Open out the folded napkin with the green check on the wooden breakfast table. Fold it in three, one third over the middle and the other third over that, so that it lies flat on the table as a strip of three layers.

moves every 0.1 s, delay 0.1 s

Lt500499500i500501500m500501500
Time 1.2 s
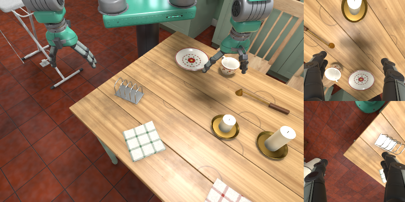C554 R427621380500600500600500505126t500425646i512574647m488574647e426522436 L569628381500600500400500495126t500575645i512426647m488426647e561535439

R506500496t500502500i500499500m500499500 Lt500498501i500502501m500502501
R515500489500499500500t500505502i500496501m500496501 Lt500494502i500504502m500504502
R522501484500498500500t500505500i500495500m500495500 Lt500495500i500505500m500505500
R524501483t500502501i500499501m500499501 Lt500498500i500502500m500502500
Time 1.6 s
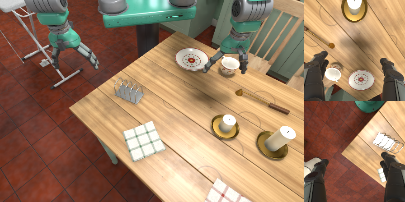C554 R432620376500600500600500506124t500429647i512570647m488570647e430523433 L569628381500600500400500495124t500570647i512430648m488430648e561535439

R524503483500499500500t500504501i500497501m500497501 Lt500501499i500499499m500499499
R523503483500498500500t500502499i500497499m500497499 Lt500498499i500503499m500503499
R522503483i500498499m500498499 Li500503499m500503499
R522503484499498500500t500502499i500498499m500498499 Lt500496499i500504499m500504499
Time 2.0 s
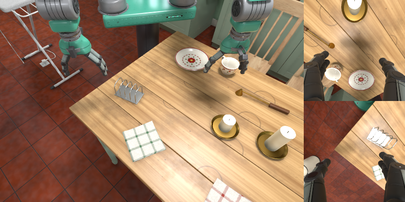C554 R442621369500600500600500508117t500432646i512567647m488567647e439527427 L569628381500600500400500495118t500568646i512433647m488433647e561535439

R521505486t500503499i500497499m500497499 Lt500496500i500504500m500504500
R521505486500499499500t500504500i500495500m500495500 Lt500496500i500505500m500505500
R520504485500499499500 Li500505500m500505500
R519504485500498500500t500503500i500495500m500495500 Lt500497500i500505500m500505500
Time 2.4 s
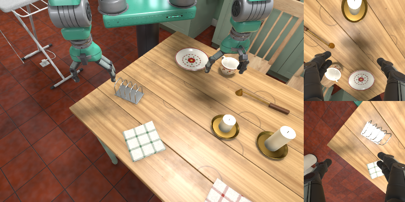C554 R451623363501600500599499510110t500436646i512563647m488563647e446531422 L569628381500600500400500495108t500564646i512438647m488438647e561535439

R519505486500498500500t500508500 Lt500492500i500505500m500505500
R519506487499498500500t500503500i500495500m500495500 Lt500497500i500505500m500505500
R518505487t500506500i500496500m500496500 Lt500493500i500505500m500505500
R518505488500498500500t500501500i500495500m500495500 Lt500499500i500505500m500505500
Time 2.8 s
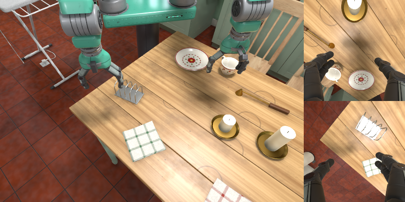C554 R459625357500600500599500513099t500441646i512558647m488558647e453536417 L569628381500600500400500495097t500558646i512444647m488444647e561535439

R517506488t500507500i500495500m500495500 Lt500493500i500505500m500505500
R516507488t500507500i500495500m500495500 Lt500498500i500505500m500505500
R516508488499499500500t500508500i500495500m500495500 Lt500493500i500505500m500505500
R516509489499498499500t500506500i500495500m500495500 Lt500498500i500505500m500505500
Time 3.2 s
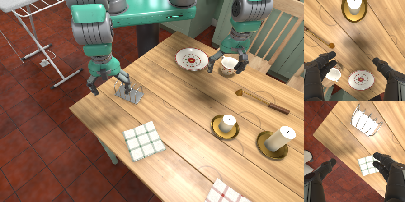C554 R467629352500600500599500515084t500450646i512551647m488551647e459542413 L569628381500600500400500495085t500552646i512450646m488450646e561535439

R515510489500498499500t500506500i500495500m500495500 Lt500493500i500505500m500505500
R514511489500498500500i500495500m500495500 Lt500498500i500505500m500505500
R515513490t500505500i500495500m500495500 Lt500493500i500505500m500505500
R515513490500499500500t500500499i500495500m500495500 Lt500498500i500505500m500505500
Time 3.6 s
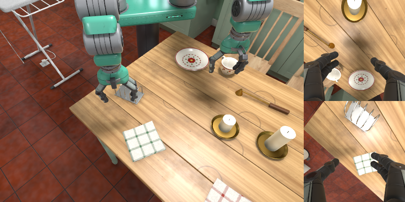C554 R473633348501600501598499517075t500455646i512547647m488547647e464549409 L569628381500600500400500495076t500548646i512455646m488455646e561535440

R514514489500498500500t500504500i500495500m500495500 Lt500493500i500505500m500505500
R513516490t500501500i500495500m500495500 Lt500502500i500501500m500501500
R514516491499498500500t500504500i500495500m500495500 Lt500498500i500504500m500504500
R513516490t500504500i500495500m500495500 Lt500498500i500503500m500503500
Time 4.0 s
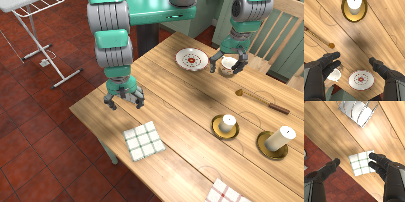C554 R478639344500600501598499520067t500457646i512541647m488541647e469557405 L569628381500600500400500495070t500546646i512459646m488459646e561535439

R513518490499499499500t500504500i500495500m500495500 Lt500491500i500505500m500505500
R512519491500499499500t500505500i500495500m500495500 Lt500489500i500505500m500505500
R512518492500498500500t500505500i500495500m500495500 Lt500490500i500505500m500505500
R511519492500498500500t500505500i500495500m500495500 Lt500495500i500505500m500505500
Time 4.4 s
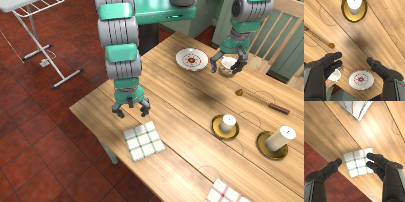C554 R485647340501600501597499522054t500463646i512535647m488535647e472566401 L569628381500600500400500495052t500534646i512465647m488465647e561535439

R510521493t500505500i500495500m500495500 Lt500494500i500505500m500505500
R510520493499499500500t500505500i500495500m500495500 Li500505500m500505500
R508515495499499500500t500505500i500495500m500495500 Li500505500m500505500
R504508498t500504499i500497499m500497499 Lt500497499i500502500m500502500
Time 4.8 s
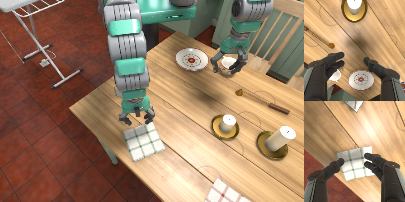C554 R488655337501600500597499524043t500469646i512529647m488529647e475575398 L569628381500600500400500495042t500530646i512470647m488470647e561535439

Rt500507498i500495499m500495499 Lt500493498i500505499m500505499
Rt500502500i500498500m500498500 Lt500500499i500502500m500502500
Rt500499501i500500501m500500501 Lt500501500i500501500m500501500
R501505499t500498501 Lt500503501
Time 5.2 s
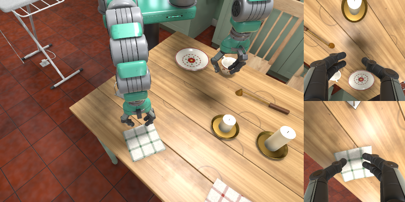C554 R488655337501600500597499524038t500472645i512527646m488527646e475575398 L569628381500600500400500495038t500528645i512472646m488472646e561535439

R502513498500499500500i500501500m500501500
R502519498
R502519499
R501517500
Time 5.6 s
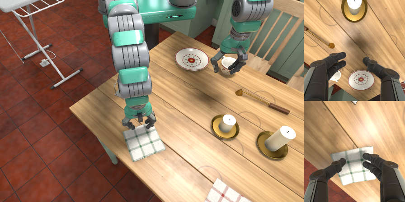C554 R489661337501600500597499524040t500471646i512528647m488528647e476580397 L569628381500600500400500495039t500529646i512472646m488472646e561535439

R501515500
R500513500
R500510499
R500506499
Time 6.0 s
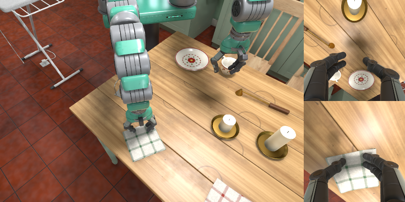C554 R489666337501600500597499524039t500472645i512528646m488528646e476583397 L569628381500600500400500495039t500529646i512472646m488472646e561535439

R500505500
hold
hold
R502503503t500499501 L502500500500504500500t500499500
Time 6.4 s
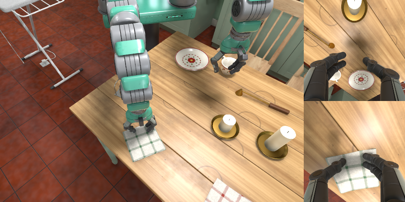C554 R489666337501600500597499524039t500472645i512528646m488528646e476583397 L569628381500600500400500495039t500529646i512472646m488472646e561535439

R504502507m500500501 L505499501500508500500t500496499i500503500m500503500
R509502513i500500501 L506499501500510500500t500498500i500502500m500502500
R513502519 L505499501500510500500t500498500
R518502524 L504500501500510500500t500495499i500504499m500504499
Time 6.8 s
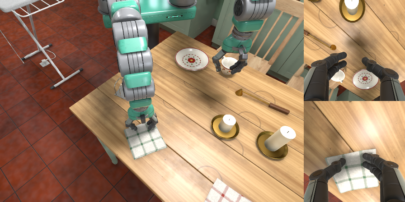C554 R493666342501600500597500524040t500470646i512527647m488527647e478577400 L572628382500600500400500510035t500526645i512474646m488474646e562534440

R520502530m500501500 L504500501500511500500t500497500i500504500m500504500
R522503533i500501500 L503500500500511500500i500502500m500502500
R523503535m500502500 L503499500500510500500
R525502536i500502500 L502499500500510500500
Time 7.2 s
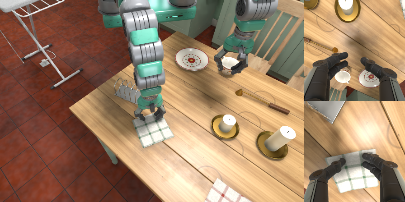C554 R501666354501600499597500524040t500470646i512527647m488527647e483566407 L573628382500600500403500523029t500524645i512477646m488477646e563534440

R524502536 L502500500500510500500t500496499i500503500m500503500
R523502534t500501499i500502500 L501500500500510500500t500497500i500504500m500504500
R521502531 L501500500500510500500i500501500m500501500
R518502527 L500500500499510500500t500500501i500501501m500501501
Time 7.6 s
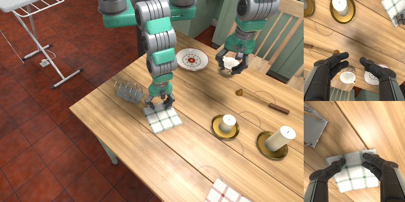C554 R511666369501600499597500524040t500471645i512528646m488528646e489560416 L573628382500600500408500539024t500521645i512479646m488479646e564535440

R515502522 L500500499499510500500t500496500i500504500m500504500
R510502516i500502501 L500500499500510500500t500496500
R507500510 L499500499500510500500t500498500i500502500m500502500
R504494504t500500501m500502501 L495501497500510500500t500495499i500504499m500504499
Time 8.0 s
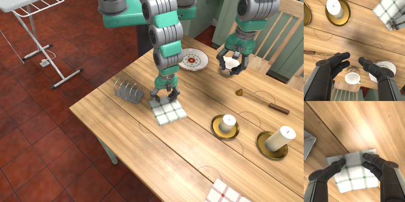C554 R514666375501600500597499524040t500471645i512528647m488528646e492557420 L573628382500600500414500550018t500518645i512483646m488483646e564535440

R501486502501501500500i500501500m500501500 L489501494500510500500t500499500i500501500m500501500
R496475506500506500500t500503500i500496499m500497499 L481503490500510500500t500496499i500503499m500503499
R491467512500512500500t500501500i500498500m500499500 L474504486500510500500t500500501i500500501m500500501
R485463518500515500500i500499500m500499500 L468506483500511500500t500497499i500503499m500503499
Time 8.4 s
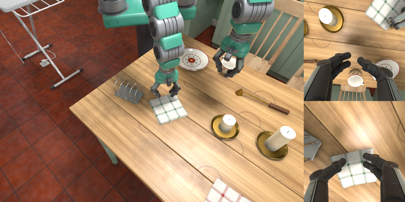C554 R513657378501600500599499516038t500472645i512527647m488527646e490549424 L566629378500600500422500563013t500515645i512485646m488485646e559537437

R481463523501516500500 L465508482500510500500t500502501i500500501m500500501
R481467525501517500500 L465510482500510500500
R482470523501517500500i500499500m500499500 L468509483499510500500
R482474524501516501500 L473512486499510500500
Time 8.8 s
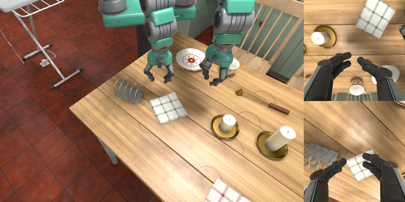C554 R505643388501600499600499492038t500472645i512527647m488527647e483535434 L552632370500600500432500574014t500516646i512484647m488484647e550544430

R482474523501516501500 L475515487499510500500
R481477524501516501500 L476519487500510500500
R481478524501516500500t500501500i500499500e483478522 L476523488500510500500
R480482525501516500500m500499500e484480522 L478528489499510500500
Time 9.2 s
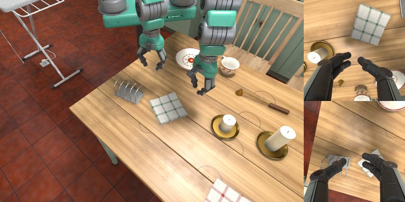C554 R497632399501600499594499467037t500472645i512526647m488527647e477524444 L541642364500600501445500584015t500516646i512484647m488484647e544553425

R481485524501515501500e487483521 L479531488499510501500
R488491515501510501500 L479532488499510501500
R496496506 L481532490499510500500
L488522495500507500500
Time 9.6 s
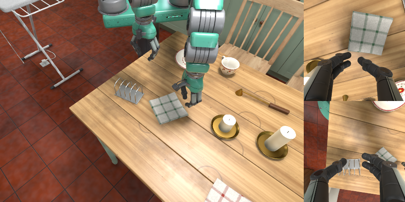C554 R492629404500600499590500456036t500473645i512526647m488526647e473519450 L533653360500600500457500590015t500516646i512484647m488484647e539565420

hold
L500499500
hold
L499501500
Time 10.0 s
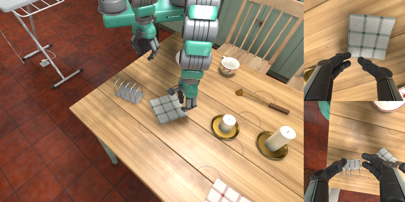C554 R492629404500600500590500456036t500473645i512526647m488526647e474519450 L532655359500600500459500591015t500516646i512484647m488484647e539566419

L496507498500501500500
L493514496500503500500
L494517496500504500500
L496517497500503500500
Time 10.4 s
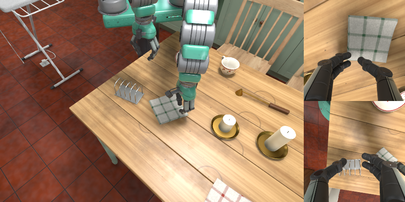C554 R492629404500600500590500456036t500473645i512526647m488526647e474519450 L530660358500600500462500593015t500516646i512484647m488484647e538571418

L498516499499502500500
L499514500
L500511500
L500508499500500500500
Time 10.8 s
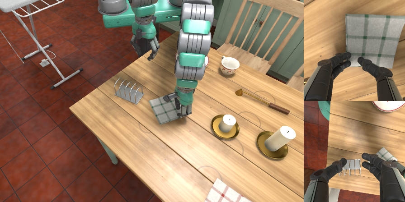C554 R492629404500600500590500456036t500473645i512526647m488526647e474519450 L529666358500600500464500593015t500516646i512484647m488484647e537574417

L500504500
hold
Lm500499500
Li500499500
Lt500499500i500501500
Lt500496498i500503499m500503499
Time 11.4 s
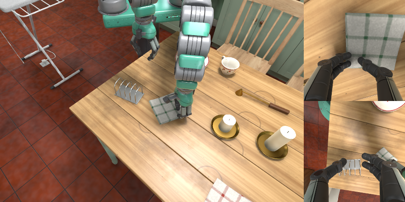C554 R492629404500600500590500456036t500473645i512526647m488526647e474519450 L529666358500600500464500593014t500516646i512485646m488485646e537575417

Lt500493497i500505498m500505498
L500502500t500491497i500506498m500507498
hold
hold
L500501500i500503500m500502500
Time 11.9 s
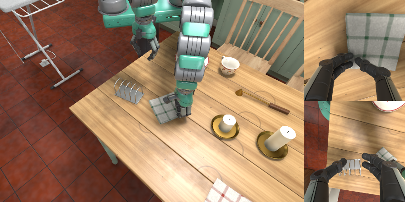C554 R492629404500600500590500456036t500473645i512526647m488526647e474519450 L529667358500600500464500593000t500508643i512491644m488491644e537575417

Lt500498500m500502500
L500501500
Li500502500m500502500
Lt500498500i500502500m500502500
Lt500498499i500502500m500502500
Lt500498499i500502500m500502500
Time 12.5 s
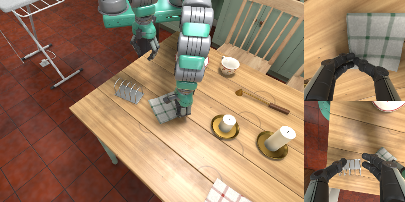C554 R492629404500600500590500456036t500473645i512526647m488526647e474519450 L529667358500600500464500593000t500505642i512494645m488494644e537575417

Lt500498499i500502500m500502500
hold
L500497500t500498500
L499492500i500502500m500502500
L499486501i500502499
L498482502t500497499i500503499m500503499
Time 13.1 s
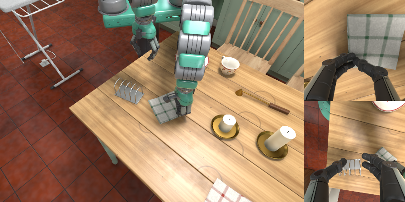C554 R492629404500600500590500456036t500473645i512526647m488526647e474519450 L529664358500600500464500593000t500505643i512495645m488495645e537573417

L496478504
L495477506
L496485505t500497499i500503499
L499494502
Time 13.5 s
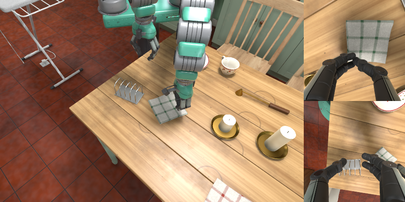C554 R492629404500600500590500456036t500473645i512526647m488526647e474519450 L528655360500600499464501593000t500504643i512495645m488495645e536566420

Lm500503499
Lt500499500i500501500m500501500
L500501500t500502501i500499501m500499501
L502504500500499500500t500503501i500498501m500498501
L503507499t500505502i500496501m500496501
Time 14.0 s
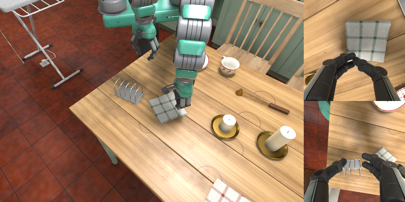C554 R492629404500600500590500456036t500473645i512526647m488526647e474519450 L528656360500600500464500593000t500505644i512494646m488494646e536567419

L504510499500498500500t500509502i500493501m500493501
L503511499500498500500t500505502i500496501m500496501
L502512499500498500500t500508500i500492500m500492500
L501513499500498500500t500505500
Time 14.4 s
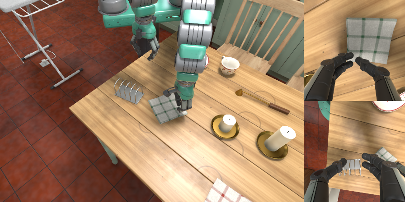C554 R492629404500600500590500456036t500473645i512526647m488526647e474519450 L529660359500600500461500592006t500512646i512489647m488489647e537569418

L501514500
L501514500t500502500i500498500
L500512500
L500509500
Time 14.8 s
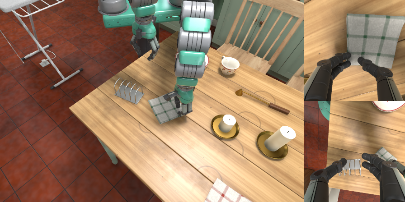C554 R492629404500600500590500456036t500473645i512526647m488526647e474519450 L530665359500600500460500592016t500517645i512484646m488484646e537573418

hold
L500502501
Lt500499500
Lt500496499i500502500m500502500
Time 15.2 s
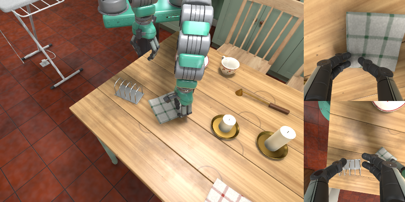C554 R492629404500600500590500456036t500473645i512526647m488526647e474519450 L529666359500600500460500592016t500517645i512484646m488484646e537573418

Lt500493498i500504499m500504499
Lt500492497i500506498m500505498
Lt500493498m500505499
L500502500i500504499
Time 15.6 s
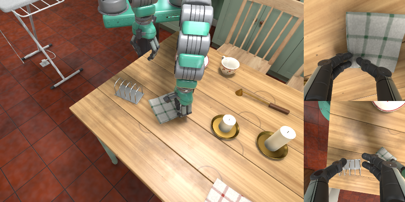C554 R492629404500600500590500456036t500473645i512526647m488526647e474519450 L529667359500600500460500592005t500510643i512488645m488488645e537573418

Lm500503500
Lt500498500i500503500
Lm500502500
L500502501t500498499i500502500m500502500
Lt500498499i500502500m500502500
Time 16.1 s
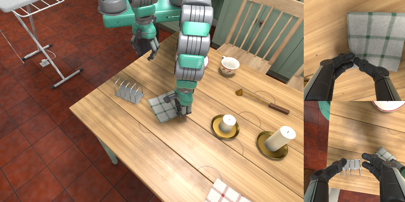C554 R492629404500600500590500456036t500473645i512526647m488526647e474519450 L529667359500600500460500592000t500505642i512493644m488493644e537573418

Lm500502500
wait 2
L500501501t500499500i500502500
L500497501
L499492500m500501500
L499486501t500498500
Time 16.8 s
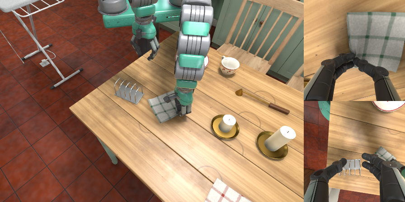C554 R492629404500600500590500456036t500473645i512526647m488526647e474519450 L529666359500600500460500592000t500505642i512494644m488493644e537572418

L498481502m500502500
L496477504i500502500
L495476505t500502503i500501502m500500502
L497484503t500501503m500501502
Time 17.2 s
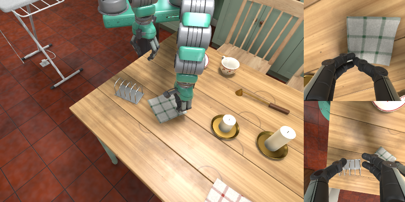C554 R492629404500600500590500456036t500473645i512526647m488526647e474519450 L528658361500600500460500592000t500504643i512494645m488494645e536566420

Li500502501
L500500500i500501500m500500501
L500500500t500496498i500504498m500503498
Lt500492496i500507497m500506497
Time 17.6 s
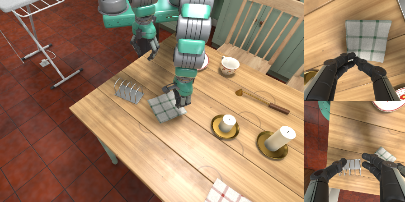C554 R492629404500600500590500456036t500473645i512526647m488526647e474519450 L528655361500600500460500592000t500505645i512495646m488495646e536564421

Lt500492496i500507497m500507497
L500501500i500506498m500505498
L500502500500499500500t500499499i500501499m500501499
L500504500t500504500i500496500m500496500
L501506500500499500500t500510501i500491501m500491501
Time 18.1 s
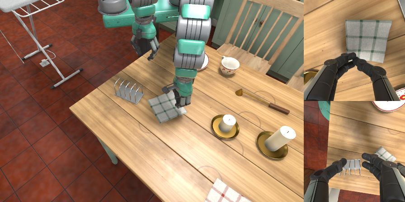C554 R492629404500600500590500456036t500473645i512526647m488526647e474519450 L528656361500600500459500591000t500505644i512495646m488495645e536565420

L502508499500499500500t500506501i500494501m500495501
L502508499500499500500t500509501i500492501m500492501
L502509499500498500500t500504500i500496500m500496500
L502510499t500506500i500494500m500494500
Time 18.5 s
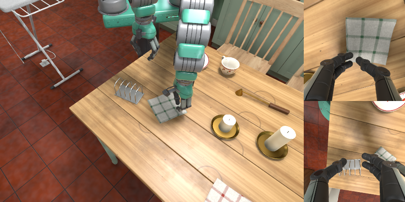C554 R492629404500600500590500456036t500473645i512526647m488526647e474519450 L528660361500600500457500590010t500514645i512487647m488487646e536567420

L501511499t500504500
L501512500
L500513500
L500511500
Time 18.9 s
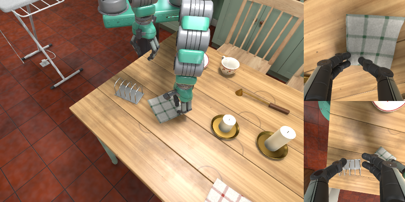C554 R492629404500600500590500456036t500473645i512526647m488526647e474519450 L529665361500600500457500590017t500518645i512483647m488483646e536571419

L500508500
hold
L500502501t500498500i500501500m500501500
Lt500497499
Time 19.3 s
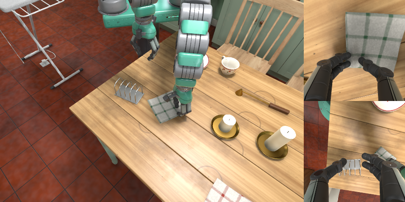C554 R492629404500600500590500456036t500473645i512526647m488526647e474519450 L529666361500600500457500590017t500518645i512484646m488484646e536572418

Lt500494498i500504499m500503499
Lt500492497i500507498m500506498
hold
hold
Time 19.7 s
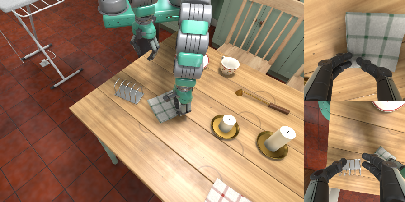C554 R492629404500600500590500456036t500473645i512526647m488526647e474519450 L529667361500600500457500590004t500511643i512489645m488488644e536572418

L500501500t500497500i500503500m500503500
L500501500t500498500i500502500
Lt500498500i500502500
L500502500t500498500i500502500m500502500
Lt500498500i500502500m500502500
Lt500498500i500502500m500502500
Lt500498499i500502500m500502500
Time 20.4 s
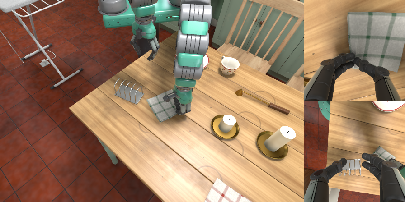C554 R492629404500600500590500456036t500473645i512526647m488526647e474519450 L529667361500600500457500590000t500506642i512494644m488494644e536572418

Lt500498499i500502500
Lt500498499i500502500m500502500
hold
Lt500498500
L500499500i500502500
L500495500
L499491501t500498500m500502500
L498488501i500503499
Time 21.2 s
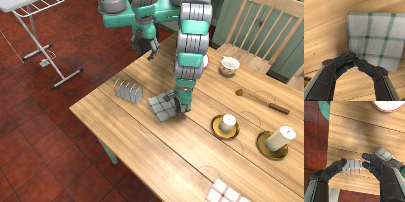C554 R492629404500600500590500456036t500473645i512526647m488526647e474519450 L529665361500600500457500590000t500505643i512495645m488494644e536571419

L497486501t500497499
L497485502i500503499m500503499
L496483502t500497499i500503499
L495483502
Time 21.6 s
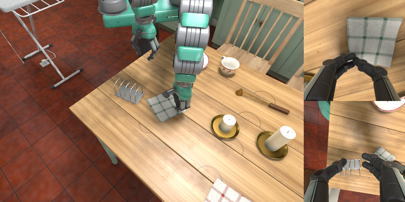C554 R492629404500600500590500456036t500473645i512526647m488526647e474519450 L527659362500600500457500590000t500504643i512496645m488495645e535566420

L496488502t500497499
Lt500498500m500502500
Lt500502501i500499501m500499501
hold
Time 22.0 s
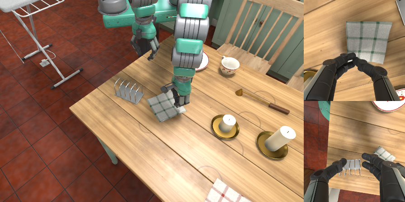C554 R492629404500600500590500456036t500473645i512526647m488526647e474519450 L526656362500600500457500590000t500504644i512495645m488495645e535564421

Li500500501
L500502500499499499500i500499500m500499500
L500503500498499499500t500503501i500498500m500498501
L500505500498499499500t500508501i500493500m500494501
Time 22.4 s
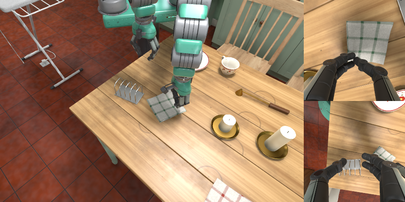C554 R492629404500600500590500456036t500473645i512526647m488526647e474519450 L526656362501600499456502590000t500506644i512494646m488494646e534564421

L501507502498499499500t500504501i500496501m500497501
L502509502498499499500t500507501i500493501m500493501
L503509501t500502500i500498500m500497500
L503508500499499500500t500506500i500494500m500494500
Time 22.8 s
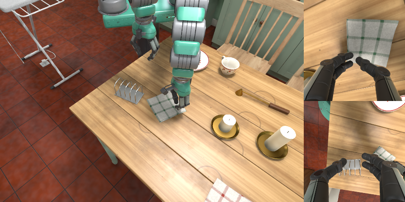C554 R492629404500600500590500456036t500473645i512526647m488526647e474519450 L527660362502600496455504589008t500513645i512488647m488488647e533564422

L503509501499499500500t500504500i500496500
L502511501
L501513500
L500513500
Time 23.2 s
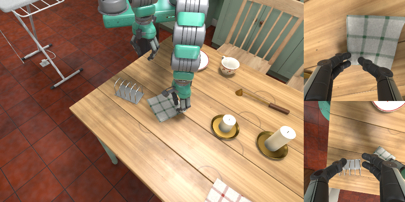C554 R492629404500600500590500456036t500473645i512526647m488526647e474519450 L528664362502600496454505589016t500517645i512484647m488484647e534566422

L500510500
L500506500
hold
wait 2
Lt500497499i500503499m500503499
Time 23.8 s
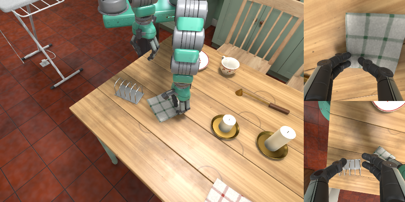C554 R492629404500600500590500456036t500473645i512526647m488526647e474519450 L528666362502600495454505589015t500517645i512484646m488485646e534568421

L500503501t500494498i500505498m500505498
Lt500492497i500506498m500506498
hold
L500502500i500504499m500504499
Lt500498500
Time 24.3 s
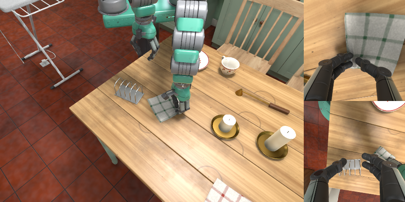C554 R492629404500600500590500456036t500473645i512526647m488526647e474519450 L528667362502600495454505589003t500510642i512490645m488490645e534568421

L500502501t500498500
Lt500498500i500502500m500502500
Lt500498500i500502500m500502500
Li500502500m500502500
Lt500498500i500503500m500503500
hold
Lt500497499
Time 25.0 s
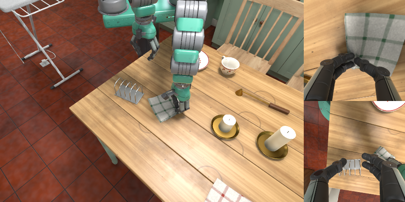C554 R492629404500600500590500456036t500473645i512526647m488526647e474519450 L528667362502600495454505589000t500508643i512493645m488493645e534568421

Li500503500m500503500
Lt500497499
Lt500497499
Lt500496499
Li500503499m500503499
L500502500
L500500500
L500496501
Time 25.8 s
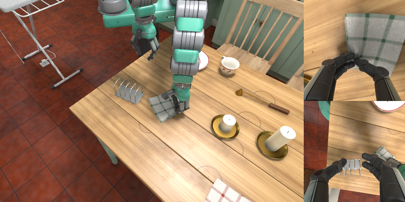C554 R492629404500600500590500456036t500473645i512526647m488526647e474519450 L528667362502600495454505589000t500507643i512494645m488495645e534568421

L500492501t500496499
L499488500
L498486500i500503499m500503499
L497485501
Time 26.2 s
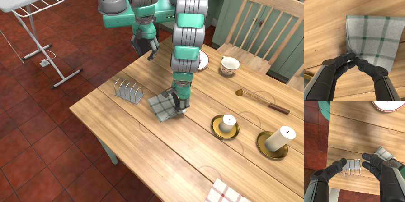C554 R492629404500600500590500456036t500473645i512526647m488526647e474519450 L528662363502600495454505589000t500506643i512495645m488495645e533565422

L496484502t500496498
L494482502
L494483502
hold
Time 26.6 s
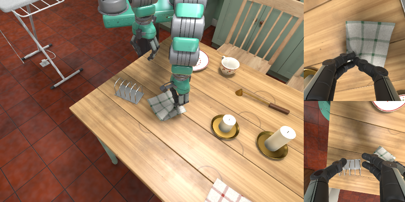C554 R492629404500600500590500456036t500473645i512526647m488526647e474519450 L525655363502600495454505589000t500506643i512495645m488495645e532560424

hold
hold
L500500500
R498498497500502498500 L500493501500501500500
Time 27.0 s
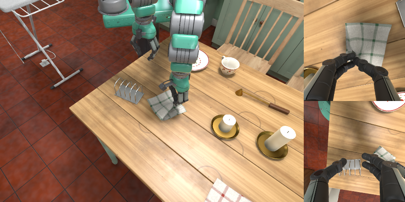C554 R492629404500600500590500456036t500473645i512526647m488526647e474519450 L525655364502600495454505589000t500506643i512495645m488495645e532560424

R494495489501506493500 L501477504501506500500
R490491481502510489500 L502464507501510500500
R489490478502511487500 L503458508501511500500
R490490479502511487500 L503458509502511500500
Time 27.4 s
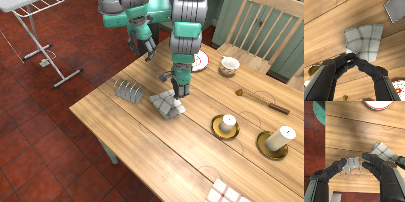C554 R489626398513599502583490446036t500473645i512526647m488526647e461519444 L526642366502600496465505593000t500506643i512495645m488495645e533551428

R491491482503511487500 L503458510502511500500
R492492483504512487500 L504458511502511500500
R494493485505511487500 L505457514502511500500
R495494487505511487500 L506455517502511500500
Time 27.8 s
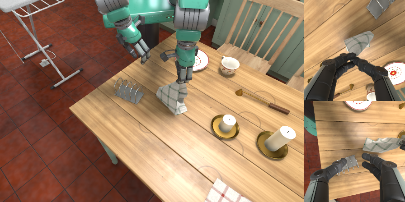C554 R487622390534594504569478431036t500473645i512526647m488526647e446522438 L528622372501600498482502598000t500506643i512495645m488495645e534539434

R495494488505511487500 L507451519501511500500
R496495491506511487500 L507450522501511500500
R497496494506510488500 L508450524502511500500
R499496497507510488500 L508450524502511500500
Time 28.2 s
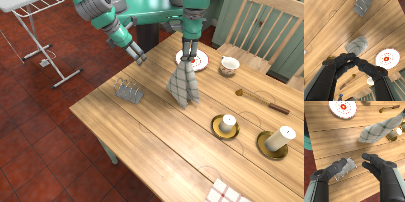C554 R486620386549587505554474420036t500473645i512526647m488526647e434527435 L530604380501600498496502600000t500506643i512495645m488495645e536525444

R499496499507509487500 L508453524502511500500
R500496500508509487500 L507456523501511500500
R502497500508509488500 L506461520501511500500
R504498500509509488500 L505469517501511500500
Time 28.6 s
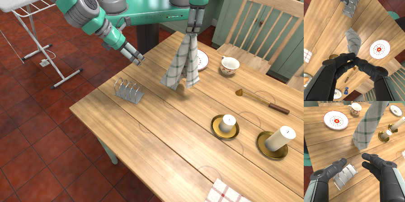C554 R486618386565576507538476411036t500473645i512526647m488526647e425533433 L533586390500600499512501599000t500506643i512495645m488495645e538513453

R505498500509508487500 L503476511501511500500
R506498501509508487500 L502482507501511500500
R508499501510508488500 L501490503501511500500
R510500502511507488500 L501495501501511500500
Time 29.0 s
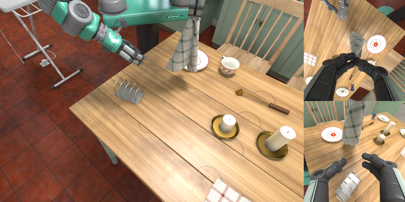C554 R489617387578562508524483404036t500473645i512526647m488526647e418541432 L534578394500600500528500596000t500506643i512495645m488495645e539510456

R511500502511506488500 L500497500500511500500
R512500503511506488500 L500498499500510500500
R514500503511506487500
R512500502509505489500
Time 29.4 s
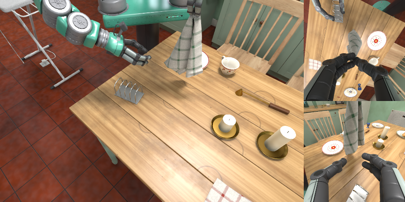C554 R495617388589544510512498401036t500473645i512526647m488526647e414550431 L534577394500600500540500592000t500505643i512495645m488495645e539510456

R507500501505502494500
hold
hold
hold
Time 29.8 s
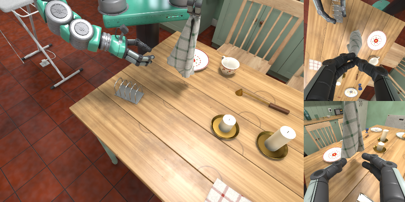C554 R496616388591541510511500401036t500473645i512526647m488526647e414553430 L534577394500600500540500592000t500505643i512495645m488495645e539510456

hold
hold
hold
hold
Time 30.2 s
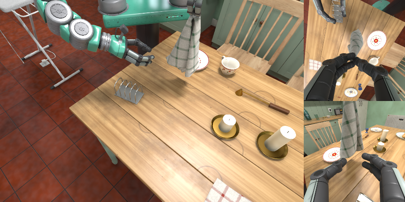C554 R496616388591541510511500401036t500473645i512526647m488526647e414553430 L534577394500600500540500592000t500505643i512495645m488495645e539510456

hold
hold
hold
hold
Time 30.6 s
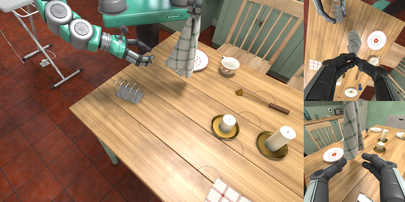C554 R496616388591541510511500401036t500473645i512526647m488526647e414553430 L534577394500600500540500592000t500505643i512495645m488495645e539510456

hold
hold
hold
L500499500500489500500
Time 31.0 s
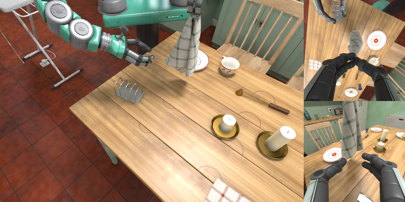C554 R496616388591541510511500401036t500473645i512526647m488526647e414553430 L534577394500600500540500592000t500505643i512495645m488495645e539510456

L500499500500477500500
R500500501500499500500 L500500500500471500500
L500500500500471500500
R500500501500499500500 L500500500500471500500
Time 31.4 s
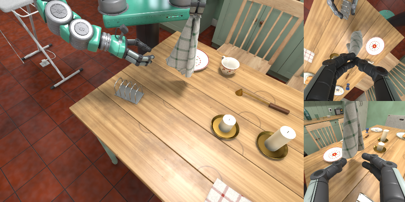C554 R496616389591541511512500401036t500473645i512526647m488526647e414553430 L534577394500600500504500600000t500505643i512495645m488495645e539510456

R500500501500499500500 L500500500500471500500
R500500502500499500500 L500500500500472500500
R500500502500499500500 L500500500500472500500
R500500502500499500500 L500500500500471500500
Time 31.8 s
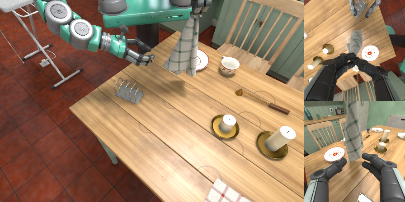C554 R496616389590541512513500401036t500473645i512526647m488526647e414553430 L534577394500600500464500593000t500505643i512495645m488495645e539510456

R500500502500499500500 L500500500500471500500
R501500503500499500500 L500500500500471500500t500497499
R502501503500499500500 L500500500500472500500
R503502504500499500500 L500500500500472500500
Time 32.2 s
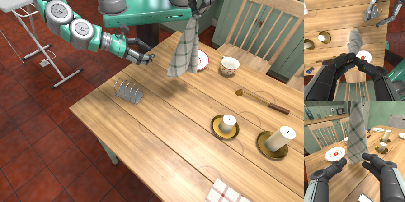C554 R497616390590541513515500401036t500473645i512526647m488526647e414553430 L534577394500600500429500570000t500505643i512495645m488496645e539510456

R505502505500499500500 L500500500500471500500
R507502505500499500500 L500500501500471500500t500497499i500504499
R508503506500499500500 L500500501500471500500
R509504507500499500500 L500500500500471500500
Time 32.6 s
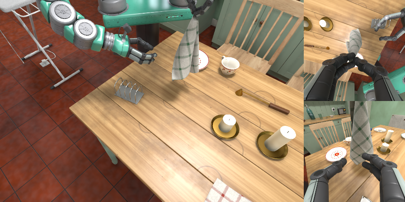C554 R499617393590541515516500401036t500473645i512526647m488526647e415553430 L534577394500600500406500535000t500505643i512495645m488496645e539510456

R511504508500499500500 L500500500500472500500t500496498m500503499
R513504509500498500500 L500500500500472500500
R514504510 L500500500500471500500
R514505510 L500500500500471500500t500497499
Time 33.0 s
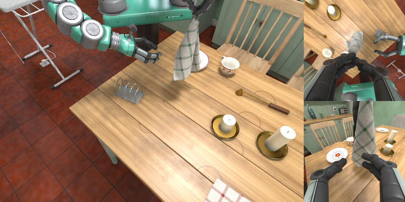C554 R505620397590541516518500402036t500473645i512526647m488526647e418553430 L534577394500600500401500488000t500504643i512496645m488496645e539510456

R514505510500499500500 L500500500500473500500
R515505509500499500500 L500500500500483500500
R515505509500499500500 Li500503499
R509503506
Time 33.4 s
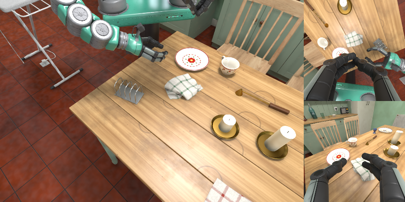C554 R510622400590541517519500402036t500473645i512526647m488526647e421554430 L534577394500600500405500468000t500504643i512496645m488496645e539510456

R503501503 Lm500504499
Lt500499500i500501499m500502500
Lt500502501i500499500m500500501
L500501500500501500500
L501508500500507500500t500502501i500498501m500498501
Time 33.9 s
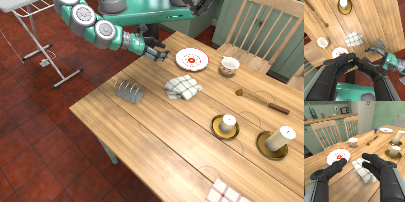C554 R511622401590541518519500402036t500473645i512526647m488526647e421555430 L534577394500600500405500469000t500506644i512495645m488495646e539510456

L503516500499515499500t500504501i500496501m500496501
L505522501499519499500t500507501i500493501m500493501
L505524502499519499500t500504501i500496500m500496500
L506527501500519499500t500505501i500495500m500494500
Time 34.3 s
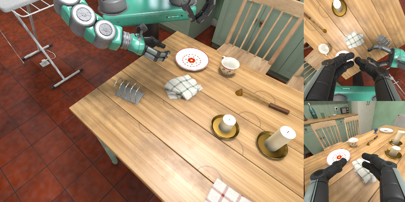C554 R511622401590541518519500402036t500473645i512526647m488526647e421555430 L536586394501600499400501493004t500511645i512490646m488490647e539511457

L507529501500519499500m500497500
L508532500499519500500t500504500i500496500m500496500
L508534501499518499500
L509536499499519499500t500503500i500497500m500497500
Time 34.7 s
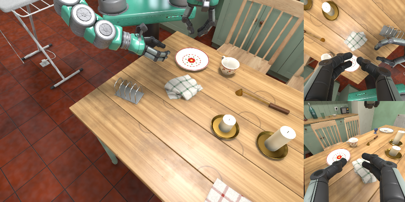C554 R511622401590541518519500402036t500473645i512526647m488526647e421555430 L539599394501600498402502520011t500515645i512486646m488487646e540514457

L510539500500519499500t500503500i500497500m500497500
L512541500499519499500
L512543501499518499500t500503500i500497500m500497500
L513545500499518499500t500502500
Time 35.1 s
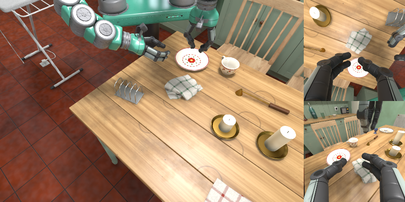C554 R511622401590541518519500402036t500473645i512526647m488526647e421555430 L544616394502600498411503546017t500518646i512484646m488484646e542520454

L513548500500519499500t500502500i500498500m500497500
L515551500500519499500
L516552500499519499500t500502500i500498500m500498500
L516555500499519499500
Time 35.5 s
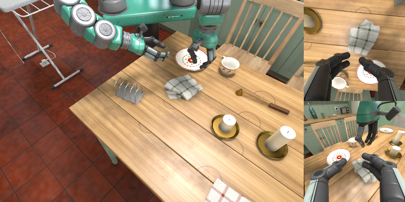C554 R511622401590541518519500402036t500473645i512526647m488526647e421555430 L550637394502600497427504568021t500520646i512482646m488481647e547531448

L515553500499517498500
L510535500499511499500
L504514500
hold
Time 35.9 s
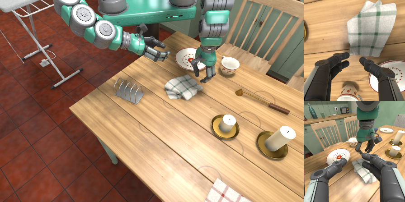C554 R511622401590541518519500402036t500473645i512526647m488526647e421555430 L554652394503600496440505580023t500521646i512480646m488480647e550540444

hold
L497506500500501500500
L494514499500502500500
L493517498500503500500
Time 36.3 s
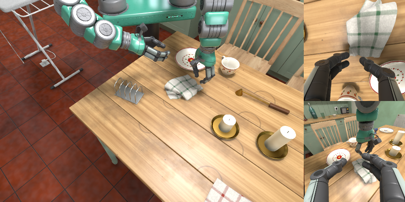C554 R511622401590541518519500402036t500473645i512526647m488526647e421555430 L553655394503600496441505581023t500521646i512480646m488480647e549541443

L495516497500503500500
L496515498500503500500
L497515499499503500500
L499515500
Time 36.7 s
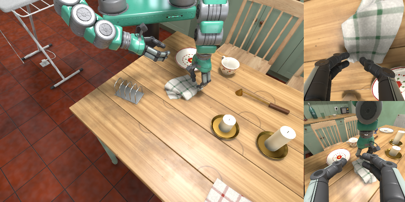C554 R511622401590541518519500402036t500473645i512526647m488526647e421555430 L551662393503600496445505583023t500521646i512480646m488480647e548546440

L500515501
L500512500500500500500
L500509500
L500505499
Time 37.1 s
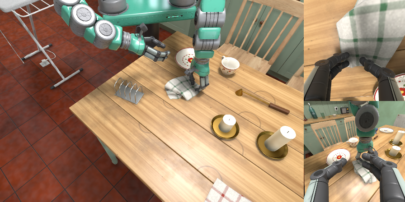C554 R511622401590541518519500402036t500473645i512526647m488526647e421555430 L551666394503600496445505583023t500520645i512480646m488480647e548549439

Lt500498500i500502500m500502500
Lt500498500
L500504500t500495499i500504499m500504499
Lt500493498i500506498m500506498
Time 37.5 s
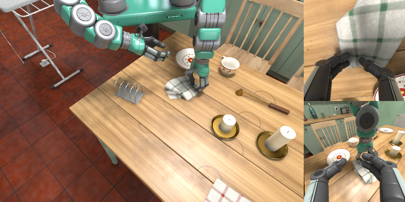C554 R511622401590541518519500402036t500473645i512526647m488526647e421555430 L551667394503600496445505584017t500517644i512483646m488483646e548549438

Lt500493498m500506498
Li500504499
L500502500i500503500m500503499
L500502501t500499501m500503500
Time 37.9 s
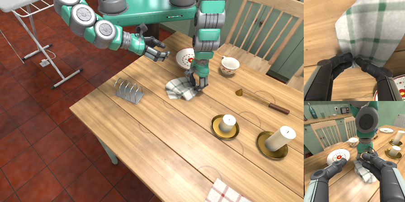C554 R511622401590541518519500402036t500473645i512526647m488526647e421555430 L551667394503600496445505583006t500511642i512488645m488488645e548550438

L499502501t500499501i500502500
L499502501t500499501i500502500m500502500
Lt500499501i500502500m500502500
L500503501i500502500m500502500
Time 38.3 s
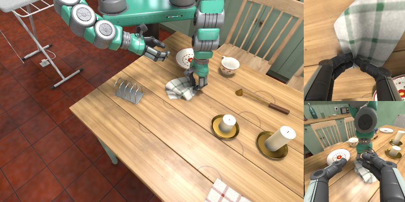C554 R511622401590541518519500402036t500473645i512526647m488526647e421555430 L550667394503600495445505583001t500508642i512490645m488490644e548549439

L499503501t500499501i500502500m500503500
L499503501i500502500
L499503501i500502500m500502500
Lt500499501i500502500m500502500
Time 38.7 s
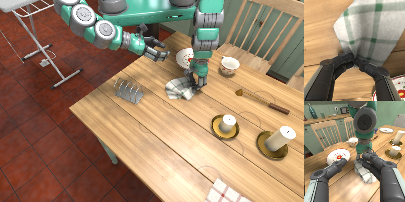C554 R511622401590541518519500402036t500473645i512526647m488526647e421555430 L550667395503600495445506583000t500506642i512492645m488492644e547549439

L500503501i500502500m500502500
Li500502500
L500502501t500499500i500503499m500503499
L500499501
L500494501
L500489500
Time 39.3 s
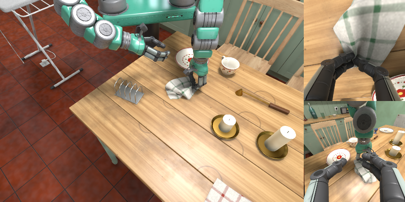C554 R511622401590541518519500402036t500473645i512526647m488526647e421555430 L550666395503600495445505583000t500505642i512493645m488493645e547548440

L500484500t500498500
L501481500
L502478500
L502474500m500504499
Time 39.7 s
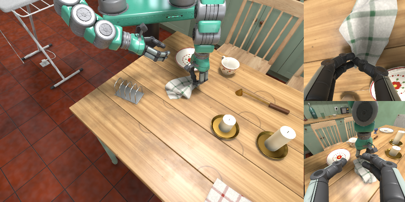C554 R511622401590541518519500402036t500473645i512526647m488526647e421555430 L550657395503600495445506583000t500505643i512493645m488493645e548543442

L502473500i500503499
L501482500t500498499
hold
Lt500497499
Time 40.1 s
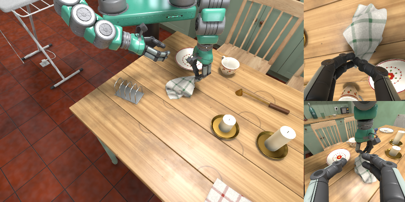C554 R511622401590541518519500402036t500473645i512526647m488526647e421555430 L551651395503600495445506583000t500505643i512494645m488493645e548538445

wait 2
Lm500504499
hold
L502499501500504501500
L505496502500511503500i500503499
L507493502500516504500
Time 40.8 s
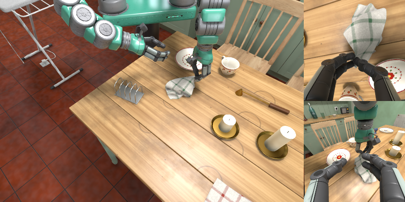C554 R511622401590541518519500402036t500473645i512526647m488526647e421555430 L551651395502600495448505586000t500505643i512494645m488493646e551538445

L507492503500517504500
L507493503500517504500m500505498
L507493503500518505500i500503499
L507493503499518505500
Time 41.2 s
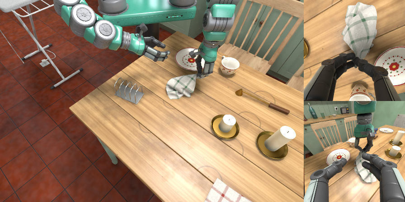C554 R511622401590541518519500402036t500473645i512526647m488526647e421555430 L554648397494600495471503596000t500506643i512494645m488493646e559536448

L507493503499518504500
L507493503498517504500
L507492503498517505500
L507492503498517505500
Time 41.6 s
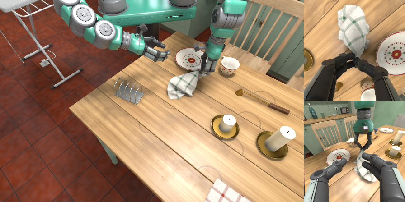C554 R511622401590541518519500402036t500473645i512526647m488526647e421555430 L557645398486599495496504600000t500506643i512494645m488493646e568536451

L506493503498518505500i500503499
L505495503498514503500
L503497501
hold
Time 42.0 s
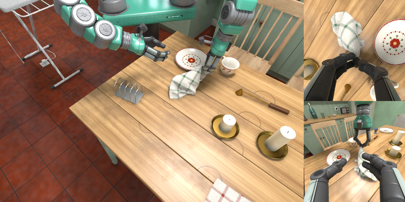C554 R511622401590541518519500402036t500473645i512526647m488526647e421555430 L559642399480598496517507598000t500506643i512494645m488493646e573536453

L500500500500500500500t500496498
hold
hold
R502503494499501508500t500501500i500499500m500499500
R504507488498501516500m500499500
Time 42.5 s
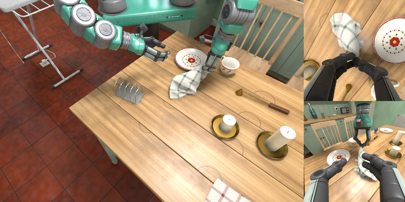C554 R512623400587547517519500402035t500473645i512525647m488526647e422553430 L559642399480598496518507598000t500506643i512494645m488493646e573536453

R506509486498501520500t500504499i500497499m500497499
R506511486498502520500t500502500i500498500m500498500
R506512486497502520500t500503500i500498500
R505512487497502520500t500501500
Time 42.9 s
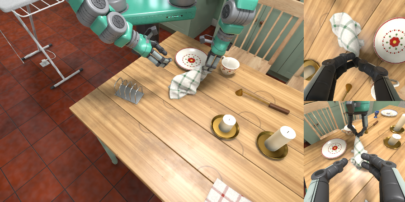C554 R514627394572568514517502401031t500476645i512523646m488524646e439541428 L559642399480598496518507598000t500506643i512494645m488493646e573536453

R506513487496502520500t500502500i500498500m500499500
R506514487496503520500t500505499i500496499m500496499
R507515488496503520500t500501500i500499500m500499500
R507516490497503520500t500503499i500497499m500497499
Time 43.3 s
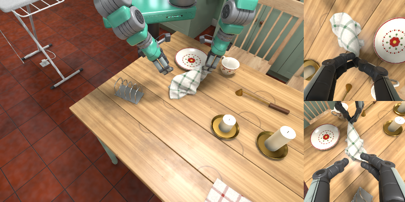C554 R516634389550586508513501401025t500479645i512521646m488522646e459535429 L559642399480598496518507598000t500506643i512494645m488493646e573536453

R508519491497502520500t500499500i500501500m500501500
R508521491496502519500t500503500i500498500m500498500
R508522490496503519500t500499501i500500501m500500501
R508522490496503520500t500500501
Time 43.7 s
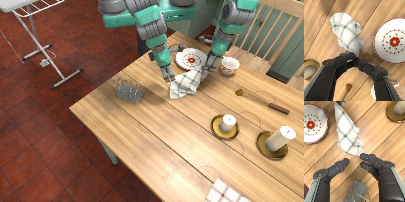C554 R518642385525597502510500400023t500480645i512520646m488521646e480537430 L559642399480598496518507598000t500506643i512494645m488493646e573536453

R509523491496502520500t500504499i500496499m500497499
R508524493495502518500t500501500i500499500m500499500
R506515495496502511500t500504499i500497499m500497499
Rt500498501i500501501m500499501
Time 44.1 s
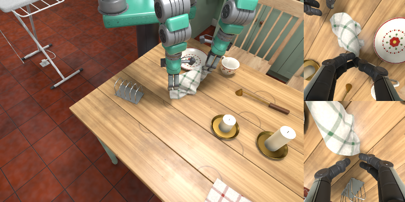C554 R521651382501600496507496400020t500482645i512518646m488520646e498546431 L559642399480598496518507598000t500506643i512494645m488493646e573536453

hold
R500500500
R501502500
R503508500500499500500i500499500
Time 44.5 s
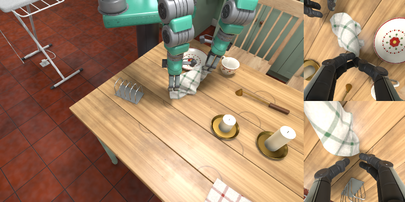C554 R521651381500600496507496400022t500480646i512519647m488519647e498546431 L559642399480598496518508598000t500506643i512494645m488493646e573536453

R506515500
R507519500
R506519499500499500500t500501500m500499500
R504518499
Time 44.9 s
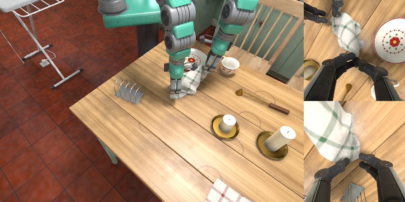C554 R523658381500600496508496400021t500480646i512519647m488519647e500551430 L559642399480598496518508598000t500506643i512494645m488493646e573536453

R503517499
R502515500
R500513500
R500511501
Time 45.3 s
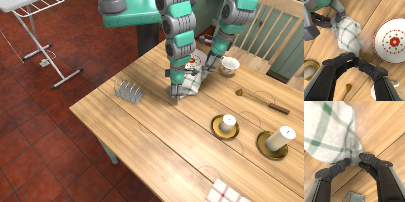C554 R524665381500600496509496400020t500481646i512518647m488518647e501556428 L559642399480598496518508598000t500506643i512494645m488493646e573536453

R500509500
R500505500
hold
Rt500498501
hold
Rt500501501i500498500m500498500
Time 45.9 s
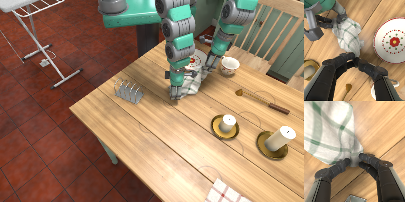C554 R524666381500600496509496400017t500483645i512517647m488517647e501557427 L559642399480598496518508598000t500506643i512494645m488493646e573536453

Rt500502500i500497499m500497499
Rt500505498i500494498m500495498
Rt500508498i500493498m500493498
hold
Rt500504499
Rt500503499i500497499m500497499
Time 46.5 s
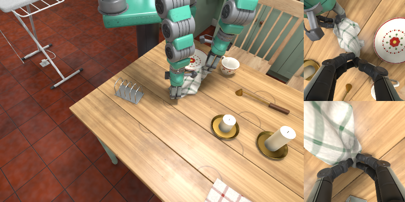C554 R524667381500600496509496400002t500491642i512510645m488510644e501557427 L559642399480598496518508598000t500506643i512494645m488493646e573536453

Ri500497499m500497499
R499502500t500502500
Rm500498500
R500502500
Rt500501500i500498500m500498500
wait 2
Rt500501500
hold
Rm500498500
R500498501
R499493501t500502500i500498500
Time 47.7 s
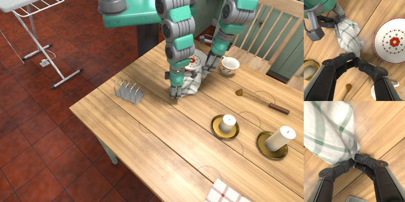C554 R524667381500600496509496400000t500493642i512508644m488507644e501557428 L559642399480598496518508598000t500506643i512494645m488493646e573536453

R499486500
R498481500
R497477501t500502500i500498500m500498500
R495473502m500497499
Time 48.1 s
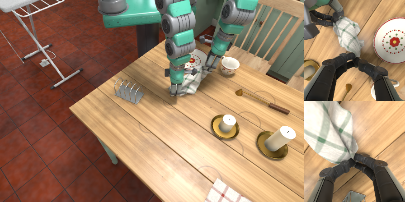C554 R524661381500600495509495400000t500493643i512507645m488507645e500551430 L559642399480598496518507598000t500506643i512494645m488493646e573536453

R493469502t500503499i500497499
R493469501m500496499
R495479501
hold
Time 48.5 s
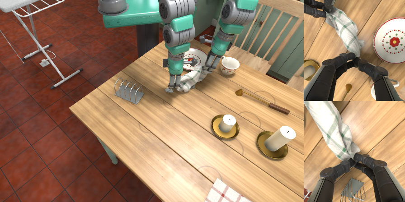C554 R521648382501600495509495400000t500494643i512507645m488506645e497543433 L559642399480598496518507598000t500506643i512494645m488493646e573536453

Ri500497499
Rt500504499
hold
hold
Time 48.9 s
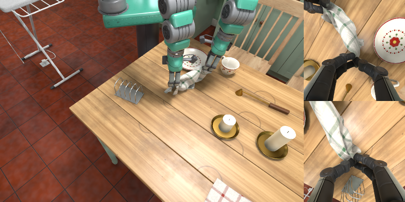C554 R521648382500600496509496400000t500494643i512507645m488506645e497543433 L559642399480598496518508598000t500506643i512494645m488493646e573536453

Ri500496499
Rm500496498
hold
Rt500504498
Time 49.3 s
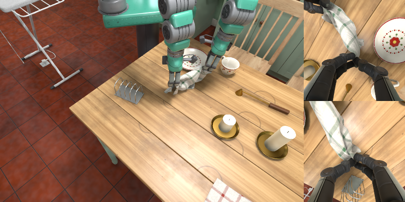C554 R521648382500600496509496400000t500494643i512507646m488506645e497543433 L559642399480598496518508598000t500506643i512494645m488493646e573536453

hold
hold
R502494500500501500500 L503495499
R505486501501503500500 L507487499500501498500
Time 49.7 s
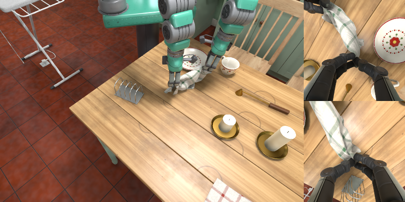C554 R521647382500600496509496400000t500494643i512506646m488506645e497543433 L559642399480598496518507598000t500506643i512494645m488493646e573536453

R507475505501505500500 L511478501500502497500
R507467509500506500500 L512471503500502497500
R505461515500506500500 L513466506501502497500
R503459519501506500500 L513464507501502497500
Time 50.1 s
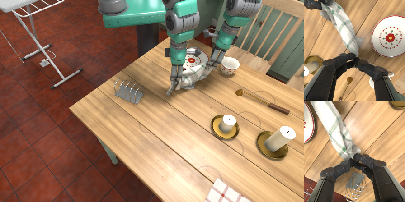C554 R523636385500600496501496400000t500494643i512506646m488506645e498535439 L563632400483599496520507598000t500506643i512494645m488493646e573528457

R503458522501506499500 L512464508501501497500
R502459526501506499500 L511465510501501497500
R500463530502506500500 L511467510500502497500
R499466532502506501500 L510471510501502497500
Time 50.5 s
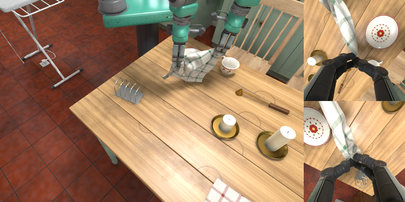C554 R524617397501600497492497400000t500494643i512506646m488506645e496522450 L569615404488599497523506597000t500506643i512494645m488493646e573519464

R499472533501506501500 L508475510
R498476534501506500500 L506479510501501497500
R497480534501505500500 L504482510500502497500
R496484534502505500500 L502486510500502497500
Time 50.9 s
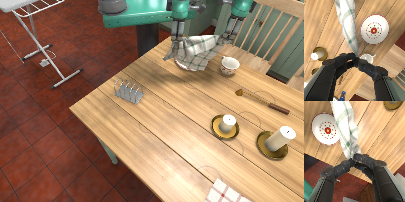C554 R523607409501600497484497401000t500494643i512506646m488506645e495513464 L572607408492600498525504597000t500506643i512494645m488493646e572514469

R496488533502506501500 L499489510501502497500
R497491530502506501500 L496492510501501497500
R497493526501506500500 L493495509501501497500
R495496523501506500500 L492498508501502497500
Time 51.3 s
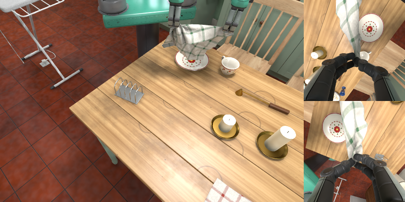C554 R521602422500600499476499403000t500494643i512506646m488506645e494508476 L571602412496600499527503596000t500506643i512494645m488493646e569510473

R494500518 L491500507501502497500
R493500513501502500500 L491500506501501498500
R495500507501501500500 L493500504501500498500
hold
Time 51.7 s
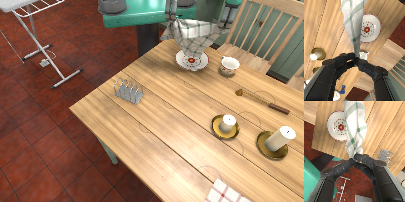C554 R519602430500600500471500404000t500494643i512506646m488506645e492507481 L567602415500600500529500596000t500506643i512494645m488493646e564509474

hold
hold
hold
hold
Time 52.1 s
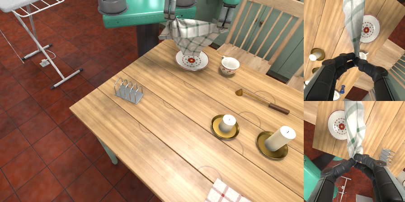C554 R519602430500600500471500404000t500494643i512506646m488506645e492507481 L567602415500600500529500596000t500506643i512494645m488493646e564509473

hold
hold
hold
hold
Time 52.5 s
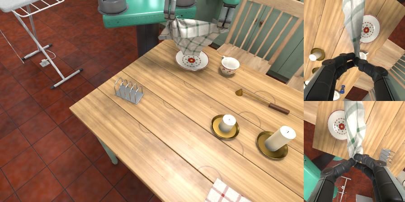C554 R519602430500600500471500404000t500494643i512506646m488506645e492507481 L567602415500600500529500596000t500506643i512494645m488493646e564509473

hold
hold
hold
hold
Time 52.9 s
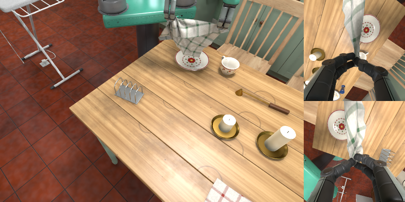C554 R519602430500600500471500404000t500494643i512506646m488506645e492507481 L567602415500600500529500596000t500506643i512494645m488493646e564509473

hold
hold
hold
hold
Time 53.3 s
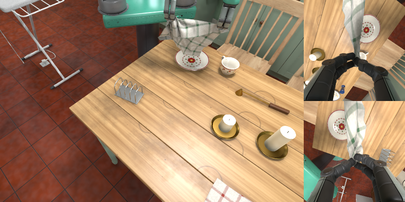C554 R519602430500600500471500404000t500494643i512506646m488506645e492507481 L567602415500600500529500596000t500506643i512494645m488493646e564509473

hold
hold
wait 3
R499504489500497494500 L489488492500501500500
R498508477501495487500 L478477485
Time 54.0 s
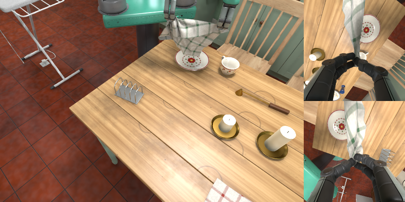C554 R519602429501600500471500404000t500494643i512506646m488506645e491506479 L567602415500600500529499596000t500506643i512494645m488493646e563508473

R497511471501494484500 L473474482500502500500
R497512473500494484500 L476476483500502500500
R497513474499494484500 L477478485500502500500
R497513476499494484500 L479478485500502500500
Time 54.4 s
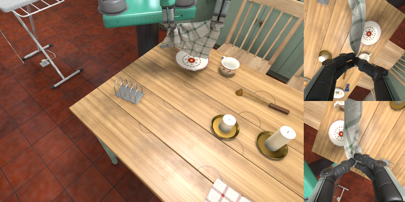C554 R518607417525597503482508402000t500494643i512506646m488506645e475509464 L555590407500600500532500595000t500506643i512494645m488493646e554506468

R498513477499494485500 L480480487500502500500
R497513479499494486500 L482482487
R497513480498494486500 L485486490500502501500
R497513481498495486500 L486488490
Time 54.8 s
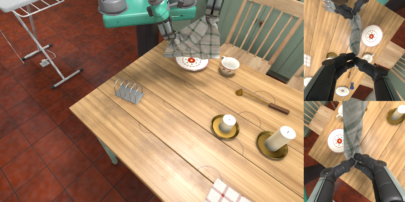C554 R518613408545589505493509401000t500494643i512506646m488506645e460516450 L548582402500600500534500594000t500506643i512494645m488493646e549506464

R497514483498495486500t500502499i500497499m500498499 L488489491500502500500
R496514485497495487500t500497501i500502500m500502500 L490492494
R496510489498496487500t500493502i500506501m500506501 L491493494500502500500
R496506493498498488500t500493502 L492494494500502500500
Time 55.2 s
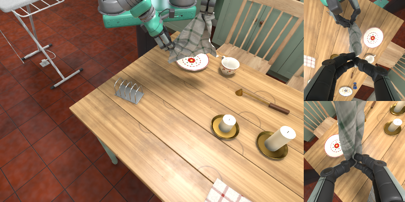C554 R517618401561579507502508400000t500491644i512508646m488508645e446526440 L543578398500600500536500593000t500506643i512494645m488493646e545507461

R496503495499499488500t500491502i500508501m500508501 L493496495500502500500
R496502497499498489500t500496500i500503500m500504500 L494497497500502500500
R496502497499498489500t500493500i500507500m500507500 L496498498500502500500
R495502496499499489500t500498500i500502500m500503500 L498499498500502500500
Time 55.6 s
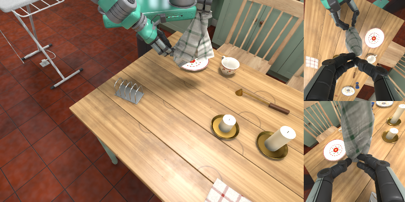C554 R516619400571570508505506400013t500484645i512514647m488514646e435535437 L541577397500600500539500592000t500506643i512494645m488493646e543507460

R493501495500499489500t500494500i500506500m500506500
R492500494499498490500t500497500i500503500m500503500
R490500493499498490500t500495500i500506500m500505500 L500499500
R488499492499499490500t500498500i500503500m500503500
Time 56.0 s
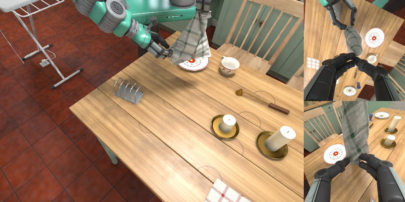C554 R513618398581558509508504400023t500479645i512519647m488519646e425544435 L541577396500600500540500592000t500506643i512494645m488493646e543508459

R485498491499499490500t500496500i500505500m500505500
R484497490499499491500i500503500m500503500
R482496489499498491500t500496500i500504500m500504500e486513494
R482496489499499492500e489508492
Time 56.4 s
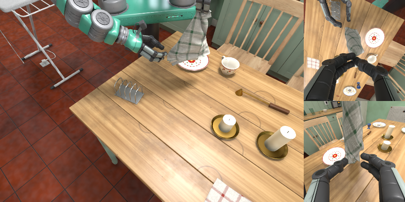C554 R507617394588546510510502401031t500475645i512524647m488524646e418552433 L541577397500600500540500592000t500506643i512494645m488493646e543508459

R489498493499499495500
R496499498
hold
R500500500
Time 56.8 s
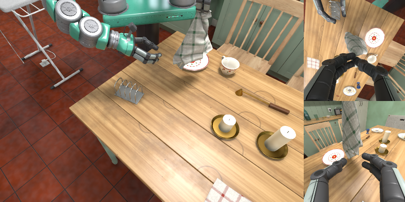C554 R503616391591541510511500401036t500473645i512526647m488526646e416553432 L541577397500600500540500592000t500506643i512494645m488493646e543508459

hold
hold
hold
hold
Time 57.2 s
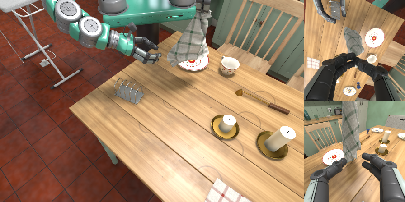C554 R503616391591541510511500401036t500473645i512526647m488526646e416553432 L541577396500600500540500592000t500506643i512494645m488493646e543508459

hold
hold
hold
hold
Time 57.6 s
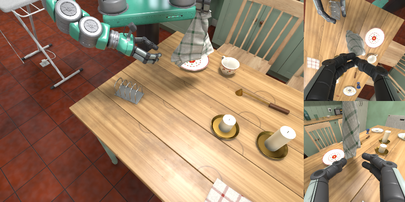C554 R503616391591541510511500401036t500473645i512526647m488526646e416553432 L541577396500600500540500592000t500506643i512494645m488493646e543508459

hold
hold
hold
hold
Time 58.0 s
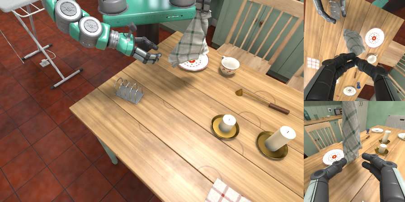C554 R503616391591541510511500401036t500473645i512526647m488526646e416553432 L541577396500600500540500592000t500506643i512494645m488493646e543508459

R500500502500502500500 L500500500500494500500
R500500503500503500500 L500500500500487500500
R500500504500504501500 L500500500500479500500
R500500504500504501500 L500500500500473500500
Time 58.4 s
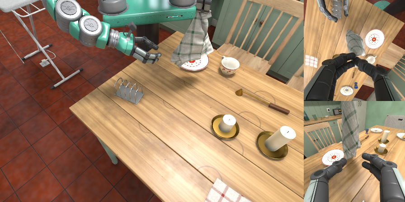C554 R503616392591541507508500400036t500473645i512526647m488526646e414553434 L541577396500600500529500596000t500506643i512494645m488493646e543508459

R499500503500504501500 L500500500500470500500
R500500503500504501500 L500500500500470500500
R501499504500503500500 L500500500500470500500
R500499504500504500500 L500500500500470500500
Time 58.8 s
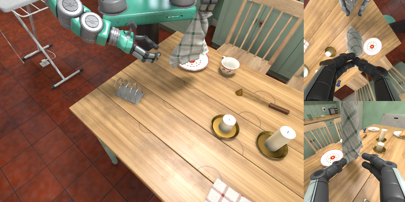C554 R503616393591542502502500400036t500473645i512526647m488526646e412552437 L541577397500600500486500599000t500506643i512494645m488494645e543508459

R499500503500504500500 L500500500500470500500
R500500503500504500500e497495506 L500500500500470500500
R500500504500504501500e498494505 L500500500500469500500
R500501504500504501500e498495505 L500500500500469500500
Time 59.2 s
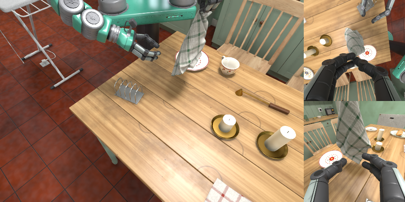C554 R503616395590542496496500400036t500473645i512526647m488526646e410551440 L541577397500600500440500580000t500506643i512494645m488494645e543508459

R499500503500504500500 L500500500500470500500
R499501504500503500500 L500500500500470500500
R500500504500503500500 L500500500500469500500
R500500503500504500500 L500500500499469500500
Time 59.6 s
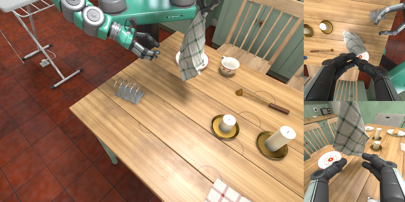C554 R503616396590543492491500400036t500473645i512526647m488526646e408550443 L541577397500600500415500552000t500506643i512494645m488494645e543508459

R500500503500504500500 L500500500499470500500
R499499503500504500500 L500500500500470500500
R500500503500504500500 L500500500500469500500
R501500504500504499500 L500500500500469500500
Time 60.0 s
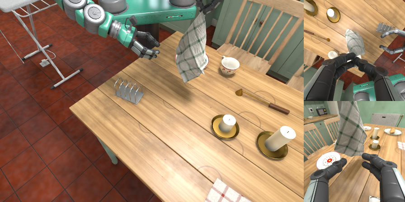C554 R503616397589542486484500401036t500473645i512526647m488526646e406551446 L541577396500600500400500504000t500506643i512494645m488494645e543507459

R500500504500504499500 L500500500500470500500
R499500503500504500500e497498506 L500500500500470500500
R500500504500503500500e499497505 L500500500500469500500
R501500504500503500500e498499505 L500500500500470500500
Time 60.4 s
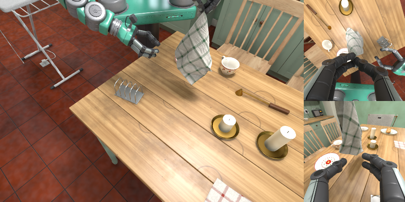C554 R503616399589542481479500402036t500473645i512526647m488526646e404551449 L541577396500600500408500461000t500506643i512494645m488494645e543507459

R500500504500504499500e496502507 L500500500500476500500
R499501503500504499500e495504507 L500500500500483500500
L500500500500491500500
hold
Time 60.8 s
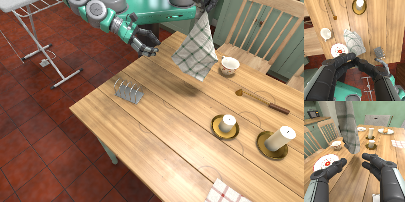C554 R503616400588540477474500403036t500473645i512526647m488526646e402553451 L541577396500600500421500439000t500506643i512494645m488494645e543508459

hold
hold
hold
hold
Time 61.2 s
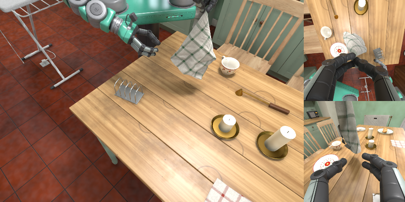C554 R503617400588541477475500403036t500473645i512526647m488526646e402552451 L541577396500600500422500438000t500506643i512494645m488494645e543507459

hold
hold
hold
hold
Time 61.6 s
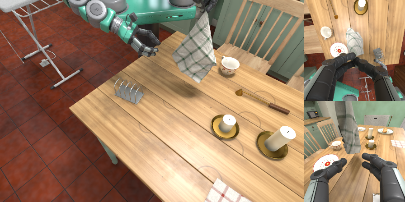C554 R503617400588541477475500403036t500473645i512526647m488526646e402552451 L541577396500600500422500438000t500506643i512494645m488494645e543507459

hold
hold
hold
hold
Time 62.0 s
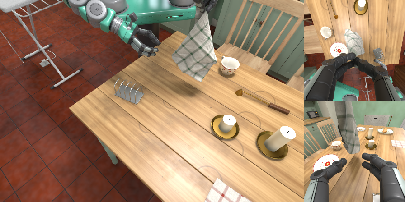C554 R503617400588541477475500403036t500473645i512526647m488526646e402552451 L541577396500600500422500438000t500506643i512494645m488494645e543507459

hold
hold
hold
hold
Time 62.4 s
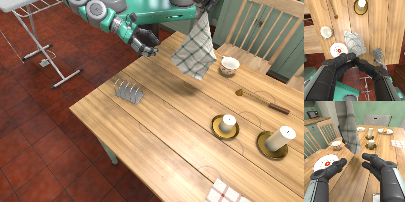C554 R503617400588541477475500403036t500473645i512526647m488526646e402552451 L541577396500600500422500438000t500506643i512494645m488494645e543507459

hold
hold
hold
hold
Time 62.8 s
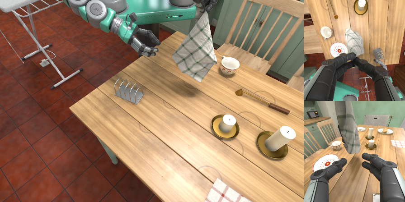C554 R503617400588541477475500403036t500473645i512526647m488526646e402552451 L541577396500600500422500438000t500506643i512494645m488494645e543507459

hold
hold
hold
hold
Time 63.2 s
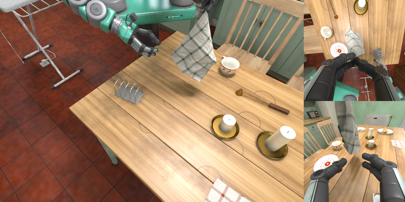C554 R503617400588541477475500403036t500473645i512526647m488526646e402552451 L541577396500600500422500438000t500506643i512494645m488494645e543507459

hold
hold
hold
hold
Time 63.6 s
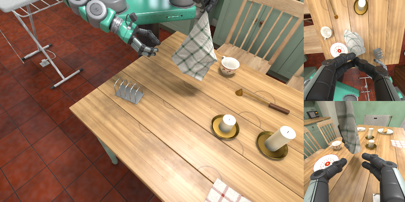C554 R503617400588541477475500403036t500473645i512526647m488526646e402552451 L541577396500600500422500438000t500506643i512494645m488494645e543507459

R504499504 L500500500500497500500
R507498508500501500500 L500500500500494500500
R509497510 L500500500500489500500
R509497509t500501500i500499500 L500500500500486500500
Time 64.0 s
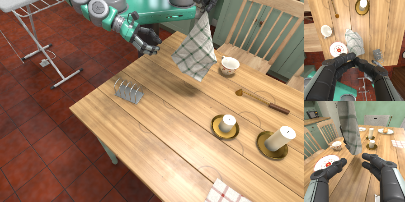C554 R505616403588541476474500404036t500473645i512526647m488526646e403553453 L541577396500600500427500432000t500506643i512494645m488494645e543508459

R510497507m500499500 L500500500500485500500
R511498506500501500500m500501500 L500500500500485500500
R512498506m500499500 L500500500500484500500
R512498506 L500500500500484500500
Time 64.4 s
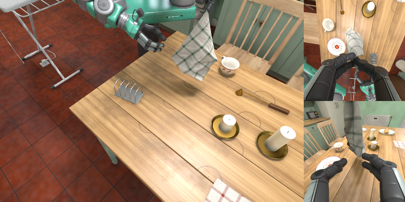C554 R510615405588541475473500404034t500474645i512525647m488526646e404553454 L541577397500600500444500417000t500506643i512494645m488494645e543508459

R513498506e509497500 L500500500500485500500
R515498506500501500500m500501500e510497499 L500500500500485500500
R516498506i500499500m500499500 L500500500500488500500
R516498505m500501500 L500500500500491500500
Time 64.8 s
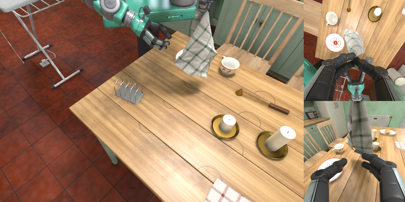C554 R516614408588541475472500404034t500474645i512525647m488525646e408552453 L541577397500600500463500407000t500506643i512494645m488494645e543508459

R516499504500501500500t500504499i500497499m500498499
R515500504t500501500i500499500m500499500
R510500503
hold
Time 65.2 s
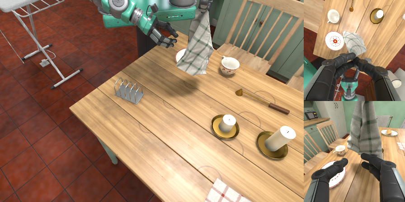C554 R521614410588541474471500404031t500476645i512523646m488524646e411554453 L541577397500600500466500406000t500506643i512494645m488494645e543508459

hold
hold
R500500499
hold
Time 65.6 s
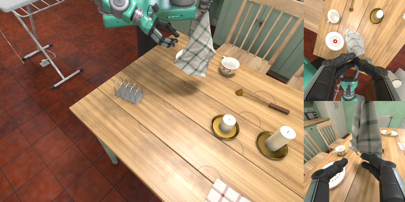C554 R521614410588541474471500404032t500475645i512524647m488524646e411554453 L541577397500600500466500406000t500506643i512494645m488494645e543508459

hold
hold
hold
hold
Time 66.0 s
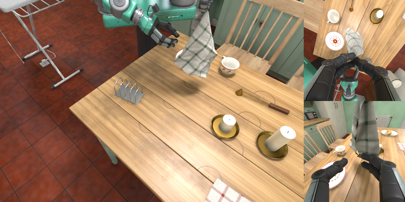C554 R521614410588541474471500404032t500475645i512524647m488524646e411554453 L541577397500600500466500406000t500506643i512494645m488494645e543508459

hold
hold
hold
hold
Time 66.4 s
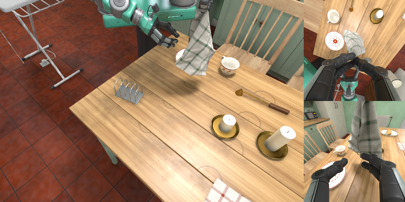C554 R521614410588541474471500404032t500475645i512524647m488524646e411554453 L541577397500600500466500406000t500506643i512494645m488494645e543508459

hold
hold
hold
hold
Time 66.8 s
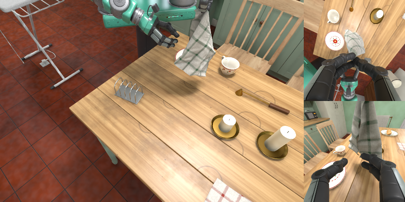C554 R521614410588541474471500404032t500475645i512524647m488524646e411554453 L541577397500600500466500406000t500506643i512494645m488494645e543508459

hold
hold
hold
hold
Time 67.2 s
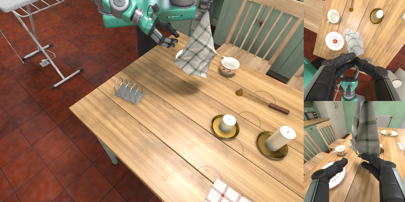C554 R521614410588541474471500404032t500475645i512524647m488524646e411554453 L541577397500600500466500406000t500506643i512494645m488494645e543508459

R506504495m500499500
R512508489e513505488
R515509488e517505486
R516508490m500501500e516505488
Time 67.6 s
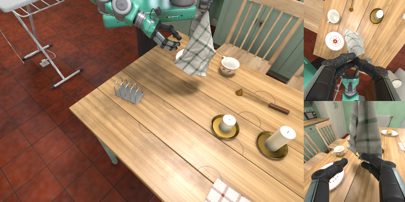C554 R526617406588541474472501404031t500475645i512524647m488524646e416555449 L541577397500600500466500406000t500506643i512494645m488494645e543508459

R516507493t500501500i500499500m500499500e515506490
R516506495t500501500i500499500m500501500e514505492
R516504497t500503499i500497499m500498500e514504494
R516503499t500501500i500499500e513504495
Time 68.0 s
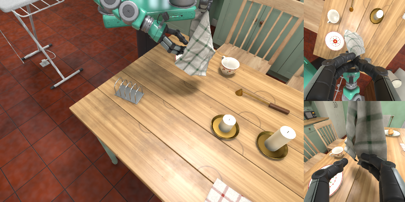C554 R532619404588541474472501404030t500476645i512523646m488524646e423557445 L541577397500600500466500406000t500506643i512494645m488494645e543508459

R516502500t500502500i500498500e512504496
R516502500t500500501i500500501e513504497
R516501501e513504497
R516501503t500499500e512504498
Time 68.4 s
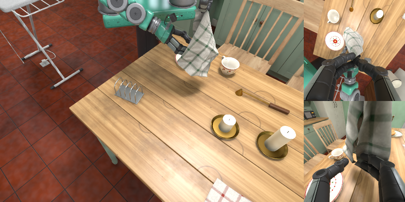C554 R539620404588541474471501404027t500477646i512522647m488522646e428558443 L541577397500600500466500406000t500506643i512494645m488494645e543508459

R511500503e507503499
hold
hold
R500500500
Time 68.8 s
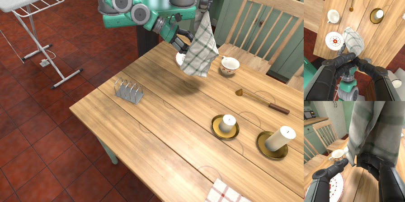C554 R542620405588541474471500404028t500477645i512522647m488522646e430559443 L541577397500600500466500406000t500506643i512494645m488494645e543508459

hold
hold
hold
hold
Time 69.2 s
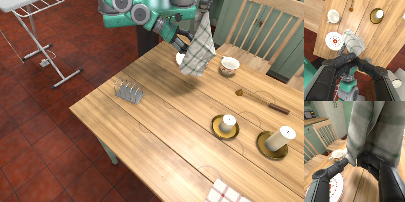C554 R542620405588541474471500404028t500477645i512522647m488522646e430559443 L541577397500600500466500406000t500506643i512494645m488494645e543508459

hold
hold
hold
hold
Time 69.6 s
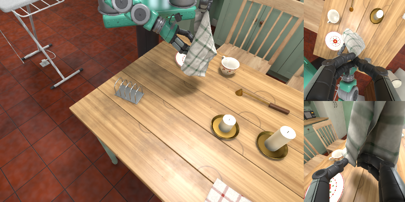C554 R542620405588541474471500404028t500477645i512522647m488522646e430559443 L541577397500600500466500406000t500506643i512494645m488494645e543508459

hold
hold
R504500501i500499499m500501500
R507501501t500501500m500499500
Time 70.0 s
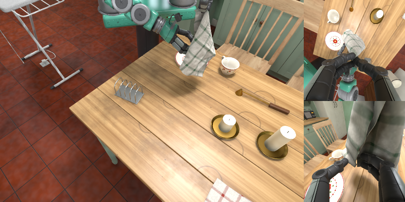C554 R542620405588541474471500404028t500477645i512522647m488522646e431559443 L541577397500600500466500406000t500506643i512494645m488494645e543508459

R509501502t500503499i500496499
R508501502t500506498i500495499m500496499
R508501502t500508497i500493498m500494498e506503500
R507501502t500507498e506502500
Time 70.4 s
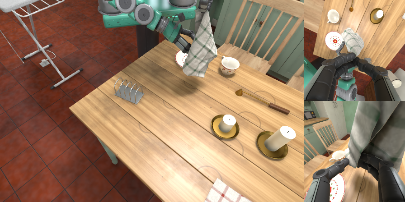C554 R546620405588541474471501404019t500482644i512517646m488519645e433561443 L541577397500600500466500406000t500506643i512494645m488494645e543508459

R505501501i500496499m500496499e504501500
Rt500502500i500498500m500498500e502501500
Rt500499501i500500501m500500501
hold
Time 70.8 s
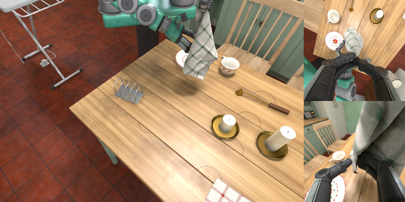C554 R547620406588541474471500404012t500486643i512514645m488516645e434561442 L541577397500600500466500406000t500506643i512494645m488494645e543508459

Rt500497502i500501501m500501501
Ri500501501m500501501
hold
Rt500495501i500505501m500503501
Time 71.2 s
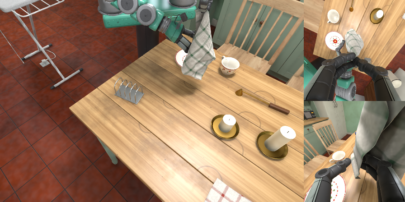C554 R547620406588541474471500404016t500483645i512515646m488517646e434561442 L541577397500600500466500406000t500506643i512494645m488494645e543508459

hold
hold
hold
Rm500501500
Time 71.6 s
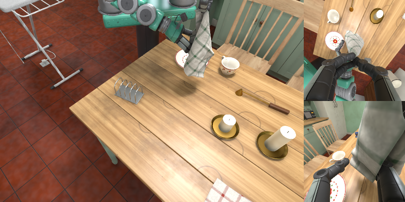C554 R547620406588541474471500404023t500479645i512519647m488519647e434561442 L541577397500600500466500406000t500506643i512494645m488494645e543508459

hold
hold
R496502500t500502500i500498500m500498500
R492503499t500502499i500498499
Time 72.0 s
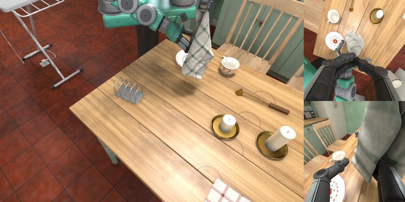C554 R547620406588541474471500404023t500479645i512519647m488520647e434561442 L541577397500600500466500406000t500506643i512494645m488494645e543508459

R492503499t500506499i500495499m500495499e495497500
R494502499t500503500i500497500m500497500e498496499
R497501500t500502500i500498500e499497500
R499500500t500500501e500498500
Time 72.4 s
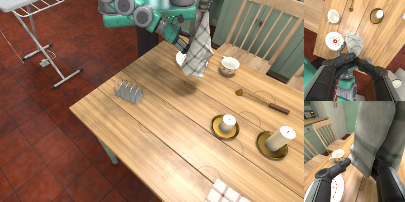C554 R544622405587541474471500404016t500483645i512516646m488516646e432561442 L541577397500600500466500406000t500506643i512494645m488494645e543508459

Rt500501500i500499500m500499500e500499500
Rt500505499i500496499m500496499
Rt500508497i500493498m500493498
Rt500508497e501497500
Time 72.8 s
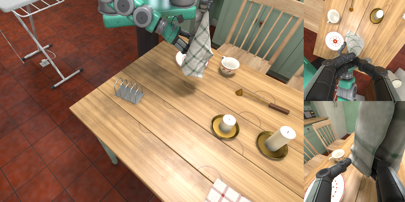C554 R544621405588541474471500404006t500488644i512511645m488512645e432560442 L541577397500600500466500406000t500506643i512494645m488494645e543508459

R500499500i500495499m500495499
Rt500503499m500497499e502496500
Rt500502500i500498500
Rt500502500i500498500m500498500
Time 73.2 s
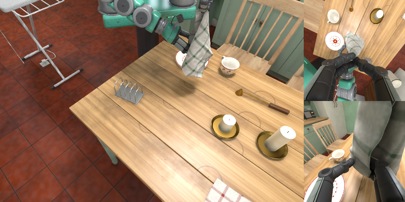C554 R544621405588541474471500404000t500492642i512508645m488508644e433559442 L541577397500600500466500406000t500506643i512494645m488494645e543508459

Rm500498500
Rt500502500i500498500m500498500e501498500
Rt500502500i500498500m500498500
Re502496500
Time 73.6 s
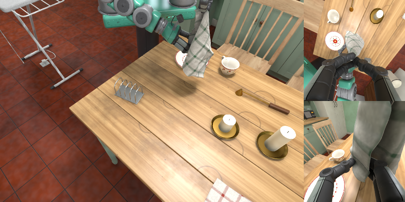C554 R544621405588541474471500404000t500494643i512506645m488507645e433558442 L541577397500600500466500406000t500506643i512494645m488494645e543508459

R500499500t500503499i500497499m500497499e503495500
Re503494500
Re503494500
R498499500
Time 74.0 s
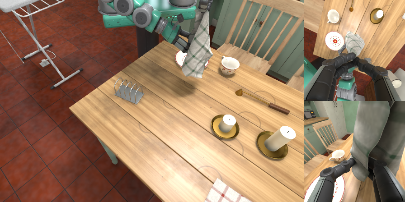C554 R544621406588541474471500404000t500494643i512506645m488506645e434556442 L541577397500600500466500406000t500506643i512494645m488494645e543508459

R496498500
R493497501
R489495503
R484493504
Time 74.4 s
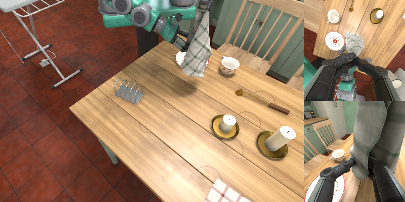C554 R541620406587541474471500404000t500494643i512506645m488506645e432554443 L541577397500600500466500406000t500506643i512494645m488494645e543508459

R480493505
R484495505500500500500
R492498503
hold
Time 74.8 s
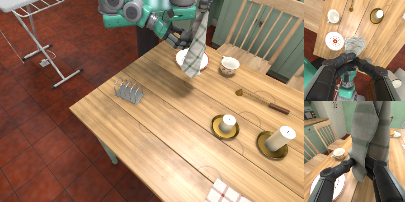C554 R535617408587541473471500404000t500494643i512506645m488506645e427551446 L541577397500600500466500406000t500506643i512494645m488494645e543508459

hold
hold
hold
hold
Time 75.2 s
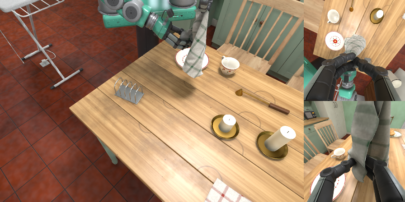C554 R535617408587541474471500404000t500494643i512506645m488506645e428550445 L541577397500600500466500406000t500506643i512494645m488494645e543508459

hold
hold
hold
hold
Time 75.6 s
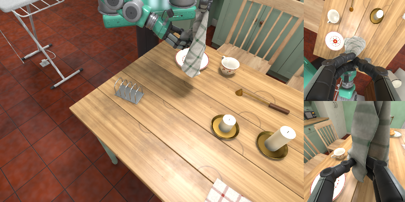C554 R535617408587541474471500404000t500494643i512506645m488506645e428550445 L541577397500600500466500406000t500506643i512494645m488494645e543508459

hold
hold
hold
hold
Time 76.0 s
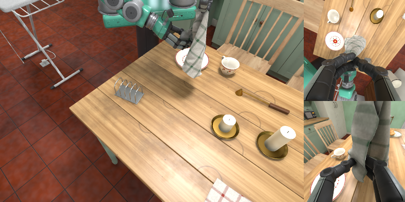C554 R535617408587541474471500404000t500494643i512506645m488506645e428550445 L541577397500600500466500406000t500506643i512494645m488494645e543508459

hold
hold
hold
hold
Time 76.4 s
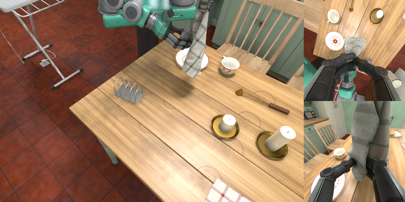C554 R535617408587541474471500404000t500494643i512506645m488506645e428550445 L541577397500600500466500406000t500506643i512494645m488494645e543508459

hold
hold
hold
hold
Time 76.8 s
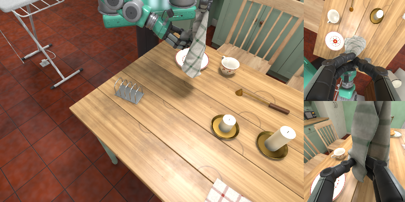C554 R535617408587541474471500404000t500494643i512506645m488506645e428550445 L541577397500600500466500406000t500506643i512494645m488494645e543508459

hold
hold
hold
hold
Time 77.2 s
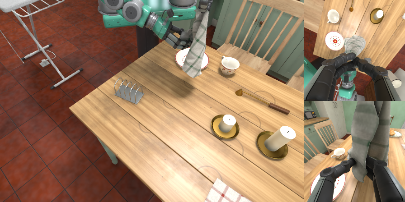C554 R535617408587541474471500404000t500494643i512506645m488506645e428550445 L541577397500600500466500406000t500506643i512494645m488494645e543508459

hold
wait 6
R498497498502500505500e516475503 L500498497
R497494496503500510500e534452507 L500495495
R495492493503500512500e544445511 L500495492
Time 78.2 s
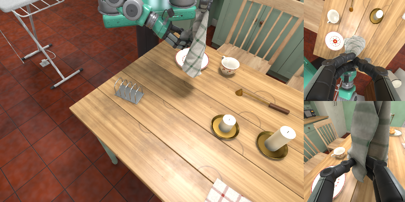C554 R534617407584547475471500404000t500494643i512506645m488506645e435541447 L541576395500600500466500406000t500506643i512494645m488494645e542508458

R492492489503500512500e543454512 L500497489500499500500
R488492485504500512500e542461512 L500499485498499500500
R486493483504500512500e541469511 L500500480496499500500
R483494480504501513500e539476508 L501504476494500501500
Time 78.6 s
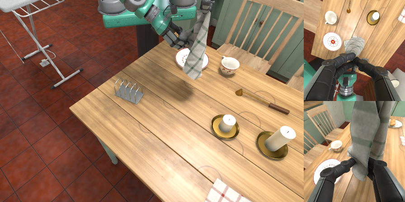C554 R529614401575563478472500404000t500494643i512506645m488506645e453524452 L541575389500600498467498406000t500506643i512494645m488494645e542511453

R479493477504501513500 L502506474492500501500
R477492475505500513500 L502507472490499500500
R475491472504500513500 L502510469490499500500e499510494
R474491470504500513500 L503513468491500500500e499514490
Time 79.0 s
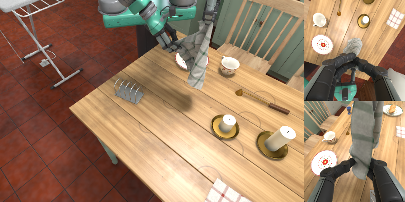C554 R520611391561577482471500404000t500494643i512506645m488506645e466518452 L542578377500599486468487406000t500506643i512494645m488494645e542516449

R474490469504501513500 L502517468492500500500
R475490468504501513500 L502520467493499500500
R477490468504500513500 L499523468494499501500
R479491468505500514500 L497524470494500501500
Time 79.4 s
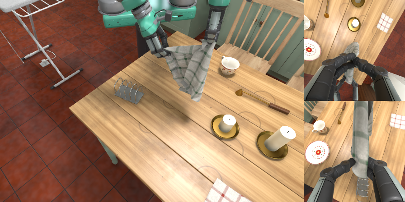C554 R509607378544589487471500404000t500494643i512506645m488506645e469520445 L542586363500597478469479408000t500506643i512494645m488494645e541524442

R482492469504500514500 L496524472494500500500
R484495470504500513500e490514465 L494524475495500500500
R487496472504500512500e490515463 L494522477496500500500
R489499475504500512500e494520463 L494519480496500501500
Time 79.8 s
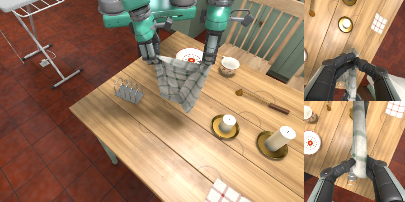C554 R502604364523597493471500404000t500494643i512506645m488506645e467526430 L540597351499596471469472409000t500505643i512494645m488494645e540533435

R492500480504500513500e501524467 L495516484497499501500
R494501483504500513500e506527468 L496515487
R497504488504500513500e513530472 L497514490
R498506492504500512500e517530476 L498510493
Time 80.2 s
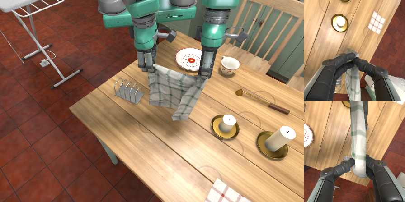C554 R499605358507600498471500404000t500494643i512506645m488506645e469537417 L539603346499595469470470409000t500505643i512494645m488494645e538539431

R500504496502500508500 L499504497
hold
hold
R500500500
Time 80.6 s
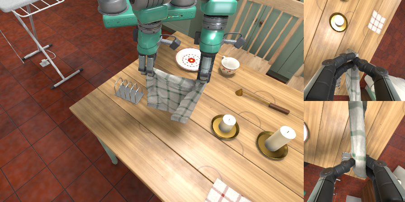C554 R499606357500600500471500404000t500494643i512506645m488506645e472542414 L538604346499595469470470410000t500505643i512494645m488494645e538540431

hold
hold
hold
hold
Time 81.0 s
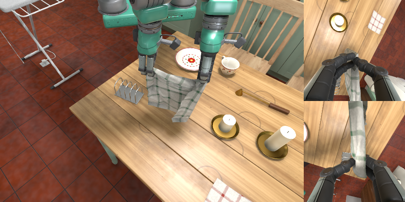C554 R499606357500600500471500404000t500494643i512506645m488506645e472542414 L538604346499595469470470410000t500505643i512494645m488494645e538540431

hold
hold
hold
hold
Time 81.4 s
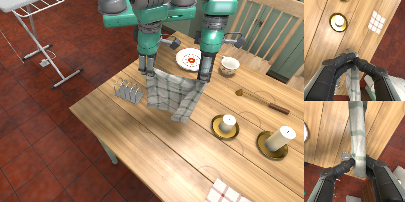C554 R499606357500600500471500404000t500494643i512506645m488506645e472542414 L538604346499595469470470410000t500505643i512494645m488494645e538540431

hold
hold
R500500500
hold
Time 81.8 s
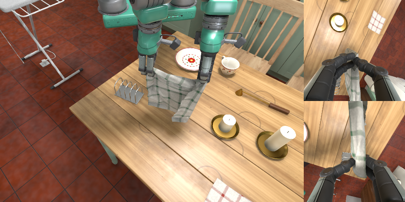C554 R499606357500600500471500404000t500494643i512506645m488506645e472542414 L538604346499595469470470410000t500505643i512494645m488494645e538540431

hold
hold
hold
hold
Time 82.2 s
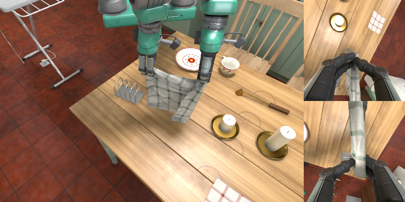C554 R499606357500600500471500404000t500494643i512506645m488506645e472542414 L538604346499595469470470410000t500505643i512494645m488494645e538540431

hold
hold
hold
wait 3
R501508504e505492506 L501508503504500500500
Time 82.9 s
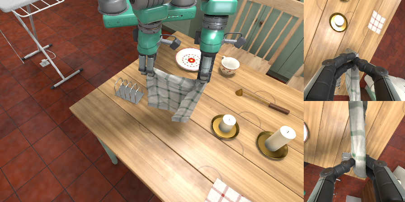C554 R499606357500600500471500404000t500494643i512506645m488506645e472542414 L538604346499595469470470410000t500505643i512494645m488494645e538540431

R503517508e510485513 L502517507508500500500
R505525516e513484518 L505527514509500499500
R507529521500500500500e514487521 L507532519509500499500
R509534527 L509534525508500500500
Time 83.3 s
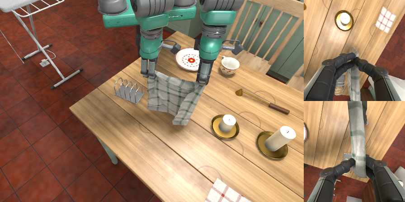C554 R501618364500600500471500404000t500494643i512506645m488506645e477537420 L540615352499598481470482406000t500506643i512494645m488494645e539544428

R510536531 L510537530508500500500
R511538535 L511538536507500499500
R511539538 L512539538507500499500
R513539540 L512540540506500500500
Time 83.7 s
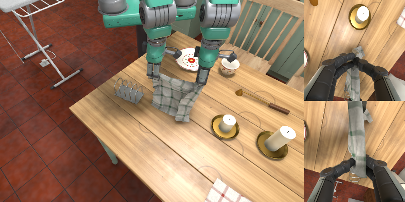C554 R505632377500600500471500404000t500494643i512506645m488506645e485535431 L544630365500599490469490405000t500506643i512494645m488494645e544542433

R514539541 L513539541506500500500
R514537541 L513538540505500500500
R512536541 L513537539504500500500
R511534539 L512533537503500500500
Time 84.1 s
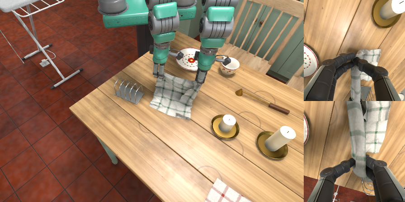C554 R510648395500600500471500404000t500494643i512506645m488506645e494538441 L549646383500600497469497405000t500506643i512494645m488494645e551542439

R512529534 L512531534503500500500
R511525531 L510529532
R509522530 L509525529502500500500
R509517525 L508520525
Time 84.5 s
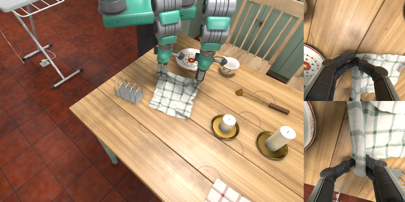C554 R514659408500600500471500404000t500494643i512506645m488506645e501542448 L554658396500600499469499405000t500506643i512494645m488494645e556544442

R507514522 L507515522
R505511516 L506510515
R504507509 L503507509
R502505504 L502505505t500498499i500502499m500503499
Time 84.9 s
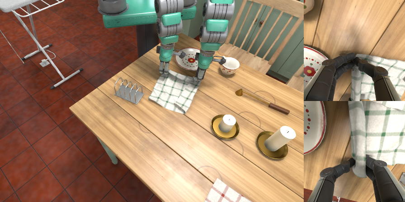C554 R516664415500600500471500404000t500494643i512506645m488506645e505544452 L556663403500600500469500405000t500506643i512494645m488494645e558545445

R500503502 Lt500502501i500499500m500499500
R500502501 L501501500t500509502i500493501m500493501
Lt500510502i500492501m500492501
hold
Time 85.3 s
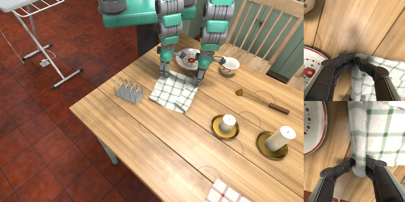C554 R516665416500600500471500404000t500494643i512506645m488506645e505545452 L556664404500600500469500405008t500514645i512488646m488488646e559546444

Lt500503501
hold
Lt500502500i500498500m500498500
Lt500503500i500497501m500497500
hold
Li500498500
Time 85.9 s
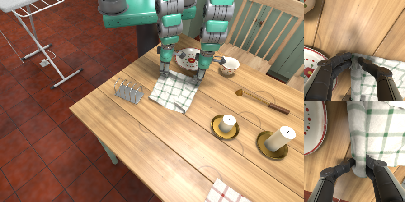C554 R516665416500600500471500404000t500494643i512506645m488506645e505545452 L556664404500600500469500405017t500518646i512483647m488483647e559546444

Lt500501500m500498500
L500495500t500502500i500498500m500498500
L500490500i500498500m500498500
L500485499
L499482498
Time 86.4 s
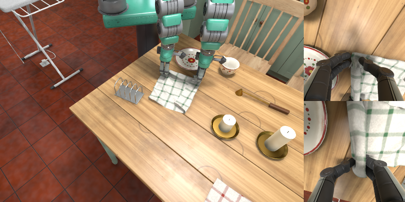C554 R516665416500600500471500404000t500494643i512506645m488506645e505545452 L556661404500600500469500405021t500520646i512482647m488482647e559543446

L497477497
L496474495e498486506
L497481495e500491504
hold
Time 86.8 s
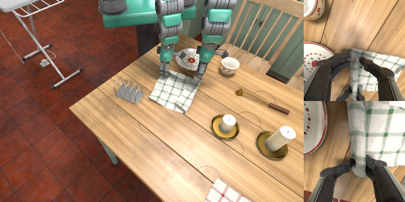C554 R516665416500600500471500404000t500494643i512506645m488506645e505545452 L555651402500600500470500405021t500520646i512481647m488481647e558538448

R500501500
hold
hold
R499499500497500492500 L489506503501500505500t500498500i500501500m500502500
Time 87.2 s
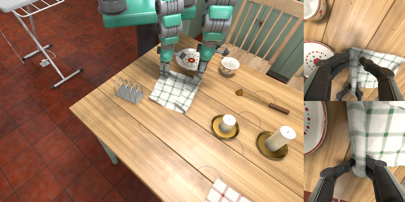C554 R516665416500600500471500404000t500494643i512506645m488506645e505545452 L555651402500600500469500405021t500520646i512481647m488481647e558538448

R497499500495500484500 L478512506503500509500t500497499i500502500
R497499501494500481500 L476515507503500509500t500493498i500504499m500504499
R498500501494500482500 L480516507502500507500t500495500i500504500m500504500
R499500501495500486500 L483519506i500504500m500505500
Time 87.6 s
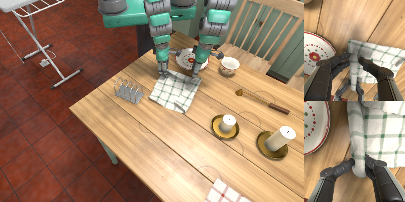C554 R516665416521598494471500404000t500494643i512506645m488506645e484541445 L547655404489599503469500405015t500516645i512484646m488484646e560542447

R499500501497500491500 L486520505t500501500i500501500m500501500
R500499499498500495500 L489519504500500499500t500496499i500504499m500504499
L493515502500500498500t500497500i500504500m500504500
L501509500499500498500t500498500i500501500m500502500
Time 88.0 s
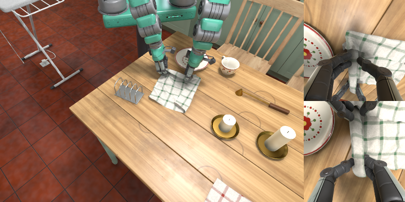C554 R516665416533594490471500404000t500494643i512506645m488506645e474542442 L541663406488599504470500405008t500513645i512487646m488487646e556547444

L508504498499500498500t500496499i500503499m500503499
L514502496499500497500t500501500i500499500m500499500
L517501495499500496500t500498500i500502500m500502500
L517498494499500496500t500501501i500500501m500500501
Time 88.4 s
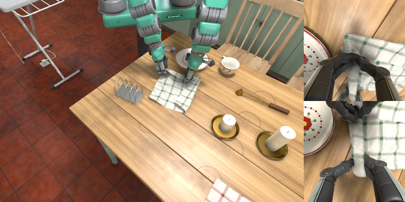C554 R516665416533594490471500404000t500494643i512506645m488506645e474542442 L545665404492600503470500405004t500511644i512489646m488490646e556547443

L515496494498500495500
L513496494498500495500t500496499i500503499m500503499
L513497493499500496500t500492497i500505498m500506498
L514499492t500494497m500505498
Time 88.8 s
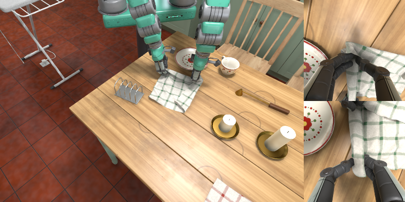C554 R516665416533594490471500404000t500494643i512506645m488506645e474542442 L552664402498600500470500405001t500509645i512490646m488491646e556546443

L514500492t500498499i500502499m500502499
L514501492t500501501i500500501
L513502492499500499500t500502502i500499501m500499501
L513503493t500502501i500498501m500498501
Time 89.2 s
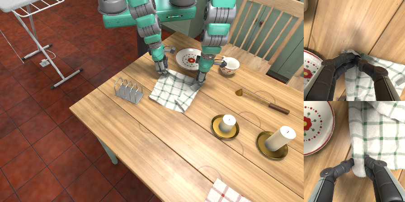C554 R516665416533594490471500404000t500494643i512506645m488506645e474542442 L558664398500600500470500405000t500506644i512493646m488494645e559548441

L513504494t500502501
L513504494
L512504495
L511502495
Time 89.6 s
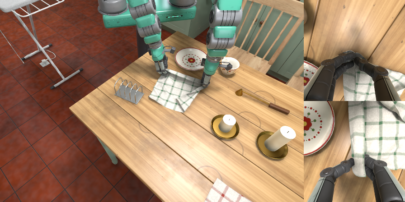C554 R516665416533594490471500404000t500494643i512506645m488506645e474542442 L563665396500600500470500405000t500508645i512491646m488492646e563550440

L510500496
L507494496
L503487497
L499483498t500503501i500499501m500498501
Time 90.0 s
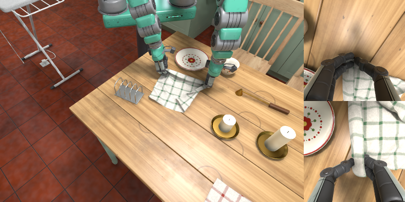C554 R516665416533594490471500404000t500494643i512506645m488506645e474542442 L567664395500600500470500405000t500508645i512491646m488492646e565549440

L495481499
L489480499
L484479498
L479478498
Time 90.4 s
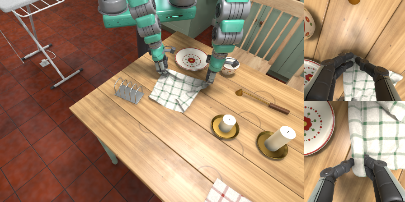C554 R516665416533594490471500404000t500494643i512506645m488506645e474542442 L563656394500600500470500405003t500510646i512490647m488491647e561544442

L478478499
L484485500
hold
hold
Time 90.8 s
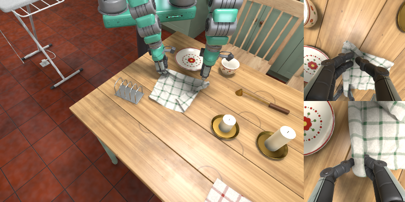C554 R516665416533594490471500404000t500494643i512506645m488506645e474542442 L556649394500600500470500405003t500510646i512490647m488491647e556539443

hold
hold
L492500491500507500500t500502500i500498500m500498500
L485501483500515500500t500503500m500497500
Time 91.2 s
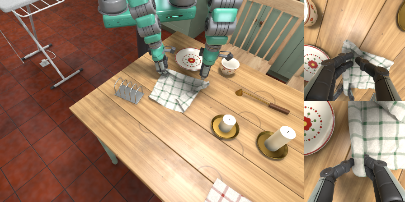C554 R516665416533594490471500404000t500494643i512506645m488506645e474542442 L555649392500600500466500406003t500511646i512490647m488490647e555540442

L480502480500518500500t500504500i500497500m500496500
L480502481500518500500t500502500m500498500
L480503481500518500500t500503500i500497500m500497500
L479504482500518500500
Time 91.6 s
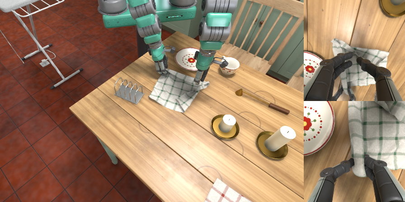C554 R516665416533594490471500404000t500494643i512506645m488506645e474542442 L547650384500600501443501418010t500514646i512487647m488487647e548545436

L478504480499518500500t500503500i500496500m500496500
L478506482500518500500i500498500m500498500
L478509483500518500500t500503500i500496500m500496500
L478510482499517500500i500498500m500498500
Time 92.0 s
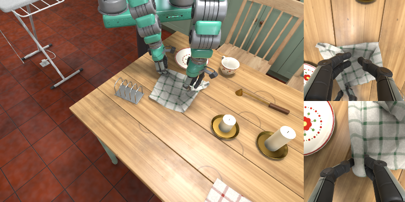C554 R516665416533594490471500404000t500494643i512506645m488506645e474542442 L539652377500600501426501433016t500517646i512484647m488484647e540551431

L477512483499517500500t500504500i500496500m500496500
L478512484499517501500
L486508489500511501500
L495503497500504500500
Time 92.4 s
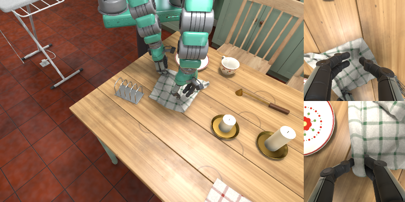C554 R516665416533594490471500404000t500494643i512506645m488506645e474542442 L530656370500600500412500453023t500521646i512481647m488481647e534558426

hold
hold
L501504499503501493500t500502500i500498500m500498500
L501508498506503486500
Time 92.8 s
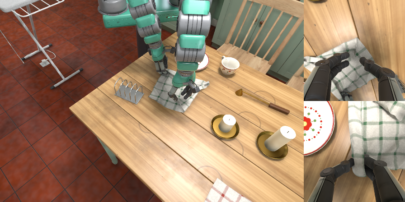C554 R516665416533594490471500404000t500494643i512506645m488506645e474542442 L530657370501600501411501454024t500521646i512480647m488480647e532559425

L500511498507504485500t500504500i500496500m500496500e467528488
L501512499506503488500m500497500
L501513499503502493500t500502500
L502513501
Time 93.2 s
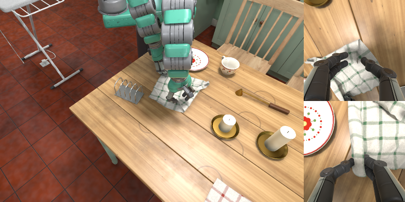C554 R516665416533594490471500404000t500494643i512506645m488506645e474542442 L531661369520598510411522460031t500525646i512477647m488476647e522569421

L501509500
R500500500 L501506500
hold
Lt500497500i500503500m500503500
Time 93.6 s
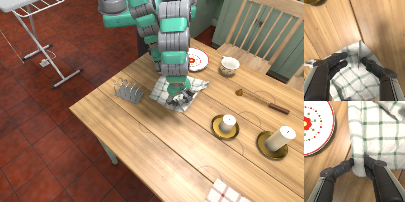C554 R516665416533594490471500404000t500494643i512506645m488506645e474542442 L531665369520597509411523460032t500525646i512476647m488476647e522571420

Lt500496499i500504499m500503499
L500501501t500498500i500502500m500502500
Li500501500m500501500
L500500500
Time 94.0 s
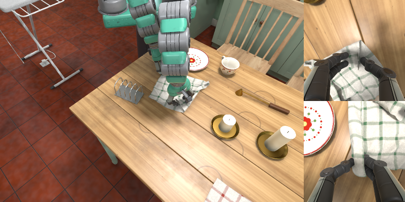C554 R516665416533594490471500404000t500494643i512506645m488506645e474542442 L531665370520597509411522460027t500523646i512479647m488478647e522571420

Lt500497500i500503500m500502500
L501500500t500497499i500502499
Lt500494498i500505499m500504499
Lt500499500i500501500m500501500
Lt500497499i500503499m500502499
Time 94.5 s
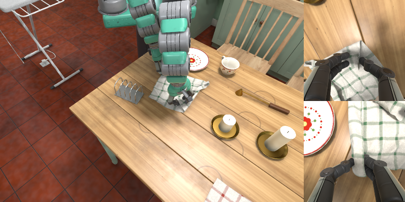C554 R516665416533594490471500404000t500494643i512506645m488506645e474542442 L531665370520597509411522460020t500519645i512482646m488481646e522571420

L500501501t500500501i500501500m500501500
hold
Lt500497500i500502500m500503500
Lt500501501i500499501m500499501
Lt500497499i500501500m500501500
Lt500499500
L501500500t500499500
L501501500t500497499i500503499m500503499
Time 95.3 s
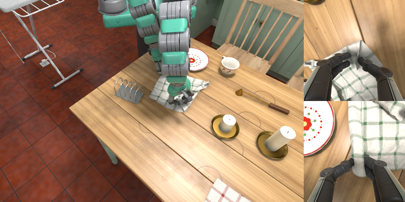C554 R516665416533594490471500404000t500494643i512506645m488506645e474542442 L532665370520597509411522460016t500516645i512484646m488483646e522571420

Lt500494498i500505499m500505499
Lt500499501i500501501m500501501
Lt500502501i500499501m500499501
Lt500499500i500501500m500501500
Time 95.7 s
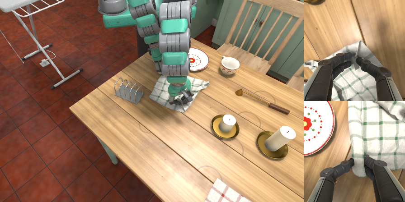C554 R516665416533594490471500404000t500494643i512506645m488506645e474542442 L532666370520597509411522460011t500514645i512486646m488485646e522571420

Lt500493497i500505498m500505498
Lt500491497i500506498m500506498
Lt500494498
Lt500497499i500503499m500503499
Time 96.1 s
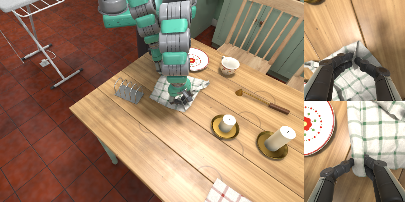C554 R516665416533594490471500404000t500494643i512506645m488506645e474542442 L532666370520597509411522460000t500507642i512491645m488490645e522571420

Lt500498500i500503500m500503500
L500501500
Lt500498500i500502500m500502500
Lt500498499i500503499m500502499
Lt500497499m500502499
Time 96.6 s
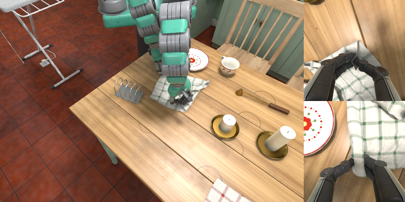C554 R516665416533594490471500404000t500494643i512506645m488506645e474542442 L532666370520597509411522460000t500505643i512493645m488492645e522571420

L500499500500501500500
L500495499500504501500
L499491497501508503500
L500489496501511505500
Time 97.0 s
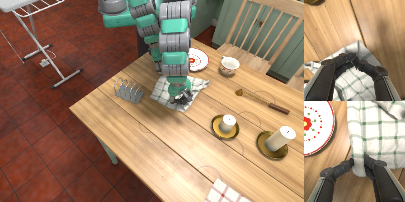C554 R516665416533594490471500404000t500494643i512506645m488506645e474542442 L532664369519598509408521466000t500505643i512493645m488493644e523570421

L503488496500511506500
L506487496499511506500
L506488497499510506500
L504493498499507504500
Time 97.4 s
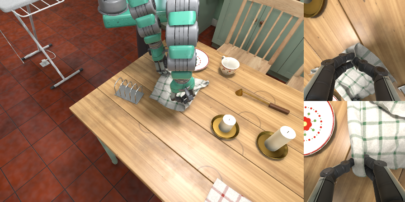C554 R516665416533594490471500404000t500494643i512506645m488506645e474542442 L533659368513599506403514479000t500505643i512493645m488493644e528564422

hold
hold
hold
hold
R500500500501500502500 L503495499500511503500
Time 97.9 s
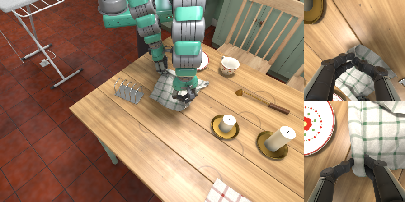C554 R516665416533594490471500404000t500494643i512506645m488506645e474542442 L533658367511599505402511483000t500505643i512493645m488493644e529564422

R500500500502500504500 L505490498500522506500
R501500500502500505500 L508489496499527507500
R501500499501500505500 L507490496499528507500
R501500499501500505500 L508493495499528505500
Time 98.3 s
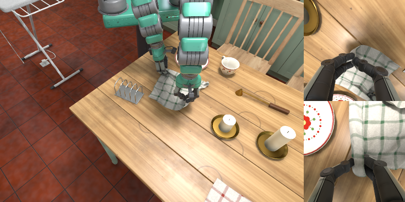C554 R516665416527596492471500404000t500494643i512506645m488506645e482541444 L536655366504600502401504513000t500505643i512493645m488493644e536560423

R500500500502500505500 L508495495499528503500
R500500501502500506500 L509498494499531502500
R500500500502500506500 L510500493500534501500
R501500500502500505500 L511503493500535500500
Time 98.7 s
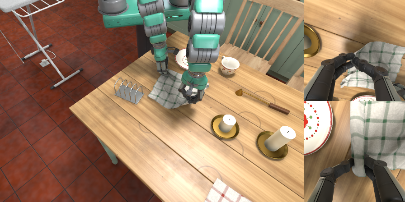C554 R516665416520598494471500404000t500494643i512506645m488506645e490541447 L539653364500600500416500554000t500505643i512493645m488493644e540560422

R501501500502500505500 L511504493500535500500
R501501499501500505500 L512504492500535500500
R501500499501500505500 L511505492500535500500
R500500501502500505500 L510507493500532500500
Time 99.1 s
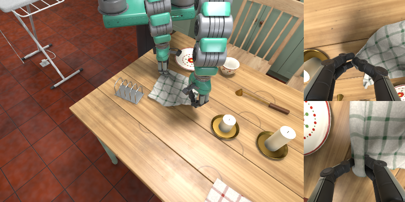C554 R516665416513599496471500404000t500494643i512506645m488506645e497542450 L544654361500600500452500588000t500505643i512493645m488493644e544564420

R500501501502500505500 L509509493499529500500
R500501499502500505500 L508511493499527500500
R501500499502500505500 L508513494500527500500
R501499500501500505500 L508513495500527500500
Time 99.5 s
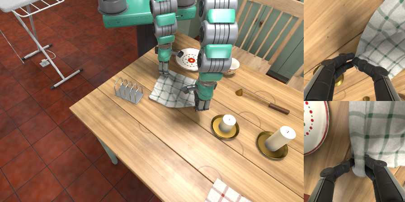C554 R516665416505600499471500404000t500494643i512506645m488506645e502543451 L547659358500600500493500600000t500505643i512493645m488493644e547569418

R501500500501500504500 L507513496500526500500
R500500500501500503500 L505512496500520500500
L504510497500513500500
L503505498499506500500
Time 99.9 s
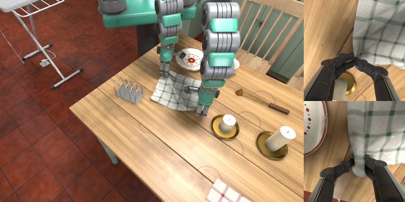C554 R516665416500600500471500404000t500494643i512506645m488506645e505545452 L550664356500600500525500597000t500505643i512493645m488493644e550574416

R500500500
hold
L499500500500500500500
hold
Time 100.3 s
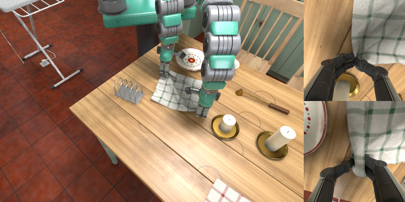C554 R516665416500600500471500404000t500494643i512506645m488506645e505545452 L551665356500600500529500596000t500505643i512493645m488493644e550574416

L500500500
hold
Rt500502500m500498500
R500501501t500499501i500501500m500500501 L500500499
Rt500493502i500506501m500506501 L500501499
R501501502t500492502i500507501m500507501
R501501503t500491502i500508502m500508501 L500501499
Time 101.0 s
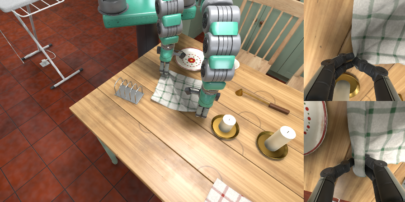C554 R516665416500600500471500404001t500491644i512509645m488509646e506545452 L551665356500600500529500596000t500505643i512493645m488493644e550575416

R501501504t500494501i500506501m500506501
R500501506
R501501508t500498500
R501500510
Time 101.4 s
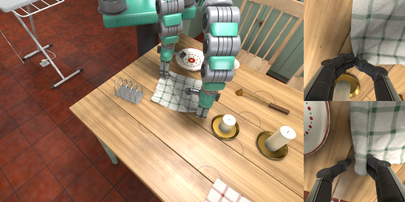C554 R517666418500600500471500404015t500484645i512516647m488515647e506545454 L551665356500600500529500596000t500505643i512493645m488493644e550575416

R502500513
R502500514
R501500513 L501500500
R500500512
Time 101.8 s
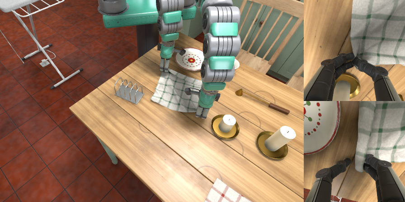C554 R517666424500600500471500404016t500483645i512516647m488516647e507543458 L551665356500600500529500596000t500505643i512493645m488493644e550575416

R498501512
R497502511
R497502510
R498501507
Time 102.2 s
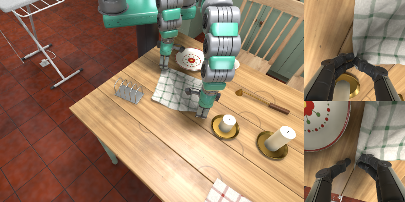C554 R516666428500600500471500404016t500483645i512516647m488516647e507542461 L551665356500600500529500596000t500505643i512493645m488493644e550575416

R499501504
hold
hold
hold
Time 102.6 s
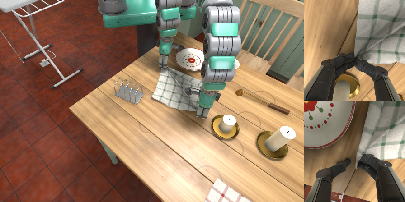C554 R516666430500600500471500404016t500483645i512516647m488516647e507542461 L551665356500600500529500596000t500505643i512493645m488493644e550575416

R500500499t500501500i500499500m500499500 L499500500
R500500497t500504499i500496499m500497499 L499500501
R500500495t500505500i500495500m500495500
R500500495i500495500
R500500496t500504500i500496500m500496500
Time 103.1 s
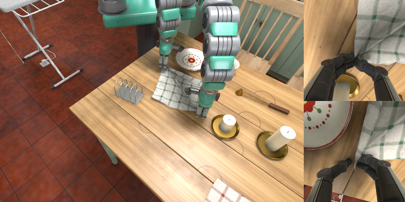C554 R516666428500600500471500404008t500487645i512513647m488512646e507543460 L551665356500600500529500596000t500505643i512493645m488493644e550574416

R499500497t500504500i500495500m500495500
R499500498t500504500i500495500m500495500
Rt500504500i500495500m500495500
Rt500504500i500495500m500495500
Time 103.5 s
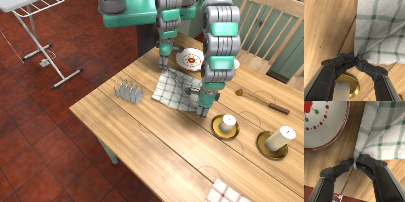C554 R516666427500600500471500404000t500492645i512508647m488507647e507543459 L551665356500600500529500596000t500505643i512493645m488493644e550575416

R500499499t500504500i500495500m500495500
R500499497t500504500i500494500m500495500 L499500498
R500499495t500505500m500495500 L498500495
R501499493t500502499i500497499m500497499 L497500491
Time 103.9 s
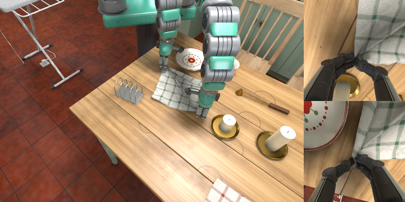C554 R516666426500600500471500404000t500493647i512505648m488505648e506543459 L550665355500600500529500596000t500505643i512493645m488493644e550576415

R502498491t500507497i500494497m500493497 L496501489
R501499491t500511495i500491496m500490496 L496502490
R501499493t500512494i500490495m500490495 L497502491
R501499495 L498500494t500500501i500501500m500501500
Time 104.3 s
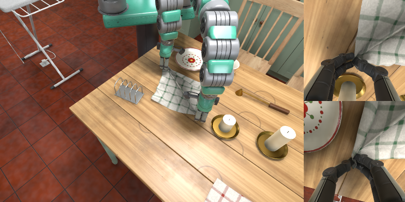C554 R516665423500600500471500404000t500493646i512504648m488504648e506543457 L549665350500600500529500596000t500505643i512493645m488493644e549583413

R501500497t500512495 L498500496t500506502i500497501m500497501
Ri500490496 L499501498t500510503i500493502m500493502
Li500494502m500495502
L500495499t500508501i500493501m500493501
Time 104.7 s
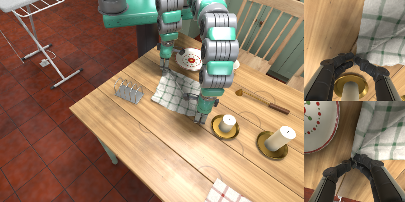C554 R516665422500600500471500404000t500494646i512504648m488504648e506543456 L548665349500600500529500596009t500514646i512487647m488487646e549585412

L500489501t500503500i500497500m500497500
L502485507t500504500i500496500m500495500
L504483515m500498500
L506484522t500504500i500496500m500497500
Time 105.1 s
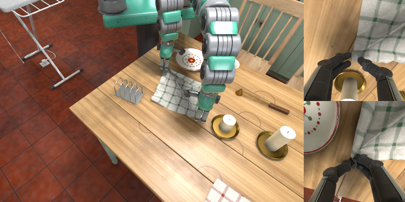C554 R516665422500600500471500404000t500494646i512504648m488504648e506543456 L549660352500600500529500596017t500518646i512484647m488483646e549577414

L507484527
L509487531t500503500i500497500m500497500
L509490535
L509493536t500501500
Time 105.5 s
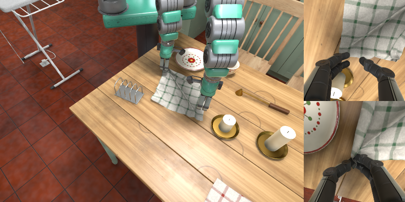C554 R516665422500600500471500404000t500494646i512504648m488504648e506543456 L552655365500600499529501596023t500521646i512481647m488481646e551559423

L508495533
L507499531
L506499528
L506501529
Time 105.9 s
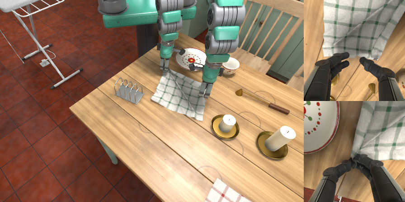C554 R516665422500600500471500404000t500494646i512504648m488504648e506543456 L555654379500600499529501596024t500521646i512480647m488480646e552549432

L506501528
L506503528
L506504527
L505502521e499493511
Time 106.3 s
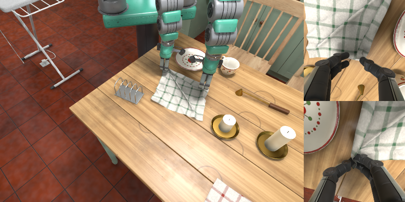C554 R516665422500600500471500404000t500494646i512504648m488504648e506543456 L558655392500600499529501596024t500521646i512480647m488480646e553544439

L502502512
hold
L499500499
hold
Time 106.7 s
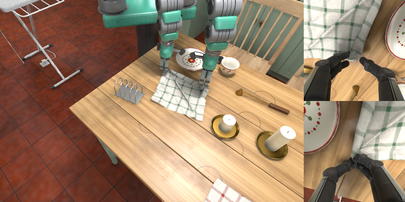C554 R516665422500600500471500404000t500494646i512504648m488504648e506543456 L558655394500600500529500596024t500521646i512480647m488480646e553543441

hold
L500501496500486500500m500499500
L500502494500471500500t500501500i500499500
L500505494500464500500
L500508495500464500500m500499500
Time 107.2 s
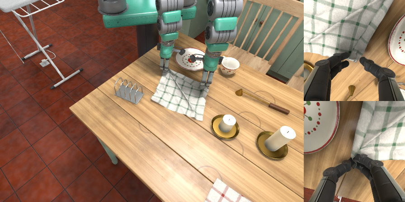C554 R516665422500600500471500404000t500494646i512504648m488504648e506543457 L558656392500600500503500600025t500521646i512480647m488480646e552545439

L500510497500464500500t500501500i500499500
L499511499500466500500
L499513500500478500500
L499516501
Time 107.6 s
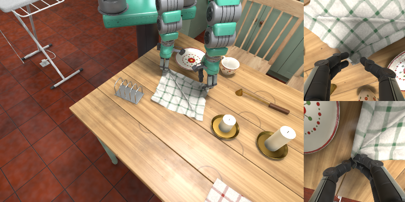C554 R516665422500600500471500404000t500494646i512504648m488504648e506543457 L558660391500600500455500589026t500522646i512479647m488479646e551549437

L500515501
L499510501t500497500i500502500m500502500
L500505501t500497499i500503499
Lt500498500i500502500
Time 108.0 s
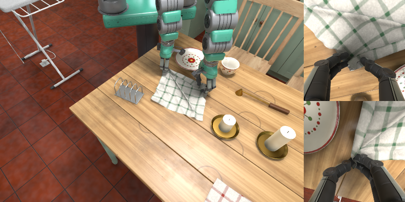C554 R516665422500600500471500404000t500494646i512504648m488504648e506543456 L557665391500600500452500588025t500521646i512479647m488479646e551552436

L500500500t500498499i500502499
Lt500495499i500504499m500504499
Lt500492497i500506498m500506498
Lt500493498
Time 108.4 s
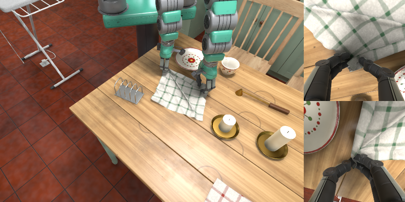C554 R516665422500600500471500404000t500494646i512504648m488504648e506543456 L557666391500600500453500588016t500516644i512484645m488483646e551552436

Lt500494498i500505499m500504499
Lm500503500
Li500503500
Lt500498500m500503500
Lt500498500i500502500
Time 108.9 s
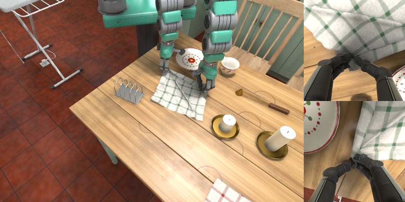C554 R516665422500600500471500404000t500494646i512504648m488504648e506543456 L557666391500600500453500588004t500510642i512489645m488488645e551552436

Lt500498500i500502500
Lt500498500i500503500m500502500
Lt500498500m500502500
Lt500498500m500502500
Lt500498500i500502500m500502500
Lt500498500i500502500m500502500
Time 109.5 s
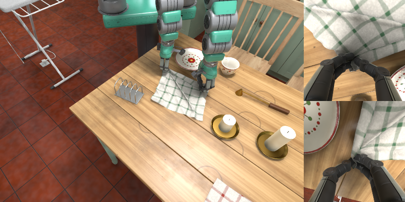C554 R516665422500600500471500404000t500494646i512504648m488504648e506543456 L557666391500600500453500588000t500507642i512492645m488491645e551552436

R500499500 L500499500500501500500t500498500i500502500m500502500
R500497499 L501495501500508500500t500498500i500502500m500503500
R500494498 L503490501500516500500t500498500i500502500
R499491498 L505487502500519500500i500503499m500503499
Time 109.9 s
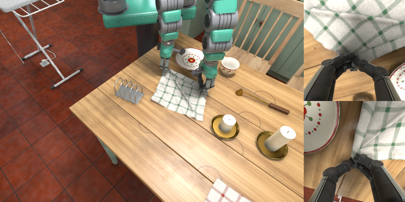C554 R516664422500600500471500404000t500494646i512504648m488504648e506542457 L558664391500600500463500593000t500505643i512494645m488493645e552550437

R499488497 L506485502500520500500t500497499m500503499
R499486497 L506485502500520500500
R499486496 L506485502500520500500
R498487496 L506487503500520500500
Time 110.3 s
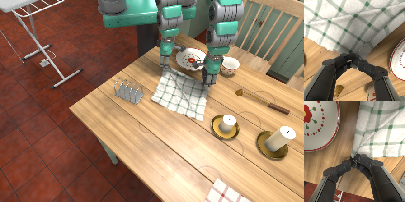C554 R516659421500600500471500404000t500494646i512504648m488504648e505539458 L560657392500600500491500600000t500505643i512495645m488493645e554545439

R498488495 L507488503500521500500
R498488494 L507488503501521500500
R498489494 L506489502501520500500
R498493497 L503493501500513500500
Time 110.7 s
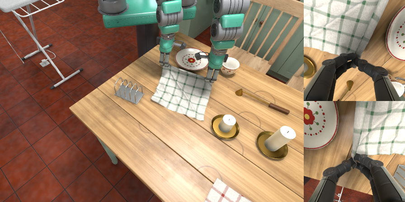C554 R515653418500600500471500404000t500494646i512504648m488504648e503536458 L563652394500600500524500597000t500505643i512495644m488493645e557541441

L501498501
hold
hold
R502504502500501500500 L502504504500501500500
R503508504500502500500 L504509508500503500500
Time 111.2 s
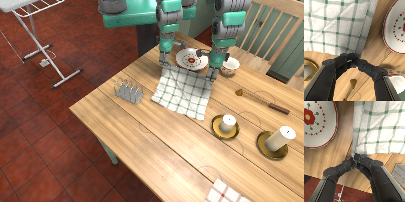C554 R515653418500600500471500404000t500494646i512504648m488504648e503536458 L564652394500600500526500597000t500505643i512495644m488493645e557541442

R503511506500502500500 L506512510500503500500
R503511507500502500500 L506512510500503500500
R503513507500502500500 L506514512500503500500
R504515507500502500500 L507517513500504500500
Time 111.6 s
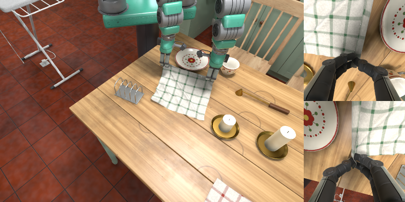C554 R517658421500600500468500405000t500494646i512504648m488504648e505539458 L566657398500600500530500595000t500505643i512495644m488493645e559543443

R504515507500502500500 L507517513500504499500
R504514507500502500500 L506515511500503499500
R504511506 L505512511
R503508505t500511495 L504509509
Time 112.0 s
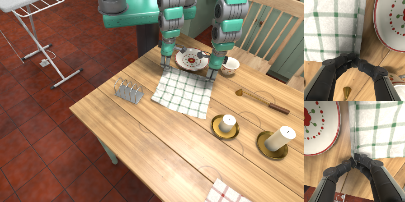C554 R518664423500600500465500406000t500494646i512504648m488504648e508543459 L568664403500600500534500594000t500505643i512495644m488493645e561545444

R502505504t500507496i500494497m500494497 L503505506t500499500i500500501m500502499
R502503504t500504498i500497498m500497498 L502503504t500505502i500496502m500498501
R502501505t500495499i500506499m500506499 L502501504t500510503i500491502m500493501
R503500507t500500499i500501499m500501499 L503500506t500508502i500494501m500495501
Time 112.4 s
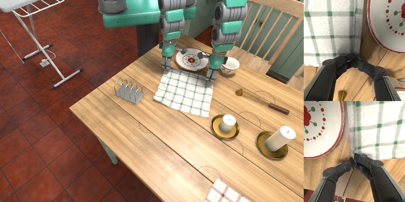C554 R519666425500600500465500406000t500494646i512504647m488504647e509543459 L569666406500600500534500594000t500507644i512493646m488493646e562546444

R503500508t500494499i500507499m500507499 L504500508t500510502i500491501m500491501
R503500508t500498500i500503500m500503500 L503499509t500503500i500497500m500497500
R502496506t500493500i500508500m500508500 L502495507t500506500i500494500m500494500
R501490504t500491500i500509500m500509500 L501491505
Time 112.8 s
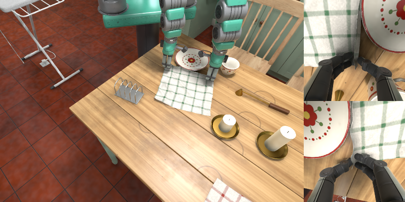C554 R520665428500600500466500406003t500489645i512510646m488509646e510543462 L571665409500600500534500594013t500516646i512485647m488485646e563544447

R501488501i500508500m500508500 L500489501
R500488498t500498500i500502500m500502500 L499489498i500498500
R499488493t500498500i500503500m500503500 L497489493
R499488490 L495489489
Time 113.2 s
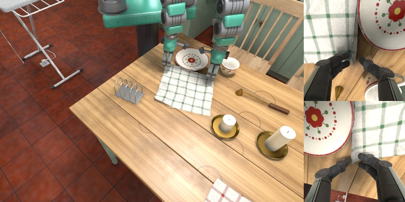C554 R521661428500600500466500406017t500482645i512517646m488517646e509539464 L571661409500600500534500594021t500520645i512482647m488482646e562541448

R499489486t500498500 L493489484
R499490483 L492490483
R499494488 L494494489
R499498496
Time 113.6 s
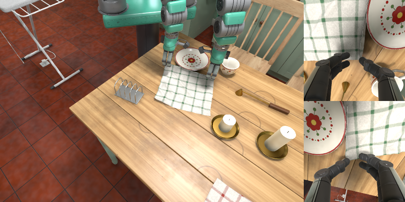C554 R520656422500600500466500406021t500480645i512519646m488519646e507538461 L568656403500600500534499594021t500520645i512481647m488482646e560540446

L500500499
hold
R501501502500499500500t500498500i500502500m500502500 L500501501t500501500i500499500m500499500
R503506509498494500500 L503504508500502501500
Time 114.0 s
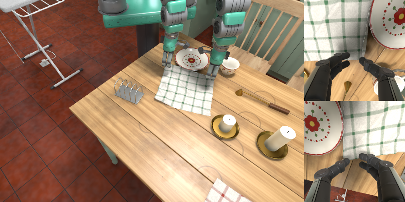C554 R520656422500600500466500406021t500480645i512519646m488519646e507538461 L568656403500600500534500594021t500520645i512481647m488482646e560540446

R504512515497488500500t500497500i500503500m500503500 L505509515500503501500
R505515515497484501500t500497500i500503500m500503500 L505512516500503500500t500501500i500499500m500499500
R504515510498485501500 L503513512
R502514505499490500500 L502513505500502500500
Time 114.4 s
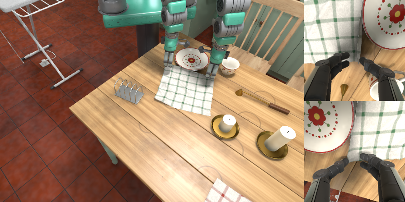C554 R522661427499600497482497402028t500477645i512522646m488522646e510540464 L569660408500600500538500593023t500521645i512480647m488480646e562542447

R500514501499496500500 L501514502
R500512501 L500512501
R500508501t500502500i500498500m500498500 L500509501
R500504499
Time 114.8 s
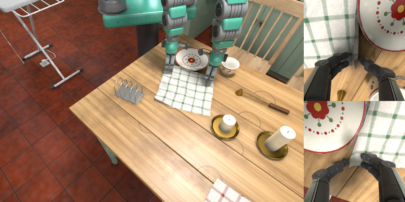C554 R522666428499600496488495401029t500476645i512523646m488523646e511543463 L569665409500600500539500592024t500521645i512480647m488480646e563545446

R499502498t500506499i500496499m500496499 Lt500497500i500503500m500502500
R499502497t500508497i500494498m500494498 L500500500t500497499i500502499
R499502497t500506498i500496499m500496499 Lt500498500i500502500
R500502497t500506498i500495499m500495499 Lt500499500
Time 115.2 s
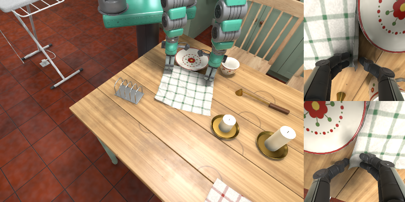C554 R522667427499600496488496401019t500482644i512518645m488518645e511544462 L569666409500600500539500592020t500519645i512482646m488481646e563545446

R500501498 Lt500496499i500503499m500503499
R499501498t500504500i500497500m500497500 Lt500496500i500504500m500505500
R499501497t500503500i500497500m500497500 Lt500496500i500504500
R499501497t500503500i500497500 Lt500497501i500503501m500504501
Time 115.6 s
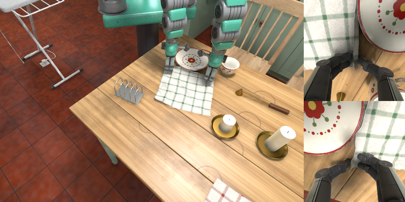C554 R522667426499600496488496401010t500487643i512514645m488514645e511544461 L569666409500600500539500592014t500516645i512485646m488485646e563545446

R499501497t500503500i500497500m500497500 Lt500496500i500504500m500504500
R499501497 Lt500496500i500505500m500505500
Rt500503500i500498500m500498500 Lt500495500i500505500m500505500
R500501498i500498500m500498500 Lt500496500i500505500m500505500
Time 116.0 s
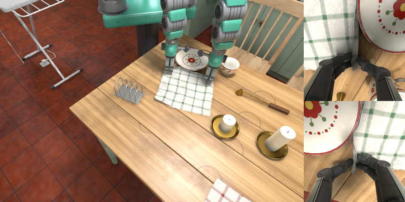C554 R521667425499600496488496401004t500490643i512511645m488511644e510544460 L569666409500600500539500592005t500511645i512489646m488489647e563545446

Rt500502500i500498500m500498500 Lt500496500i500505500m500505500
Rt500502500i500498500m500498500 Lt500495500i500505500m500505500
R500500500500501500500t500502500i500498500m500498500 L500499500i500505500m500505500
R500494499501503500500t500502500 L500496500500498500500t500495500i500505500m500506500
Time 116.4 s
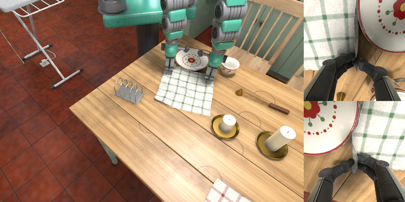C554 R521667425499600496488495401000t500492642i512508644m488508644e511544460 L569666409500600500539500592000t500507646i512494647m488494647e563545446

R499487498501506499500t500502500i500498500m500498500 L500491499500496500500t500496499i500504499m500503499
R499483495502508499500t500502500i500498500m500498500 L499487497500495500500t500494498i500505498m500505498
R498483493503508499500i500498500m500498500 L499486495500495500500t500490495i500508496m500508496
R498484490502508500500t500502500i500497500m500498500 L498485492500495500500t500488495i500510496m500510496
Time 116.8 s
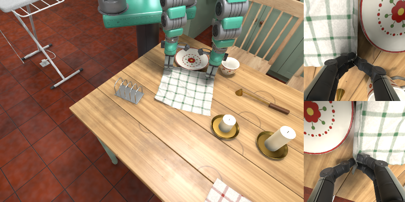C554 R521662423500600498479498402000t500494643i512507645m488507645e508541460 L569662408500600500534500594000t500507647i512494648m488495648e562542447

R497485490502507500500t500503499m500497499 L497485490500496500500
R496487488501505500500i500497499 L497487489500497500500t500489495
R495489488t500504499i500497499m500497499 L497489489
R496491487 L497491488
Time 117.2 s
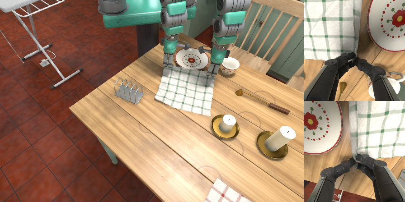C554 R520656419500600500471500404000t500494643i512506645m488506645e506538458 L568656404500600500529500596000t500506646i512495648m488496648e561540446

R497492487 L496493487
R498495491i500496498m500496499 L497496491
Rt500504498
hold
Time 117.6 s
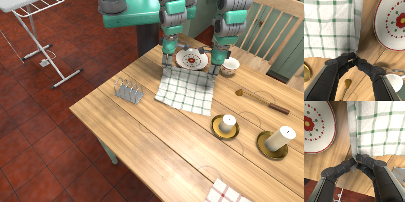C554 R519653415500600500471500404000t500494644i512507645m488507645e504537456 L567654400500600500529500596000t500506646i512495648m488496648e560540445

Ri500496499
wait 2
R498500494 L499500494
R496500487t500505498i500496498 L497500487
R495501484 L495500484
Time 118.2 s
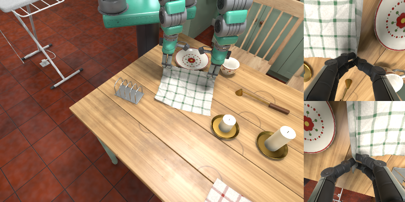C554 R518653413500600500471500404000t500494644i512506646m488506645e503538454 L567653398500600500529500596000t500506646i512495648m488496648e559541443

R495501484 L495500483
R494504483 L495503481
R494507482 L494508480
R495511482 L494513481
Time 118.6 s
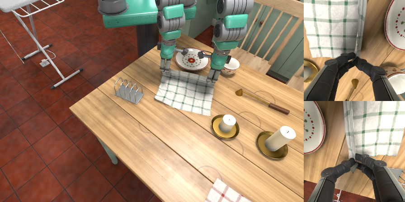C554 R516654406500600500471500404000t500494644i512506645m488506645e501540447 L565654391500600500529500596000t500506646i512495648m488496648e558545438

R495514483 L494515481
R495517485 L495516482
R495518487 L496518486
R497516491 L497516491
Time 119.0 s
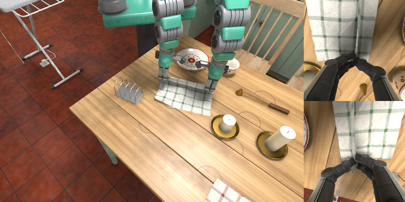C554 R514661399500600500471500404000t500494644i512506645m488506645e499547440 L562661383500600501529499596000t500506646i512495648m488496648e557553432

R498512494 L498512494
R499507496t500502499i500498499m500498499 L499507496t500493496i500506497m500505497
R500503497t500497500i500502500m500502500 L500504497t500497498i500503498m500502498
R500501498t500491502i500507501m500507501 Lt500505499i500495499m500494499
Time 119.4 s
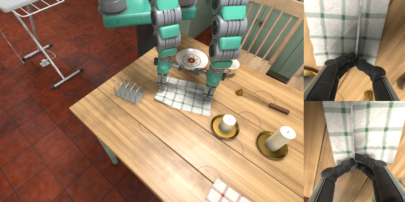C554 R513665397500600500471500404000t500494644i512506645m488506645e499549438 L562665381500600500529500596000t500506646i512495648m488496648e557556430

R499501498t500493502i500505501m500505501 L500501499t500501499i500499499m500498499
R499501498t500491501i500509501m500509501 L499500498t500507499i500494499m500492499
R499501497t500497500i500504500m500504500 L498501497t500503500i500498500m500497500
R499501494t500496500i500505500m500505500 L498501495t500507500i500492500m500492500
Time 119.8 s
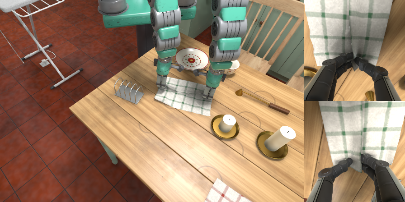C554 R513665396500600500471500404011t500485645i512513646m488513646e498550437 L561665380500600500529500596002t500510645i512491646m488491646e556557429

R498500492 L497501492t500503500i500496500m500497500
R497500491t500497500 L497501490t500506500i500493500m500494500
R496500491 L497500491
R496495493t500499500 L498493493
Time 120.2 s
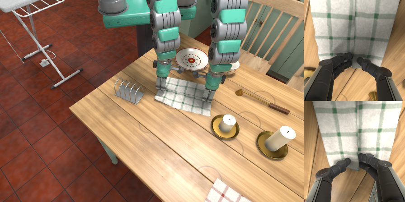C554 R512665392500600500471500404017t500482645i512517646m488517646e497551434 L560666377500600500529500596013t500516645i512485646m488486646e556559427

R498489495t500499500i500501500m500501500 L498487494t500502500i500498500m500497500
R499487495 L498486494
R498489493m500501500 L498489493t500501500i500499500
R497490489 L498490491
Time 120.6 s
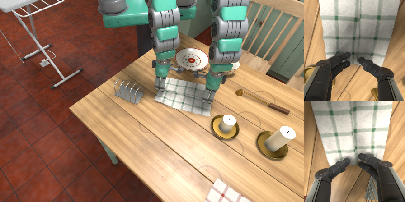C554 R511661390500600500471500404019t500481645i512518646m488518646e495548434 L559661373500600500529500596019t500519645i512483646m488482646e555557427

R497490486t500499500i500501500m500501500 L497490488t500501500i500499500
R496491484 L496491485
R495492482i500501500m500501500 L496492482t500501500i500499500m500499500
R494493478 L495495481
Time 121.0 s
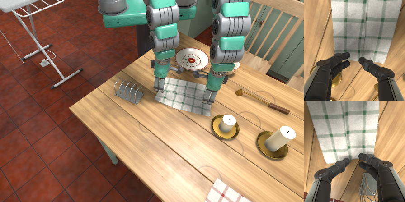C554 R510657384500600500471500404021t500480645i512518646m488518646e492548430 L558657368500600500529500596020t500519645i512482647m488482646e555559424

R495494477 L495496480
R496498486 L497498487
hold
hold
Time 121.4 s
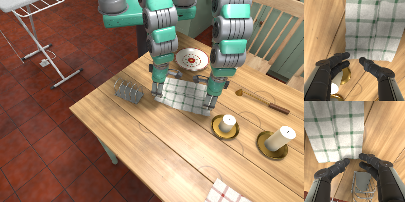C554 R508655377500600500471500404021t500480645i512519646m488519646e489550425 L557656362500600500529500596021t500520645i512481647m488481646e555563421

hold
hold
hold
R498507495499498500500 L501507497498502500500
R496513490497497501500t500499500i500501500m500501500 L503514495496503501500
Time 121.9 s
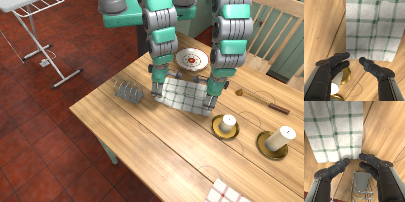C554 R508656376500600499472499404022t500480645i512519646m488519646e489550425 L557657361500600499530501595021t500520645i512481647m488481646e555564421

R496517490497497501500 L504517496497503501500
R497516493498497501500 L503515497497503501500
R498515496 L501514498
R499513498499499500500 L500514499
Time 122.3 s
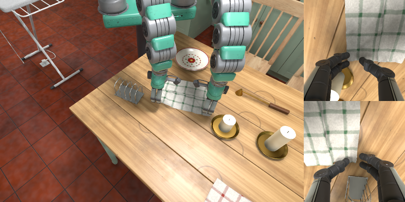C554 R506663373499600497476497403023t500479645i512520647m488520646e489556422 L558663360498600495533505594021t500520645i512481647m488481646e556567421

R500510499 L500512499
R500508500 L500509500
hold
Rt500502500i500498500m500498500 Lt500499501i500502500m500502500
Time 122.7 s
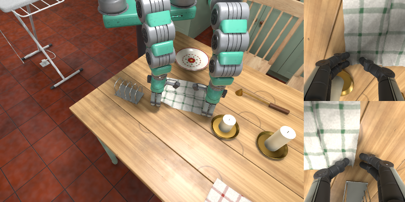C554 R506666373499600496476496403023t500480645i512520647m488520646e489558422 L558667360499600495533505594021t500519645i512481647m488481646e556569420

Ri500498499 Lt500499500i500502499
R500503501t500505499i500496499m500496499 L500503500t500496499i500505499m500504499
R500503502t500502501i500497500m500497500 L500503501t500493498i500507498m500506498
R500503502499501500500t500501500i500499500m500498500 L501503501
R500503502t500503499i500496499m500496499 L501503501t500495499m500504499
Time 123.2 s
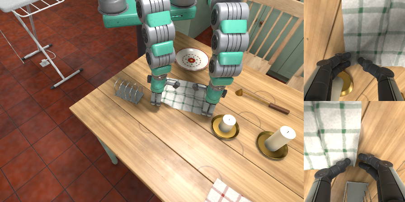C554 R506666373499600496476496403016t500484644i512516646m488516646e489557422 L558667360499600495533505594011t500514643i512487645m488486645e556569420

R500504503500501500500t500504499m500496499 L501503502500499500500i500503500m500503500
R500503503t500505499i500495499m500495499 Lt500498500i500503500m500503500
R500503503t500504499i500496499m500496499 L500502503500499500500t500498500
R500503503t500503499i500496499m500496499 L500503503i500502500m500502500
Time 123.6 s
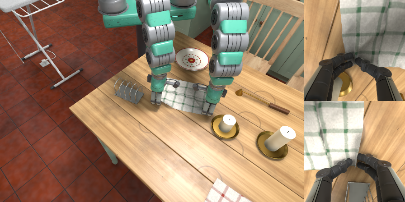C554 R507667374499600496475496403007t500488643i512512645m488512645e490557423 L559667361499600495532505594002t500510642i512490645m488490645e556568421

R501502503500501500500t500503500 L500503503t500498500i500502500m500502500
R501502503i500498500 L501503504501499501500i500502500m500502500
R500502503i500498500m500498500 Li500502500m500502500
R500502503t500501500i500498500m500498500 L501503503t500499500m500502500
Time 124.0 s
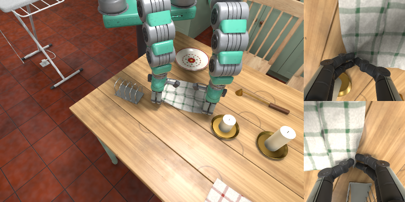C554 R507667375499600496474496404000t500492642i512509644m488509644e490557423 L559667361498600495531506595000t500507642i512493644m488492644e557568421

R500502502500501500500i500498500m500497500
R500502502i500498500 L500503502500499500500t500499500i500501500
R500501502t500501501 L500502502m500501500
R500496502501501500500i500498500 L500496502501499500500i500501500
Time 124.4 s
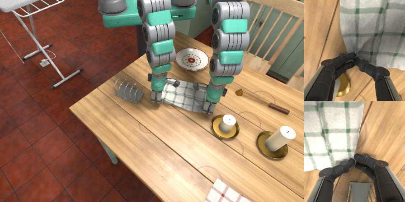C554 R507667375499600495473495404000t500493642i512508644m488507644e491557424 L559667362498600494531506595000t500506642i512494644m488493644e557567421

R501489502m500498500 L500489502i500501500
R502482504t500502500i500497500m500497500 L500482503501499499500t500499500m500501500
R503479508501501500500t500503499 L501479506502499499500i500501500
R504480511502501500500i500497499m500497499 L502479509m500501500
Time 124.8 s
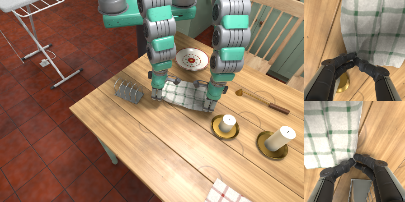C554 R508662376499600496472496404000t500494643i512506645m488506645e491552426 L559662363499600496529504595000t500506642i512494644m488494644e556563423

R504482513t500504499i500497499m500496499 L504481511502500499500t500499500i500502500
R505484515502500500500 L505484514503500499500m500501500
R506486516503501499500i500497499 L505488516503499499500t500498500
R505491510i500496499 L504493511m500502500
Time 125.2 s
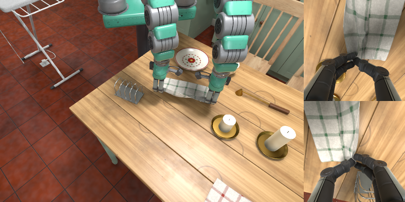C554 R509654383499600499471499404000t500494644i512506645m488506645e492546431 L560655368500600499529501596000t500506642i512495645m488494644e556556426

R502497504501500500500t500504498 Li500502499
Rm500496498 Lt500498499i500503499
Rt500505498 Lt500497499
Ri500496498 Lm500502499
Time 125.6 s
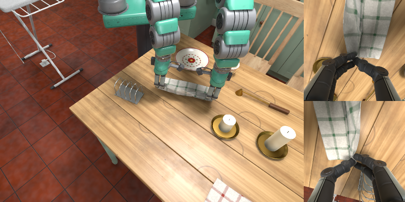C554 R510653385500600500471500404000t500494644i512506645m488506645e492545432 L561654370500600500529500596000t500505643i512495645m488495644e556555427

hold
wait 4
R502500507 L501500507495500502500
R504500515 L504500513489500504500
R506501520 L506499517485500505500
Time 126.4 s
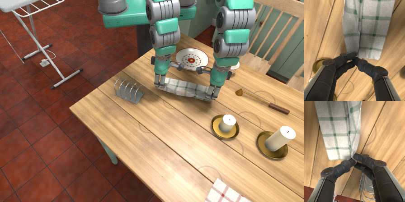C554 R511653387500600500471500404000t500494644i512506645m488506645e493544434 L562654373498600492528508596000t500505643i512495645m488495644e558550431

R506502521 L507500519486500504500
R506503521e512498519 L506502519487500504500
R507505520 L506505518489500503500
R506510518 L505510517492500503500
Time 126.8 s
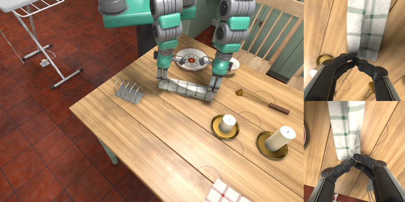C554 R513654396500600500471500404000t500494644i512506645m488506645e498543441 L564655380492596474527527592000t500505643i512495645m488495644e564544444

R506515517 L504512515495500502500
R504516515 L504511512497500501500i500503499
R504515513 L503507508
R503514510 L502504505t500499500m500501500
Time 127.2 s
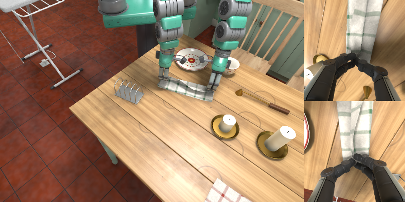C554 R515661402500600500471500404000t500494644i512506645m488506645e501545444 L565659385490594468527533590000t500504643i512496645m488495644e569545448

R502513507 L501503504t500503501i500498501m500498501
R501510505t500504499i500496499m500496499 L501502503t500509503i500492502m500492502
R501506503t500499500i500500499m500499500 L501501502t500510503i500490502m500491502
Rt500493501i500506501m500506501 Lt500508502
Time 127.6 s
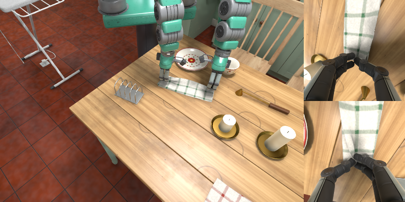C554 R516665405500600500471500404000t500494644i512506646m488506646e503548444 L566660386491594469527533591004t500511645i512490646m488490646e570545448

R501501501t500491502i500508501m500508501 L500500501t500507500i500493500m500493500
R501500502 L500499501502500499500m500496500
R501500502t500493501i500507501m500507501 L500498500505500498500t500503500i500497500m500497500e487498493
R501500504m500505500 L499496499509500497500e481498488
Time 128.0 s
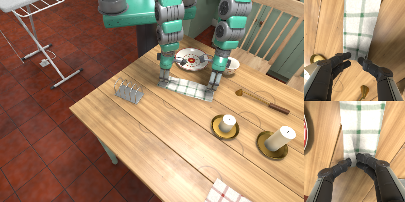C554 R516665405500600500471500404012t500485646i512514647m488514647e503548445 L566659387492596472527529592017t500518645i512484646m488484646e567544447

R502500507i500503500m500503500 L497493497512500496500e478500483
R503500509 L497492496514500496500e479502482
R503500509m500501500 L496493498514500496500
R502497507 L497496498512500496500
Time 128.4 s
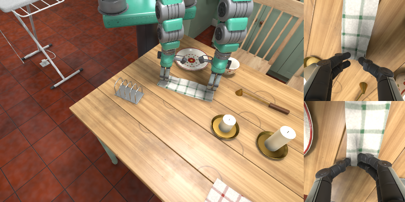C554 R517665409500600500471500404018t500482646i512517647m488517647e505547448 L565657386497599490528511595018t500518646i512483647m488483646e559545440

R502492505 L498498499510500497500
R501488501 L499499500507500498500
R499486497
R497485492 L500500500
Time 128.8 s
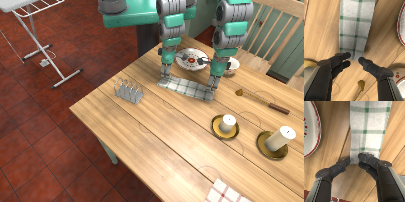C554 R517661409500600500471500404018t500482646i512517647m488517647e504544449 L564656386500600500529500596018t500518646i512483647m488483646e557547436

R497485486
R498488486
R499494492
hold
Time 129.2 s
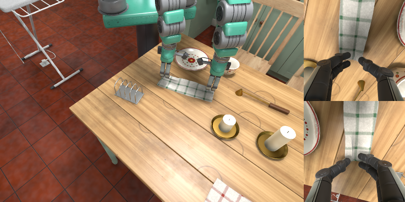C554 R517656405500600500471500404018t500482646i512517647m488517647e502542448 L565656386500600500529500596018t500518646i512483647m488483646e557547436

hold
R499500501
hold
hold
hold
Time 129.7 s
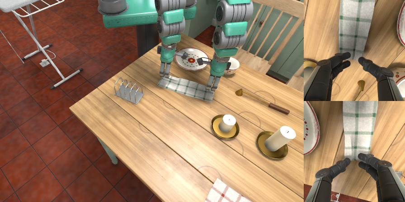C554 R516656405500600500471500404018t500482646i512517647m488517647e502542448 L564656386500600500529500596018t500518646i512483647m488483646e557547436

hold
R500507503498502501500t500502499i500499499m500498499 L494506503499501501500t500499500i500501500
R500515506497503501500t500506498i500496499m500496499 L488513505497503501500t500496498i500503499m500503499
R500517507497503501500t500505500i500495500m500495500 L488515506497504501500t500498500i500502500m500502500
R502515506497503500500 L491513506498503501500t500496500i500505500m500504500
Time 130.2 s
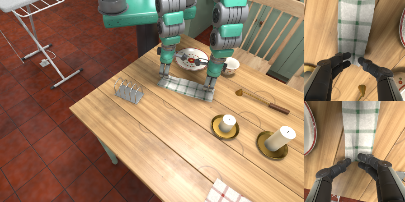C554 R516661407499600497468497405011t500486645i512514646m488514646e504544450 L561660388499600497532503595014t500516645i512485646m488485646e555548437

R502512506t500499500i500501500m500501500 L495513506499502501500m500504501
R501511507t500504499i500497499m500497499 L498512506t500499500i500501500m500501500
R501509506t500501500i500498500m500498500 L501509505t500496499i500503499m500503499
R501507505t500503500i500498500m500497500 L502506504t500499500i500501500m500501500
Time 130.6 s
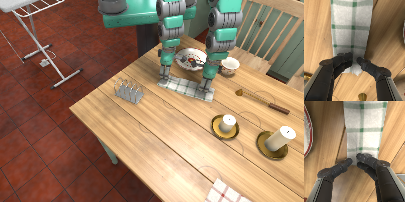C554 R517665409499600496466496406006t500489645i512512646m488512646e506547451 L560665390498600496534504594008t500513645i512488646m488488646e555550437

Rt500504498i500496499m500496499 L502504502t500497499i500503499m500503499
Rt500507497i500494498m500494498 L504502500t500495498i500505499m500505499
Ri500495498m500495498 L507501499t500500501i500501500m500501500
Rt500502499i500498499m500498499 L510501497t500498500i500502500m500501500
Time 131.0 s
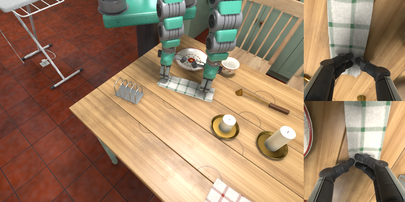C554 R517666410499600496466496406000t500494643i512507645m488507645e507547451 L561666391498600496534504594001t500509644i512492646m488491646e556551437

Rt500500501 L513500495t500496499i500503499m500503499
R500500500501500500500t500498502i500502501m500501501 L515500493t500496498i500503499m500503499
Rt500497501m500502501 L514501493500500499500t500498500i500501500m500502500
Rt500498501 L511501495t500501501m500500501
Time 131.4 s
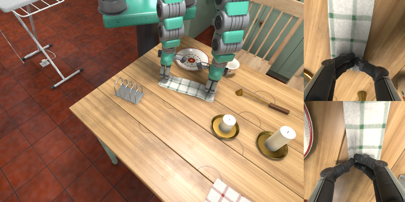C554 R517666410499600497467496406000t500493644i512508645m488507645e507547451 L567666388498600496534504594000t500506643i512494645m488493645e560552435

Rt500498501i500501501 L506501498t500506502i500495501m500496501
R500499500501500500500i500501501m500501501 L503500500501500500500t500507502i500494501m500495501
R500494500t500498501i500502501m500502501 L501495500i500495501
R500489500t500496501i500503501m500503501 L500489500501500500500t500504501i500496501m500496501
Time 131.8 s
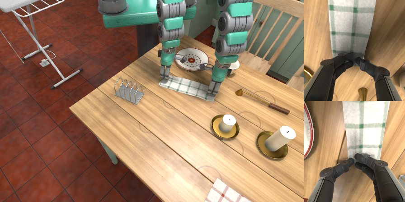C554 R517665410499600497467497406001t500491645i512509646m488509646e506547450 L569666387499600497534503594006t500512645i512489646m488489646e562553435

R499484499501501499500t500495501i500505501m500505501 L499484501501500499500
R499482498i500503500m500503500 L498483502502500499500t500502500i500497500m500497500
R499480498502500500500t500496500i500504500m500504500 L497481503t500502500
R499481498502499500500 L497480503501500500500m500498500
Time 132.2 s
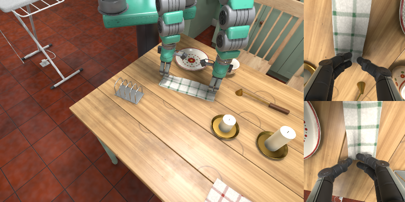C554 R517658410500600499466499406010t500486646i512513646m488513646e504542451 L568659388500600499534501594012t500515646i512486647m488486647e560548437

R500487498 L497486502501500500500
hold
L500500500
hold
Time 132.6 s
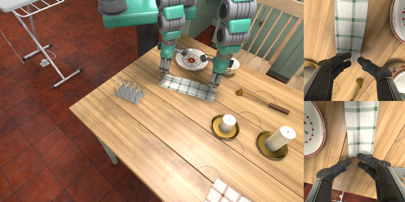C554 R517655409500600500466500406014t500484645i512515647m488515646e503540452 L568655389500600500534500594013t500516646i512485646m488485647e559546438

hold
hold
R500500499
R501500499
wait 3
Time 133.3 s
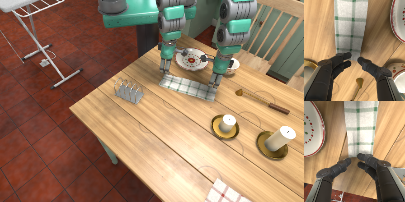C554 R517655409500600500466500406014t500484645i512515647m488515646e503540451 L568655389500600500534500594013t500516646i512485646m488485647e559546438

R500488503t500496500i500504500m500504500 L501487502t500504500i500496500m500496500
R501475506t500497500i500503500m500503500 L502475505t500502500i500498500m500497500
R502469508t500493500i500507500m500507500 L504469507t500507500i500493500m500493500
R502472509t500498500i500502500m500503500 L504472508t500502500i500498500m500498500
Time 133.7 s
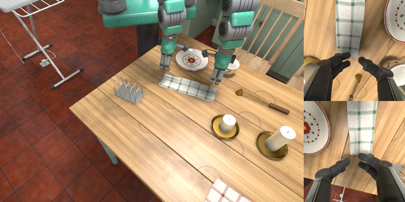C554 R517647411500600500466500406021t500480645i512518647m488518647e502535456 L568647391500600500534501594020t500519646i512482647m488482647e560540441

R502473510t500493500i500507500m500507500 L505473510t500507500i500493500m500494500
R502473511t500498500i500503500m500502500 L505473511t500502500i500498500m500498500
R502474513t500493500i500508500m500507500 L506474513t500507500i500493500m500493500
R503475515t500498500i500502500m500502500 L507476514t500502500i500498500m500498500
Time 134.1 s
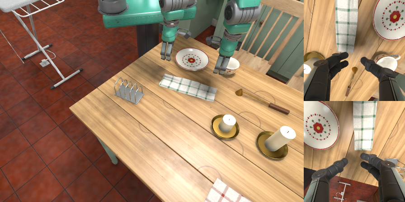C554 R518635416500600500466500406031t500475646i512524647m488523647e501527463 L570636395500600499534501594030t500524646i512477647m488477647e560531448

R503476516t500493500i500507500m500507500 L508477515t500506500i500493500m500493500
R503477517t500498500i500502500m500502500 L508477516t500501500i500498500m500498500
R503479519t500493500i500507500m500507500 L508478517t500507500i500493500m500493500
R503480519t500490500i500510500m500510500 L508481517t500511500i500490500m500489500
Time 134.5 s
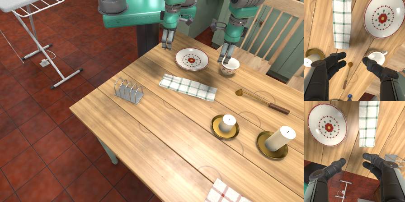C554 R519626423500600500466500406041t500470646i512529647m488528647e501521473 L574626402500600499534501594039t500529646i512472647m488472647e562523455

R502487512 L506488512i500490500
hold
Rm500503500 L500499500
R500501500
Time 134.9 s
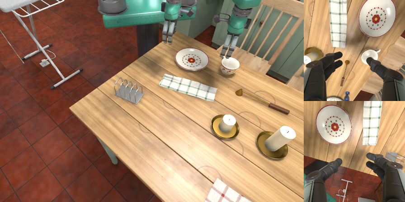C554 R520622426500600500466500406059t500461646i512537647m488537647e500518476 L575623405500600500534500594059t500539646i512463647m488463647e562521458

hold
hold
hold
hold
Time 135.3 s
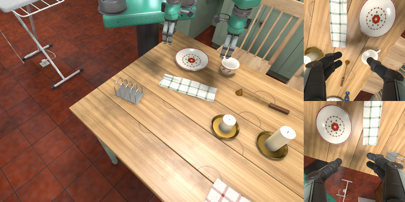C554 R520623426500600500466500406060t500461646i512538647m488538647e500519476 L575623405500600500534500594059t500539646i512462647m488462647e562521458

hold
hold
hold
hold
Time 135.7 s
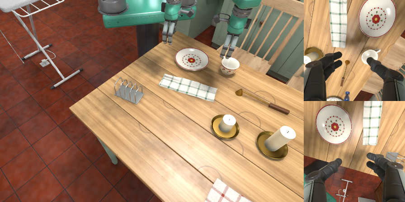C554 R520623426500600500466500406060t500461646i512538647m488538647e500519476 L575623405500600500534500594059t500539646i512462647m488462647e562521458

done
